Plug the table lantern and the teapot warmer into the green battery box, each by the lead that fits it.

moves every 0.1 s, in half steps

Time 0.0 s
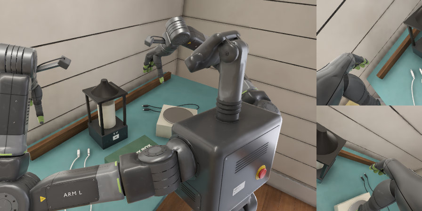C532 R499590452500600500445500583096t515488623i521606624m504606625r487607622l472604602e572573474 L412596386497600499557501418096t515512623i521394624m504394625r487393622l472396602e425611323

R504498500 L504496500
Lm500502500
Li498500500m500519499r500511501l500502501
L502498498i496500500m500544485r500542494l502524507
R502498498 Li495500500m502555462r502563467l506554496
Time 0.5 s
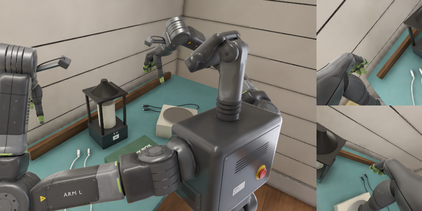C532 R499590452500600500445500583096t515488623i521606624m504606625r487607622l472604602e572573474 L412596386497600499557501418085t515512623i518395624m504429617r487424620l473412608e425611323

Lm502540457r503550448l507560468
Li498500500m502516470l505537455
Lm501504488l501510465
Lm500501494l500500486
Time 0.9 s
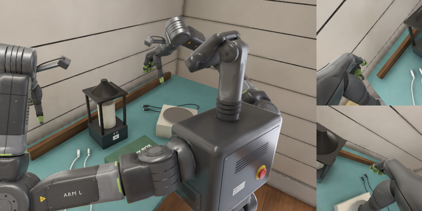C532 R499590452500600500445500583096t515488623i521606624m504606625r487607622l472604602e571573474 L412596386497600499557501418072t515512623i515395624m506456579r490461571l478462564e425611323

Lm500500495r500499495l500499495
R504500500 L504498500l501499497
Lr500500498l501500498
Re504496500 L502500500r500500499l500500499e505494486
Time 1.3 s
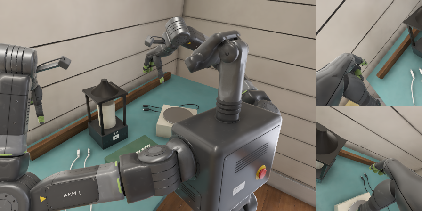C532 R499590452500600500445500583096t515488623i521606624m504606625r487607622l472604602e572573474 L412596386497600499557501418072t515512623i515394624m506456574r490460567l479461560e425611323

Re506490498 Le510488479
R502498498e508486499 Le512482473
Re508486499 Le514482471
R502502500e510484499 Le514478469
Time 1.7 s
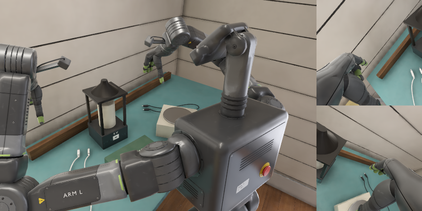C532 R499590452500600500444500583096t515488623i521606624m504606625r487607622l472604602e573571474 L412596386497600499557501418072t515512623i515394624m506456574r490460566l479461560e427609318

Re512480497 Le516474467
Re512480497 Le517472465
Re510480497 Le516470467
Re510482497 Le516472469
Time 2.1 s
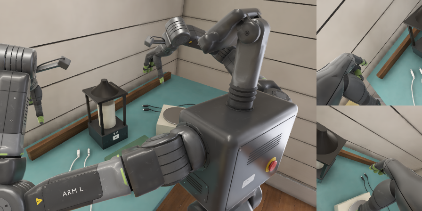C532 R499590452500600500445500583096t515488623i521606624m504606625r487607622l472604602e576567474 L412596386497600499557501418072t515512623i515394624m506456574r490460566l479461560e430603312

Re510480497 Le516470471
Re510478497 Le516468471
Re508478497 L504498500e516468471
Re508478497 Le516470475
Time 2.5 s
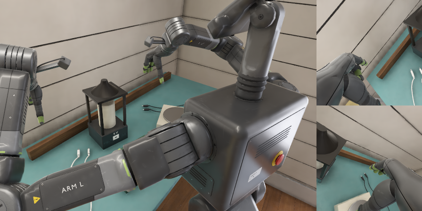C532 R499590452500600500444500583096t515488623i521606624m504606625r487607622l472604602e578563473 L412596386497600499557501418072t515512623i515394624m506456574r490460566l479461560e433597306

Re508476497 Le516470475
R504498500e508476497 Le516470477
R504496500e508476497 L502496500e516470479
Re506478496 Le513474483
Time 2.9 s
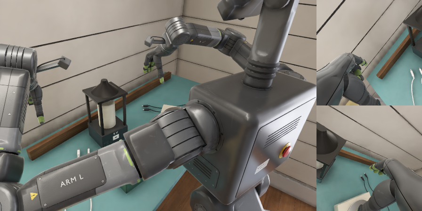C532 R499590452500600500445500583096t515488623i521606624m504606625r487607622l472604602e580558472 L412596386497600499557501418072t515512623i515394624m506456574r490460566l479461560e436591302

Re504482498 L502496500e511480487
hold
R502496500e500492498 Le504490494
hold
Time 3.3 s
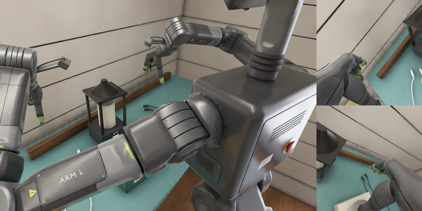C532 R499590452500600500445501583096t515488623i521606624m504606625r487607622l472604602e580556472 L412596386497600499557501418072t515512623i515394624m506456574r490460566l479461560e438588301

hold
hold
hold
hold
L506500500500504502500t500499500i500501500
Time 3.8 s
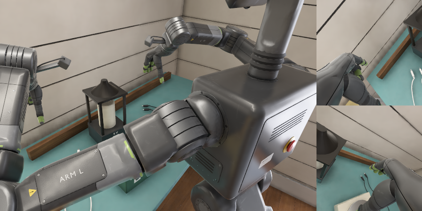C532 R499590452500600500445501583096t515488623i521606624m504606625r487607622l472604602e580555472 L412596386497600499557501418072t515512623i515394624m506456574r490460566l479461560e438588300

L508504503502510504500t500498501i500502501
L510510505502516506500t500493502i500506502
L512514507504520506500t500497501i500502501
L515522509503526508500
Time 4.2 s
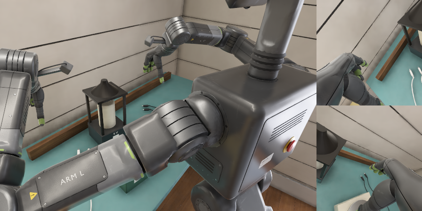C532 R499590452500600500445500583096t515488623i521606624m504606625r487607622l472604602e580555472 L413598387494600500549503413065t515507624i515399625m506456574r490460566l479461560e439589299

L519526511503532510500t500499500i500501500
L519530513503534510500t500495501i500504501
L519530513503534510500t500498500i500501500
L519530511505534510500t500497501i500504501
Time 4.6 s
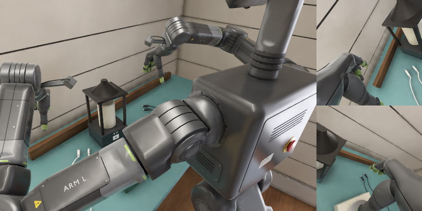C532 R499590452500600500445500583096t515488623i521606624m504606625r487607622l472604602e580555472 L415604389489599504532508405061t515505625i516401626m506456574r490460566l479461560e441594297

L519528511505534510500t500490502i500511502m500500498r500500498l500500498
L519528509505534510500t500497500i500503500m500501500r499500500l501500500
L517526509503534510500t500495501i500505501m500500499r500500499l500500499
L517528509503534510500t500507498i500495498m500500501r500500501l500500501
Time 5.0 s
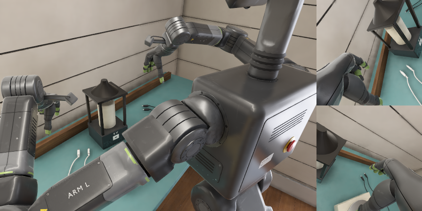C532 R499590452500600500445500583096t515488623i521606624m504606625r487607622l472604602e580555472 L419610391483598511505512401052t515499626i516407627m506457573r490460565l479461559e444599297

L517528511503534510500t500502499i500499499
L519530511503534510500t500502498
L519528509505534510500t500496499i500503499
L517530509505534510500i500504500
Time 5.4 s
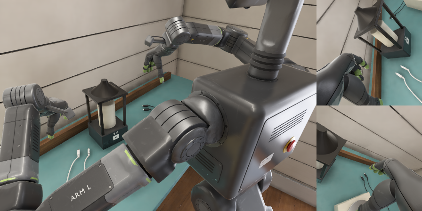C532 R499590452500600500445500583096t515488623i521606624m504606625r487607622l472604602e580555472 L421616393479596517484514402055t515501625i516406626m506456574r490460566l478461560e446603297

L516530507503534510500t499495500i499504500
L515530509503534510500t499495500i499504500
L515530511503534510500t500493500i500507500r500500499l501500499
L515528513505534510500t500498500i500501500r500499500l501500500
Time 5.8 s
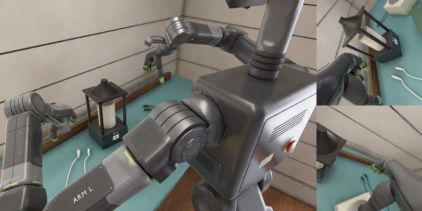C532 R499590452500600500445500583096t515488623i521606624m504606625r487607622l472604602e580555472 L424622395478594525461515409046t515495624i515412625m506456574r490460566l478461560e448606298

L515530513505534510500t500496500i500504500
L515526511503534510500t500495500i500505500
L517526509503534510500t501487499i501514499m500500497r500500498l500500498
L517526511503534510500t500497500i500502500m500500501r500501500l499500500
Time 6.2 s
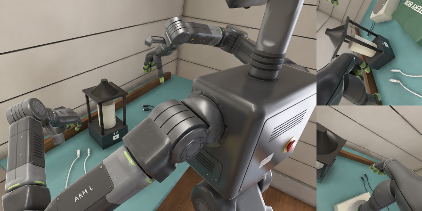C532 R499590452500600500445500583096t515488623i521606624m504606625r487607622l472604602e580555472 L426628398478592533440513421037t515489624i515418625m506456574r490459566l479461559e448609301

L517528511505534510500t500496500i500504500m500500501l500500501
L517530511503534512500t500501500i500498500r500500501l500500501
L519530511503534510500t500499500i500502500
L519530511503534510500t500499500i500502500
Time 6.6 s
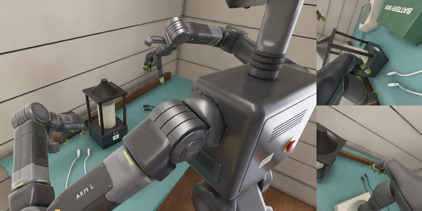C532 R499590452500600500445500583096t515488623i521606624m504606625r487607622l472604602e580555472 L430635401480589541421510440030t515484624i515423625m506456574r490460566l479461560e448612304

L517530509503534510500t500493499i500509499m500500499r500500499l500500499
L517530509505534510500t500496500i500503500m500500501r499500500l501500500
L515528509505532510500t500492499i500508499m500500499r500500499l501500499
L513524509503530510500t500501501i500499501m500500501r500500501l500500501
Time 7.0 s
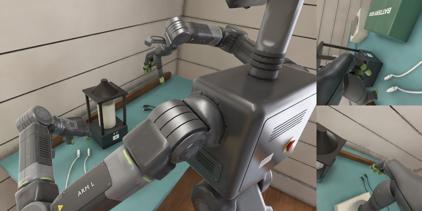C532 R499590452500600500445500583096t515488623i521606624m504606625r487607622l472604602e580555472 L432641403484586548408505460021t515479624i515429625m506457574r490460565l479461559e449614308

L512520507501526508500t500499500i500501500
L510514505502518506500t500494499i500506499m500500499r500500499l500500499
L508510503502512504500t500499500i499500500m500499500r500499500l501500500
L506504502m500499500r500500501
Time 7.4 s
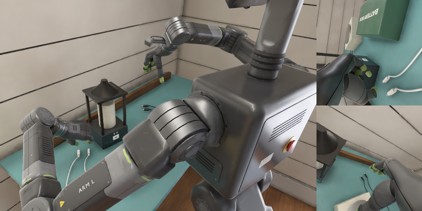C532 R499590452500600500445500583096t515488623i521606624m504606625r487607622l472604602e580555472 L434645404487585551404502472016t515475623i515433625m506457574r490460565l479461559e448615311

Li500496501m500500501r500500501l500500501
L504498500500502500500
hold
hold
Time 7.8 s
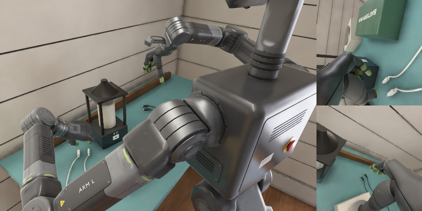C532 R499590452500600500445500583096t515488623i521606624m504606625r487607622l472604602e580555472 L434645405488585551403501475020t515478624i515429626m506456574r490460566l479461560e448615312

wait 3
L502494498
L504494498
hold
hold
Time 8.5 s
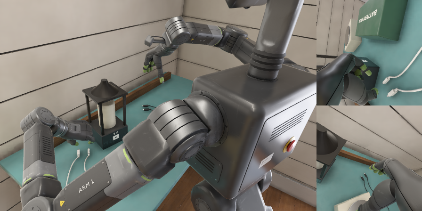C532 R499590452500600500445500583096t515488623i521606624m504606625r487607622l472604602e580555472 L435645404488585551403501475020t515478624i515429626m506456574r490460566l479461560e448615311

hold
L504500502
L506504506t500499500i500501499
L507510513
L509516517
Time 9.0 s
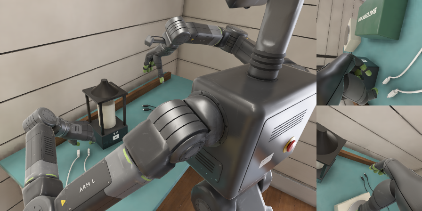C532 R499590452500600500445500583096t515488623i521606624m504606625r487607622l472604602e580555472 L435647406488585551403501475019t515477624i516430625m506456574r490460566l479461560e449616312

L511518519t500495500i500504500m500500499r500500499l500500499
L513518519500498500500t500499500i500500501m500500499
L513520517t500497500i500501500
L511522515t501491498i501508498m500500498r500500498l501500498
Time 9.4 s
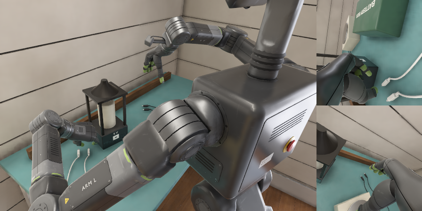C532 R499590452500600500445500583096t515488623i521606624m504606625r487607622l472604602e580555472 L437650409488585551403502474016t515475624i516431625m506456573r490460566l478461559e450618315

L509526511t500499500i500502500m500500501r500500501l501500500
L508528507500500502500t500495499i500506499m500500499r500500499l501500500
L504528502t499504501i499497501m500500502r500500501l500500501
L502528500l500500501
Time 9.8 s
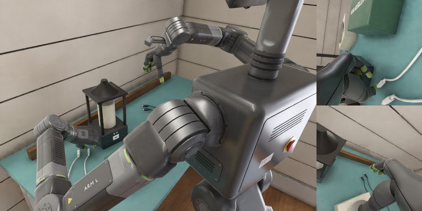C532 R499590452500600500445500583096t515488623i521606624m504606625r487607622l472604602e580555472 L438657411487585551403501474010t515471624i516435625m506457574r490460565l479461559e451620316

L502526500
L502522500
L500516500
L500510500
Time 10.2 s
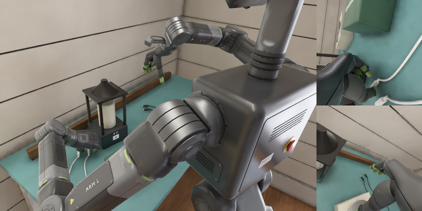C532 R499590452500600500445500583096t515488623i521606624m504606625r487607622l472604602e580555472 L437661411487585551403501474014t515473624i515433625m506457574r490460566l479461560e453622317

hold
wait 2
L504498500
L506498500
L508498501
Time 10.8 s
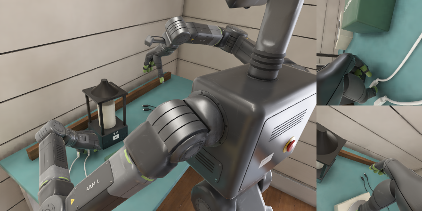C532 R499590452500600500445500583096t515488623i521606624m504606625r487607622l472604602e580555472 L438662411487585551403501474014t515473624i515433625m506457574r490460566l479461560e453622317

L510496501
L512494503
L514494503
L512494503
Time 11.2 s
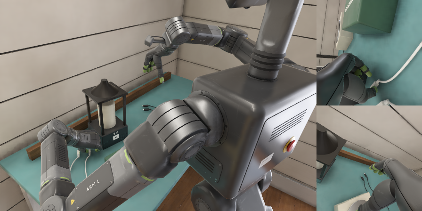C532 R499590452500600500445500583096t515488623i521606624m504606625r487607622l472604602e580555472 L439661412487585551403501474014t515473624i515433625m506457574r490460566l479461560e453622317

L510494501
L508494501
hold
L504496500
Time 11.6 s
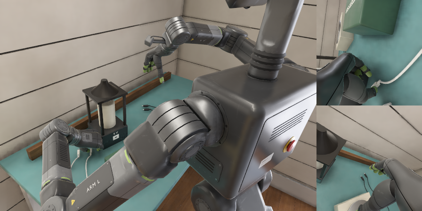C532 R499590452500600500445500583096t515488623i521606624m504606625r487607622l472604602e580555472 L441661412487585551403501474014t515473624i515433625m506457574r490460566l479461560e453623317

hold
hold
hold
L500494500
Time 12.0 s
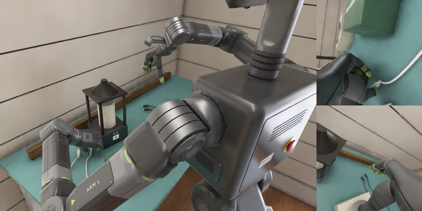C532 R499590452500600500445500583096t515488623i521606624m504606625r487607622l472604602e580555472 L441661412487585551403501474014t515473624i515433625m506457574r490460566l479461560e453623317

L498490498t500499500
L496488498t500495499i500504499m500500499r500500499l500500499
L494486498t500499500i500502500m499500500r500500501l500500501
L492488495t500497500i500502500m500500499r499500500l501500500
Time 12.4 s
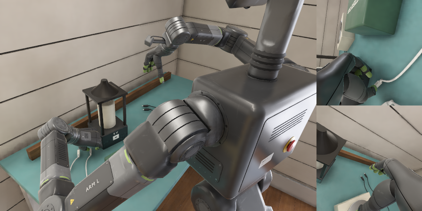C532 R499590452500600500445500583096t515488623i521606624m504606625r487607622l472604602e580555472 L440659412487585551403501474010t515471624i515435625m506457574r490460566l479461560e453622317

L488490495t501494499i501506499m500500498r500499498l500500498
L484492493t501500500i500501500m500500501r500499500l500500499
L482494493t500496499i500505499m500500499r500500499l500500499
L484496493t499503501i499498501m500500501r500500501l500500501
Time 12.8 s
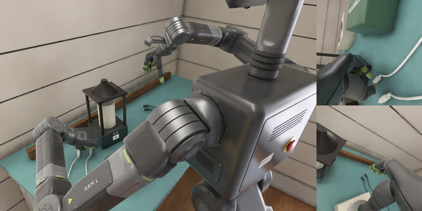C532 R499590452500600500445500583096t515488623i521606624m504606625r487607622l472604602e580555472 L436658410487585551403501474005t515467623i516439625m506457573r490460565l479461558e452621316

L488500493t500499500i500501500
L492498495t500503501i500498501r500500501
L494498496t500501500
hold
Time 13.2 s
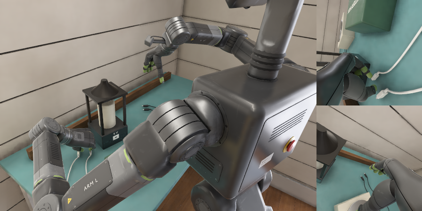C532 R499590452500600500445500583096t515488623i521606624m504606625r487607622l472604602e580555472 L434658409487585551403501474008t515469624i516436626m506457574r490460566l478461559e451620316

hold
hold
L502500500
L502504500
L504508500
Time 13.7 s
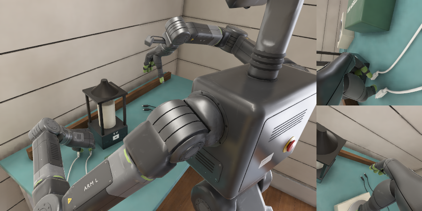C532 R499590452500600500445500583096t515488623i521606624m504606625r487607622l472604602e580555472 L434659409487585551403501474008t515469624i516436626m506457574r490460566l478461559e451620316

L504506500
L504504500
L502504500
Li499500500
hold
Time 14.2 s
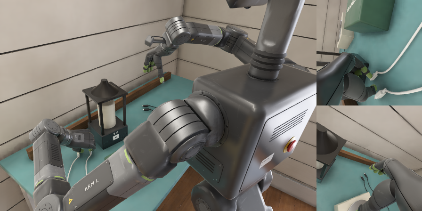C532 R499590452500600500445500583096t515488623i521606624m504606625r487607622l472604602e580555472 L434659409487585551403501474007t515469624i515437625m506457574r490460566l478461559e451621317

L502502500
L504502500
L506502500
L508502501
L510502501
L510502501i500498500
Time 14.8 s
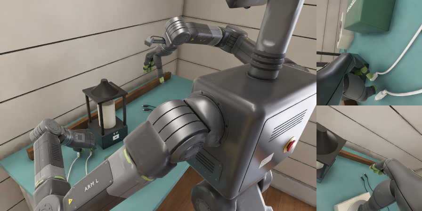C532 R499590452500600500445500583096t515488623i521606624m504606625r487607622l472604602e580555472 L435659410487585551403501474007t515469624i515438625m506457574r490460566l478461559e452621316

L508500501
L506500500
L506498500
L506498500
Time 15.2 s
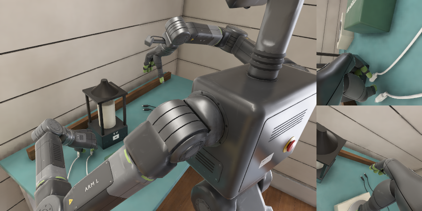C532 R499590452500600500445500583096t515488623i521606624m504606625r487607622l472604602e580555472 L436660410487585551403501474008t515469624i515436625m506457574r490460566l478461559e452621316

L508498501i499500500
L508498503
L508498503i500501500
L506498502
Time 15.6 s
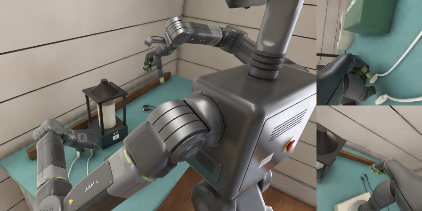C532 R499590452500600500445500583096t515488623i521606624m504606625r487607622l472604602e580555472 L437660410487585551403501474008t515469624i515436625m506457574r490460566l478461559e452621316

L506498500
L506500498
L506500498
L506500500
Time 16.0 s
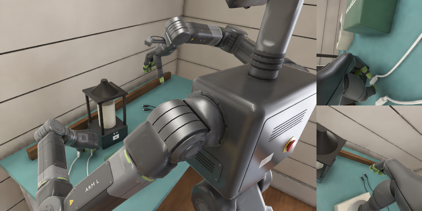C532 R499590452500600500445500583096t515488623i521606624m504606625r487607622l472604602e580555472 L438660410487585551403501474007t515469624i515437625m506457574r490460566l478461559e452622316

hold
L506500500
L506500500
L506502500
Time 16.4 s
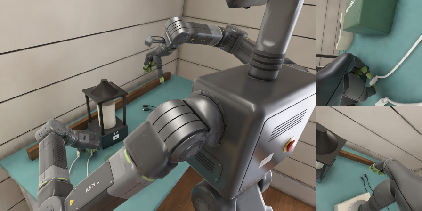C532 R499590452500600500445500583096t515488623i521606624m504606625r487607622l472604602e580555472 L438661410487585551403501474007t515469624i515437625m506457574r490460566l478461559e453622316

L504502500
L504502498
hold
hold
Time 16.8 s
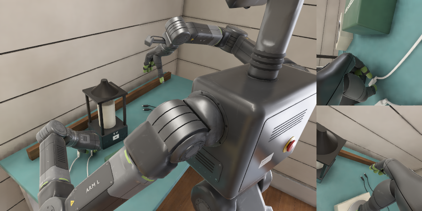C532 R499590452500600500445500583096t515488623i521606624m504606625r487607622l472604602e580555472 L439661410487585551403501474007t515469624i515437625m506457574r490460566l478461559e453622316

hold
L502498502498500498500
L500498504494500498500
L500496506488500495500
L500496506484500493500
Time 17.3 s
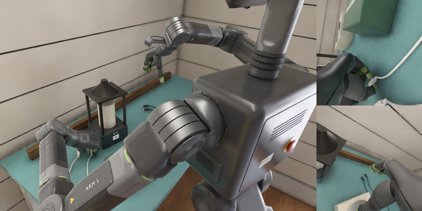C532 R499590452500600500445500583096t515488623i521606624m504606625r487607622l472604602e580555472 L439661411489587548403502474007t515469624i515437625m506457574r490460566l478461559e452622318

L499496508481500491500
L499496510479502490500
L499494510479502490500
L499496510477502488500
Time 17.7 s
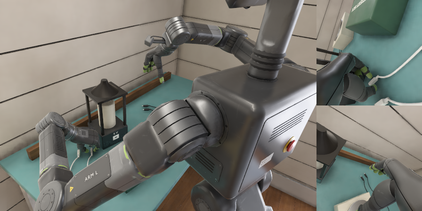C532 R499590452500600500445500583096t515488623i521606624m504606625r487607622l472604602e580555472 L438661412495593536403505475007t515469624i515437625m506457574r490460566l478461559e449620326

L499498510477500488500
L499496510477500488500
L499496508479500490500
L500496506482502493500
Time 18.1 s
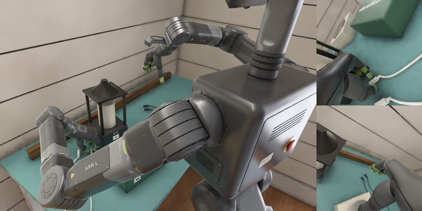C532 R499590452500600500445500583096t515488623i521606624m504606625r487607622l472604602e580555472 L438661413503598521404509474007t515469624i515437625m506457574r490460566l478461559e448618336

L500498506486502495500
L502498504490500497500
L502496502
hold
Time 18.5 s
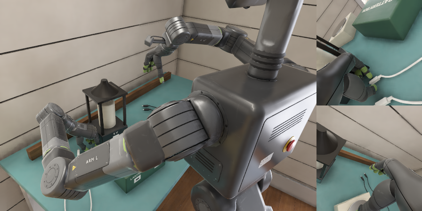C532 R499590452500600500445500583096t515488623i521606624m504606625r487607622l472604602e580555472 L438661414506599514404509474007t515469624i515437625m506457574r490460566l478461559e447617340

hold
L502498500
L502500500
L502502502
L502502502
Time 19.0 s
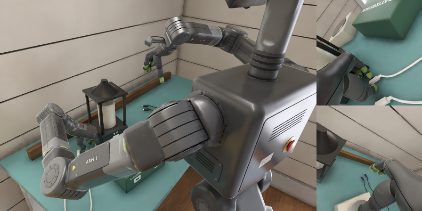C532 R499590452500600500444500583096t515488623i521606624m504606625r487607622l472604602e580555472 L438662414506599514404509474007t515469624i515437625m506457574r490460566l478461559e447617341

hold
hold
Lt500499500i500502500
Lt500497500i501504500
Li501505500
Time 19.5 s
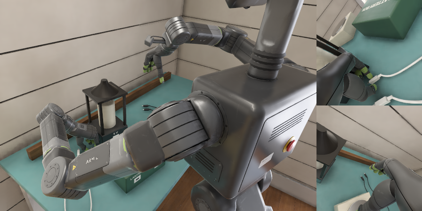C532 R499590452500600500445500583096t515488623i521606624m504606625r487607622l472604602e580555472 L437662414506599514404509474005t515468624i516440625m506457574r490460566l478461559e447617341

Lt500497500i500505500
Lt500497500i500504500
Lt500497500i500505500
Lt500497500i501505500
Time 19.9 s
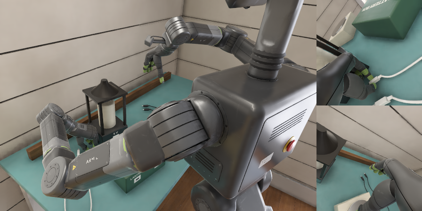C532 R499590452500600500445500583096t515488623i521606624m504606625r487607622l472604602e580555472 L437662414506599514404509474000t515465624i516444626m506457574r490460566l478461559e447617341

Lt500501500i501502500
Lt500495498i501507497r500500499
Lt501488496i502512495m500500497r500500497l501500498
Lt502483494i503515493
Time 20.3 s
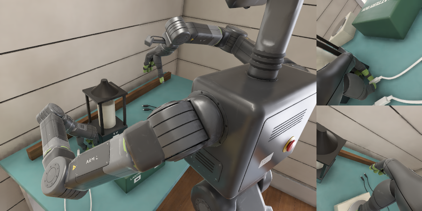C532 R499590452500600500445500583096t515488623i521606624m504606625r487607622l472604602e580555472 L437662414506599514404509474000t515464624i517447625m506457572r490460564l479461558e447617341

Lm500500497r500500497l501499497
Lm500500497r500500497
Li500515494m500500497l501500498
Lm500500497r500500497l500500498
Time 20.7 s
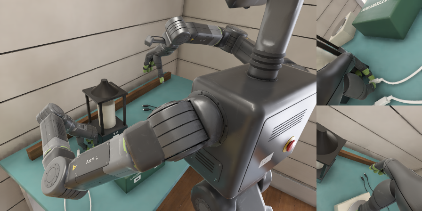C532 R499590452500600500445500583096t515488623i521606624m504606625r487607622l472604602e580555472 L438662414506599514404509474000t514463623i518447625m506457568r490460561l479460555e447617341

hold
Lt504484495m500500497r500499497l500500498
L500492498
L500484496m500500497r500499498l500499498
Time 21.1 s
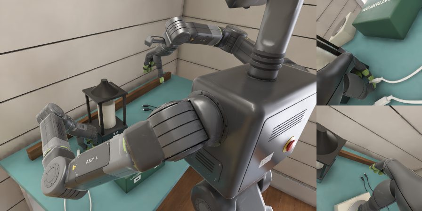C532 R499590452500600500445500583096t515488623i521606624m504606625r487607622l472604602e580555472 L437662414506599514404509474000t514463624i517447625m506457565r490459558l479460553e447617341

L501472492500500498500
L503464488502498496500
L507456481503494492500t505485494m500499499r499499499l500499499
L518450469505488486500
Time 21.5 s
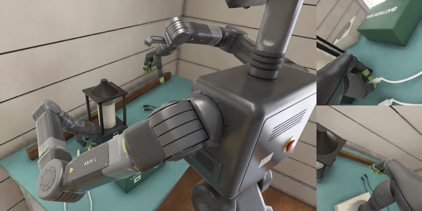C532 R499590452500600500445501583096t515488623i521606624m504606625r487607622l472604602e580555472 L438655412509598515405513471000t515463624i517447625m506456563r490458557l478459551e446616338

L527448458505482480500
L534448450508480479500
L536450449508480479500
L536450453508482479500
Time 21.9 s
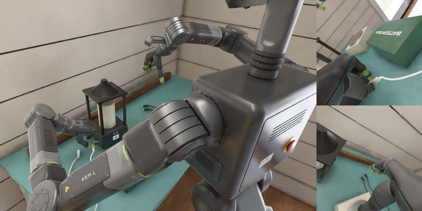C532 R499590452500600500444500583096t515488623i521606624m504606625r487607622l472604602e580555472 L444646404518596521411525461000t516463624i517446626m506456563r490458556l478458551e447617324

L531452460508482479500
L524454472508480477500
L522454480508480477500
L525454484508480477500
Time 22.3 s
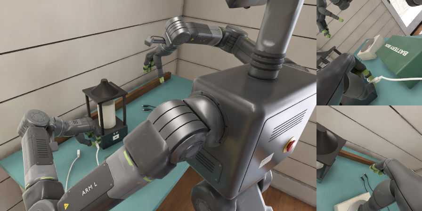C532 R499590452500600500445501583096t515488623i521606624m504606625r487607622l472604602e580555472 L449637398529591530422540452000t516463624i517446626m506456563r490458556l478458551e450618312

L529454488508480477500
L531458490508480477500
L533460494508480477500
L534460501508480479500
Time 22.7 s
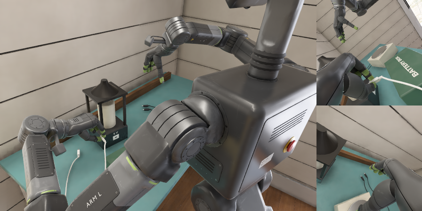C532 R499590452500600500445501583096t515488623i521606624m504606625r487607622l472604602e580555472 L456627396539583540439556444000t516463624i517446626m506456563r490458556l478458551e455620305

L536458507508480479500
L537460509508480479500
L535464509508480479500
L531470510507482481500
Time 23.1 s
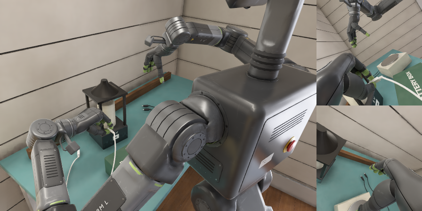C532 R499590452500600500445500583096t515488623i521606624m504606625r487607622l472604602e580555472 L463620398544575550456566440000t516463624i517446626m506456563r490458556l478458551e461624300

L525476510507486484500
L519482509505490488500
L514488507503494492500
hold
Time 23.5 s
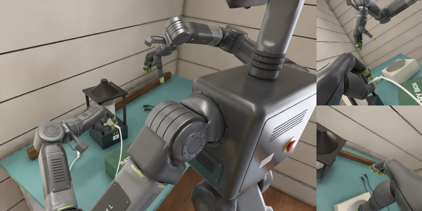C532 R499590452500600500445500583096t515488623i521606624m504606625r487607622l472604602e580555472 L466617400546570555464571439000t516463624i517446626m506456563r490458556l478458551e465626299

hold
L502498500
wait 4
Rm500498500 Lt505485495r500499499
Ri498500500m500481499r500489501l500498501
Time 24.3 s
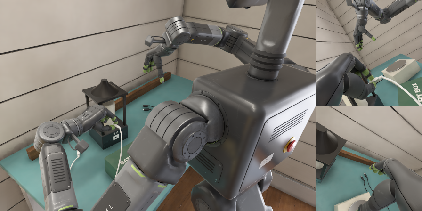C532 R499590452500600500445500583096t515488623i521606624m504604625r487606622l472604602e580555472 L466617400546570555464571439000t517463624i517447625m506456563r490457556l478458551e465626299

Ri496500500m500456485r500458494l502476507
Ri495500500m502445462r502437467l506446496
Rm502460457r503450448l507440468
Ri498500500m502484470l505463455
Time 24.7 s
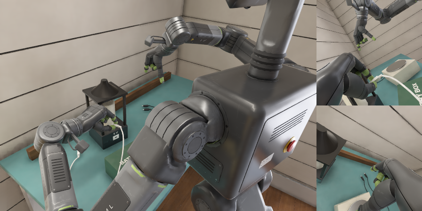C532 R499590452500600500445500583072t515488623i516604624m506545585r490540580l478541586e580555472 L466617400546570555464571439000t518464624i517447625m506456563r490457556l478458551e465626299

Rm501496488l501490465
Rm500499494l500500486
Rm500500495r500501495l500501494
R502500498 Lt502484494
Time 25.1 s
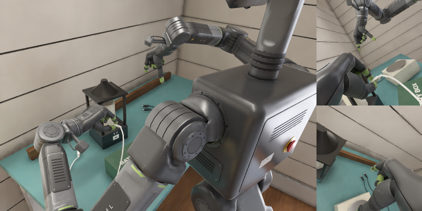C532 R499590452500600500445500583072t515488623i515606624m506544575r490540568l478539561e580555472 L466617400546570555464571439000t518464624i517447625m506456563r490457556l478458551e465626299

R501504492496500502500
R495512482488500505500e502506502
R492520469477502508500e504508502
R491528455467504512500e504514502
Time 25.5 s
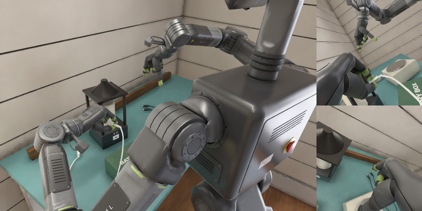C532 R498593447496599489445507583072t515488623i515606624m506544574r490540566l479539560e580556472 L466617400546570555465571439000t517463624i517446625m506456563r490457556l478458551e465627299

R489534437459506513500e506518504
R490540423449508514500e506526504
R491534409437512515500e510528505
R494530397425518512500e512534505
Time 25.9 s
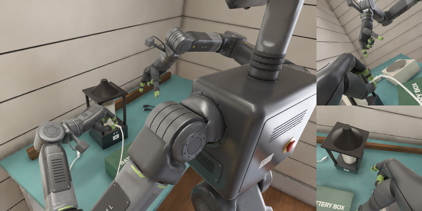C532 R495601430485588455449532580072t515488623i515606624m506544574r490540566l479539560e581561473 L466617400546570555465571439000t517463624i517446626m506456563r490457556l478458551e465627299

R496522387415522508500e512534505
R501510380408528503500e512538505
R505496380398534496500e514542503
R507478384391540488500e516544503 L502496500
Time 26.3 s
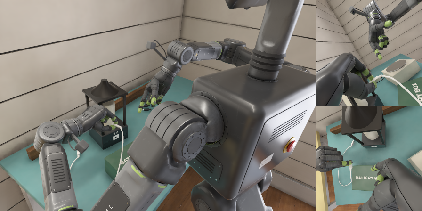C532 R494601404471545416463576553072t515488623i515606624m506544574r490540566l479539560e583568474 L466617400546570555464571439000t517463624i517446626m506456563r490457556l478458551e465627299

R508466396383546479500e518546501
R507456412378548469500e520548501
R505446432375548459500e520548499
R499442456371548450500e520550497 Lt501485494
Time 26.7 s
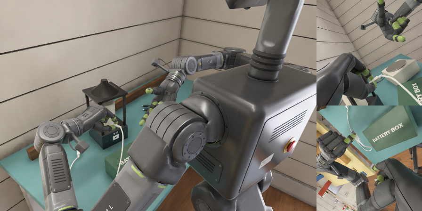C532 R494590386444483419491598485072t515488623i515606624m506544574r490540566l479539560e587576474 L466617400546570555464571439000t517463624i517446626m506456563r490457556l478458551e465627299

R496446478370548444500e522550496
R490456499370546438500
R487468517371544434500
R488486533375540433500
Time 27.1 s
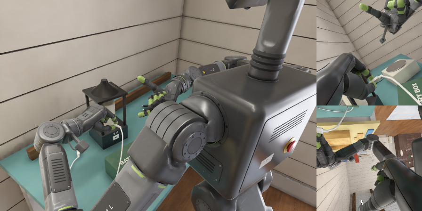C532 R491580387412463469509551415072t515488623i515606624m506544574r490540566l479539560e591585473 L466617399546570555464571439000t517463623i517446626m506456563r490457556l478458551e465627299

R489502543377538433500
R490518547382536435500
R492532548390536440500e521540490
R498544548400534444500e519532489
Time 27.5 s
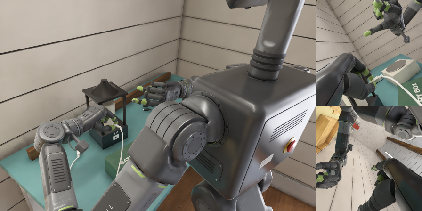C532 R487585398401499510491475404072t515488623i515606624m506544574r490540566l479539560e595593471 L466617399546570555464571439000t517463623i517446626m506456563r490457556l478458551e465627299

R505550544407532451500e519530491
R509554539417530456500e519528491
R512552533427528460500e515522491
R512550527438526465500e513518491
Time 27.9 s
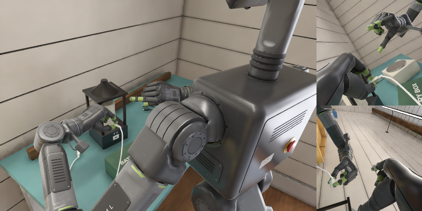C532 R489596406409537520460436434072t515488623i515606624m506544574r490540566l479539560e599598470 L466617399546570555464571439000t517463623i517446626m506456563r490457556l478458551e465627299

R514544521450522472500e511516493
R513534515461518479500
R511526511473514484500e504508496
R508514507485508491500
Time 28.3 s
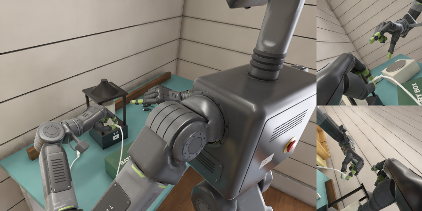C532 R491604409418554518444429457072t515488623i515606624m506544574r490540566l479539560e600601468 L466617399546570555464571439000t517463623i517446626m506456563r490457556l478458551e465627299

hold
R502500502498500500500
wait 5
R504498502
hold
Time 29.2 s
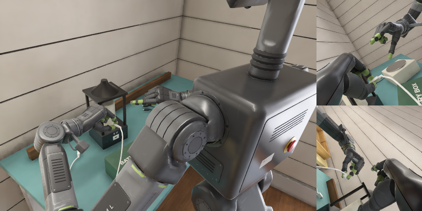C532 R491604409418554518444429458072t515488623i515606624m506544574r490540566l479539560e601601468 L466617399546570555464571439000t517463623i517446626m506456563r490457556l478458551e465626299

hold
R502498502
hold
Rt500502501i500498501
R502498500498500500500t500505501i500496501
R502498498496498500500t500506501i500494501
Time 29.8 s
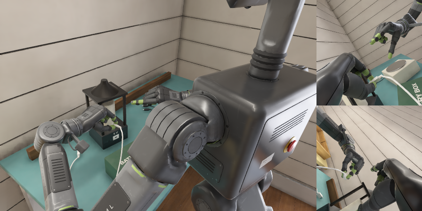C532 R491604409418554518444429458069t515489623i515602625m506544574r490540566l479539560e601601468 L466617399546570555464571439000t517463623i517446626m506456563r490457556l478458551e465626299

R500498496494494500500t500511501i500491501
R500498494492492499500t500507502i500497501
R497500492490490499500t500510503i500495501m500500498r500500498l500500498
R495500490488488499500t500498500i500506498m500499500r500500499l501500500
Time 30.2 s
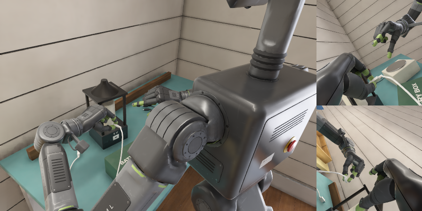C532 R491604408418556511445427459053t515500626i515593627m506544574r490540566l478539559e602601468 L466617399546570555464571439000t517463623i517446626m506456563r490457556l478458551e465626299

R491500489488488499500t500501498i500500498m500500501r500500501
R489500489488488501500t500502498i500497498r500500501l500500501
R487502489488486501500t500506499i500492499
R485500491488486499500t499510500i499489500
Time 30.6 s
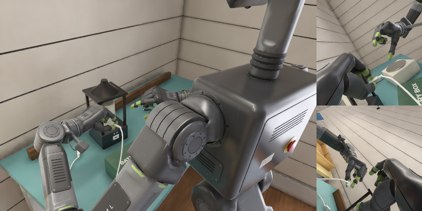C532 R488604405417556499449424461048t515504625i516589625m506544575r490540566l479539560e601603467 L466617399546570555464571439000t517463623i517446626m506456563r490457556l478458551e465626299

R483500489488486499500t499510500i499488500
R481500489488488499500t500510500i500488500
R479504488490492499500t500509500i500488500
R477508490494496500500t500509500i500488500
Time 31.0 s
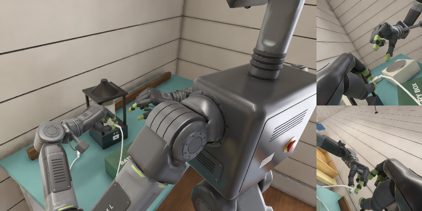C532 R484605402418556489451421462028t515516625i515574626m506544575r490540566l479539560e598604467 L466617399546570555464571439000t517463623i517446626m506456563r490457556l478458551e465626299

R473516490t500509500i500494500e471516490
R469524492t500510500i500495500
R468526494t501508498i501489497m500500499r500500499l500500499
R470524498t500501500i500498500m500500499r499500500l501500500
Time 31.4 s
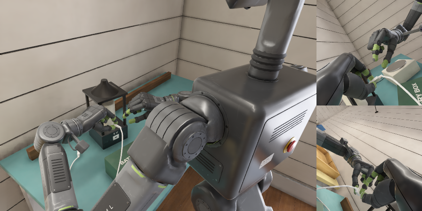C532 R478609400418556487451421463012t515527624i515564625m506544574r490540566l478539559e592608464 L466617399546570555464571439000t517463623i517446626m506456563r490457556l478458551e465627299

R476518500t500501500m500499500
R482514497m500500501
R492508497
Rr501500500
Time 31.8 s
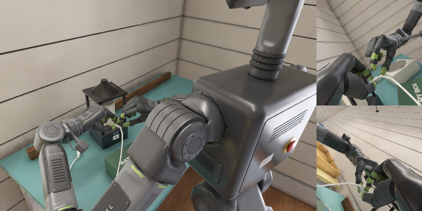C532 R474612399418556487451421463012t515528625i515565626m506544575r489540566l479539560e589611462 L466617400546570555464571439000t517463623i517446626m506456563r490457556l478458551e465627299

hold
R502498502
hold
R500500502
R498502500
R496504500
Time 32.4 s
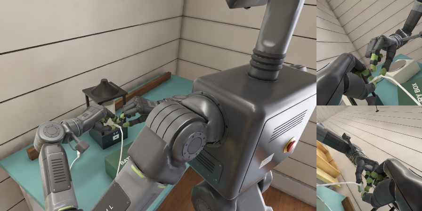C532 R474613400418556487451421463011t515528624i515565626m506544575r490540566l479539560e589611461 L466617399546570555464571439000t517463623i517446626m506456563r490457556l478458551e465627299

R492506499
R490508499
R488508499
R490508499
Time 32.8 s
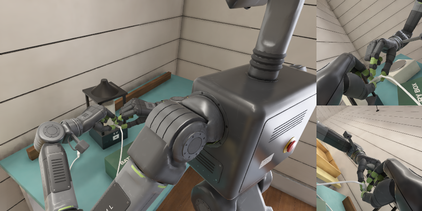C532 R472615399418556487451421463011t515528624i515565626m506544575r490540566l479539560e588612460 L466617399546570555464571439000t517463623i517446626m506456563r490457556l478458551e465627299

R492506499
R496504500
hold
hold
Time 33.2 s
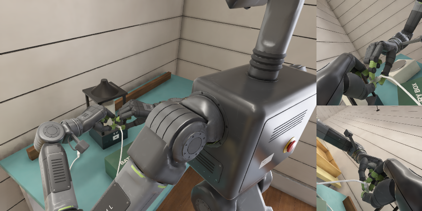C532 R470616399418556487451421463011t515528624i515565626m506544575r490540566l479539560e587613459 L466617399546570555464571439000t517463623i517446626m506456563r490457556l478458551e465627299

hold
Rt500505500i501494500
hold
Rt500505500i501493500
Rt500505500i500494500 Lt502486495i502516492
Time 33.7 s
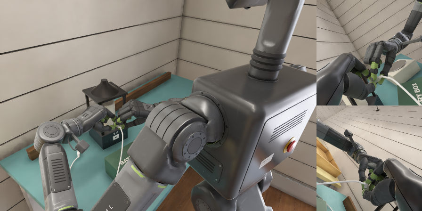C532 R470616399418556487451421463004t515533625i516559626m506544575r490540566l479539560e587613459 L466617399546570555464571439000t517463623i517447625m506456563r490457556l478458551e465627299

Rt500505500i500499500
Rt500503499i500494498
Rt501511496i502486495m500500497r500501498l500500498
Rt502518493i504477491r500500497
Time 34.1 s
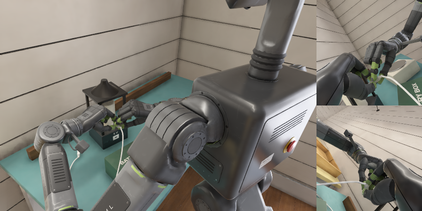C532 R470616399418556487451421463001t515535624i516558626m506544573r491540565l479539558e587613459 L466617400546570555464571439000t517464624i516447625m506456563r490457556l478458551e465627299

Rt503522491i505475489m500500497l500500497
Rm500500497r500500497
Rm500500497r500500497l501501498
Rm500500497l501501498
Rm500500497r499500497l500501498
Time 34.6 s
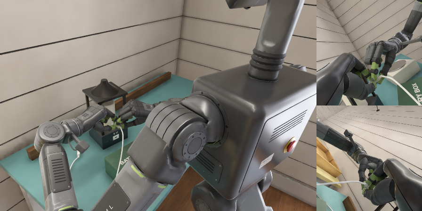C532 R470616399418556487451421463000t515535624i516557626m506544569r491540561l479540555e587613459 L466617400546570555464571439000t517464624i517447625m506456563r490457556l478458551e465627299

Lt501488496i502512495
Rm500500497r500500497l500500498 Lt501495499i501505499
Lt500501500i500499500
Rm500500497r500501498l500501498 Lt500501500
Lt500502499i500499499
Lt500502500i499498500
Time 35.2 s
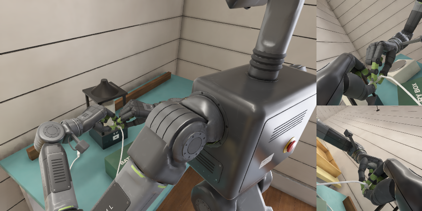C532 R470616399418556487451421463000t515535624i516557626m506544564r490541557l478541552e587613459 L466617400546570555465571439001t516466624i516445625m506456563r490457556l478458551e465627299

Rm500501498r500501499l500501499 Lt500503500i499496500
hold
Lt500501500i500496500m500500502r500501504l501502502
Rr499502499 Lt499500500i499496500m500501507l501503503
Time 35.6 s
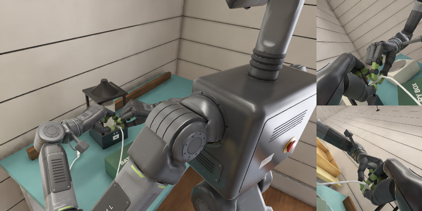C532 R470616399418556487451421463001t515535624i516557626m507545563r490542556l478542551e587613459 L466617399546570555464571439005t516469624i516441625m506456564r490457556l478459551e465627299

Lm500500505r500502507l500502505
L498494498t499501501m500500503
L494486496i500499501m500500502r500499503l500500503
L488478493m500500502r500500502
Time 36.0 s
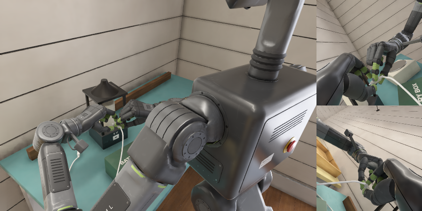C532 R470616399418556487451421463001t515535624i516557626m507545563r490543556l478542551e587613459 L465616399546570555464571439008t515469625i515437625m506456569r490459563l478461557e465626299

L480474495i500499500m500500502r500500502l501500502
L472480494m500500502
L464488493500498500500t500501500m500500502l501500502
L460496497500496500500m500500502r500501501
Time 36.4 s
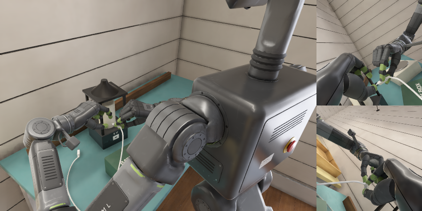C532 R470616399418556487451421463001t515535624i516557626m507545563r490543556l478542551e587613459 L461612398546570555465571439008t515470625i515437625m507456571r490459565l479461558e462624299

L456502501500496500500t500502500i500499500m500500502l500500501
L453508507500496500500e483490511
L453512511500496500500m500500501
L455516513
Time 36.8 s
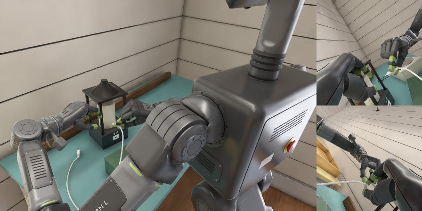C532 R470616399418556487451421463001t515535624i516557626m507545563r490543556l478542551e587613459 L451614398545570556467571438011t515472625i515435625m507456574r490460566l479461560e459623301

L461518513500498502500i500499500
L469518512500498502500
L477514508
L488508505500498500500
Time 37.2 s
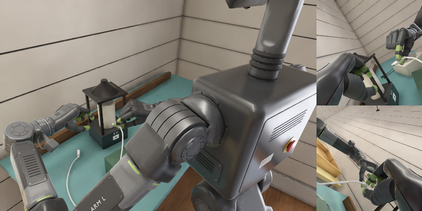C532 R470616399418556487451421463001t515535624i516557626m507545563r490543556l478542551e587613459 L444617400544570557467571438011t515472625i516435625m507456574r490460566l479461560e457623305

hold
hold
hold
R498502500502500500500 L496504502
R494504500504500498500 L490510503500498500500
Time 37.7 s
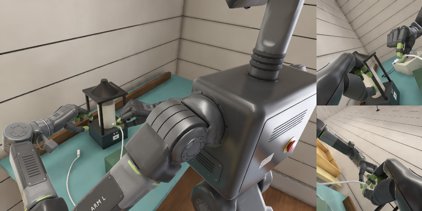C532 R470616399418556488451421463001t515535624i516557626m507545563r490543556l478542551e587613459 L443618401543570557468571438011t515472625i516435625m507456574r490460566l479461560e457623306

R488506499508500495500 L483520507502496500500
R484504501511500493500 L479524508502494502500
R478506500515502491500 L477532512502492502500
R474508500517502489500 L475534516504490502500
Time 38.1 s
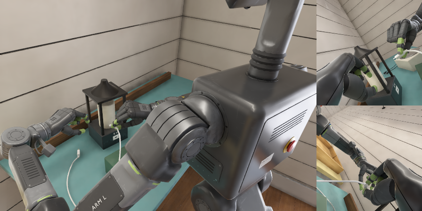C532 R467618399421560492448426458001t515535624i516557626m507545563r490543556l478542551e581608461 L438623402541569559469572437011t515472625i516435625m507456574r490460566l479461560e458624308

R474510500519502487500 L476536520504490500500
R476512504519502487500e447430514 L476534522504490502500
R478512504517502487500 L480534525504490502500
R480512504517502487500 L482532527504490502500
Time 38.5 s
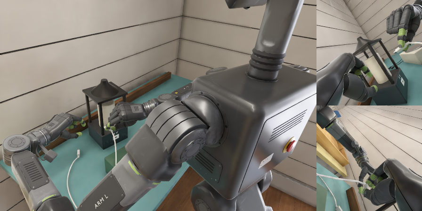C532 R461621399426567501442436450001t515535624i516557626m507545563r490543556l478542551e571595464 L433630407537568564473573438011t515472625i516435625m507456574r490460566l479461560e459627312

R482514505517502487500 L482528527504490502500
R484516505519502487500 L482524529502492502500
R486518505519502487500 L486522533
R488516505519502487500 L491522537500498500500
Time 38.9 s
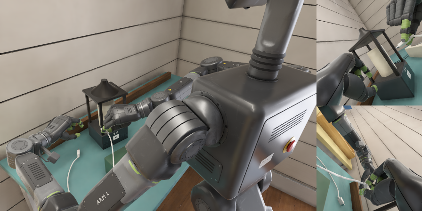C532 R458625401432573510436448444001t515535624i516557626m507545563r490543556l478542551e563585463 L430636413533567567476574437011t515472625i516435625m507456574r490460566l479461560e460629318

R489518507519502487500 L497518540
R491518507517502489500 L505516540
R493520508517502489500 L507512539
R496522506517502487500 L509508535
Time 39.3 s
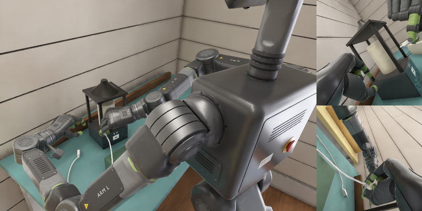C532 R455629403438576520431460439001t515535624i516557626m507545563r490543556l478542551e557577461 L429640421533567567476574437011t515472625i516435625m507456574r490460566l479461560e459630325

R496524506519502487500 L510504529
R496526506519502487500 L509504519
R494526506519502487500e472486478 L505502510
R494526506517502487500e476498478
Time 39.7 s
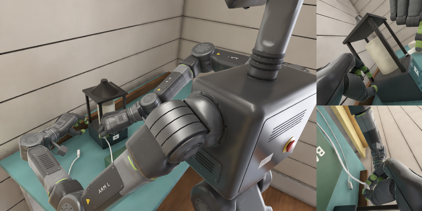C532 R454635404445578531428475436001t515535624i516557626m507545563r490543556l478542551e550571457 L430641425533567567476574437011t515472625i516435625m507456574r490460566l479461560e460630328

R496528504517502487500e477506480
R498530504517502489500e477508480
R498530504519502489500e479514480
R498528506517500489500e485520483
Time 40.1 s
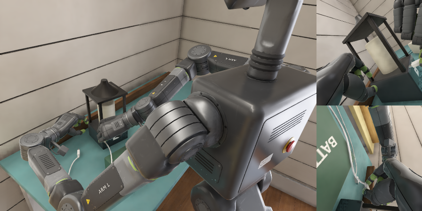C532 R453641406452578541425488435001t515535624i516557626m507545563r490543556l478542551e546573453 L430642425533567567476574437011t515472625i516435625m507456574r490460566l479461560e460630328

R507534511511500493500e502538496
R521538520e523554512
R534538533e542560525
R541534537
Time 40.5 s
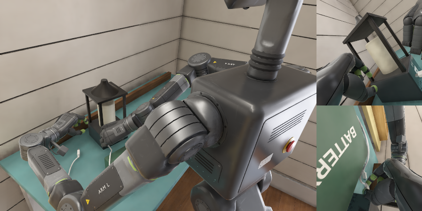C532 R456649409455577544425494434001t515535624i516557626m507545563r490543556l478542551e550582455 L430641425533567567476574437011t515472625i516435625m507456574r490460566l479461560e460630328

R543530539
R539524537
R536516533
R530508526
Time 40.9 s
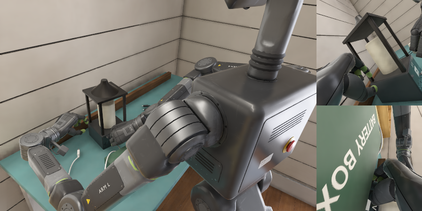C532 R463654417455577544425494434001t515535624i516557626m507545563r490543556l478542551e559587460 L430641425533567567476574437011t515472625i516435625m507456574r490460566l479461560e460630328

R524504522
R519500515
hold
R506498502
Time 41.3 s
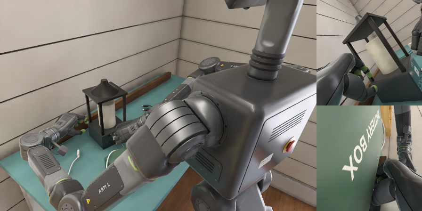C532 R467655420455577544425494434001t515535624i516557626m507545563r490543556l478542551e563587463 L430641425533567567476574437011t515472625i516435625m507456574r490460566l479461560e460630328

Rt502521492
hold
hold
hold
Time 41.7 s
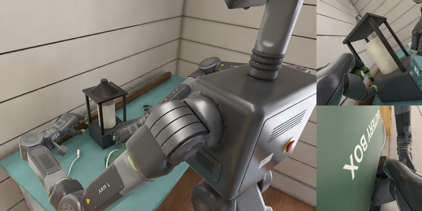C532 R467655420455577544425494434001t515535624i516557626m507545563r490543556l478542551e563587463 L430641425533567567476574437011t515472625i516435625m507456574r490460566l479461560e460630328

hold
R502496496
hold
hold
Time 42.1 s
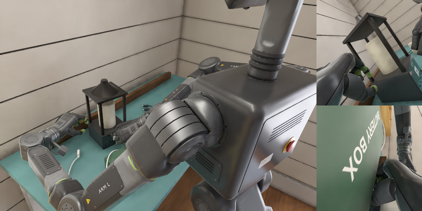C532 R467655420455577544425494434001t515535624i516557626m507545563r490543556l478542551e563587463 L430641425533567567476574437011t515472625i516435625m507456574r490460566l479461560e460630328

R504498500
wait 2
R502498500
R502498502502500500500
R502496502502500502500
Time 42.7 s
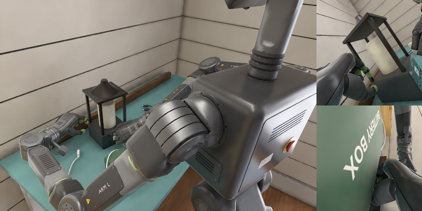C532 R467655420455577545425494434001t515535624i516557626m507545563r490543556l478542551e563587463 L430641425533567567476574437011t515472625i516435625m507456574r490460566l479461560e460630328

R502496504504500502500
R502496504504500504500
R502498504
R504498502502498502500
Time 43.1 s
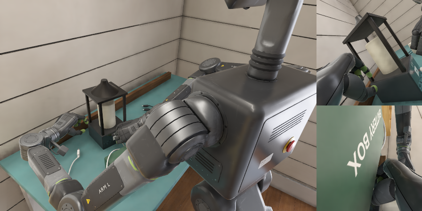C532 R467654421453575546425494434001t515535624i516557626m507545563r490543556l478542551e564588463 L430641425533567567476574437011t515472625i516435625m507456574r490460566l479461560e460630328

R504498502502498502500
hold
hold
hold
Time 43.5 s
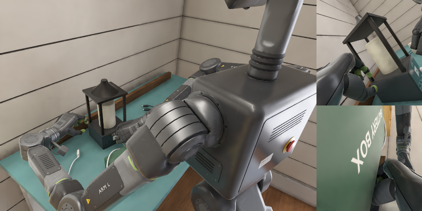C532 R467654421452575546426494433001t515535624i516557626m507545563r490543556l478542551e564588463 L430641425533567567476574437011t515472625i516435625m507456574r490460566l479461560e460630328

hold
hold
R502498500
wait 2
R502496502
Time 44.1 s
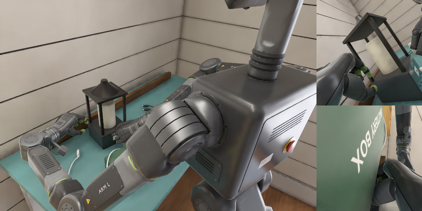C532 R467655421452575546426494433001t515535624i516557626m507545563r490543556l478542551e564588463 L430641425533567567476574437011t515472625i516435625m507456574r490460566l479461560e460630328

R500496502
R500496504
R498496502
R498496504
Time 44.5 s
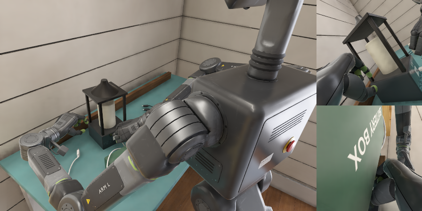C532 R466654422452575546426494433001t515535624i516557626m507545563r490543556l478542551e564588463 L430641425533567567476574437011t515472625i516435625m507456574r490460566l479461560e460630328

R498496504
R498498506
hold
hold
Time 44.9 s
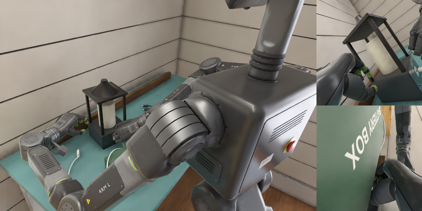C532 R466654422452575546426494433001t516535624i516557626m507545563r490543556l478542551e564588463 L430641425533567567476574438011t515472625i516435625m507456574r490460566l479461560e460630328

hold
R500500502
R502500502
hold
R502500502
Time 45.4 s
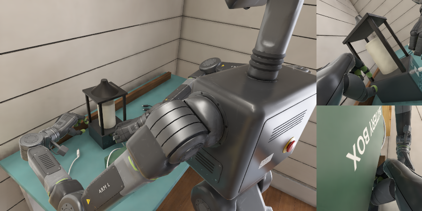C532 R466654422452575546426494433001t516535624i516557626m507545563r490543556l478542551e564588463 L430641425533567567476574438011t515472625i516435625m507456574r490460566l479461560e460630328

Rt500521492i505476489
hold
hold
R500498504
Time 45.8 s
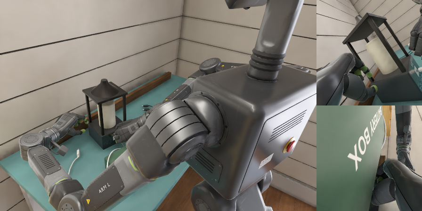C532 R466654422452575546426494433001t515535624i516557626m507545563r490543556l478542551e564588463 L430641425533567567476574438011t515472625i516435625m507456574r490460566l479461560e460630328

R498500506
hold
R498500506
hold
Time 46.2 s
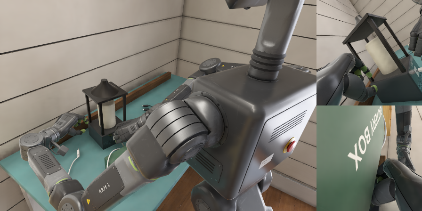C532 R466655422452575546426494433001t515535624i516557626m507545563r490543556l478542551e564588463 L430641425533567567476574438011t515472625i516435625m507456574r490460566l479461560e460630328

R495498508
R495498510
hold
hold
hold
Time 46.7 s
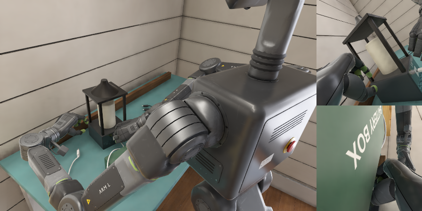C532 R465655422452575546426494433001t516535624i516557626m507545563r490543556l478542551e563588463 L430641425533567567476574438011t515472625i516435625m507456574r490460566l479461560e460630328

hold
R497498510
hold
R495496512
hold
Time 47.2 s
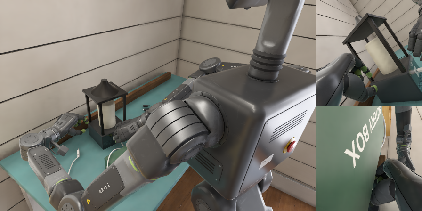C532 R465654422452575546426494433001t516535624i516557626m507545563r490543556l478542551e563588463 L430641425533567567476574438011t515472625i516435625m507456574r490460566l479461560e460630328

R495498512
R495500512
hold
R495500512
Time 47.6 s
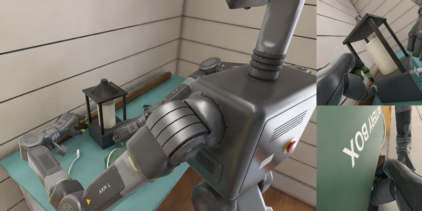C532 R465654422452575546426494433001t516535624i516557626m507545563r490543556l478542551e563588463 L431641425533567567476574438011t515472625i516435625m507456574r490460566l479461560e460630328

hold
R495498512
Rt498522491
hold
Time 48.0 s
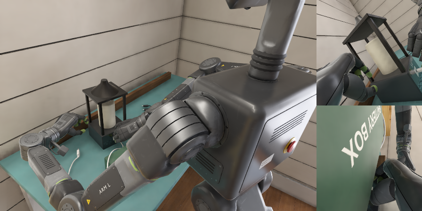C532 R465654422452575546426494433001t516535624i516557626m507545563r490543556l478542551e563587463 L431641425533567567476574438011t515472625i516435625m507456574r490460566l479461560e460630328

hold
R497500514t499528487i506469484
Rt500530486i507468483
hold
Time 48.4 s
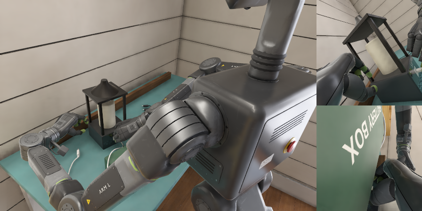C532 R465654423452575546426494433000t515536624i516557626m507545563r490543556l478542551e563588463 L430641425533567567476574438011t515472625i516435625m507456574r490460566l479461560e460630328

R499500512
R499500512
R497500514
hold
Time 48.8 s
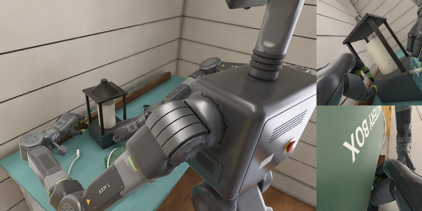C532 R465655423452575546426494433000t515536624i516557626m507545563r490543556l478542551e564588463 L430641425533567567476574438011t515472625i516435625m507456574r490460566l479461560e460630328

R495498516
hold
R495500518
hold
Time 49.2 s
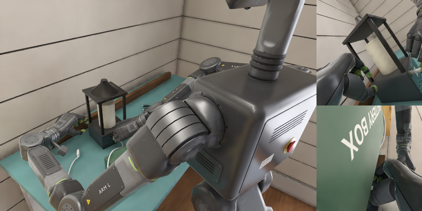C532 R465655423452575545426493433000t515536624i516557626m507545563r490543556l478542551e563587463 L431641425533567567476574438011t515472625i516435625m507456574r490460566l479461560e460630328

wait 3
R499500514
R499498510
R499498508
R500498506i507467482
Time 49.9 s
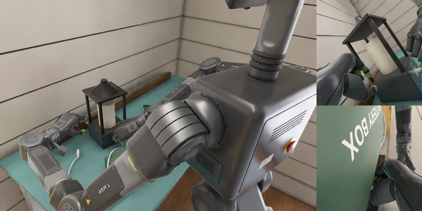C532 R465654423452575546426494433000t515536624i516557626m507545563r490543556l478542551e564587463 L430641425533567567476574438011t515472625i516435625m507456574r490460566l479461560e460630328

R500500502e494496498
hold
R502498502
R502498502
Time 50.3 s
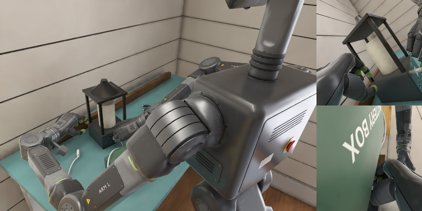C532 R465655423452575546426494433000t515536624i516557626m507545563r490543556l478542551e563587463 L430641425533567567476574438011t515472625i516435625m507456574r490460566l479461560e460630328

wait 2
Rt500523491i505473487
Rt500516494i504479491
Rt499512496i503483494
Rt498509497i502486495
Rt498508498i502489496
R502498500t499506499i502491497
R504498500t499506499i501492498m500499502r500499501l501499501
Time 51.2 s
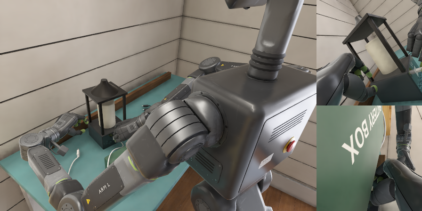C532 R465654423452575546426494433002t514534624i516557626m507545562r490543556l478542551e563587463 L430641425533567567476574438011t515472625i516435625m507456574r490460566l479461560e460630328

R506498498t500505499i501493498r500499502l501499502
R506500496i501494498m500499503r500499503l501499502
R506500496t500504499i501493498m500500503l500499502
R506500494m500500503r500499502l500499502
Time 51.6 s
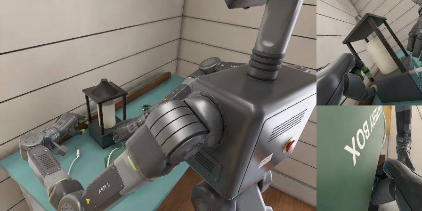C532 R465655423452575546426494433002t514534625i516558626m507544566r490542559l478541553e563587463 L430642425533567567476574437011t515472625i516435625m507456574r490460566l479461560e460630328

Rt501503499i501494498m500500503r500499502
R506498496
Ri501494498r500500501l501500501
Rm500500501r500500501
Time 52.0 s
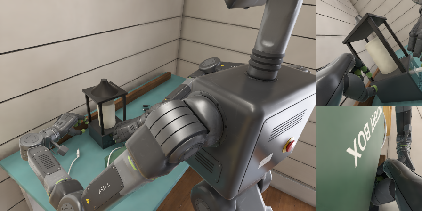C532 R465655423452574546426494433002t513534625i516558626m507544569r490541561l478540555e564588463 L430641425533567567476574437011t515472625i516435625m507456574r490460566l479461560e460630328

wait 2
Rt501502499i500497499
Rt500501500i501500500
Rt500499500i500501500
Rt500498500i500501500
Rt500497500i499502500
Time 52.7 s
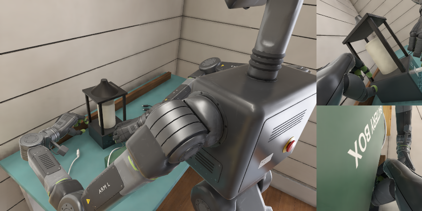C532 R466655422452575546426494433004t513533625i516559626m507544569r490541561l479540555e564588463 L430641425533567567476574437011t515472625i516435625m507456574r490460566l479461560e460630328

Rt500497500i499503500
Rt501494500i499507499m500500502r500500502l500500501
Rt501497500l500500502
Rt502498500i500504500m500500502r500499503
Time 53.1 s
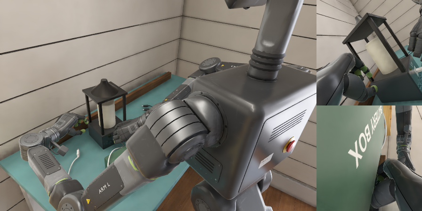C532 R466655422452575546426494433012t514527624i515565625m507544571r490541563l479540556e564588463 L430641425533567567476574437011t515472625i516435625m507456574r490460566l479461560e460630328

Rt501500500i500501500m500500502r500500502l500500502
R502492498r500500502
R502482498m500500502
R502466498r500500501l500499501
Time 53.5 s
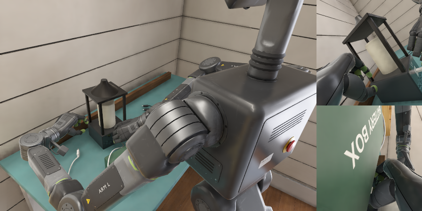C532 R466654422452575546426494433013t515527624i515566625m507544573r490541565l479540558e563587463 L430641425533567567476574437011t515472625i516435625m507456574r490460566l479461560e460630328

R502452500
R506438496496500504500
R508426495489500509500
R519420487485498515500e536480523
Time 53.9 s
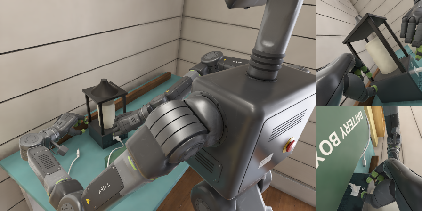C532 R466643421450575544426490433013t515527624i515566625m507544574r490540566l478539559e565581465 L430641425533567567476574438011t515472625i516435625m507456574r490460566l479461560e460630328

R531420484481498519500
R540426479478498520500
R542430479476498522500
R540434479478496522500
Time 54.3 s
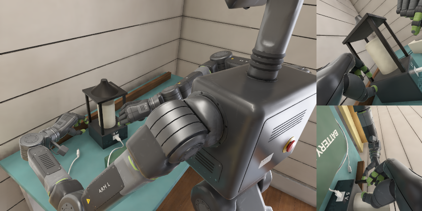C532 R472627417440573533430471435013t515527624i515566625m507544574r490540566l478539559e576582470 L430641425533567567476574438011t515472625i516435625m507456574r490460566l479461560e460630328

R538442481478496522500
R536448481478496520500
R535452483476496520500
R536454481478496522500e554546496
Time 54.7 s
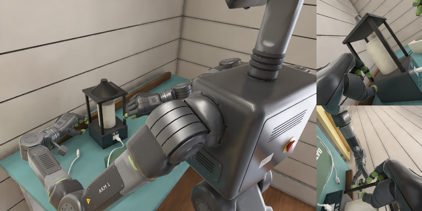C532 R479616413429568520437452439013t515527624i515566625m507544574r490540566l478539559e588589471 L430641425533567567476574438011t515472625i516435625m507456574r490460566l479461560e460630328

R538456479478498522500
R538460477478498522500t501499500i500501500
R538464477476496522500
R534474480478496520500t500499500
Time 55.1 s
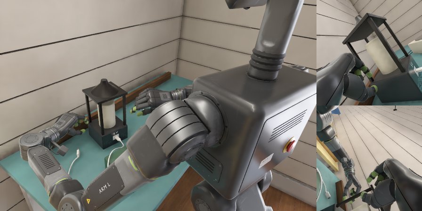C532 R485608409419559509446435447014t515526624i515567625m507544574r490540566l478539559e599600469 L430641425533567567476574438011t515472625i516435625m507456574r490460566l479461560e459630328

R529482482481498519500
R521488486485500515500
R517490489489498511500
R512494495
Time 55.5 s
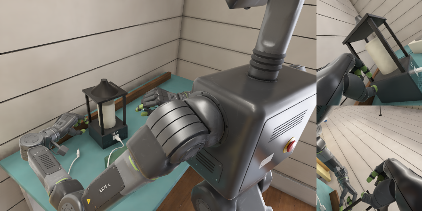C532 R489605406414551503453425453014t515526624i515567625m507544574r490540566l478539559e606611463 L430641425533567567476574438011t515472625i516435625m507456574r490460566l479461560e459630328

hold
hold
R502498500
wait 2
L500498498500502504500
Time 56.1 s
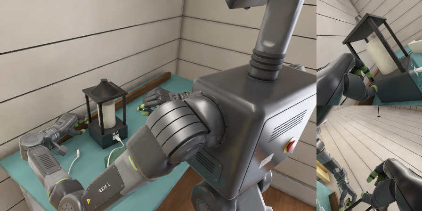C532 R490604405413550502455423454014t515526624i515567625m507544574r490540566l478539559e607612462 L430641425533567567476574438011t515472625i516435625m507456574r490460566l479461560e459630328

L498498496498506506500
L493496491493510510500
L491496489491514513500
L487498487489518519500
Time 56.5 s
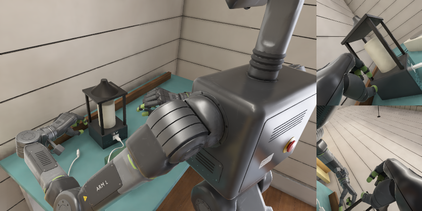C532 R490604405413550502455423454014t515526624i515567625m507544574r490540566l478539559e607612462 L429641423532571563468571437011t515472625i516435625m507456574r490460566l479461560e456628329

L487502483488522521500t500501500
R502498500 L487502481486524521500
L488502479486524521500i499499500
L489500481486522523500
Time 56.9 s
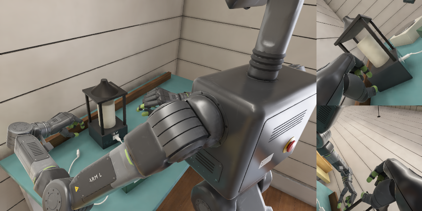C532 R490604405413550502455423454014t515526624i515567625m507544574r490540566l478539559e607612462 L426643419530580551449559438012t515472625i515434625m507456574r490460566l479461560e450621331

L491500483486522523500
L495500488486524523500
L497502488486524521500t500501500i500499500
L499504488486524521500
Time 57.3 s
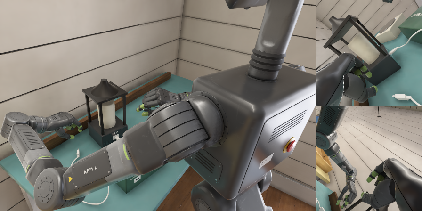C532 R490604405413550502455423454014t515526624i515567625m507544574r490540566l478539559e607611462 L424644416525589539432545442013t515473625i515434625m507456574r490460566l479461560e446616334

L501506488486524521500
L503506488486524523500
L507506488486522523500
L509508491488522523500
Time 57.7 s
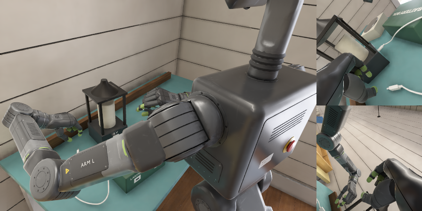C532 R490604405413550502455423454014t515526624i515567625m507544574r490540566l478539559e607612462 L423645414518594529419531450014t515473625i515433625m507456574r490460566l479461560e443612337

L511512491486524521500e491484507
L511518491486524521500
L513526491486524521500
L513534493488522521500
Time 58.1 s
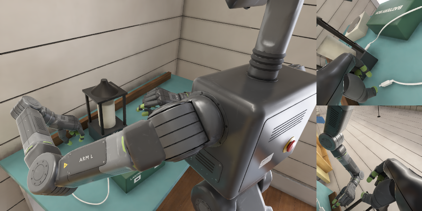C532 R490604405413550502455423454014t515526624i515567625m507544574r490540566l478539559e607611462 L424650411506598517408512463014t515473625i515433625m507456574r490460566l479461560e442610338

L512538497488520521500
L508540497491514513500
L504538498
L500532498
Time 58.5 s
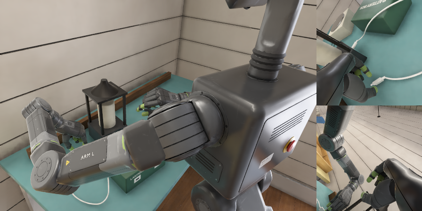C532 R490604405413550502455423454014t515526624i515567625m507544574r490540566l478539559e607611462 L425658410498599511404501473014t515473625i515433625m507456574r490460566l479461560e443611340

L500524500
L502512500
hold
hold
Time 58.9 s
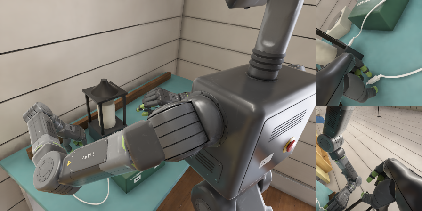C532 R490604405413550502455423454014t515526624i515567625m507544574r490540566l478539559e607611462 L425661410498599511404501473014t515473625i515433625m507456574r490460566l479461560e444612341

hold
L500496500502500498500
L500496500502500494500
L500498500503500488500
L500498500505500486500
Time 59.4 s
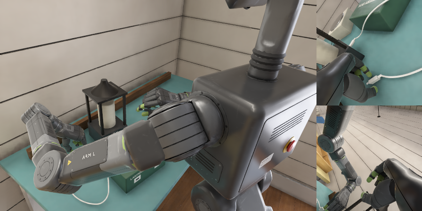C532 R490604405413550502455423454014t515526624i515567625m507544574r490540566l478539559e607611462 L425661410502599513404506473014t515473625i515433625m507456574r490460566l479461560e444612342

L500500502505500488500
L500500502503500490500
hold
L502498500500500498500
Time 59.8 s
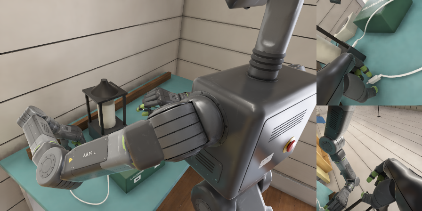C532 R490604405413550502455423454014t515526624i515567625m507544574r490540566l478539559e607611462 L425662411509598515405513473013t515473625i515433625m507456574r490460566l479461560e444612344

hold
Lt500494500i500505500
hold
Lt500494500i500505500
Lt500494500i501505500
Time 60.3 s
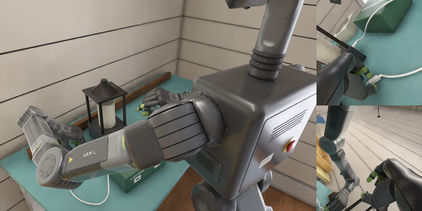C532 R490604405413550502455423454014t515526624i515567625m507544574r490540566l478539559e607611462 L425662411509598515405513473006t515468625i515438625m507456574r490460566l479461560e444612344

Lt500495500i501505500
Lt500494500i501505500
Lt500494500i500505500
Lt500496499i500504499
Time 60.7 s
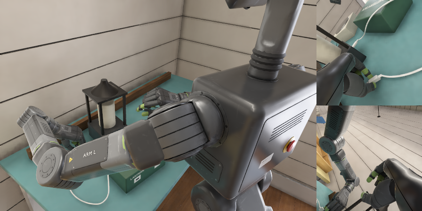C532 R490604405413550502455423454014t515526624i515567625m507544574r490540566l478539559e607611462 L425662411509598515405513473000t515463625i516442626m507456574r490460566l479461560e444612344

Lt501491496i501510496m500500498r500500498l500500498
Lt502485493i503516493m500500497r500500497l501500497
Lt502483493i503517493m500500497r500500497
Lt502482493m500500497r500500497l501499497
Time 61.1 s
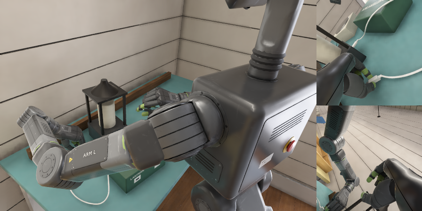C532 R490604405413550502455423454014t515526624i515567625m507544574r490540566l478539559e607611462 L425662411509598515405513473000t515462624i516444625m507456571r490460563l479461557e444612344

Lt502483494m500500497r500500497
Lm500500497r500500497l500500498
Lm500500497r500500497l500500498
L502494500
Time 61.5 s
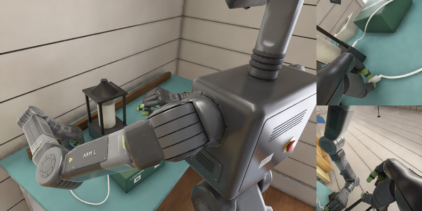C532 R490604405413550502455423454014t515526624i515567625m507544574r490540566l478539559e607611462 L425662411509598515405513473000t515462624i516444625m507456567r490460559l479460554e444612344

L502486498m500500497r500499497l500499498
L502476496
L505466492500498498500m500500497l500499498
L509458489502496496500
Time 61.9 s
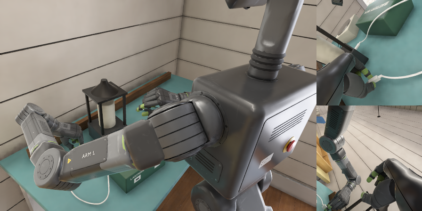C532 R490604405413550502455423454014t515526624i515567625m507544574r490540566l478539559e607611462 L425657410510598515405514472000t515462624i516444625m507456564r490459557l479459552e443611343

L520452479503492490500m500499498r500499499l500499499
L532448470505486484500
L545450463505482480500
L553450460507482481500r499498499
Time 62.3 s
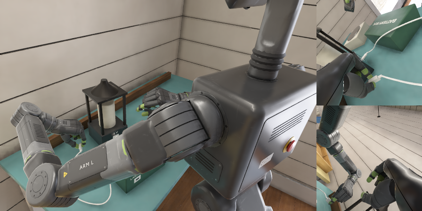C532 R490604405413550502455423454014t515526624i515567625m507544574r490540566l478539559e607611462 L432648404518596520410524464000t515462624i516444625m507455563r490458556l478458551e444613332

L557452460507482481500
L557454466507482481500e514508423
L550456476506482478500
L545458483506482476500
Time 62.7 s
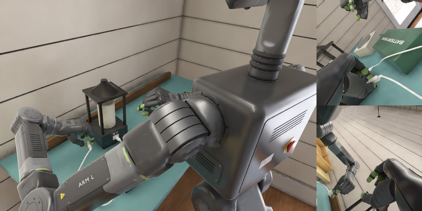C532 R490604405413550502455423454014t515526624i515567625m507544574r490540566l478539559e607612462 L442639398527592527419537455000t515462624i516444625m507455563r490457556l478458551e446615317

L543460489508480477500
L543460489508478477500
L543458491508480477500
L541458491508480477500
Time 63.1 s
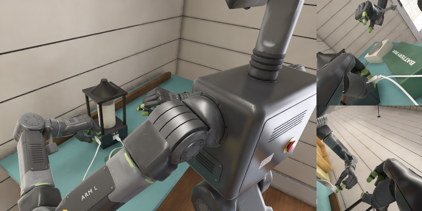C532 R490604405413550502455423454014t515526624i515567625m507544574r490540566l478539559e607611462 L451631396537586536433551447000t515462624i516444625m507455563r490457556l478458551e451617308

L538458495508480479500
L538458497508478479500
L538460501510478477500
L540462503510480477500
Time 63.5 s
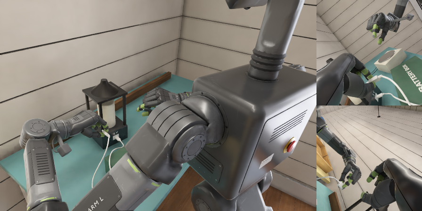C532 R490604405413550502455423454014t515526624i515567625m507544574r490540566l478539559e607611462 L458623396543577547450563441000t515462624i516444625m507455563r490457556l478458551e457620300

L536468507507482481500
L529472510505486484500
L519480509503488486500
L513484509503492490500
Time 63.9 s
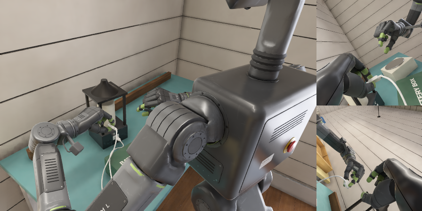C532 R491604405413550502455423454014t515526624i515567625m507544574r490540566l478539559e607612462 L464618398546571554463570439000t515462624i516444625m507455563r490457556l478458551e462623297

hold
hold
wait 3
L502500504
hold
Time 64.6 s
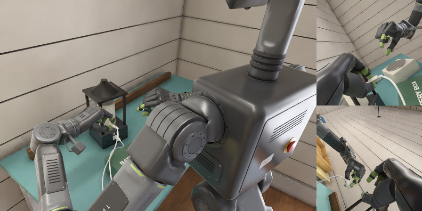C532 R490604405413550502455423454014t515526624i515567625m507544574r490540566l478539559e607611462 L464617398546570554464571439000t515462624i516444625m507455563r490457556l478458551e463624297

hold
hold
R496498496498500500500
R491498489496500498500
R483498483496500494500
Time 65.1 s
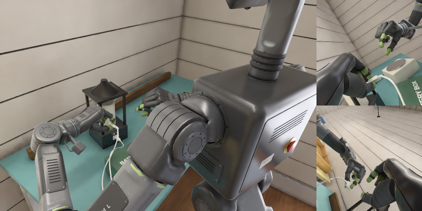C532 R490604404414550501455423455014t515526624i515567625m507544574r490540566l478539559e605612462 L464617399546570554464571439000t515462624i516444625m507455563r490457556l478458551e463624297

R479500480497500492500
R472502478495500488500
R468504476495500488500
R466506477497498490500e444486502
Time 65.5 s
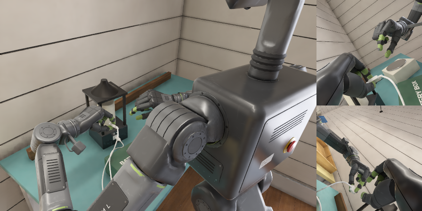C532 R484605400418557499449425457014t515526624i515567625m507544574r490540566l478539559e595610463 L464617399546570554464571439000t515462624i516444625m507455563r490457556l478458551e463624297

R467512482498500494500
R467520488
R464526493498500500500
R466524499
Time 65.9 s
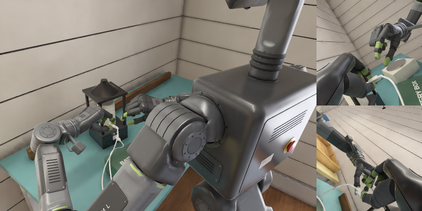C532 R478608397419559499447427458014t515526624i515567625m507544574r490540566l478539559e587611461 L464617399546570554464571439000t515462624i516444625m507455563r490457556l478458551e463624297

R472520502
R480516504
R486512503
R492506501
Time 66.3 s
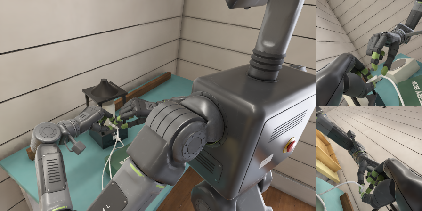C532 R472613397419559498447426458014t515526624i515567625m507544574r490540566l478539559e585614458 L464617399546570554464571439000t515462624i516444625m507455563r490457556l478458551e463624297

hold
Lt504483494
hold
hold
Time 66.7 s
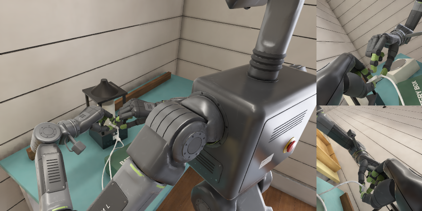C532 R471613397419559498447426458014t515526624i515567625m507544574r490540566l478539559e585614458 L464617399546570554464571439000t515462624i516444625m507455563r490457556l478458551e463624297

hold
hold
R502500502
hold
hold
R502498502
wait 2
R500500502
R498500502
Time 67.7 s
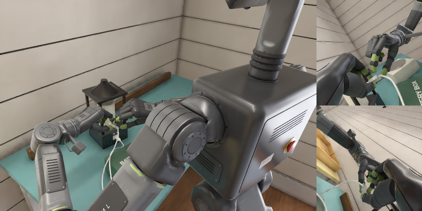C532 R471613397419559498447426458014t515526624i515567625m507544574r490540566l478539559e585614458 L464617399546570554464571439000t515462624i516444625m507455563r490457556l478458551e463624297

R494502502
R492504503
R490506503
R490506503
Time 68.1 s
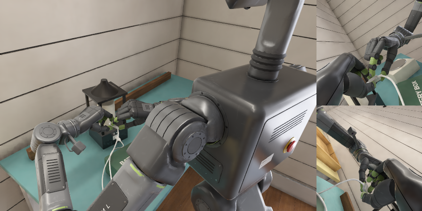C532 R469615397419559498447426458014t515526624i515567625m507544574r490540566l478539559e584615458 L464617399546570554464571439000t515462624i516444625m507455563r490457556l478458551e463624297

R492504501
R496504504 Lt502483494
hold
hold
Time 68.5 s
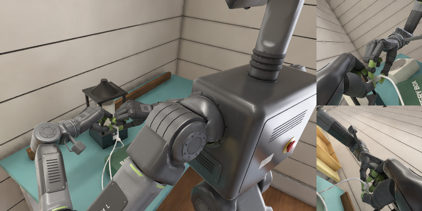C532 R468615398419559498447426458014t515526624i515567625m507544574r490540566l478539559e583615457 L464617399546570554464571439000t515462624i516444625m507455563r490457556l478458551e463624297

hold
Rt500506500i500495500
hold
Ri500495500
Rt500505500i500495500
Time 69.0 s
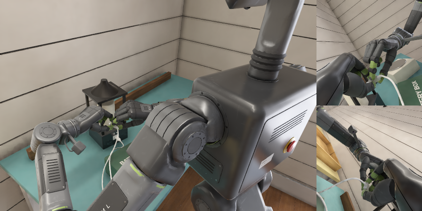C532 R468616398419559498447426458007t515531625i515562626m507544574r490540566l478539559e583615457 L464617399546570554464571439000t515462624i516444625m507455563r490457556l478458551e463624297

Rt500505500i501495500
Rt500504499i501495499
R500498502t501513495i502486495m500499498r500500498l501500499
Rt503522491i504478490m500500497r500500497l501500497
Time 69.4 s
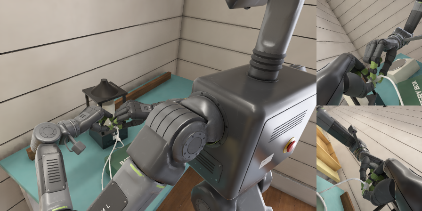C532 R468615398419559498447426458004t515533624i516560626m507544573r490540565l479539558e583615457 L464617399546570554464571439000t515462624i516444625m507455563r490457556l478458551e463624297

Rt503525490i505476489m500500497
Rt503526490i504476489m500500497r500500497l501500497
Rm500500497r500500497
Rm500500497l500500498
Rm500500497r500500497l500500498
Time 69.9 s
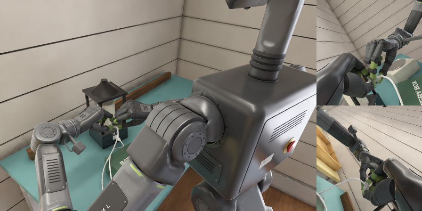C532 R468615398419559498447426458003t515533624i516559625m507544569r490540561l479539555e583615457 L464617399546570554464571439000t515462624i516444625m507455563r490457556l478458551e463624297

Lt502487496i502512496
Rm500500497r500501497l500501498 Lt501496499i501504499
Lt500501500i500499500
Rm500500497 Lt500501500
Rm500501498r500501499l500501499 Lt500502500i499499500
Lt500502500i499498500
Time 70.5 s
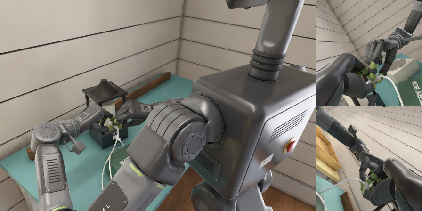C532 R468615398419559498447426458003t515533624i516559625m507544564r490541557l479541552e583615457 L464617399546570554464571439001t515464625i516442626m507455563r490457556l478458551e463624297

Lt500506500i499495500m500500502r500501501l500501501
Rr499501499l500501499 Lr500501502
Lm500501507r500502506l501502505
Li500499500m500503506r500501504l501501504
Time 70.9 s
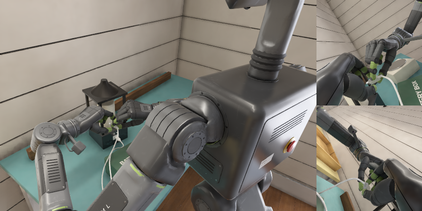C532 R468615398419559498447426458004t515533624i516559625m507545563r490542556l478542551e583615457 L464617399546570554464571439009t514470625i515437626m507455566r490458558l478460553e463624297

Lm499501506r500501507l501502504
L496490498m499500505l500500504
L490482495r500501503l500500504
L483474491r500500502l500500502
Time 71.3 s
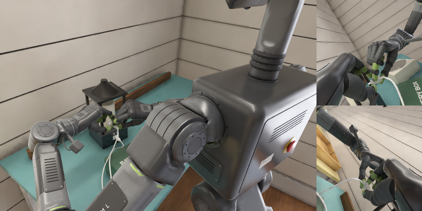C532 R468615398419559498447426458004t515533624i516559625m507545563r489542556l478542551e583615457 L463615398546570554464571439008t514470625i515437626m506457573r490460565l478461559e462623297

L475474488i500499500
L465482485500496500500m500500501
L457492487500494500500t501501500e490486493
L451500490500494500500
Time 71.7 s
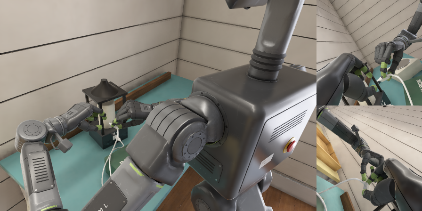C532 R468615398419559498447426458004t515533624i516559625m507545563r489542556l478542551e583615457 L455612395545570556466571438009t515470625i515436626m506457574r490460566l478461559e460621296

L444500496500494500500
L440504504500492500500
L439508508500492500500t500501500i500499500
L443514510500492500500
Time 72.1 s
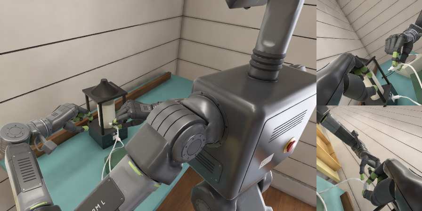C532 R468615398419559498447426458004t515533624i516559625m507545563r489542556l478542551e583615457 L445614395543570558469571437010t515471625i516435626m506457574r490460566l478461559e458619299

L449514510
L461514511500496502500
L471512510
hold
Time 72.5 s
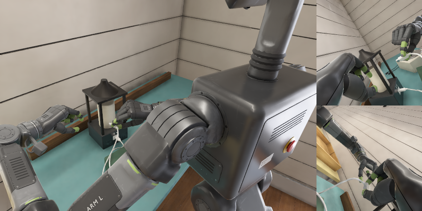C532 R468615398419559498447426458004t515533624i516559625m507545563r489542556l478542551e583615457 L435617397541570559470571436011t515472625i516435626m506457574r490460566l478461559e455619303

L496500502498498500500
L502498500
hold
hold
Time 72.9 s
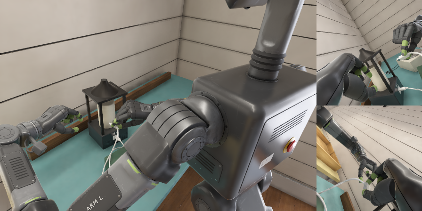C532 R468615398419559498447426458004t515533624i516559625m507545563r489542556l478542551e583615457 L435617397540570559471571436011t515472625i516435626m506457574r490460566l478461559e455619303

B497499502
B486497508
B472493517
B459489526
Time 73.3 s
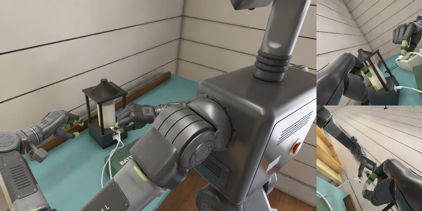C532 R472616391420559495448426456004t515533624i516559625m507545563r489542556l478542551e585615454 L439618389539570560473571434011t515472625i516435626m506457574r490460566l478461559e461619296

B450487532
B444485534
B444485534
L498500506 B449486532
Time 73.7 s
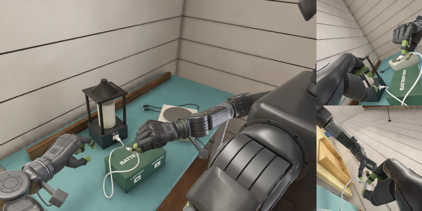C532 R489615365420559488453426451004t515533624i516559625m507545563r489542556l478542551e594615441 L457617360532570564479571432011t515472625i516435626m506457574r490460566l478461559e485619272

R498500506 B458489527
B470493519
B485497509
hold
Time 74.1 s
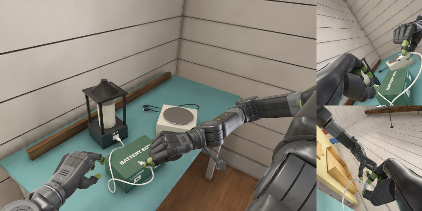C532 R497615354421559484456426449004t515533624i516559625m507545563r489542556l478542551e599615434 L465616348529570565483571432011t515472625i516435626m506457574r490460566l478461559e500619260

hold
hold
hold
hold
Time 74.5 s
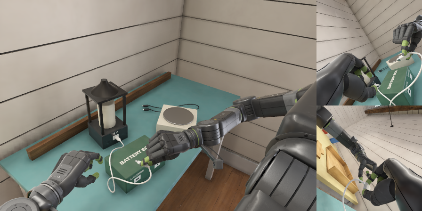C532 R496616356421559484455426449004t515533624i516559625m507545563r489542556l478542551e599615434 L464617349529570565483571431011t515472625i516435626m506457574r490460566l478461559e500619260

hold
hold
hold
R502500502502500498500 L502502506
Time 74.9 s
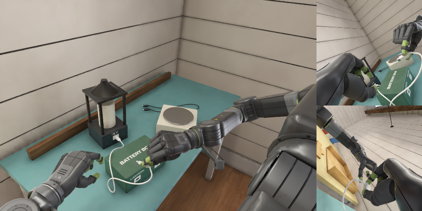C532 R496616355421559484455426449004t515533624i516559625m507545563r489542556l478542551e599615434 L464617349529570565483571431011t515472625i516435626m506457574r490460566l478461559e500619259

R504500502504502496500 L503506510
R506500502508502495500 L505510514500502502500
R506502502513502493500 L505514516
R504506504517502491500t503526489i504477490r500501500 L504520522502502502500
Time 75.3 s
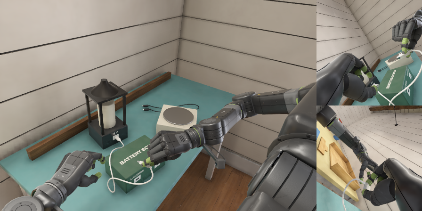C532 R497616356423563489452432445004t515533624i516559625m507545563r489542556l478542551e597611436 L465620352530570565482571432011t515472625i516435626m506457574r490460566l478461559e500620261

R506512504517504489500 L502526528502502502500
R506514504519504487500 L502528530
R506516502519504487500 L500528528500502504500
R506518502519504487500t507524490i500476489 L502528526
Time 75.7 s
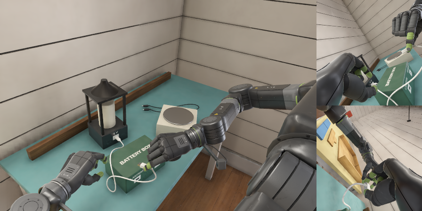C532 R498620357428570499445443439002t511536623i521559626m507545563r490543556l478542551e592604438 L464626357529570565479571433011t515472625i516435626m506457574r490460566l478461559e500623266

R504522504519504487500 L502530524502504504500
R504524506519504487500t510524490 L502530524
R504528506521504488500 L502530526
R504528506519504487500 L502526526500502502500
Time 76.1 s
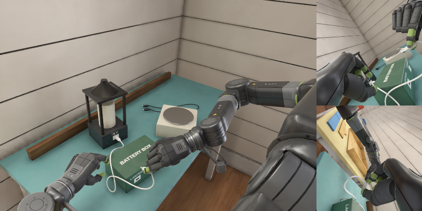C532 R498626358434575511439457433003t519534624i516560625m507545563r490543556l478542551e587598438 L464632362530570565477571434011t515472625i516435626m506457574r490460566l478461559e500625271

R502530506519504487500t501525490i504477490e469470492 L502524526500502504500
R502532504519504487500 L502522522500502504500
R502534504519504487500 L501518518502502502500
R502536506519504487500i498475488 L503514512
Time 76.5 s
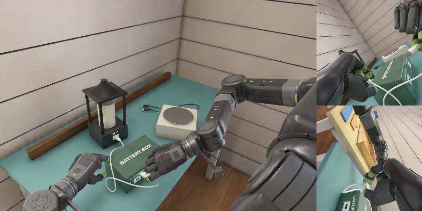C532 R498633359442578523434471431001t512536623i525559626m507545563r490543556l478542551e582594436 L464637366530570565475571434011t515472625i516435626m506457574r490460566l478461559e499627275

R502536506519504487500t508523491i496475488 L501508508500502502500
R500540506521504488500 L502504504500500502500
R498544506521504488500t511525490i503476490 L502500502
R497552510519504487500t505526489i504477490
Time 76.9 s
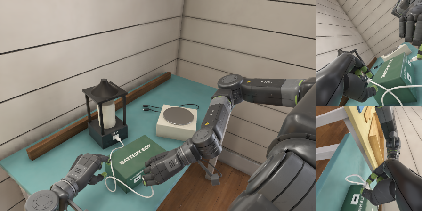C532 R498642361449579535430486429003t521534624i516560625m507545563r490543556l478542551e577593432 L464638367529570565474571435011t515472625i516435626m506457574r490460566l478461559e499627277

R497556514517504489500e478504478
R495550516515504491500t499524490i503476490
R491538515510502495500i499474488
R489524513
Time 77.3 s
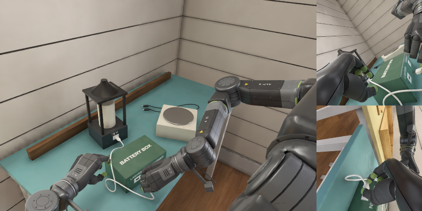C532 R496652364454578543429497430003t518535624i516560626m507545563r490543556l478542551e574594429 L464638367529570565474571435011t515472625i516435626m506457574r490460566l478461559e499627276

R489516509t503524490i504475489
R494506506500500500500
hold
hold
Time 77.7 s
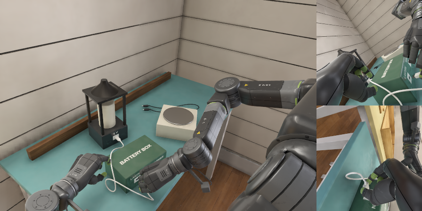C532 R495653365455578543429497430003t520535624i516560625m507545563r490543556l478542551e573594428 L464638367529570565474571435011t515472625i516435626m506457574r490460566l478461559e499627276

Rt500524490
hold
R502498500
hold
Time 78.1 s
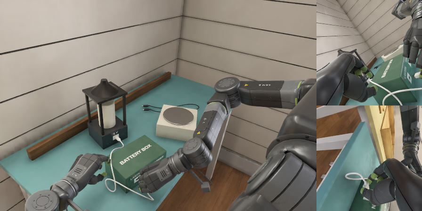C532 R495653365454578543429497430003t519535624i516560625m507545563r490543556l478542551e573594428 L464638367529570565474571435011t515472625i516435626m506457574r490460566l478461559e499627276

R502498498t499524490
L504496498
hold
hold
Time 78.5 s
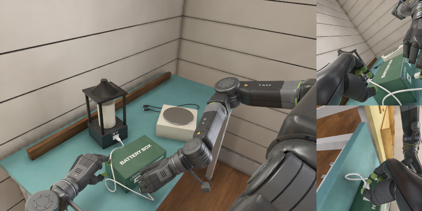C532 R495653365454578543429497430003t518535624i515560626m507545563r490543556l478542551e573594428 L465638367529570565474571435011t515472625i516435626m506457574r490460566l478461559e500627276

hold
R504498500502498500500
R504500500t499524490
R504500502504496500500
R502502504506494498500
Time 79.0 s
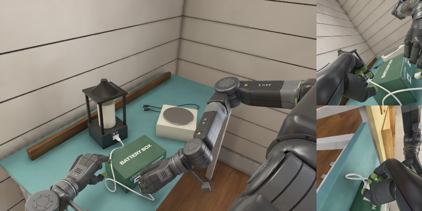C532 R495654365454577544430498429003t517535624i515560626m507545563r490543556l478542551e573594428 L465637367529570565474571435011t515472625i516435626m506457574r490460566l478461559e500627276

R502502506510492499500
R502502506512490499500
R502502504512490499500
R502502504510490499500
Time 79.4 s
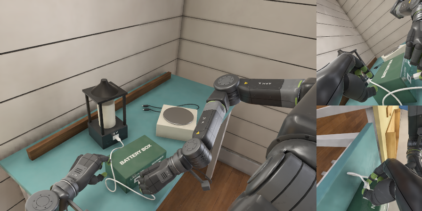C532 R495654366452574547435505424003t516535624i515560626m507545563r490543556l478542551e572592428 L465637367529570565474571435011t515472625i516435626m506457574r490460566l478461559e500627276

R502502504508492501500
R504502504508492501500
R504500504506494500500
R502498502504496498500
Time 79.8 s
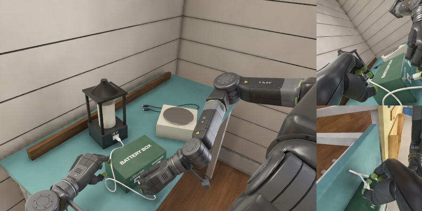C532 R495655367449572548438509422003t516535624i515560626m507545563r490543556l478542551e571590428 L465637367529570565474571435011t515472625i516435626m506457574r490460566l478461559e500627276

R502498500502498500500
hold
R502498500t500523491i505474489
hold
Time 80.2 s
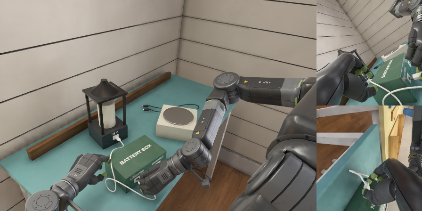C532 R495655367449571548439509421003t515535624i515560626m507545563r490543556l478542551e571590428 L465637367529570565474571435011t515472625i516435626m506457574r490460566l478461559e500627276

hold
hold
hold
Rt504524490
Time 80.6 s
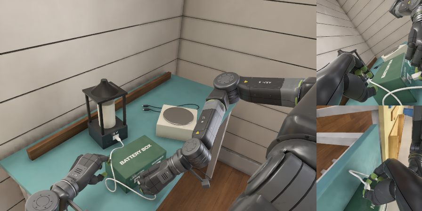C532 R495655367449571548439509421003t513534624i516560626m507545563r490543556l478542551e571590428 L465637367529570565474571435011t515472625i516435626m506457574r490460566l478461559e500627276

hold
hold
R502498498500502500500
R502498498498504502500
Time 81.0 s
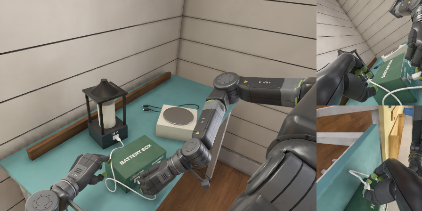C532 R495655367449572548438509422003t514534624i516560626m507545563r490543556l478542551e571590428 L465637367529570565474571435011t515472625i516435626m506457574r490460566l478461559e500627276

R500498498496506504500
R500498500494508504500
R500498500492510505500
R502498502490510505500
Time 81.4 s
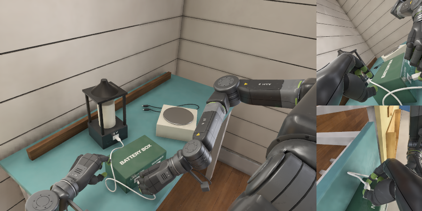C532 R494655366450572548434503425003t514534624i516560626m507545563r490543556l478542551e572593428 L465637367529570565474571435011t515472625i516435626m506457574r490460566l478461559e500627276

R504498500490512505500
R502496500492512505500
R502498498492510505500e506516494
R502498500492508505500
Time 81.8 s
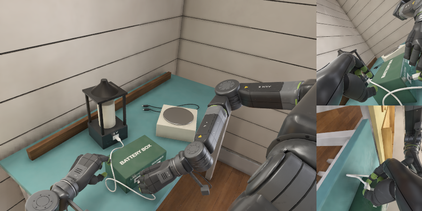C532 R494655366451574547428497430003t514534624i516560626m507545563r490543556l478542551e574597428 L465637367529570565474571435011t515472625i516435626m506457574r490460566l478461559e500627276

R502498500494508506500
R504500500t505524491
hold
hold
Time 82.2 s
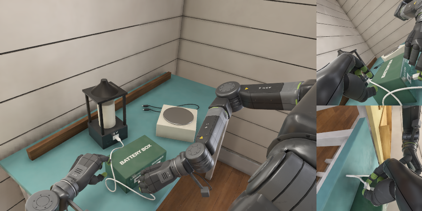C532 R495655367451574546427494432003t515534624i516560625m507545563r490543556l478542551e575599428 L465637367529570565474571435011t515472625i516435626m506457574r490460566l478461559e500627276

hold
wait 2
R502496502
R500496504500498500500
R500496504500496502500
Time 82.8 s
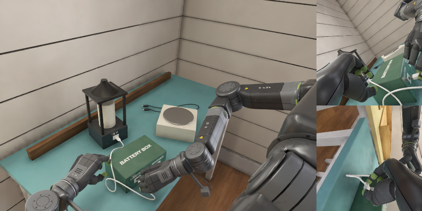C532 R494655367451574546427494432003t515534624i516559625m507545563r490543556l478542551e576598428 L465637367529570565474571435011t515472625i516435626m506457574r490460566l478461559e500627276

R500496504
hold
R500498502
hold
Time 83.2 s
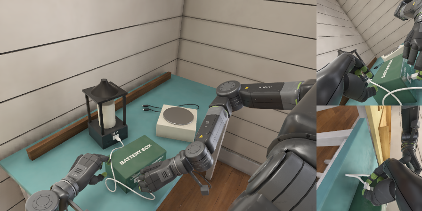C532 R494654367450574545428493431003t515534624i516559625m507545563r490543556l478542551e576598429 L465637367529570565474571435011t515472625i516435626m506457574r490460566l478461559e500627276

hold
hold
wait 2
R500498502
R498496504
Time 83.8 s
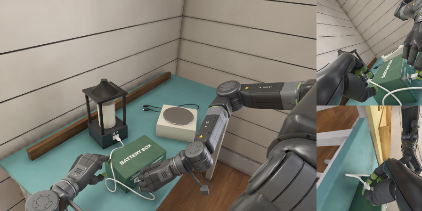C532 R494654367450574545428493431004t515534624i516559625m507545563r490543556l478542551e576598429 L465637367529570565474571435011t515472625i516435626m506457574r490460566l478461559e500627276

R498496506
hold
R498498506
hold
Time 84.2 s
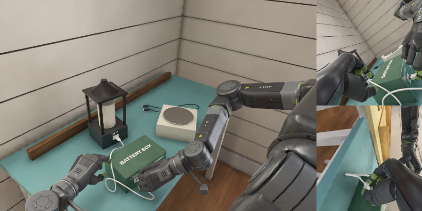C532 R494654367450574545428493431004t516534624i516559625m507545563r490543556l478542551e576598429 L465637367529570565474571435011t515472625i516435626m506457574r490460566l478461559e500627276

hold
hold
R500500506t503530487i506471486
R497500508t503531486i506470485
R497502510
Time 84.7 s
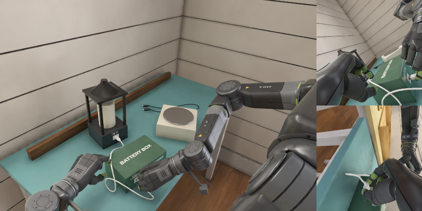C532 R493654367450574545428493431003t516534624i516559625m507545563r490543556l478542551e576598429 L465637367529570565474571435011t515472625i516435626m506457574r490460566l478461559e500627276

R497502512
R495502512
R495500514
hold
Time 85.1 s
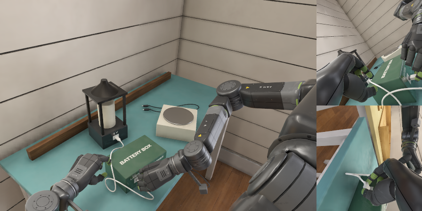C532 R493654368450574545428493431003t517534624i516560625m507545563r490543556l478542551e576598429 L465637367529570565474571435011t515472625i516435626m506457574r490460566l478461559e500627276

hold
R495500514502500498500
hold
R493500516504502498500
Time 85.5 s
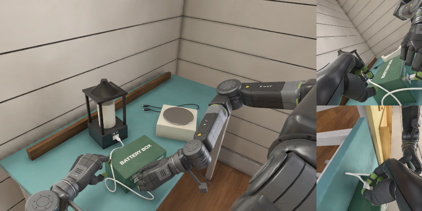C532 R493654368450574545429494430003t517534624i516560625m507545563r490543556l478542551e576597429 L465637367529570565474571435011t515472625i516435626m506457574r490460566l478461559e500627276

R493502518506502496500
R493500518
R493500518504502498500
hold
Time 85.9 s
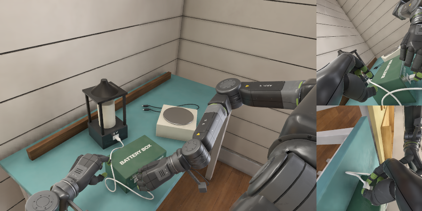C532 R493654368451574546429497430003t517535624i516560625m507545563r490543556l478542551e575596429 L465637366529570565474571435011t515472625i516435626m506457574r490460566l478461559e500627276

R495500518
hold
hold
hold
hold
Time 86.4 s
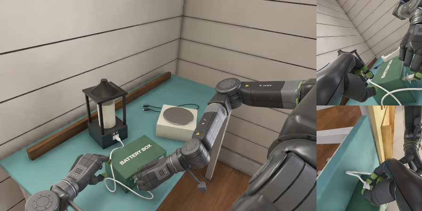C532 R493654369452574547429497430003t517535624i516560626m507545563r490543556l478542551e575595429 L465637367529570565474571435011t515472625i516435626m506457574r490460566l478461559e500627276

R495502516
R495502518t501530486i506469484
R493502519
hold
hold
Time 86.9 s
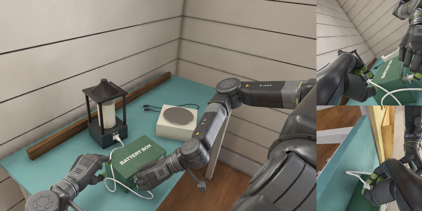C532 R492654369451574546429497430003t516535624i516560625m507545563r490543556l478542551e575595429 L465637366529570565474571435011t515472625i516435626m506457574r490460566l478461559e500627276

R495500518
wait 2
R497500514
R499498510
R500498504e492494495
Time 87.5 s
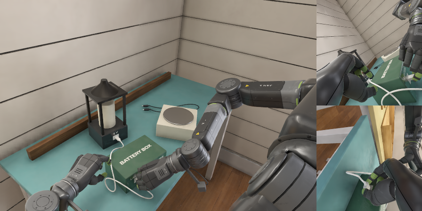C532 R492654369452574547429497430003t516535624i516560625m507545563r490543556l478542551e575595429 L465637367529570565474571435011t515472625i516435626m506457574r490460566l478461559e500627276

R500498500
R502496500
hold
hold
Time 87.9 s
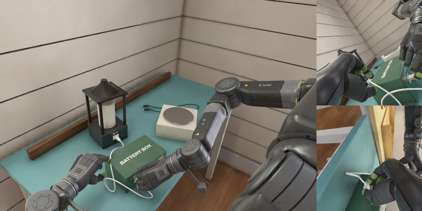C532 R492654369452574547428498431003t515535624i516560625m507545563r490543556l478542551e574595428 L465637367529570565474571435011t515472625i516435626m506457574r490460566l478461559e500627276

hold
R502498500t501523491i505475489m500500499
R502500498t500516494i503481492r500500499
Rt500512496i503485495
R504498496t500510497i502488496
R506496496t500508498i502491497
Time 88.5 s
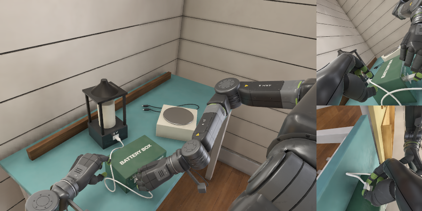C532 R492654369452574548428498431004t515533624i516560625m507545562r490543556l478542550e574595428 L465637367529570565474571435011t515472625i516435626m506457574r490460566l478461559e500627276

Rt500507498i501492497m499500501r500500501l500500501
R506498496t500506499i501494498m499500502
Rt500505499m500499503r500499502l501499502
Ri500495499m500499503r500499502l501499502
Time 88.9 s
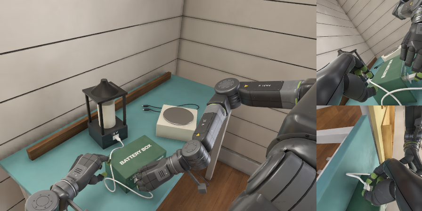C532 R493654368452574548428498431005t514532625i516561626m507544565r490542558l478541552e574595428 L465637367529570565474571435011t515472625i516435626m506457574r490460566l478461559e500627276

Rt501504499m500499503r500499503l501499502
Rl501499502 L502498500
Rt501502499i501497499r500500501l500500501
Rt500501500i500500499m500500499r500500498l500501499
Rt500499500i500501500l500500499
Rt500498500i500502500l500500499
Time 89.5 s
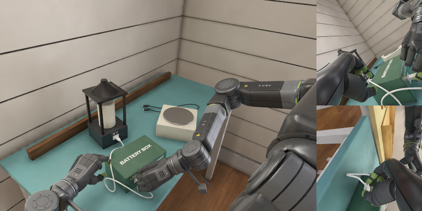C532 R493654368452574548428498431006t514531625i516562625m506544566r490542558l478541553e574595428 L464638367529570565474571435011t515472625i516435626m506457574r490460566l478461559e500627276

R502494500t500498500i500502500
R502486500t500497500i499503500
R502476500t500494500i499506500m500500502r500500502l500500502
R504468500t501495500m500500505r500500504l500500503
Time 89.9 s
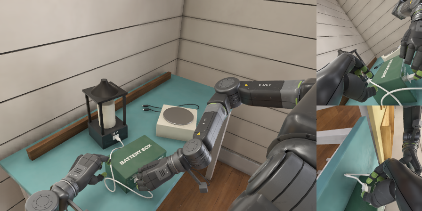C532 R493652368452574547428498431012t514528625i515565626m506544566r490541558l478541553e574594428 L465638367529570565474571435011t515472625i516435626m506457574r490460566l478461559e500627276

R504460500t501497500i500503500r500499503l500500503
R506450498t501500500m500500505r500500502l500500503
R508444497i500499500m500499503r500500502
R508440497m500500502r500500502e489458507
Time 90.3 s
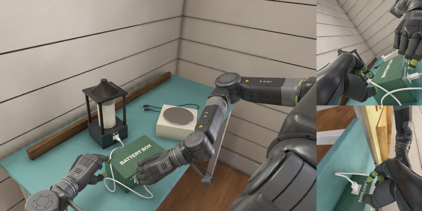C532 R494645367452574547428498431016t515525625i515569626m507543572r490541562l478541556e573589430 L465638367529570565474571435011t515472625i516435626m506457574r490460566l478461559e500627276

R508442501t500501500m500501502r500500502l500500501
R510442501r500500502
R512442503t500501500i500499500r500499503l501498502
R514442503
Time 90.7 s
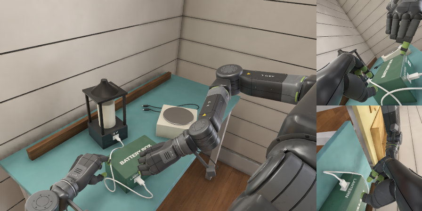C532 R495633367452574547428498431015t515526625i515568626m507544574r490541565l478540558e572582432 L464638367529570565474571435011t515472625i516435626m506457574r490460566l478461559e500627276

R514446505t500501500i500499500
R512456503
R510466503
R508474503
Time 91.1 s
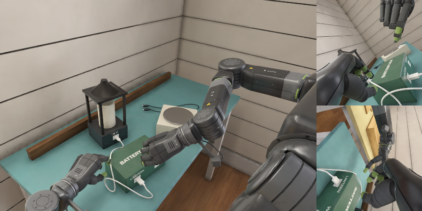C532 R497624368452574548428498431014t515527625i515567626m507544574r490540566l479539559e573576434 L465638367529570565474571435011t515472625i516435626m506457574r490460566l478461559e499627276

R506484502e498482500
R504490500
R502496500
hold
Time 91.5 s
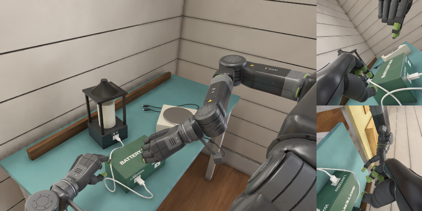C532 R498622368452574548428498431014t515527625i515567626m507544574r490540566l479539559e573574434 L464638367529570565474571435011t515472625i516435626m506457574r490460566l478461559e500627276

hold
L502496500
R502496500e496502500 L502494500e494502496
Re496506502 Le492512493
R504496500e494512504 Le491522491
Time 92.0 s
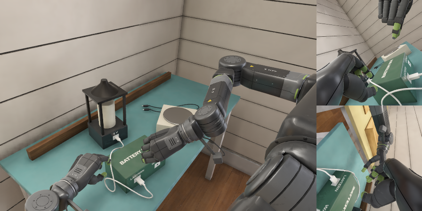C532 R498622368452574547428498431014t515527625i515567626m507544574r490540566l479539559e572574434 L464637367529570565474571434011t515472625i516435626m506457574r490460566l478461559e499628276

Re492514503 Le489528491
Re490516503 Le488530493
Re490516503 Le488530493
R502498500e490514501 L502498500e490526495
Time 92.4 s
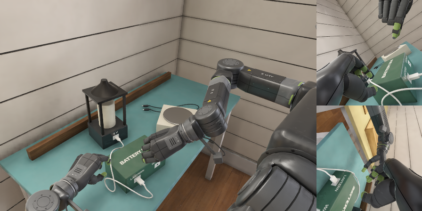C532 R498622368452574548428498431014t515527625i515567626m507544574r490540566l479539559e571578435 L464637367529570565474571434011t515472625i516435626m506457574r490460566l478461559e497634274

Re492512501 Le492520495
R502500500
R502498500
hold
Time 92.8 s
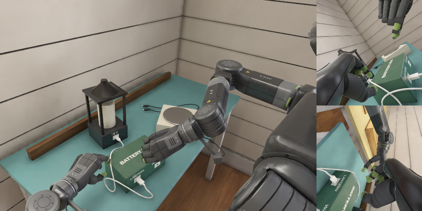C532 R498622368452574548428498431014t515527625i515567626m507544574r490540566l479539559e570579436 L464637367529570565474571435011t515472625i516435626m506457574r490460566l478461559e496636274

hold
hold
hold
R507496509498504500500
R513492519494508502500
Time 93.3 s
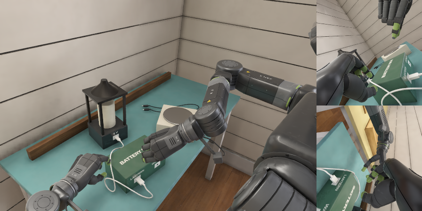C532 R498622369453574548427497432014t515527625i515567626m507544574r490540566l479539559e571579436 L464637367529570565474571435011t515472625i516435626m506457574r490460566l478461559e496636274

R518490531490512503500
R523490542488514505500
R528488552484518505500
R531486563481524507500
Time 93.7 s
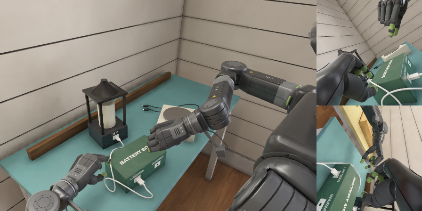C532 R503620378455577545420489441014t515527625i515567626m507544574r490540566l479539559e577582442 L464637367529570565474571435011t515472625i516435626m506457574r490460566l478461559e496636274

R531488570479526506500
R529490570479526506500 L504496500
R529490570479524506500e565514537 L508488505
R527490568479526506500 L511478509
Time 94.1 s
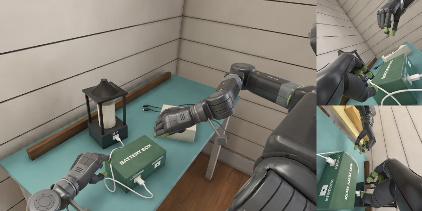C532 R508618392459581541412477458014t515527625i515567626m507544574r490540566l479539559e590586450 L465636367529570565474571435011t515472625i516435626m506457574r490460566l478461559e496636273

R527492568479526506500 L519466513500498502500
R527492566479526506500 L525454518
R525494566479524506500 L530446524502496502500
R521494566479524506500 L536440531504496500500
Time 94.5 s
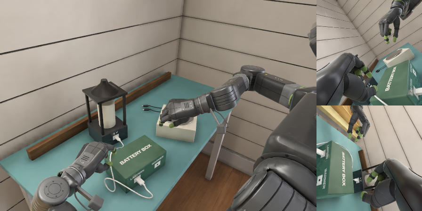C532 R513617405462585536408469477014t515527625i515567626m507544574r490540566l479539559e603589455 L470628371527570566475571434011t515472625i516435626m506457574r490460566l478461559e495636273

R519496568479526506500e559510514 L540444535504496500500
R517498569481526507500 L541452539502496500500
R515498569481526507500 L543466543502496502500
R513498567479526506500 L543478545504494502500
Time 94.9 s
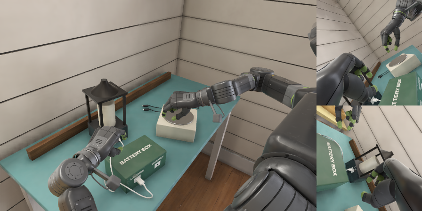C532 R516617419464588530407463498014t515527625i515567626m507544574r490540566l479539559e615592457 L477619379525570567476572435011t515472625i516435626m506457574r490460566l478461559e493635275

R511498569479526508500 L543488547504492502500
R509500573479526508500i500499500 L545490547504492502500
R510502575479524506500e546502503 L548488550506492502500
R510502575479524506500 L552486552506492502500
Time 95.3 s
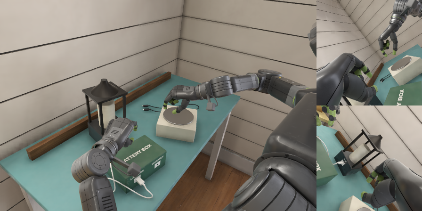C532 R517617433465591524410460519013t515527625i515566626m507544574r490540566l479539559e624594458 L486618389520568571478573436011t515472625i516435626m506457574r490460566l478461559e494638279

R508502575479526506500 L556488554506492502500
R506502575479526506500 L558490556504492502500
R505504573479526506500 L556494556504492502500
R503506572479526508500 L554494554504492504500
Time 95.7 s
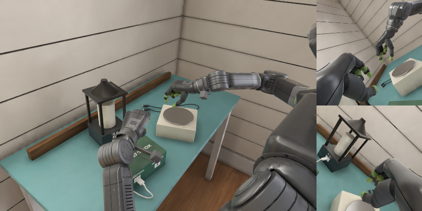C532 R519618446465592517416460538013t515527625i515566626m507544574r490540566l479539559e631594458 L495616399516567573480574436011t515472625i516435626m506457574r490460566l478461559e495640286

R499508570481524509500 L554494554506492504500
R496506574481524507500e510500499 L556492554506492502500
R497506572479524506500 L558494552504492502500
R495506570479526506500 L556496550504492502500
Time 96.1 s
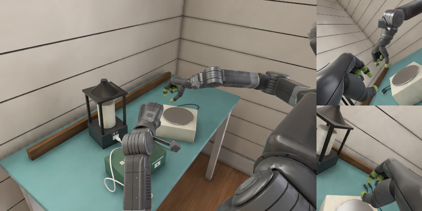C532 R518620462462592510428464559013t515527625i515566626m507544574r490540566l479539559e633595458 L507615412510565576482576437011t515472625i516435626m506457574r490460566l478461559e498644296

R491510568479526506500 L555502546504494502500
R485508567479526506500t500501500 L553504546504494502500
R481508567479526506500 L553510546504494502500
R479510563481526507500 L553516546504494502500
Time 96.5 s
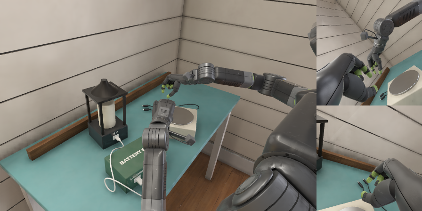C532 R515623476459591503441471575013t515528625i515566626m507544574r490540566l479539559e630597457 L518617422506563577484577439011t515472625i516435626m506457574r490460566l478461559e506649307

R477514560481526507500 L555518546504494502500
R476520558481526509500e466508497 L555516546504494502500e541514539
R475522560479526508500 L553518546504494502500e526506532
R475526562479524506500 L553522546504494502500e518502529
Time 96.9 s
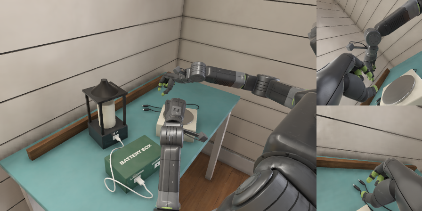C532 R511627488455589498456480588012t515528625i515566626m507544574r490540566l479539559e623599457 L528621431502561579485578440011t515472625i516435626m506457574r490460566l478461559e515652314

R473532562479526506500 L553528546504494502500e528506530
R469536562481526507500 L553528544504494502500
R465542562481526507500 L553530544504494502500
R463544561481524507500i500499500 L551532544504494502500
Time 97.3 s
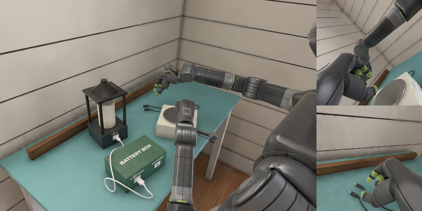C532 R504635501450587493472492596012t515528625i515566626m507544574r490540566l479539559e613601455 L538627441498560580486579441011t515472625i516435626m506457574r490460566l478461559e523654321

R468542554483522507500 L547530538502494502500
R474534546486520505500 L540526527502494500500e549506518
R479524535490516503500 L533518518502496500500
R484516523494512504500 L523514514e514500507
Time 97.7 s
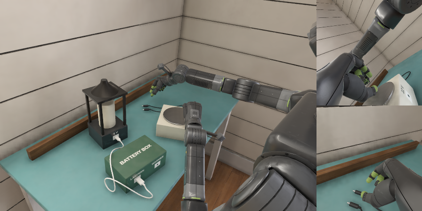C532 R499643510447584491484501599012t515528625i515566626m507544574r490540566l479539559e600602451 L546632447495559581488580441011t515472625i516435626m506457574r490460566l478461559e534656324

R491508511 L510506507
R498502504
L500498498
hold
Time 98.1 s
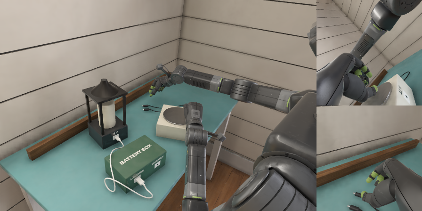C532 R499643511446584491486501599012t515528625i515566626m507544574r490540566l479539559e597602450 L546633448495559581488580441011t515472625i516435626m506457574r490460566l478461559e534656325

hold
hold
hold
R498496494 L496498496
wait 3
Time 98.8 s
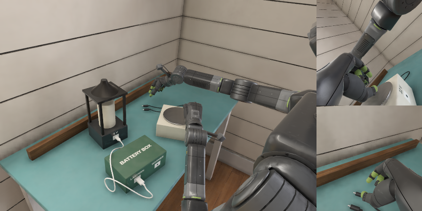C532 R498643511446584492486501599012t515528625i515566626m507544574r490540566l479539559e598603450 L546633448495558581488580441011t515472625i516435626m506457574r490460566l478461559e534656325

R496502498 L500498496
R492506497
R486512495
R484518493
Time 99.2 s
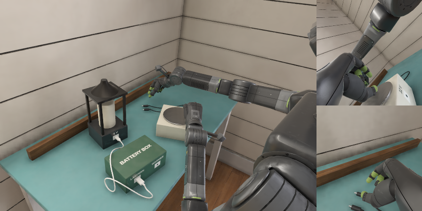C532 R497645511446584491486501599012t515528625i515566626m507544574r490540566l479539559e596603449 L546633447495559581488580441011t515472625i516435626m506457574r490460566l478461559e534656325

R482526493
R484532495
R486536495
R492536495
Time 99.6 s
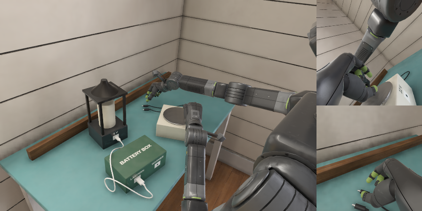C532 R494653510446584491486501599012t515528625i515566626m507544574r490540566l479539559e591605446 L546633447495559581488580441011t515472625i516435626m506457574r490460566l478461559e534656325

R496532496
R498528496
R500520498
R502514498
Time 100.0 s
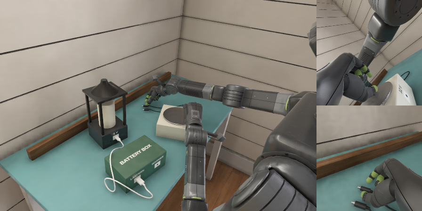C532 R494658510446584491486501599012t515528625i515566626m507544574r490540566l479539559e588607443 L546633447495559581488580441011t515472625i516435626m506457574r490460566l478461559e534656325

hold
hold
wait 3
R502504500
R502512500500498500500
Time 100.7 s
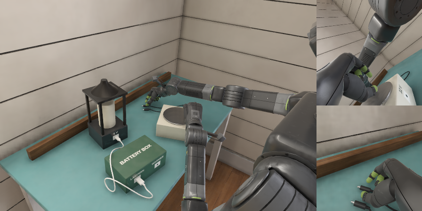C532 R494659510446584492486501599012t515528625i515566626m507544574r490540566l479539559e588607443 L546633447495559581488580441011t515472625i516435626m506457574r490460566l478461559e534656325

R500518498
R500516498
hold
hold
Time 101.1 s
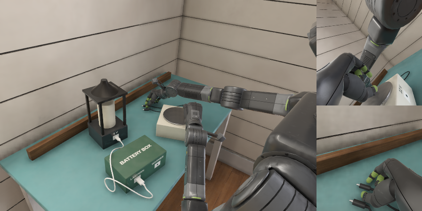C532 R494663511446584491485501599012t515528625i515566626m507544574r490540566l479539559e585608441 L546633447495559581488580441011t515472625i516435626m506457574r490460566l478461559e534656325

hold
Rt500504500i500496500
Rt500506500i500494500
Rt500506500i501494500
Rt500506500i501494500
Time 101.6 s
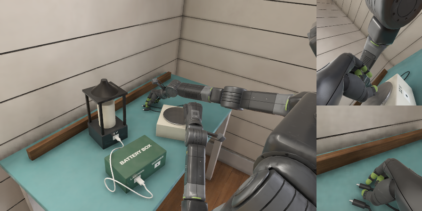C532 R494663511446584491485501599006t515532625i515561626m507544574r490540566l479539559e585608441 L546633447495559581488580441011t515472625i516435626m506457574r490460566l478461559e534656325

Rt500505500i501494500
Rt500506500i501494500
Rt500509497i501490497m500500499r500500499
R500498496t502518492i503482491m500500497r500500497l500500498
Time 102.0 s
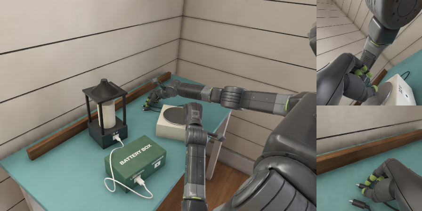C532 R494662511446584491485501599000t515536625i516557627m507544574r490540566l479539559e585608442 L546633447495559581488580441011t515472625i516435626m506457574r490460566l478461559e534656325

Rt503526488i505475487l501500497
Rm500500497r500500497
Rm500500497r500500497l501501497
Rt502518493i503484493m500500497r500500497
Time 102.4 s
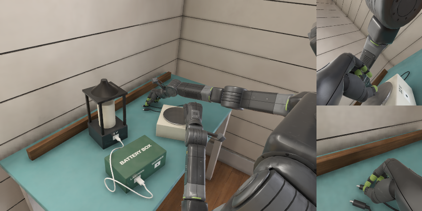C532 R494662511446583491485501599000t517541623i517552624m507544570r490540562l479539556e586607442 L546633447495558581488580441011t515472625i516435626m506457574r490460566l478461559e534656325

Ri503484493m500500497r500500497l500500498
Rt501516493i503483492m500500497r500500497l500500498
Rt500514494i502486493m500500499r500500499
Rt499503498i500497498m500500503r500500502l500500502
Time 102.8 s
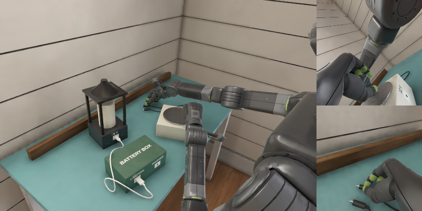C532 R494662511446583491485501599000t517541623i517552624m507544567r490540559l479540553e586607442 L546633447495559581488580441011t515472625i516435626m506457574r490460566l478461559e534656325

Rt499491501i499509501m500499506r500501505l500501504
Rt498487502i498513502m500501504l500499505
Rt498486502i498514502m500500502r500501503l500499504
Rt498490501m499500502r500500502
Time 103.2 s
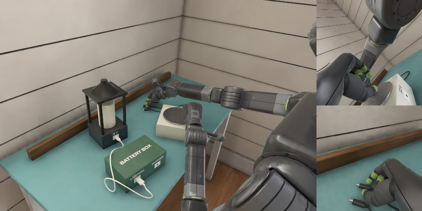C532 R494663511446584491485501599009t515530624i515564626m507544572r490541564l479539558e585608441 L546633447495559581488580441011t515472625i516435626m506457574r490460566l478461559e534656325

Rt500497500i500502500r500500502
Rt500499500m500500502
R500498496t500501500
R500502498t500501500
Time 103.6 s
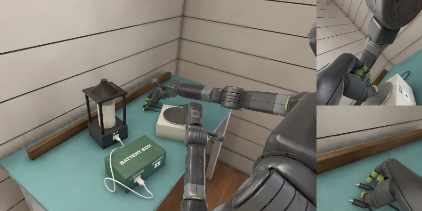C532 R494663511446584491485501599013t515527624i515566626m506544574r490541566l479539559e586608441 L546633447495559581488580441011t515472625i516435626m506457574r490460566l478461559e534656325

R500504498
R500506498t500501500
R500508498t499502500
hold
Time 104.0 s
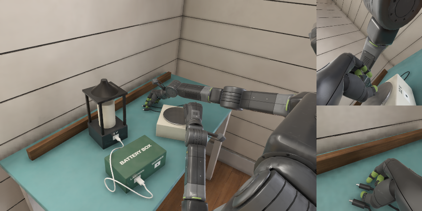C532 R494663511446583491485501599013t516527624i515565625m507544574r490541566l479539559e584607441 L546633447495558581488580441011t515472625i516435626m506457574r490460566l478461559e534656325

Ri499500500
hold
Rt498503500
hold
R500508496
R500508496502500498500
R500508496508498499500
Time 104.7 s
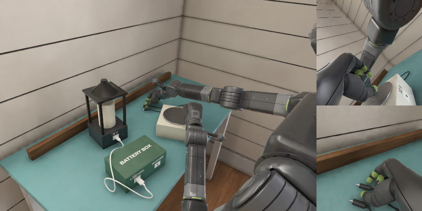C532 R494663511446583491485501599012t516528625i515566625m507544574r490541566l479539559e584607441 L546633447495558581488580441011t515472625i516435626m506457574r490460566l478461559e534656325

R502510496512494501500t498505499i500496500
R502510496t499507500i501494500
R502510496504498500500i501494500
R500510498t498506500i501494500 L498498500
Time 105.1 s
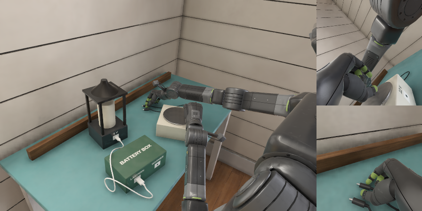C532 R494663510445583494482496598005t518532625i516560626m507544574r490541566l479539559e587609442 L546633447495558581488580441011t515472625i516435626m506457574r490460566l478461559e534656325

Rt497507499i500494500
Rt497507499i500494500
Rt497504499i500498499
Rt497507498i501494498m500500499r500500499
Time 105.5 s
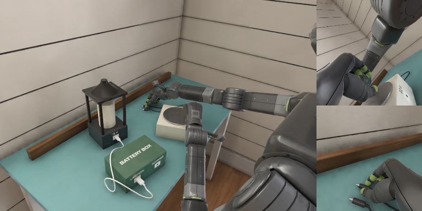C532 R494663510445583494482496598001t518534626i516557626m507544574r490541566l479539559e587609442 L546633447495558581488580441011t515472625i516435626m506457574r490460566l478461559e534656325

Rt497510497i501491497m500500497r500500497l501500497
hold
Rm500500497r500500497
Rm500500497r500500497l500500497
Rm500500497
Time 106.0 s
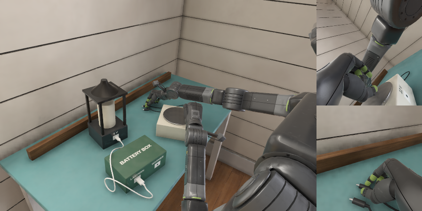C532 R494663510445583494482496598001t518534625i516556626m507544571r490541562l479539556e587609442 L546633447495558581488580441011t515472625i516435626m506457574r490460566l478461559e534656325

Rm500500497r500500497
Rt498515495i502487495m500500497l500501499
Rt499521492i504481492m500500497r499501498l500501499
Rt499521492m500500497r499501498l500501498
Rm500500497
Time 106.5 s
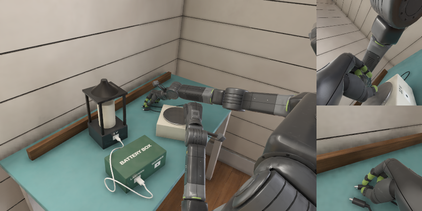C532 R494663510445583494482495598000t517539624i526551625m507544565r490541558l479540553e587609442 L546633447495558581488580441011t515472625i516435626m506457574r490460566l478461559e534656325

R502506498t500514495i493490495m500501498r500501498l500501499
R502502498t500508497i491496498
R506498500t501502500i492497499m500500502r500501501l500501501
R510498501t503502499i497494497m500499503r500500502l501500502
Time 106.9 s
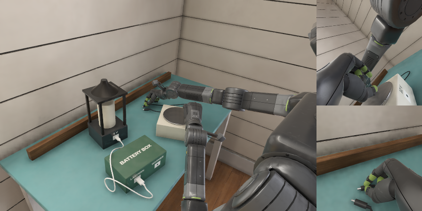C532 R493661510445583494482495598000t512542623i518553625m507545564r490542557l478541552e588609442 L546633447495558581488580441011t515472625i516435626m506457574r490460566l478461559e534656325

R508494499
R504490498e509492509
R502488498i500494498m500500502r500499501l500500501
R500490498t502506499i500494498m500500501
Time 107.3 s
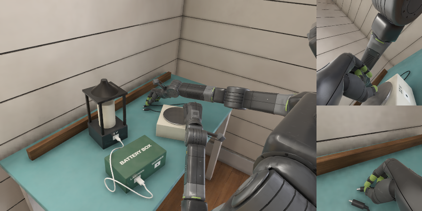C532 R494660511445584494482495598000t513541623i517551624m507544567r490542559l479541554e590608444 L546633448495559581488580441011t515472625i516435626m506457574r490460566l478461559e534656325

R500494496t503507498i501493497
Rt502500501i500500501m500500507r500499506l500498505
Rt502501501
Rt502497501i499504501r500500502l500500502
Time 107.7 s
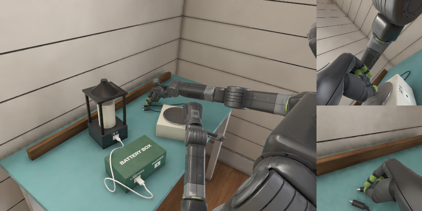C532 R494660511445584494482495598000t513540624i517552625m507544573r490540564l478539558e590608444 L546633447495559581488580441011t515472625i516435626m506457574r490460566l478461559e534656325

R500494498r500500502l500500501
R500488496502498498500
R500482496502496496500t500497500i499504500
R500480494500494496500t500497500i500503500
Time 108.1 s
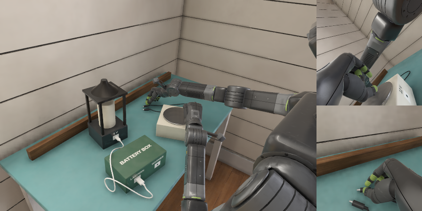C532 R494659510446584494481495598000t515538624i516556626m507544574r490540566l478539559e590608445 L546633447495559581488580441011t515472625i516435626m506457574r490460566l478461559e534656325

R500476494500492496500t500494500i499506500
R500472494500492494500t501497500i500503500
R500474496500492494500t500494500i499505500
R500478496500494494500t500497500i500502500
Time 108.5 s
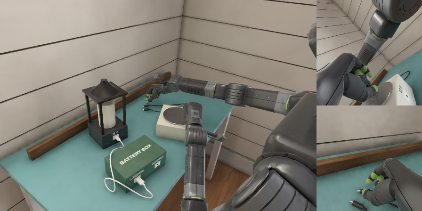C532 R494654510450586491476496597005t515533624i516561625m507544574r490540566l478539559e591605446 L546633447495559581488580441011t515472625i516435626m506457574r490460566l478461559e534656325

R502484498500496496500t500496500i500504500
R500486498502496498500i500503500
hold
R500494498
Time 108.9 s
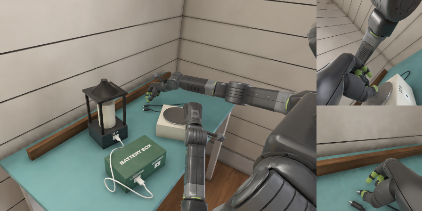C532 R494652510452587491473495596010t515529624i516564625m507544574r490540566l478539559e591604446 L546633447495559581488580441011t515472625i516435626m506457574r490460566l478461559e534656325

hold
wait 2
R500496496 L500496496
R500494496e504504504 Le500506504
Re507510511 L500496498e499516508
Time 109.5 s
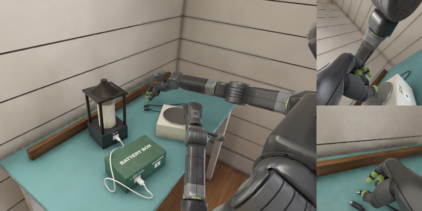C532 R494652510452587491473495596011t515529624i515565625m507544574r490540566l478539559e591604447 L546633447495559581488580441011t515472625i516435626m506457574r490460566l478461559e534656325

Re513520517 L500496498e497526516
Re514526521 Le497534520
R500494498e514530523 Le496538524
Re514530523 Le498540526
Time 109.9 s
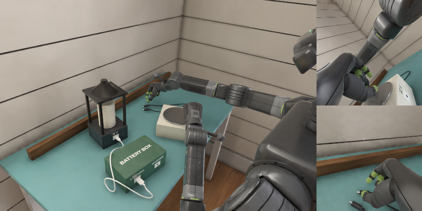C532 R494652510452587491473495596011t515529624i515565625m507544574r490540566l478539559e594609450 L546633447495559581488580441011t515472625i516435626m506457574r490460566l478461559e533662328

Re512530523 Le498538526
R500496496e509528519 L500498498e498534524
R500498498e505522514 Le497526520
R500498498
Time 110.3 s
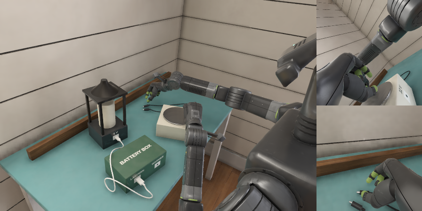C532 R494652510452587491473495596011t515529624i515565625m507544574r490540566l478539559e596614454 L546633448495559581488580441011t515472625i516435626m506457574r490460566l478461559e533669333

Re500508504 Le498510506
L500498496
R500500496
hold
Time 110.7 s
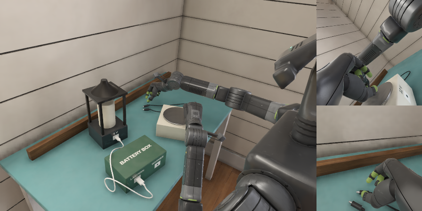C532 R494652510452587491473495596011t515529624i515565625m507544574r490540566l478539559e597615455 L546633447495558581488580441011t515472625i516435626m506457574r490460566l478461559e533670334

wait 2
Rt500499500i499502500
Rt500491502i499511502
Rt500477503i499525502
Rt500467500i499532499
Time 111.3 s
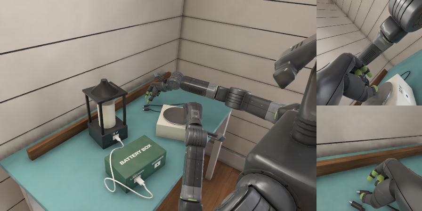C532 R494652510452587491473495596027t515519626i514578628m507544574r490540566l478539559e596615455 L546633447495559581488580441011t515472625i516435626m506457574r490460566l478461559e533670333

Rt500470497i501528496
Rt500481496
hold
hold
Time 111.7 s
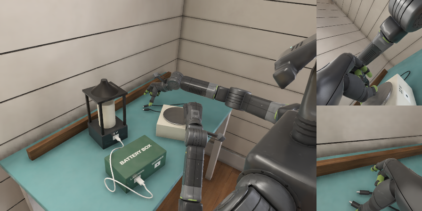C532 R494652510452587491473495596071t515489623i515605624m507544574r490540566l478539559e596615455 L546633447495559581488580441011t515472625i516435626m506457574r490460566l478461559e533670333

hold
R500496496500498498500t500503501i500499500
R498496496500496494500t500507502i500498501
R498496498503494490500t500509501i500493501
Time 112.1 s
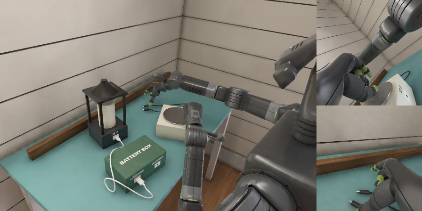C532 R494652510454588490471496596066t515493624i515604624m507544574r490540566l478539559e596615455 L546633447495559581488580441011t515472625i516435626m506457574r490460566l478461559e533670333

R498496498503490488500t500509500i499489501
R498498498505488484500t500509499i499485497
R496500498505486482500t500509494i500487491
R494500498505486480500t500512488i501487484
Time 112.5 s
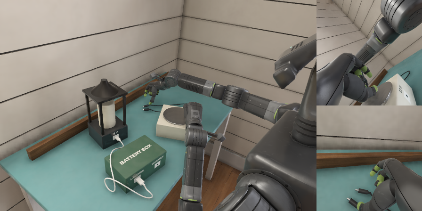C532 R494653510464593489463496593043t515506621i515584619m507544574r490540566l478539559e592612454 L546633447495559581488580441011t515472625i516435626m506457574r490460566l478461559e533670333

R494500498505484480500t501512484i502489486
R494506498505484480500t501510488i501490492
R494510500505484482500t501511493i501490498
R494516498505488484500t501510498i501495500
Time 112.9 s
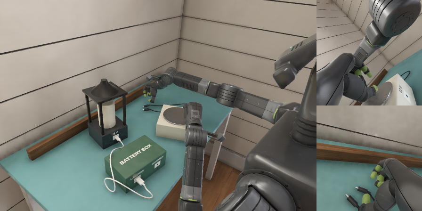C532 R493655510478597489453499588022t516521607i517570608m507544574r490540566l478539559e584609451 L546633447495559581488580441011t515472625i516435626m506457574r490460566l478461559e533670333

R496516498505490486500t501507499i501495500
R498512496503492488500t500501500i500499500
R500508496503494492500t499497499i500497499m500499498r500500498l501500499
Rt500498500i500497500m500499500r500500499l501500500
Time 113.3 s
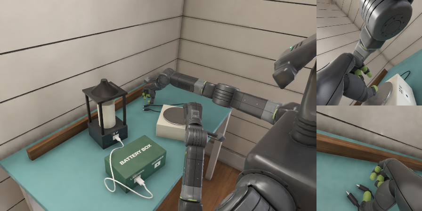C532 R493658510485598490449501586017t516523606i517567607m507543573r490540565l479539559e578608447 L546633447495559581488580441011t515472625i516435626m506457574r490460566l478461559e533670333

Rt501503500i500498500r500500501
R500498498r500500501l500500501
Rt501505500
Rt500501499i501498499m500501499r500500499
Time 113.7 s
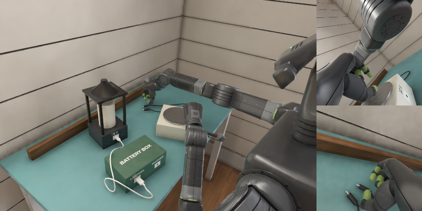C532 R493658510485598490449501586013t517527607i517566608m507543574r490540566l479539560e578608447 L546633447495559581488580441011t515472625i516435626m506457574r490460566l478461559e533670333

Rt500501500i500499500m500501500r500501500
R500498496i500499500r500500499
R502500498500498498500t500503499i500497499m500500498r500500498l500501498
R502506498t500500499i500499500m499500500r500499500l500501500
R502510498500496500500t500501500i500501500r500500501l500500501
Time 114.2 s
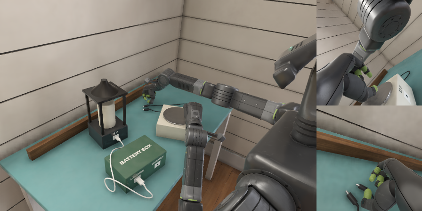C532 R493659510486598490448501585010t517529606i518563607m506544573r490540565l479540559e577608446 L546633447495559581488580441011t515472625i516435626m506457574r490460566l478461559e533670333

R502516498500496500500i500500501l500499501
R504520500500494500500t500503500i500497499m500500499r500501499l500500499
R502522500t500501500i500499500m500500501r500501500l501500500
R500522500502496500500r500500501
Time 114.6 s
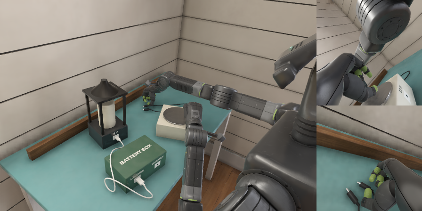C532 R493663511486598489445501584008t517530606i518563607m506544573r490541565l479539559e575609445 L546633447495559581488580441011t515472625i516435626m506457574r490460566l478461559e533670333

R500520498r500500501l500500501
R500516496
R502512496
R502508498e475492482
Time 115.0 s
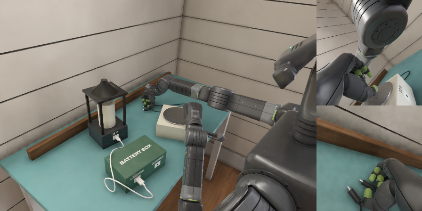C532 R493667511486599490444501583008t517530606i518564607m506544574r490541566l479539560e572609442 L546633447495559581488580441011t515472625i516435626m506457574r490460566l478461559e533670333

R502504496e473488480
hold
R500500494500500500500t500500501
hold
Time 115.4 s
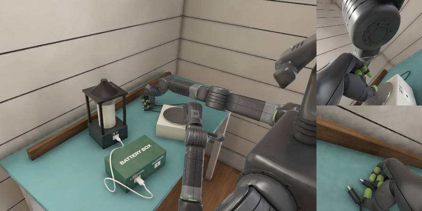C532 R493667511486598490444501583008t517530606i518564607m506544574r490541566l479539560e569608440 L546633447495558581488580441011t515472625i516435626m506457574r490460566l478461559e533670333

hold
Ri500500501
R502504498498500506500e517514515
R504506498493500510500t500502500i500498500e536524527
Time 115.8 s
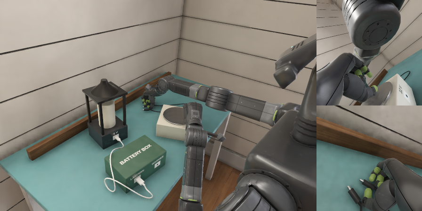C532 R493667511485598489444500583008t517530606i518563608m506544574r490541566l479539560e570608440 L546633447495559581488580441011t515472625i516435626m506457574r490460566l478461559e533670333

Rt500505500i500495500
hold
R502506496500500500500i500495500
Ri501495500
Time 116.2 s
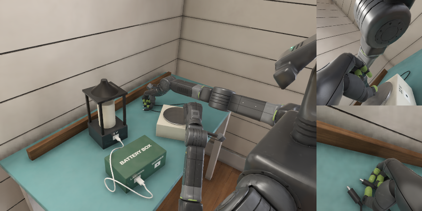C532 R493667511481597487444500583002t517534606i518560608m506544574r490541566l479539560e574610443 L546633447495559581488580441011t515472625i516435626m506457574r490460566l478461559e533670334

Rt500498500i500499500
Rt501500499i501498498m500500498r500500498l500500498
Rt500501499i500498498m500500497r500500497l501500497
R502502496t500503499i500497499m500500497r500500497
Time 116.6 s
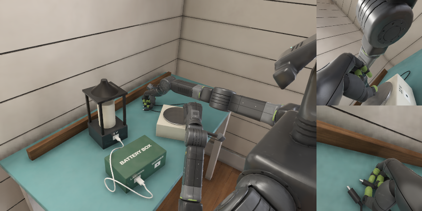C532 R493668511481597487444500583002t518534605i519558606m506544573r490541565l479539558e575611444 L546633447495559581488580441011t515472625i516435626m506457574r490460566l478461559e533670334

R502496496t500502500m500500497r500500497l501500497
R502490496m500500497r500500497
R502482496
R504476496i500498500m500500497r500500497l500500498
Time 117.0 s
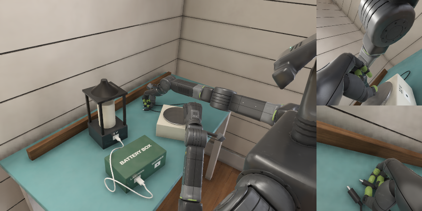C532 R493667511482597487444501583001t518534606i518558607m506544569r490540561l479539555e576611445 L546633447495559581488580441011t515472625i516435626m506457574r490460566l478461559e533670334

R502472494t500501500r500501498l500501499
R502474496
R500476498r500501500l500501500
R500482498t500503499i500497499m500500501
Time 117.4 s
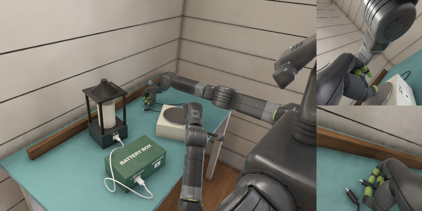C532 R493662511482597487444501583002t518534606i518558608m506544567r490541559l479540554e578610447 L546633447495558581488580441011t515472625i516435626m506457574r490460566l478461559e533670334

hold
hold
hold
R502488496
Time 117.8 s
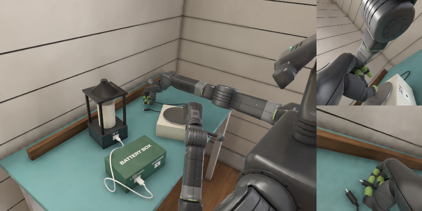C532 R493661511482597487444501583001t517534606i518558608m506544568r490541560l479541554e578609447 L546633447495559581488580441011t515472625i516435626m506457574r490460566l478461559e533670334

R506478496498502500500
R512466497498504500500
R518458499496506498500
R522450500496506498500
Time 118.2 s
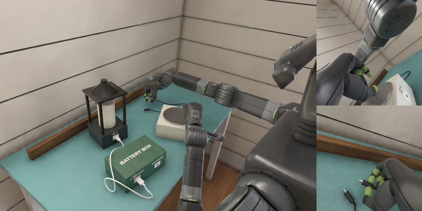C532 R495656511482597486446502584001t517534606i518558608m506544568r490541560l479541554e582608450 L546633447495559581488580441011t515472625i516435626m506457574r490460566l478461559e533670334

R526444502494508498500
R532444502494508498500
R534444503494508498500
R538446501494510498500
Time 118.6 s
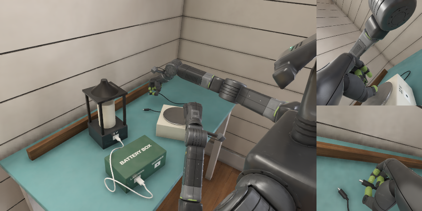C532 R501646512482597483451506587001t517534606i518558608m506544568r490541560l479541554e588604453 L546633447495559581488580441011t515472625i516435626m506457574r490460566l478461559e533670334

R538448499492510497500
R542448497492512495500
R546448495492512495500
R552450496494510496500
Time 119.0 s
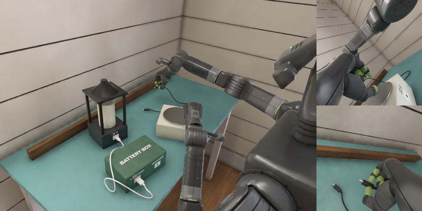C532 R509636512483597480458511590001t517534606i518558608m506544568r490541560l479541554e595601457 L546633447495559581488580441011t515472625i516435626m506457574r490460566l478461559e533670333

R558452496492510497500
R558456496492510497500
R556460496492512497500
R557464494492510495500e541482511
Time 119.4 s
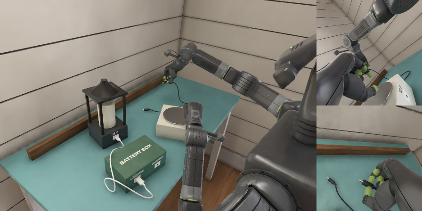C532 R520628512483596477465516592001t517534606i518558608m506544568r490541560l479541554e604599460 L546633447495559581488580441011t515472625i516435626m506457574r490460566l478461559e533670333

R561466492492510495500
R561470490492510495500
R561476489492512497500
R559480486492512497500
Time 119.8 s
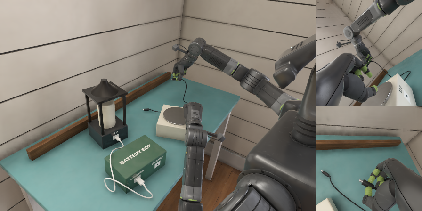C532 R532623510483595474473521594001t517534606i518558608m506544568r490541560l479541554e614596462 L546633447495559581488580441011t515472625i516435626m506457574r490460566l478461559e533670333

R557486484492512495500
R555490482492512495500
R556494480492512495500
R558500476490512495500
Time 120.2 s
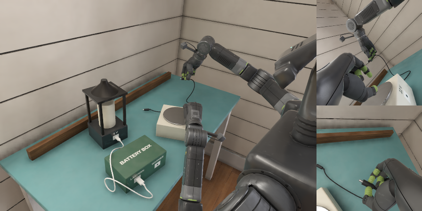C532 R544621508483594470481526595001t517534606i518558608m506544568r490541560l479541554e623597463 L546633447495559581488580441011t515472625i516435626m506457574r490460566l478461559e533670333

R560504472490514495500
R560504470490514495500e556500496
R563504469490514495500
R561504466490514495500
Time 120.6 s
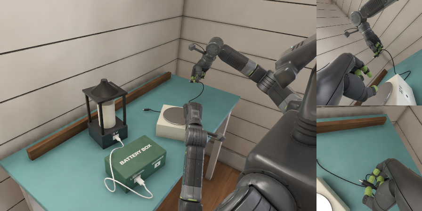C532 R556622502482593466491533594001t517534606i518558608m506544568r490541560l479541554e634597462 L546633447495558581488580441011t515472625i516435626m506457574r490460566l478461559e532670333

R561508462490514495500
R557508462490514495500
R551508462490514495500
R545510461490514495500t501502499r499500501l500500501
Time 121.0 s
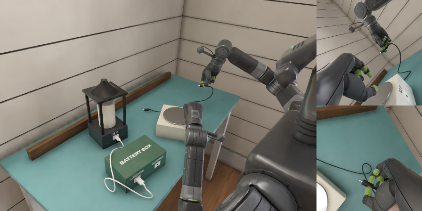C532 R567625495481591462502539592001t517534606i518558608m506544568r490541560l479541554e644599460 L546633447495559581488580441011t515472625i516435626m506457574r490460566l478461559e532670333

R539510459490512495500
R533514454492510495500
R526516452494508498500
R522526451494508498500
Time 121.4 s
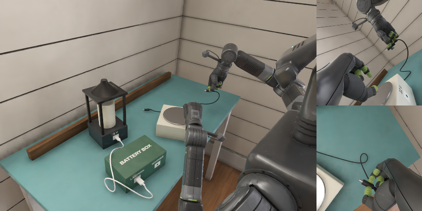C532 R574628487481589459510543590001t518534606i518558608m506544568r490541561l479541555e651600458 L546633447495559581488580441011t515472625i516435626m506457574r490460566l478461559e532670333

R520532451494508498500
R516538449494508498500
R510542447494508498500
R506544446494508498500
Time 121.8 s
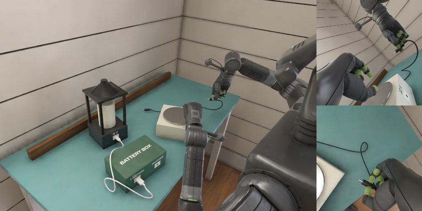C532 R577636477479588457515546587001t518534606i518558608m506544568r490541561l479541555e657601456 L546633447495559581488580441011t515472625i516435626m506457574r490460566l478461559e532670333

R504546448494508498500
R500544452494508498500
R495544454494506498500
R491542455496506498500
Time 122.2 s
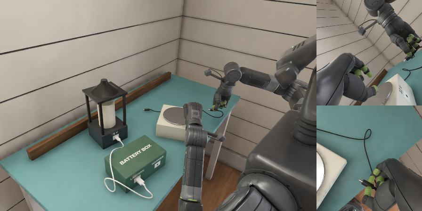C532 R578645467478587455521549585001t518534606i518558608m506544568r490541561l479541555e659603454 L546633447495559581488580441011t515472625i516435626m506457574r490460566l478461559e532670333

R487540457e498506502
R483538459498502500500
R479534458498502500500
R477530460
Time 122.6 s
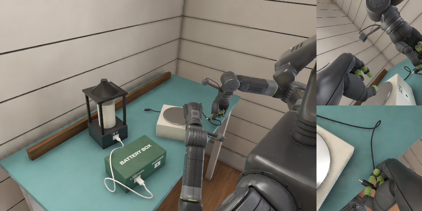C532 R575653459478586454523550583001t518534606i518558608m506544568r490541561l479541555e658605455 L546633447495559581488580441011t515472625i516435626m506457574r490460566l478461559e532670334

R479526464
R482520475
R487514483500502500500
R493506489
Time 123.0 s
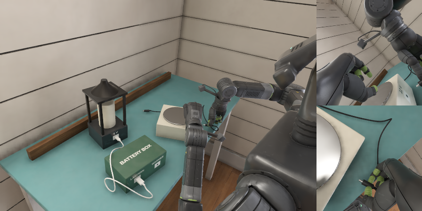C532 R571658454478586454523550583001t518534606i518558608m506544568r490541561l479541555e654608456 L546633447495559581488580441011t515472625i516435626m506457574r490460566l478461559e532670334

hold
hold
hold
R496500500
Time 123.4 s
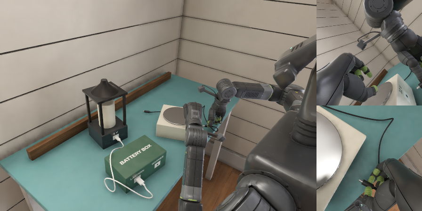C532 R571658454478586454524550583001t518534606i518558608m506544568r490541561l479541555e654608456 L546633447495559581488580441011t515472625i516435626m506457574r490460566l478461559e532670334

R492502499500500502500
R488502499502498504500
R486502501502498506500
R482502503501500508500
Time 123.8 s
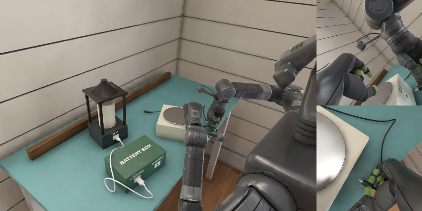C532 R569659454476586454522550583001t518534606i518558608m506544568r490541561l479541555e653609457 L546633447495559581488580441011t515472625i516435626m506457574r490460566l478461559e532670334

R478504502501500508500
R478502502501500508500
R480502503502500506500
R486502501502500504500
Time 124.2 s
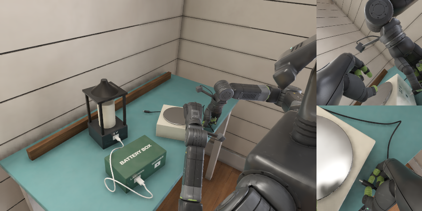C532 R564660455472585455519551584001t518534606i518558608m506544568r490541561l479541555e651610457 L546633447495559581488580441011t515472625i516435626m506457574r490460566l478461559e532670334

R490502499502500504500
hold
hold
hold
R498496498
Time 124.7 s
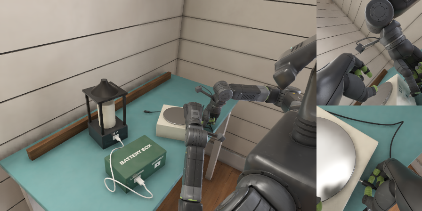C532 R563660455470584455518551584001t518534606i518558608m506544568r490541561l479541555e651610457 L546633447495559581488580441011t515472625i516435626m506457574r490460566l478461559e532670334

R496494498
R494494498502500502500
R496494498
hold
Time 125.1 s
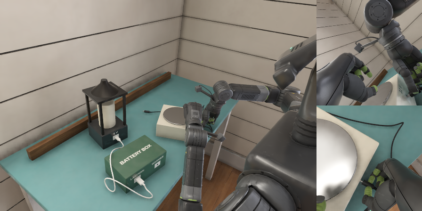C532 R562660455469584456518550584001t518534606i518558608m506544568r490541561l479541555e651611457 L546633447495559581488580441011t515472625i516435626m506457574r490460566l478461559e532670334

hold
hold
R498498498
R498498500
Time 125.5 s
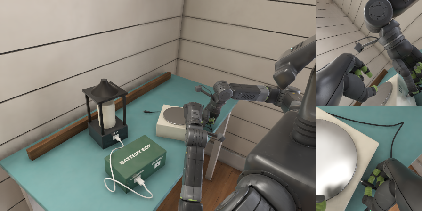C532 R562659455469584456518550584001t518534606i518558608m506544568r490541561l479541555e651610457 L546633447495559581488580441011t515472625i516435626m506457574r490460566l478461559e532670334

R496498500
R496498500
R494498500
R492498499
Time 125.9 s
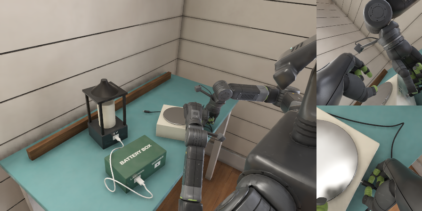C532 R562660456469584456518551584001t518534606i518558608m506544568r490541561l479541555e650611457 L546633447495559581488580441011t515472625i516435626m506457574r490460566l478461559e532670334

hold
hold
hold
Rt501503499i501496498
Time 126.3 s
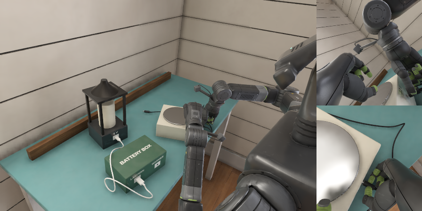C532 R561660456469584456518550584001t518534606i518557608m506544568r490541561l479541555e649611457 L546633447495559581488580441011t515472625i516435626m506457574r490460566l478461559e532670334

Rt501506498i501494496m500500499r500500499l500500499
Rt502508497i502491495m500501498r500501497l500500498
Rt502509496m500500497
Rm500500497r500501497l500501498
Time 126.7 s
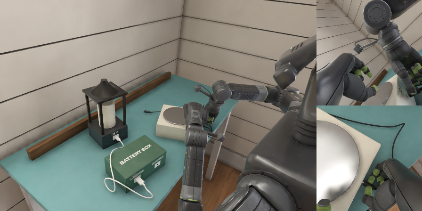C532 R561660456469584456518550584000t518535606i519557608m506544565r490542558l478541553e650611457 L546633447495559581488580441011t515472625i516435626m506457574r490460566l478461559e532670334

Rt501509496i501491495m500501498r500501498l500501498
Rm500501498
Rt501507497i501492496r500501499
Rt502508496i502491495
Rt502513493i503487492
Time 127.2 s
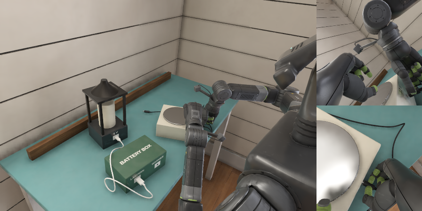C532 R561660456469584456518550584000t518536606i519556608m506545563r490543556l478542551e650611457 L546633447495559581488580441011t515472625i516435626m506457574r490460566l478461559e532670334

Rt502516491i503485490
Ri503484490
R496498498
R494498500t502516491
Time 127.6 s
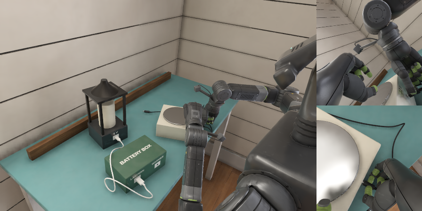C532 R561660456469584456518551584000t518536606i519556608m506545563r490543556l478542551e649611457 L546633447495559581488580441011t515472625i516435626m506457574r490460566l478461559e532670334

R492498499i503484489
R492496499
hold
R494498500
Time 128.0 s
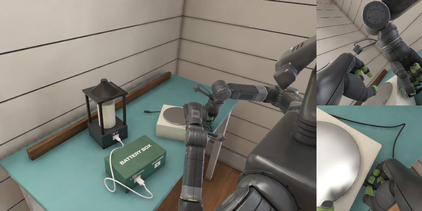C532 R561659456469584456518550584000t517536606i519556608m506545563r490543556l478542551e649611458 L546633447495558581488580441011t515472625i516435626m506457574r490460566l478461559e532670334

hold
hold
R494498500
R490498499
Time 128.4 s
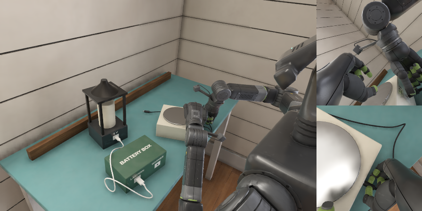C532 R560660456469584456518550584000t517536606i519556608m506545563r490543556l478542551e649611458 L546633447495558581488580441011t515472625i516435626m506457574r490460566l478461559e532670334

R488496499
R488496499
R488496501
R488496501
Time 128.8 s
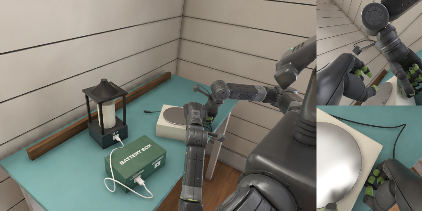C532 R560659456469584456518551584000t516536606i519556608m506545563r490543556l478542551e648611458 L546633447495558581488580441011t515472625i516435626m506457574r490460566l478461559e532670334

hold
hold
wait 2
R490496499
hold
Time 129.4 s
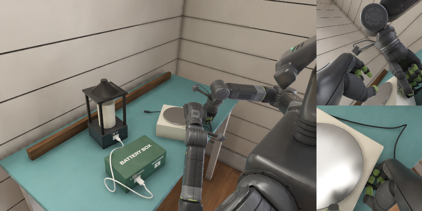C532 R559659456469584456518551584000t516536606i519556608m506545563r490543556l478542551e647612458 L546633447495558581488580441011t515472625i516435626m506457574r490460566l478461559e532670334

R488496499
hold
hold
R492498499
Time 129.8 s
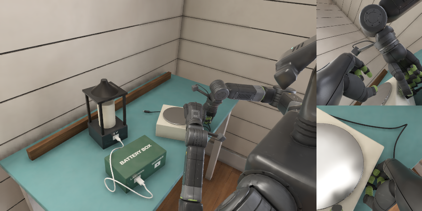C532 R559659456469584456518551584000t516536606i519556608m506545563r490543556l478542551e646612458 L546633447495558581488580441011t515472625i516435626m506457574r490460566l478461559e532670334

hold
Rt505516491
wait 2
R496498500
R498498500
R500498498
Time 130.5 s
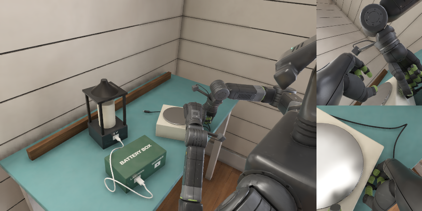C532 R559659456469584456518550584000t517536606i519556608m506545563r490543556l478542551e647612458 L546633447495558581488580441011t515472625i516435626m506457574r490460566l478461559e532670334

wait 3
Rt503512494i503488492
R500498498t503509496i502490494
R502498498t503507497i502492495
R504498498t502506498i501493496
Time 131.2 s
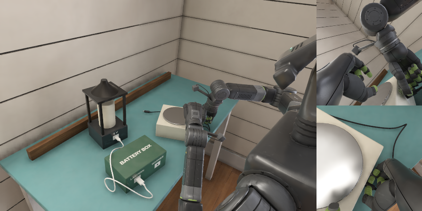C532 R559659456469584456518550585000t519535606i519556608m506545563r490543556l478542551e647611458 L546633447495559581488580441011t515472625i516435626m506457574r490460566l478461559e532670334

R506498496t501503499i501496498
Rt499502499i500498499m500500501r500499501
Rm500499503r500499502l501499502
hold
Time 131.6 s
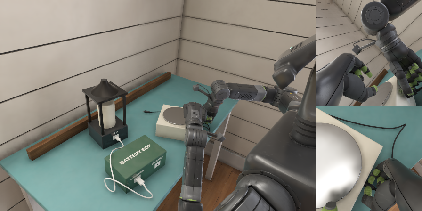C532 R559659456469584456518550585001t519534607i518557608m506544564r490542557l478541552e648611458 L546633447495559581488580441011t515472625i516435626m506457574r490460566l478461559e532670334

Rt499504498m500500503r500499502
Ri501497498
hold
Rt500502499i500498499m500500499
Rt500500501i499500500r500500499
Rt500499500i500501500
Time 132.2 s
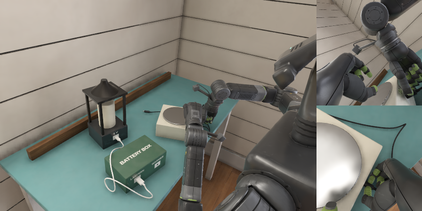C532 R559659456469584456518550584001t519534607i518557608m506544566r490541559l479541553e648611458 L546633447495559581488580441011t515472625i516435626m506457574r490460566l478461559e533670334

Rt500498500i500502500
Rt500497500i500502500
R500498498t500496501i499503500
R500498498500500502500t499492501i499509500m500499504r500500502l500500502
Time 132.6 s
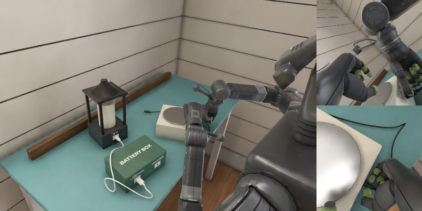C532 R560659456469584456518551584007t519530607i518560608m506544566r490541558l479541553e648611458 L546633447495559581488580441011t515472625i516435626m506457574r490460566l478461559e533670334

Rt499493500i499510500m500500506r500499504l500499504
Rt498496499m500500506r500499504
Rm500500504r500499505l501499503
Rm500500503r500500502l501499502
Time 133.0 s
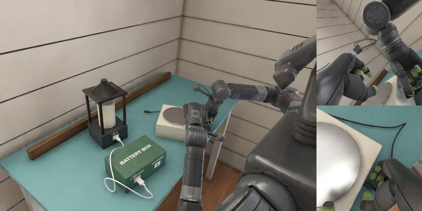C532 R560659456469584456517551584017t517525607i517569608m506544573r490540564l479539558e649611457 L546633447495559581488580441011t515472625i516435626m506457574r490460566l478461559e532670334

Rr500500502l500500502
R500494500r500500502
R504490502l500500501
R508484507
R511476509
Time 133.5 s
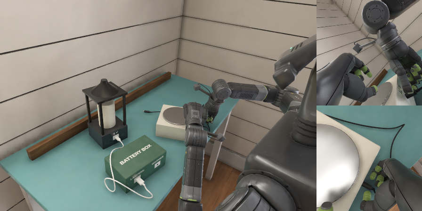C532 R561658457469584456517551584017t517525607i517569608m506544574r490540566l479539560e650611457 L546633447495559581488580441011t515472625i516435626m506457574r490460566l478461559e532670334

R513468511
R517460513
R519458513
R521458516
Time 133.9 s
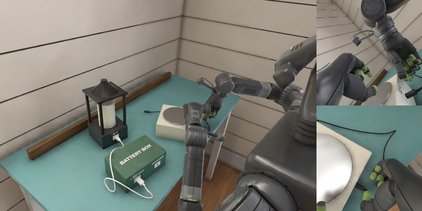C532 R564651460468584456517551584017t517525607i517569608m506544574r490540566l479539560e652608457 L546633447495559581488580441011t515472625i516435626m506457574r490460566l478461559e532670334

R515470511
R510484505
R502494500
hold
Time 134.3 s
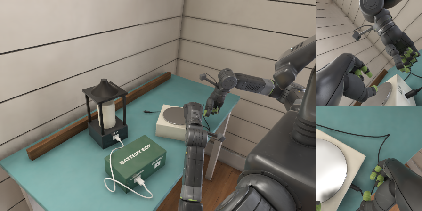C532 R566648462469584456517551584017t517525607i517569608m506544574r490540566l479539560e654606456 L546633447495559581488580441011t515472625i516435626m506457574r490460566l478461559e532670334

hold
hold
R498486502 L499496490e492498493
R496472506502500498500 L497496482e479498486
R489456509504500498500 L494494471502502500500
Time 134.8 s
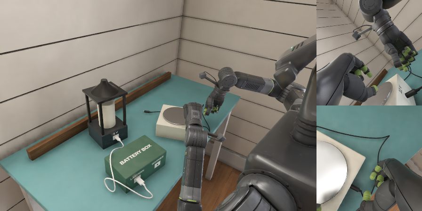C532 R566645463469584456518550585017t517525607i517569608m506544574r490540566l479539560e653605457 L546633446495558581488580441011t515472625i516435626m506457574r490460566l478461559e531670332

R485448513506498496500 L491492461e464502475
R482442521506498498500 L490486451500504500500
R480440529508500497500i500499500 L490482443500504502500
R472452532510500497500e459482513 L488482441500506500500e457498465
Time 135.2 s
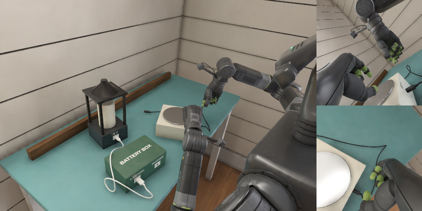C532 R563635467470587459518547587017t517525607i517569608m506544574r490540566l479539560e647603459 L544631438496558581486580442011t515472625i516435626m506457574r490460566l478461559e524671327

R459464533512498495500t500501500 L486482441500506500500e443492460
R441472534514498495500 L482482441500506500500
R427474535517500493500i500499500 L485482439e443486458
R417478532517500493500 L487482435500504500500
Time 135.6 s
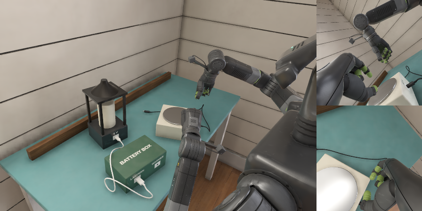C532 R552629475474591467519538591016t517525607i517568608m506544574r490540566l479539560e634600462 L541628426499558581484580443011t515472625i516435626m506457574r490460566l478461559e513669318

R414482530516498495500 L491482435500506500500
R416486528516498495500t500501500 L490484443
R422492526516500495500t500500499 L491488455500504500500
R424498526514500495500t500501500 L495490465
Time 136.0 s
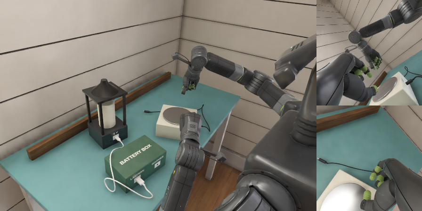C532 R536627481478595476519528594015t517526606i517568608m506544574r490540566l479539560e616598462 L539625415501558582483580443011t515472625i516435626m506457574r490460566l478461559e506667310

R422506526514498497500 L496492474500502500500
R418514526514498497500
R416520524516500495500e419492478
R416524522516500495500t500502499i500497499m500500499r500500499l500500499
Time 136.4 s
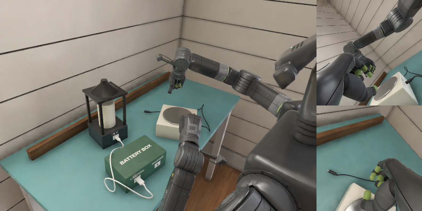C532 R520629487482597484519519596014t517527607i517568608m506544574r490540566l479539560e600597459 L539624412502558581482580443011t515472625i516435626m506457574r490460566l478461559e505666308

R416528522516500497500t500499500i500499500m500500501r500500499l501500500
R422534518514498497500t501500500m500500501r499500500l501500500
R433542515514498497500t500499500m500500501r500500501l500500501
R447546512514498497500t500502499i500497499m500500499r500500499l500500499
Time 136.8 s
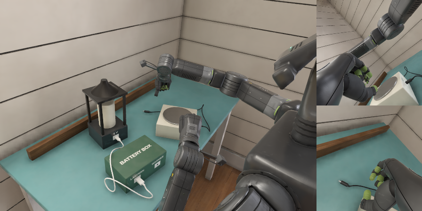C532 R505636492485599493518509598013t517527606i517567608m506544574r490540566l479539560e584597452 L538624412502558581482580443011t515472625i516435626m506457574r490460566l478461559e505666308

R457550507512500497500t500502500i500499500m500500499r501500500l499500500
R465558505510500499500t500502500i500498499r500500499l500500499 L502498498
R471566506506500498500i500501500m500500501r500500501l500500501
R482568505504500500500
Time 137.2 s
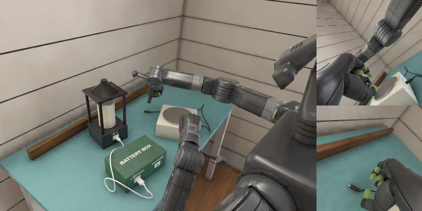C532 R498647494488599499518503598011t517529606i517565607m506543574r490540566l479539559e576602446 L539624412502558581482580443011t515472625i516435626m506457574r490460566l478461559e505666308

R488560503504500500500t500499500i500500501
R494548500504500500500t500499500i500499500 L502498498
R498534500i500499500e491510491
R500518498
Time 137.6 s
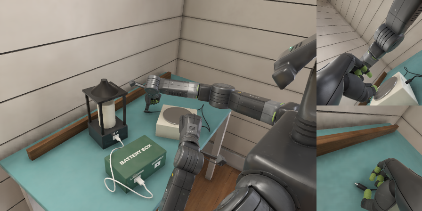C532 R496658494488599501518501598011t517528606i518565608m506543574r490540566l479539560e573606443 L539624412502558581482580443011t515472625i516435626m506457574r490460566l478461559e505666308

hold
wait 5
L502498500
R502498500
hold
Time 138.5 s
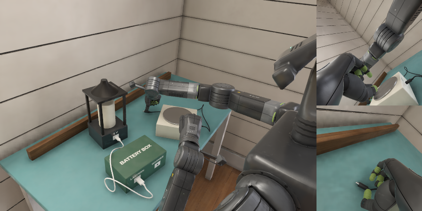C532 R496659494488599501518501598011t517528606i518565608m506543574r490540566l479539560e573606443 L539624412502558581482580443011t515472625i516435626m506457574r490460566l478461559e505666308

L502498498
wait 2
R502500498
R504504500
R506510502
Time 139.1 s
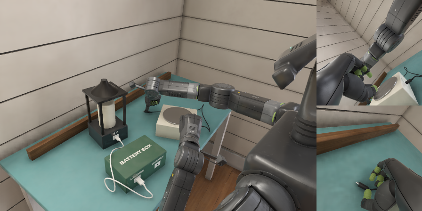C532 R496659494488599501518501598011t517528606i518565608m506543574r490540566l479539560e573607443 L539624412502558581482580443011t515472625i516435626m506457574r490460566l478461559e505667308

R506514502
R506518500
R504520500500502500500
R502520500
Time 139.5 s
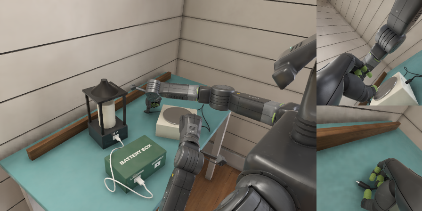C532 R497663495488599501519501598011t517528606i518565608m506543574r490540566l479539560e573609443 L539624412502558581482580443011t515472625i516435626m506457574r490460566l478461559e505667308

R500520498
R502518498
R504516498
R502510498
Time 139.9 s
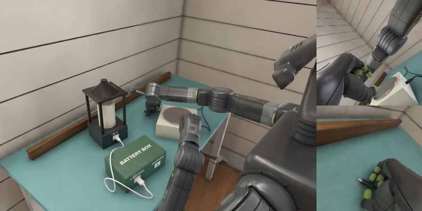C532 R497667495488599501519501598011t517528606i518565608m506543574r490540566l479539560e573611442 L539624412502558581482580443011t515472625i516435626m506457574r490460566l478461559e505667308

R502506498
Rt500501500
hold
R502504498
hold
Rt501500501
R500504498i500500501
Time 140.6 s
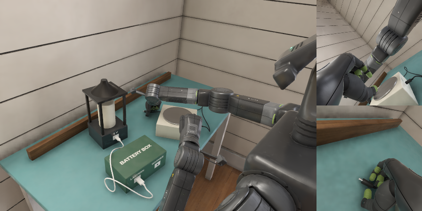C532 R497668495488599502519501598010t517529606i518565607m506543574r490540566l479539560e573611442 L539624412502558582482580443011t515472625i516435626m506457574r490460566l478461559e505666308

R498504498
R496504498t500505501i500496501
Ri500495500
R498506498t500504500
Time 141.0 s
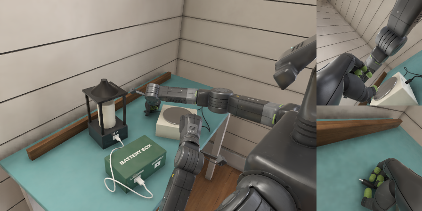C532 R496667495488599502519501598006t517532606i518562608m506543574r490540566l479539560e572611441 L539624412502558582482580443011t515472625i516435626m506457574r490460566l478461559e505666308

Ri501495500
Ri501496500
Rt500502501i500496501
Rt501499500i499500500
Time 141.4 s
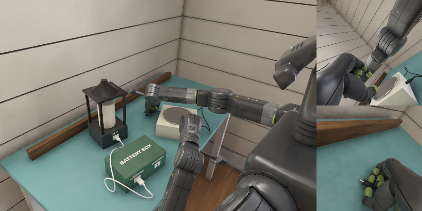C532 R496668495488599502519501598002t517533606i519558607m506543574r490540566l479539560e571611441 L539624412502558581482580443011t515472625i516435626m506457574r490460566l478461559e505666308

Rt501501499i500499499m500500499r500500498l500500498
R502500498t501502499i501498499m500500497r500500497l501500497
R500494498r500500497
R500488498t500502500i500497500m500500497r500500497l501500497
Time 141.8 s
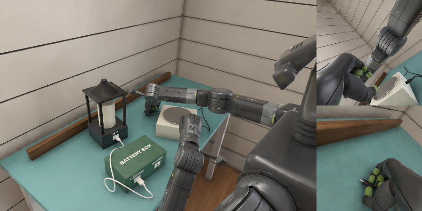C532 R496668495488599502519501598002t518534606i519558607m506543572r490540564l479539557e571611441 L539624412502558581482580443011t515472625i516435626m506457574r490460566l478461559e505667308

R500482498t500503499i500496499m500500497r500500497
R502478498m500500497r500500497l500500498
R500476498t500504499m500500497r500500497l500500498
R500476498m500500497l500501498
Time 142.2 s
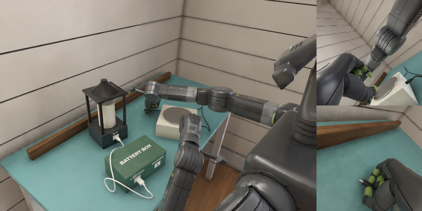C532 R496664495488599502519501598001t517534606i518557607m506544568r490540560l479539555e572609442 L539624412502558582482580443011t515472625i516435626m506457574r490460566l478461559e505667308

R500478498m500500497r500501498
R502486498
R502492498m500501498l500501499
Rt501504498r499501499
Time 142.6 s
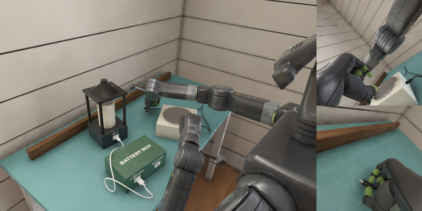C532 R496662495488599501519501598001t517534606i518557608m506544565r490541558l479540553e572608442 L539624412502558582482580443011t515472625i516435626m506457574r490460566l478461559e505667308

hold
hold
R508488503t500506497i501494497r500501499
R512478505t501508496i502492496l500500499
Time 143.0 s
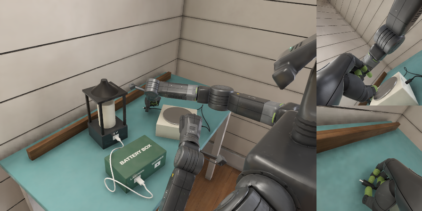C532 R496662495488599501519501598001t517534606i518557608m506545564r490541558l479541552e572608443 L539624412502558581482580443011t515472625i516435626m506457574r490460566l478461559e505667308

R519468511498502502500m500500499r500501499l500501499
R525462514t501509496i501492496r500501499
R535456521498504502500r500501499
R538454523496504502500
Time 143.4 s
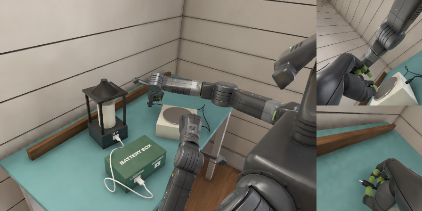C532 R500654498487599501520502598001t517535606i519556607m506545563r490543557l478542551e577605447 L539624412502558582482580443011t515472625i516435626m506457574r490460566l478461559e505667308

R544460525496504502500e538478527
R548470524494504502500
R557478520494504502500
R563484517494504502500
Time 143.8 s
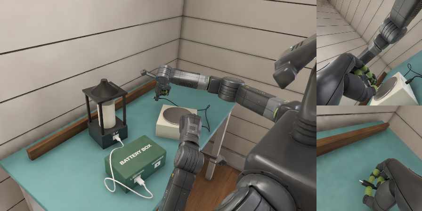C532 R509648503486599497523506597001t517535606i519556607m506545563r490543556l478542551e586602453 L539624412502558581482580443011t515472625i516435626m506457574r490460566l478461559e505666308

R571488513496506502500
R573490511494506504500
R574490507494504504500
R574490505494504504500
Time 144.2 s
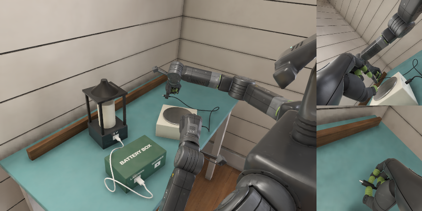C532 R522647505484599495526509596001t517535606i519556607m506545563r490543556l478542551e600603458 L539624412502558581482580443011t515472625i516435626m506457574r490460566l478461559e505666308

R574492502494506502500e571498519
R572494497494506502500
R571496493494506502500
R567498489494504504500
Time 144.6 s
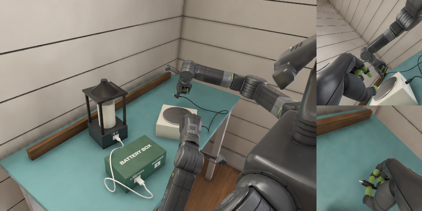C532 R538646505481598492530514594000t517535606i519556607m506545563r490543556l478542551e614603462 L539624412502558581482580443011t515472625i516435626m506457574r490460566l478461559e505667308

R567502483494504504500
R566504479492506501500
R564504477492506501500
R562504475494506502500e564498497
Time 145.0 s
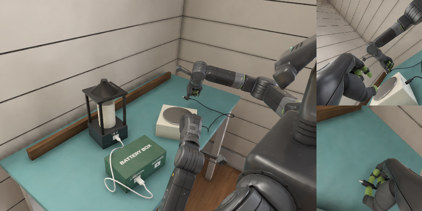C532 R551647502479597488533519592000t517535606i519556607m506545563r490543556l478542551e628605462 L539624412502558581482580443011t515472625i516435626m506457574r490460566l478461559e505667308

R556506474494504502500
R546508475494504502500
R534508480
R525506484498502502500
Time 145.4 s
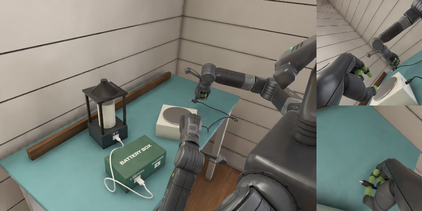C532 R560649497477596485535522591000t517535606i519556607m506545563r490543556l478542551e638605461 L539624412502558581482580443011t515472625i516435626m506457574r490460566l478461559e505667308

hold
R504498494
hold
hold
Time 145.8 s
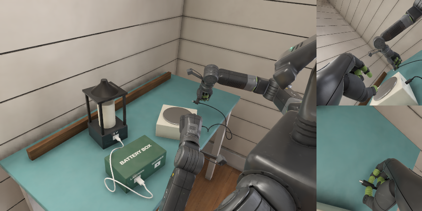C532 R562650496477596485535523591000t517535606i519556607m506545563r490543556l478542551e640605461 L539624412502558581482580443011t515472625i516435626m506457574r490460566l478461559e505667308

hold
hold
hold
hold
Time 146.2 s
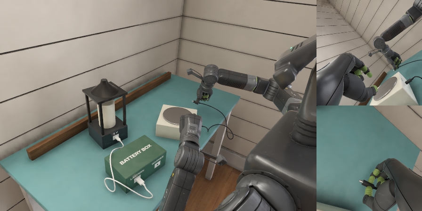C532 R562650496477596485535523591000t517535606i519556607m506545563r490543556l478542551e640605461 L539624412502558581482580443011t515472625i516435626m506457574r490460566l478461559e505667308

hold
R498494498 L500500498
R496488498e494502498 Le505492488
R496482498 Le505486480
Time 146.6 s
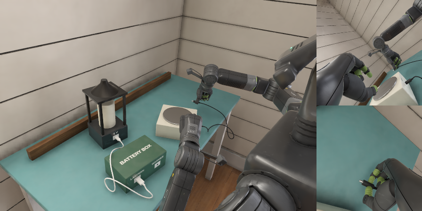C532 R562649496477596485535523591000t517535606i519556607m506545563r490543556l478542551e640605461 L539624412502558581482580443011t515472625i516435626m506457574r490460566l478461559e505666307

R498478498e494498494 Le508480477
R500474496e496496494 Le508478475
R500470496e497490492 Le508474471
R500464498e497482492 L500500498e510468469
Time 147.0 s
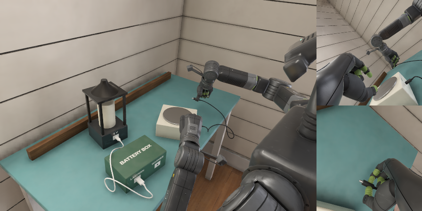C532 R561644496477596485535523591000t517535606i519556607m506545563r490543556l478542551e639604459 L539624412502558582482580443011t515472625i516435626m506457574r490460566l478461559e507662303

R500462498e497478492 Le512464467
R500458498e497474490 Le512460467
R500456498e497470490 Le513456465
R500454498e497468490 Le512454467
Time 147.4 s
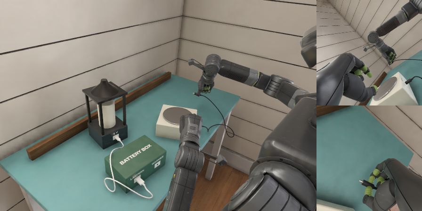C532 R562636496477596485535523591000t517535606i519556607m506545563r490543556l478542551e638599457 L539624412502558582482580443011t515472625i516435626m506457574r490460566l478461559e509654296

R498452496e495466490 Le512454469
R500450498e495466490 Le512454471
R500450498e495466492 Le512454473
R498450498e495466492 Le512454477
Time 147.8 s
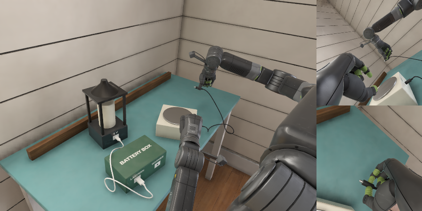C532 R562627496477596485535523591000t517535606i519556607m506545563r490543556l478542551e637592456 L539624412502558582482580443011t515472625i516435626m506457574r490460566l478461559e511645291

R498450498e493466491 Le512454479
R498450498e495466492 Le511454481
R498452498e495466492 Le511452483
R500454498e495466492 Le509452485
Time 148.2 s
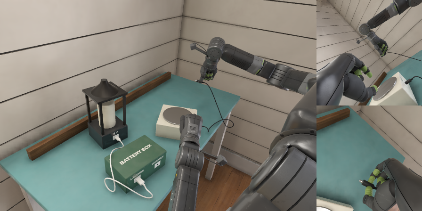C532 R561618496477596485535523591000t517535606i519556607m506545563r490543556l478542551e635585454 L539624412502558582482580443011t515472625i516435626m506457574r490460566l478461559e514636287

R500458498e495468492 Le509454487
R500460498e494470494 Le509456489
R498464496e494474494 L498498498e509462491
R498466498e494480496 L498496498e506468494
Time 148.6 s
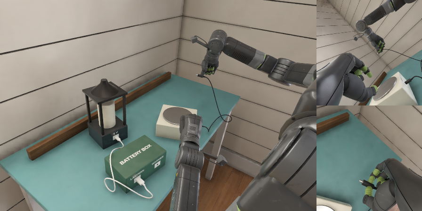C532 R561610496477596485535523591000t517535606i519556607m506545563r490543556l478542551e635579452 L539624412502558582482580443011t515472625i516435626m506457574r490460566l478461559e515627285

R498470498e492486495 Le504474494
R500474498e492490495 Le504480496
R500478496
R500486496e494500496 Le502488498
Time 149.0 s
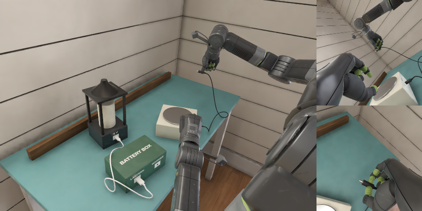C532 R561606496477596485536523591000t517535606i519556607m506545563r490543556l478542551e633577452 L539624412502558581482580443011t515472625i516435626m506457574r490460566l478461559e516623284

R500490496
Re492506495
hold
hold
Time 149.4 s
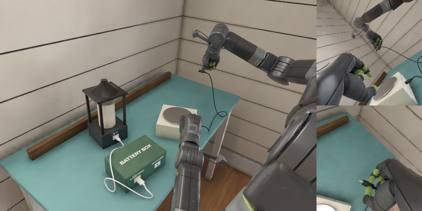C532 R561605496477596485535523591000t517535606i519556607m506545563r490543556l478542551e632578451 L539624412502558581482580443011t515472625i516435626m506457574r490460566l478461559e516622284

hold
R507496488500502500500 L492496493
R514498477498502500500 L483496491502502500500
R523502464496504502500 L471496486
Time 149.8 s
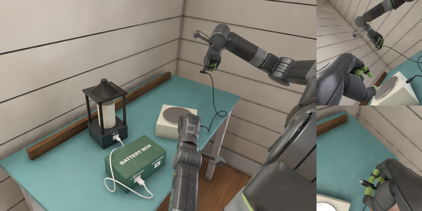C532 R563605494476596484536524590000t517535606i519556607m506545563r490543556l478542551e634578451 L537624412503557582482581444011t515472625i516435626m506457574r490460566l478461559e515621284

R528504452496504502500 L463498481500504500500
R536510443494506502500 L454500476500504500500
R543512439492506503500e557502492 L446502476500506500500
R545516437492506503500e565490493 L444502474500506500500
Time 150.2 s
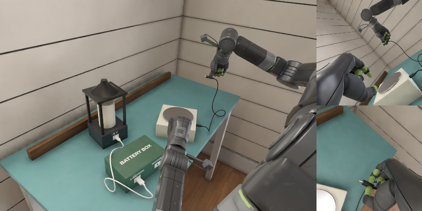C532 R570608483474595481539528587000t517535606i519556607m506545563r490543556l478542551e642581449 L528625407505558582480581444011t515472625i516435626m506457574r490460566l478461559e505614280

R543516439492506503500e567480495 L444500472500506500500
R539518441492506501500e559478494 L444500472500506500500
R536518445490508503500 L442502472502506500500
R534518446490508503500 L442500474502506500500
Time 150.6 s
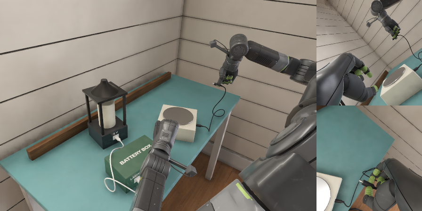C532 R578612472471593478543534584000t517535606i519556607m506545563r490543556l478542551e655577447 L517625402508557582478581446011t515472625i516435626m506457574r490460566l478461559e494603276

R532520450492506503500 L444502476500506500500
R524522448492506501500 L446504476
R514524445492506501500 L446508474500504500500
R501524438492506503500 L444510474500506500500
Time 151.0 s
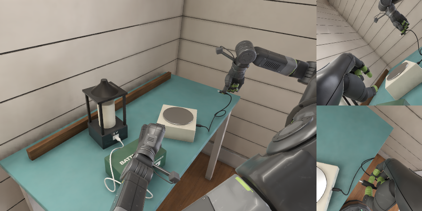C532 R582616461468591474546539580000t517535606i519556607m506545563r490543556l478542551e661578445 L506626397511557581476581447011t515472625i516435626m506457574r490460566l478461559e487594274

R489524433492506503500 L444510476500506500500
R479524430492508503500 L443510478500506500500
R473526428492508503500e474520500 L443514478500506500500
R467526425492506503500e467516506 L442512478
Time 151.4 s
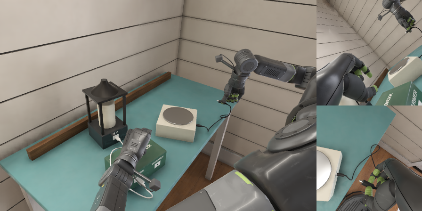C532 R578622447464589472549544575000t517535606i519556607m506545563r490543556l478542551e659582443 L495629393514557581474581448011t515472625i516435626m506457574r490460566l478461559e483588274

R465524425492506503500 L445512480500504500500
R465526425490506503500 L451510482500504500500
R467528427490508501500 L459510485500504500500
R469530434492506503500 L469508490
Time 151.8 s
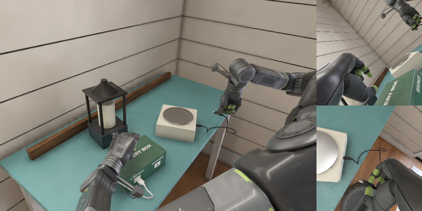C532 R571627434462587468551549571000t517535606i519556607m506545563r490543556l478542551e651589443 L486631390516557581473581449011t515472625i516435626m506457574r490460566l478461559e481586275

R470530440492506503500 L479506492500502500500
R472530442492506503500 L490502495
R472528440492508503500e463534481
R470526440494508504500
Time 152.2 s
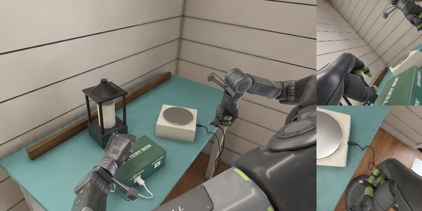C532 R565633421458584465554554565000t517535606i519556607m506545563r490543556l478542551e644597439 L483632389517557581472581449011t515472625i516435626m506457574r490460566l478461559e481585276

R467524437492508503500
R463524437492506503500
R460522439492506503500
R460522443494506504500
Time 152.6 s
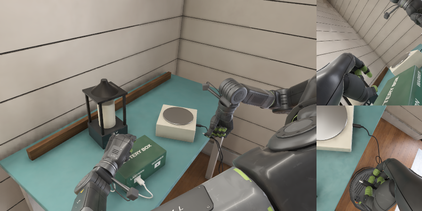C532 R557638408454581463555558560000t517535606i519556607m506545563r490543556l478542551e635604434 L483632389517557581472581449011t515472625i516435626m506457574r490460566l478461559e481585276

R460526447494508504500
R460526449492508503500e460526471
R460526451492508503500
R457524455494506504500
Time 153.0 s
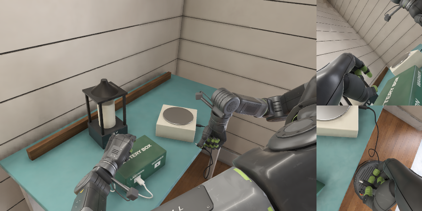C532 R549643399451579462557562554000t517535606i519556607m506545563r490543556l478542551e627610428 L483632389517557581472581449011t515472625i516435626m506457574r490460566l478461559e481585276

R457526455494504504500
R455526453494504504500e459528457
R456526451494504502500
R453526452496504502500
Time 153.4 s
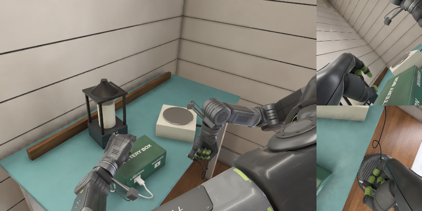C532 R540648390449576460558565550000t517535606i519556607m506545563r490543556l478542551e618615420 L483632389517557581472581449011t515472625i516435626m506457574r490460566l478461559e481585276

R453528456498504502500
R451530456496504504500
R451530458496504504500
R457526465
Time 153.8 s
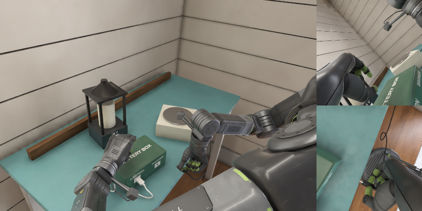C532 R529655380447574459558567546000t517535606i519556607m506545563r490543556l478542551e610618412 L483632389517557581472581449011t515472625i516435626m506457574r490460566l478461559e481585276

R464522469498502502500
R474516478498502502500e475500484
R479512484
hold
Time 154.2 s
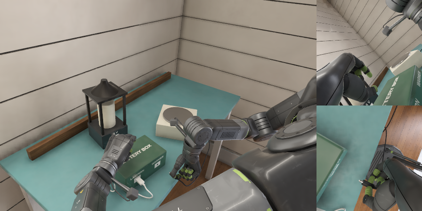C532 R523659376446574459558568545000t517535606i519556607m506545563r490543556l478542551e605619408 L483632389517557581472581449011t515472625i516435626m506457574r490460566l478461559e481585276

R496500498
hold
R502498500
hold
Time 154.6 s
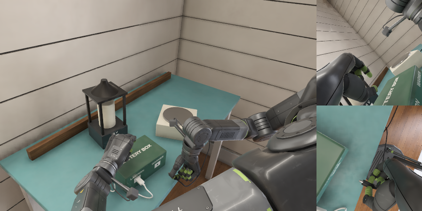C532 R523659376446573459558568545000t517535606i519556607m506545563r490543556l478542551e605619408 L483632389517557581472581449011t515472625i516435626m506457574r490460566l478461559e481585276

hold
hold
L502498502
R504500502
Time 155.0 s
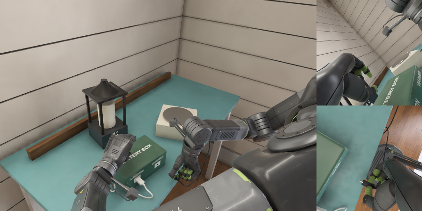C532 R523659376446573459558568545000t517535606i519556607m506545563r490543556l478542551e605619408 L483632389517557581472581449011t515472625i516435626m506457574r490460566l478461559e481585276

hold
hold
hold
R498498502500502500500
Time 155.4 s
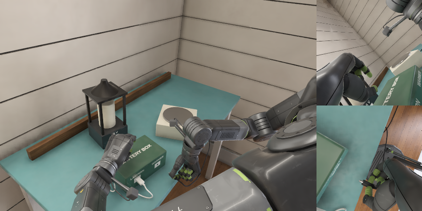C532 R523659376446573459558568545000t517535606i519556607m506545563r490543556l478542551e605619408 L483632389517557581472581449011t515472625i516435626m506457574r490460566l478461559e481585276

R494500506
R489500509
R489498515
R485496519
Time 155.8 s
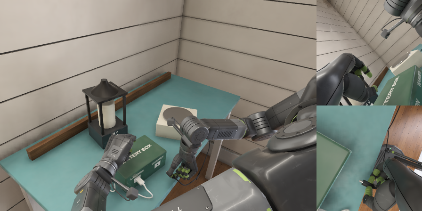C532 R520659378446574460558568545000t517535606i519556607m506545563r490543556l478542551e603618408 L483632389517557581472581449011t515472625i516435626m506457574r490460566l478461559e481585276

R482498521498502500500
R478500520
R478500520
R481498519
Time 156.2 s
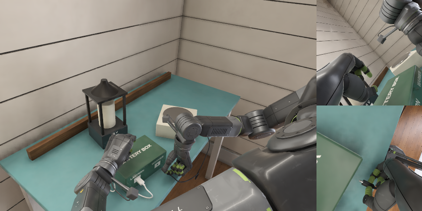C532 R516659382445573459559568544000t517535606i519556607m506545563r490543556l478542551e601617409 L483632389517557581472581449011t515472625i516435626m506457574r490460566l478461559e481585276

R485498517t502508497m500501499l500500499
R489500513500502500500
R491498509
hold
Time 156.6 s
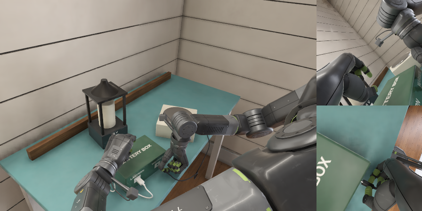C532 R513660384445573460559568543001t517535606i519556608m506546562r490543556l478542551e599616409 L483632389517557581472581449011t515472625i516435626m506457574r490460566l478461559e481585276

hold
hold
R502498500502500502500t502510495i502490494
Rt502515492i503485491m500499501l501500501
R500498502504498502500t502516491i503485490
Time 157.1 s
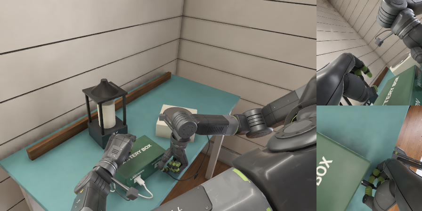C532 R513660384445573460559568544000t518535606i519556607m506545563r490543556l478542551e599615409 L483632389517557581472581449011t515472625i516435626m506457574r490460566l478461559e481585276

R500498504504498504500t502517491i503484490
R500498506504498504500t503516491
Rm500501499
R502498502502498502500
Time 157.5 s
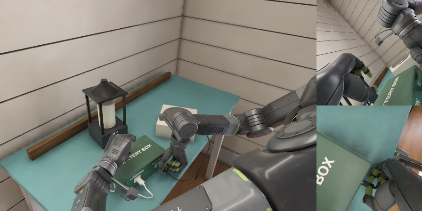C532 R513660385444573461557568546000t517536606i520556608m506545563r490543556l478542551e599615409 L483632389517557581472581449011t515472625i516435626m506457574r490460566l478461559e481585276

R502498502
hold
hold
hold
R500498502
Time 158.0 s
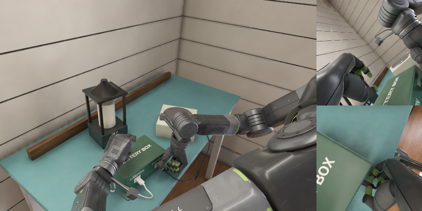C532 R513660385444573461556568547000t518536606i520556608m506546562r490543556l478542551e599615410 L483632389517557581472581449011t515472625i516435626m506457574r490460566l478461559e481585276

R498498504
R496498506
R496498506e492492505
R496496506
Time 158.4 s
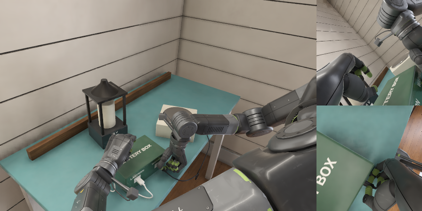C532 R512660386444573461556568547000t517536606i520556608m506546562r490543556l478542551e599615410 L483632389517557581472581449011t515472625i516435626m506457574r490460566l478461559e481585276

R495496508
R495498508
hold
hold
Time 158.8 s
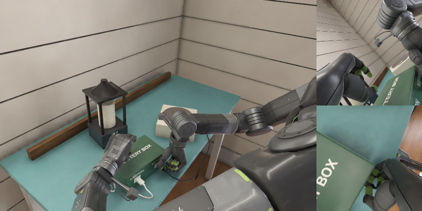C532 R512660386444573461556568547000t517536606i519556608m506546562r490543556l478542551e598614411 L483632389517557581472581449011t515472625i516435626m506457574r490460566l478461559e481585276

R498496506
hold
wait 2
R496496506
R495496510
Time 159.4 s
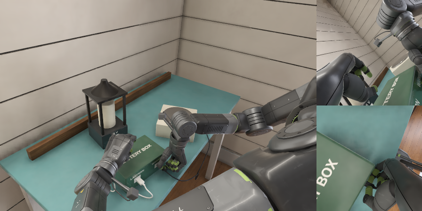C532 R512660386444573461556568547000t517536606i519556608m506546562r490543556l478542551e598614411 L483632389517557581472581449011t515472625i516435626m506457574r490460566l478461559e481585276

R493494512
R491494513
R489494513
hold
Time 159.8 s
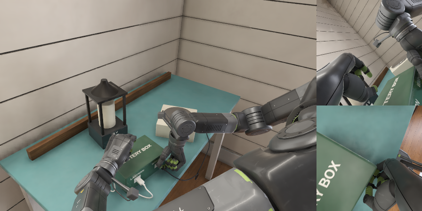C532 R511659387444573461556568546000t516536606i519556608m506546562r490543556l478542551e598614411 L483632389517557581472581449011t515472625i516435626m506457574r490460566l478461559e481585276

R493496510
hold
hold
R493496510
hold
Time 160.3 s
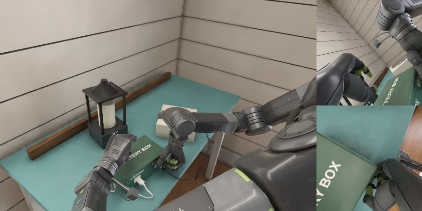C532 R511659387444573461556568546000t516536606i519556608m506546562r490543556l478542551e598614411 L483632389517557581472581449011t515472625i516435626m506457574r490460566l478461559e481585276

R491496511
hold
R491496511
R491496511
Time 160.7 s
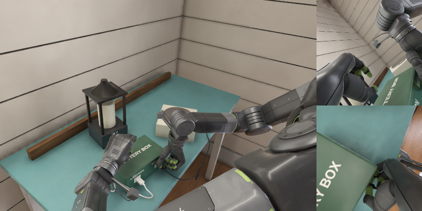C532 R511659388444573461556568546000t516536606i519556608m506546562r490543556l478542551e597614411 L484632389517557581472581449011t515472625i516435626m506457574r490460566l478461559e481585276

hold
hold
R493496510t505512494i502487491l500500499
R495496508t505509496i502489493
R498498506t504507497i501491494
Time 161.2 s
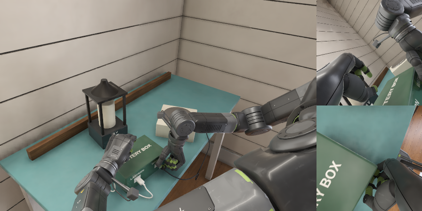C532 R511659388444573461556568546000t517536606i519556608m506546562r490543556l478542551e597614411 L483632389517557581472581449011t515472625i516435626m506457574r490460566l478461559e481585276

R500498504t503505498i501492495
Ri501493496
Rt502504499i501494497
Ri501495497
Rt502504499l500500501
Ri501495498m500499501
Rt502503499i501496498m500499502r500500501
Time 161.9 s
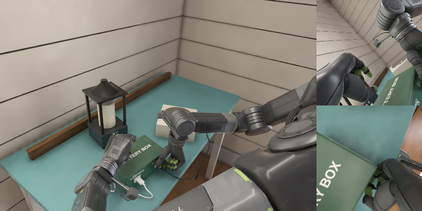C532 R511659388443573461556568547001t517535606i519557608m506545563r490543556l478542551e598614411 L483632389517557581472581449011t515472625i516435626m506457574r490460566l478461559e481585276

R500498502l501499501
Rr500499501
R502498498m500500501l501499501
R504498498r500500501
R504500496m500500501r500500501l500500501
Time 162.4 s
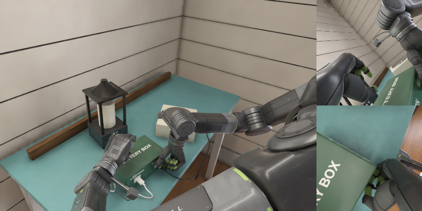C532 R511659387443573461556568547001t518534607i519557608m506545565r490542558l479541552e598614411 L483632389517557581472581449011t515472625i516435626m506457574r490460566l478461559e481585276

hold
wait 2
R502498500t500502499i500498499
R500498502t499500500i500499500
Rt500499500i500501500
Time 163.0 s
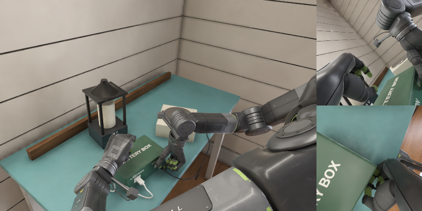C532 R511659387444573461556568547002t518534606i519557608m506545565r490542559l478541553e598614411 L483632389517557581472581449011t515472625i516435626m506457574r490460566l478461559e481585276

Rt500498500i500502500
Rt501497500i500502500
Rt501497501i500503500
Rt500492501i499509499m500499503r500500502l500500502
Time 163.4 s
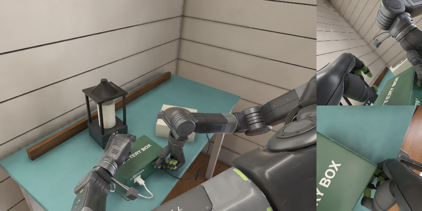C532 R511659387444573461556568547007t519530607i519561608m506544565r490542559l478541553e598614411 L483632389517557581472581449011t515472625i516435626m506457574r490460566l478461559e481585276

Rt499493500i499509500m500499505r500500503
R502498500t499496499i499507500m500500506r500501503l501498503
Rt499499499i499503500m500500505r500500502l501498503
R504496502m500500504r500500502l500499504
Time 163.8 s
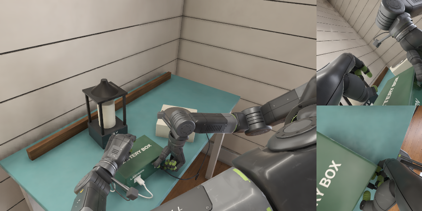C532 R511659387444573461556568547017t517525606i517569608m506544573r490542562l479539557e598614411 L483632389517557581472581449011t515472625i516435626m506457574r490460566l478461559e481585276

R510490505
R518484507r500500502l500500502
R525478508
R531472508r500499501
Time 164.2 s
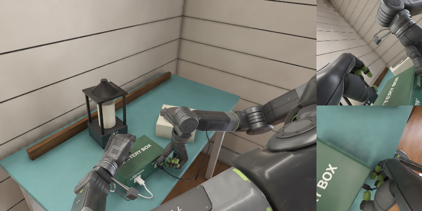C532 R514656389444573461556568547017t517525606i517569608m506544574r490542564l479539559e600614412 L483632389517557581472581449011t515472625i516435626m506457574r490460566l478461559e481585276

R537464511r500499501
R539460511
R541460513r500499501e524494526
R539460511t500499500i500501500
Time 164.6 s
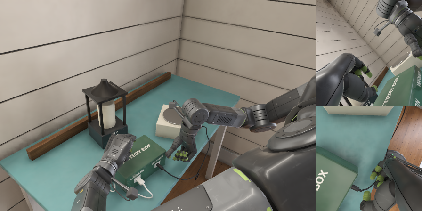C532 R521649391443573461556568547017t517525606i517569608m506544574r490541565l479539559e605614416 L483632389517557581472581449011t515472625i516435626m506457574r490460566l478461559e481585276

R535456511r500499501
R531452508t500498500i500502500
R527450508
R525448508t499497500i499503500
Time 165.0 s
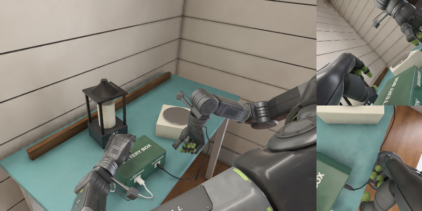C532 R527640393443573461556568547020t517522606i517571608m506544574r490540566l479539559e608613419 L483632389517557581472581449011t515472625i516435626m506457574r490460566l478461559e481585276

R522444506
R518446503i500502500
R514450503t500499500i500501500
R510460503t500499500i500501500e487486513
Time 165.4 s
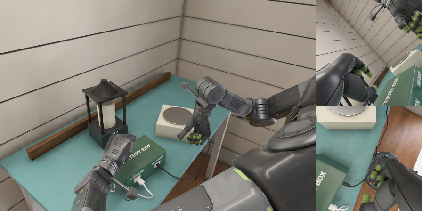C532 R530630394443573461556568547023t516520606i517574608m506544574r490540566l479539559e607611421 L483632389517557581472581449011t515472625i516435626m506457574r490460566l478461559e481585276

R506468502t500499500
R504478502e491486513
hold
hold
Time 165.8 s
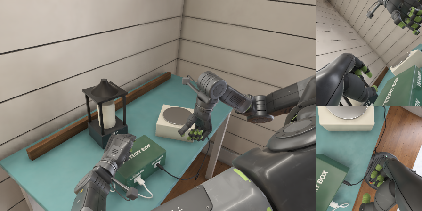C532 R530627394443573461556568547024t516519606i516574608m506544574r490540566l479539559e606609424 L483632389517557581472581449011t515472625i516435626m506457574r490460566l478461559e481585276

hold
L502492496
L503484490t500502500i500498500
L501474482
L502468476i499498500
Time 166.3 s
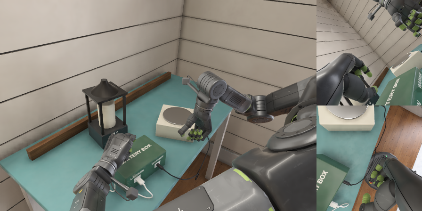C532 R530627394444573461556568547024t516519606i516574608m506544574r490540566l479539559e606609424 L483630387517557581472581449013t515473625i516434626m506457574r490460566l478461559e481584274

L504460472t500502500i499497500
L505452466i499498500
L505448464t500503500i500497500
L503446464t500501500i500499500
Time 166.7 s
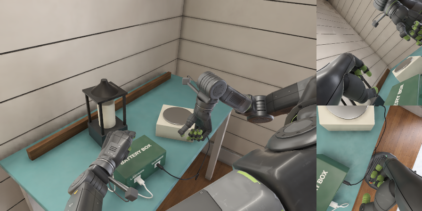C532 R530627394444573461556568547024t516519606i516574608m506544574r490540566l479539559e606609424 L483621381517557581472581449016t515475625i515431626m506457574r490460566l478461559e481577266

L501446466t500504500i500496500
L500448468t500501500i500499500
L502454470t500504500i500496500
L502462474t500501500i500499500
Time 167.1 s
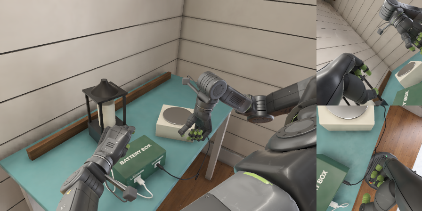C532 R530627394444573461556568547024t516519606i516574608m506544574r490540566l479539559e606609424 L483612375517557581472581449020t515478625i515428626m506457574r490460566l478461559e482570259

L501470480t500503500i500497500
L503478486
L503488492
hold
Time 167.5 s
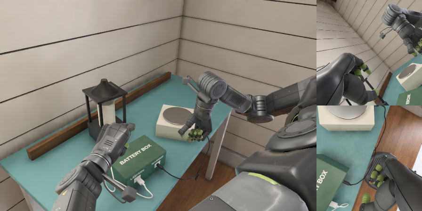C532 R530627394444573461556568547024t516519606i516574608m506544574r490540566l479539559e606609424 L483607371517557581472581449024t515480625i515426626m506457574r490460566l478461559e482567256

hold
hold
hold
hold
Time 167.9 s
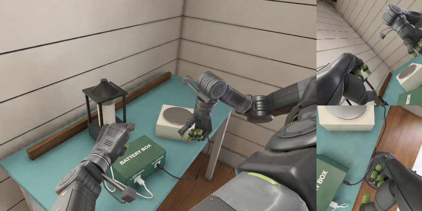C532 R530627394444573461556568547024t516519606i516574608m506544574r490540566l479539559e606609424 L483607371517557581472581449024t515480625i515425626m506457574r490460566l478461559e482567256

hold
hold
hold
hold
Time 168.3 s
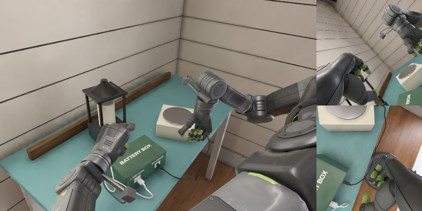C532 R530627394444573461556568547024t516519606i516574608m506544574r490540566l479539559e606609424 L483607371517557581472581449024t515480625i515425626m506457574r490460566l478461559e482567256

done
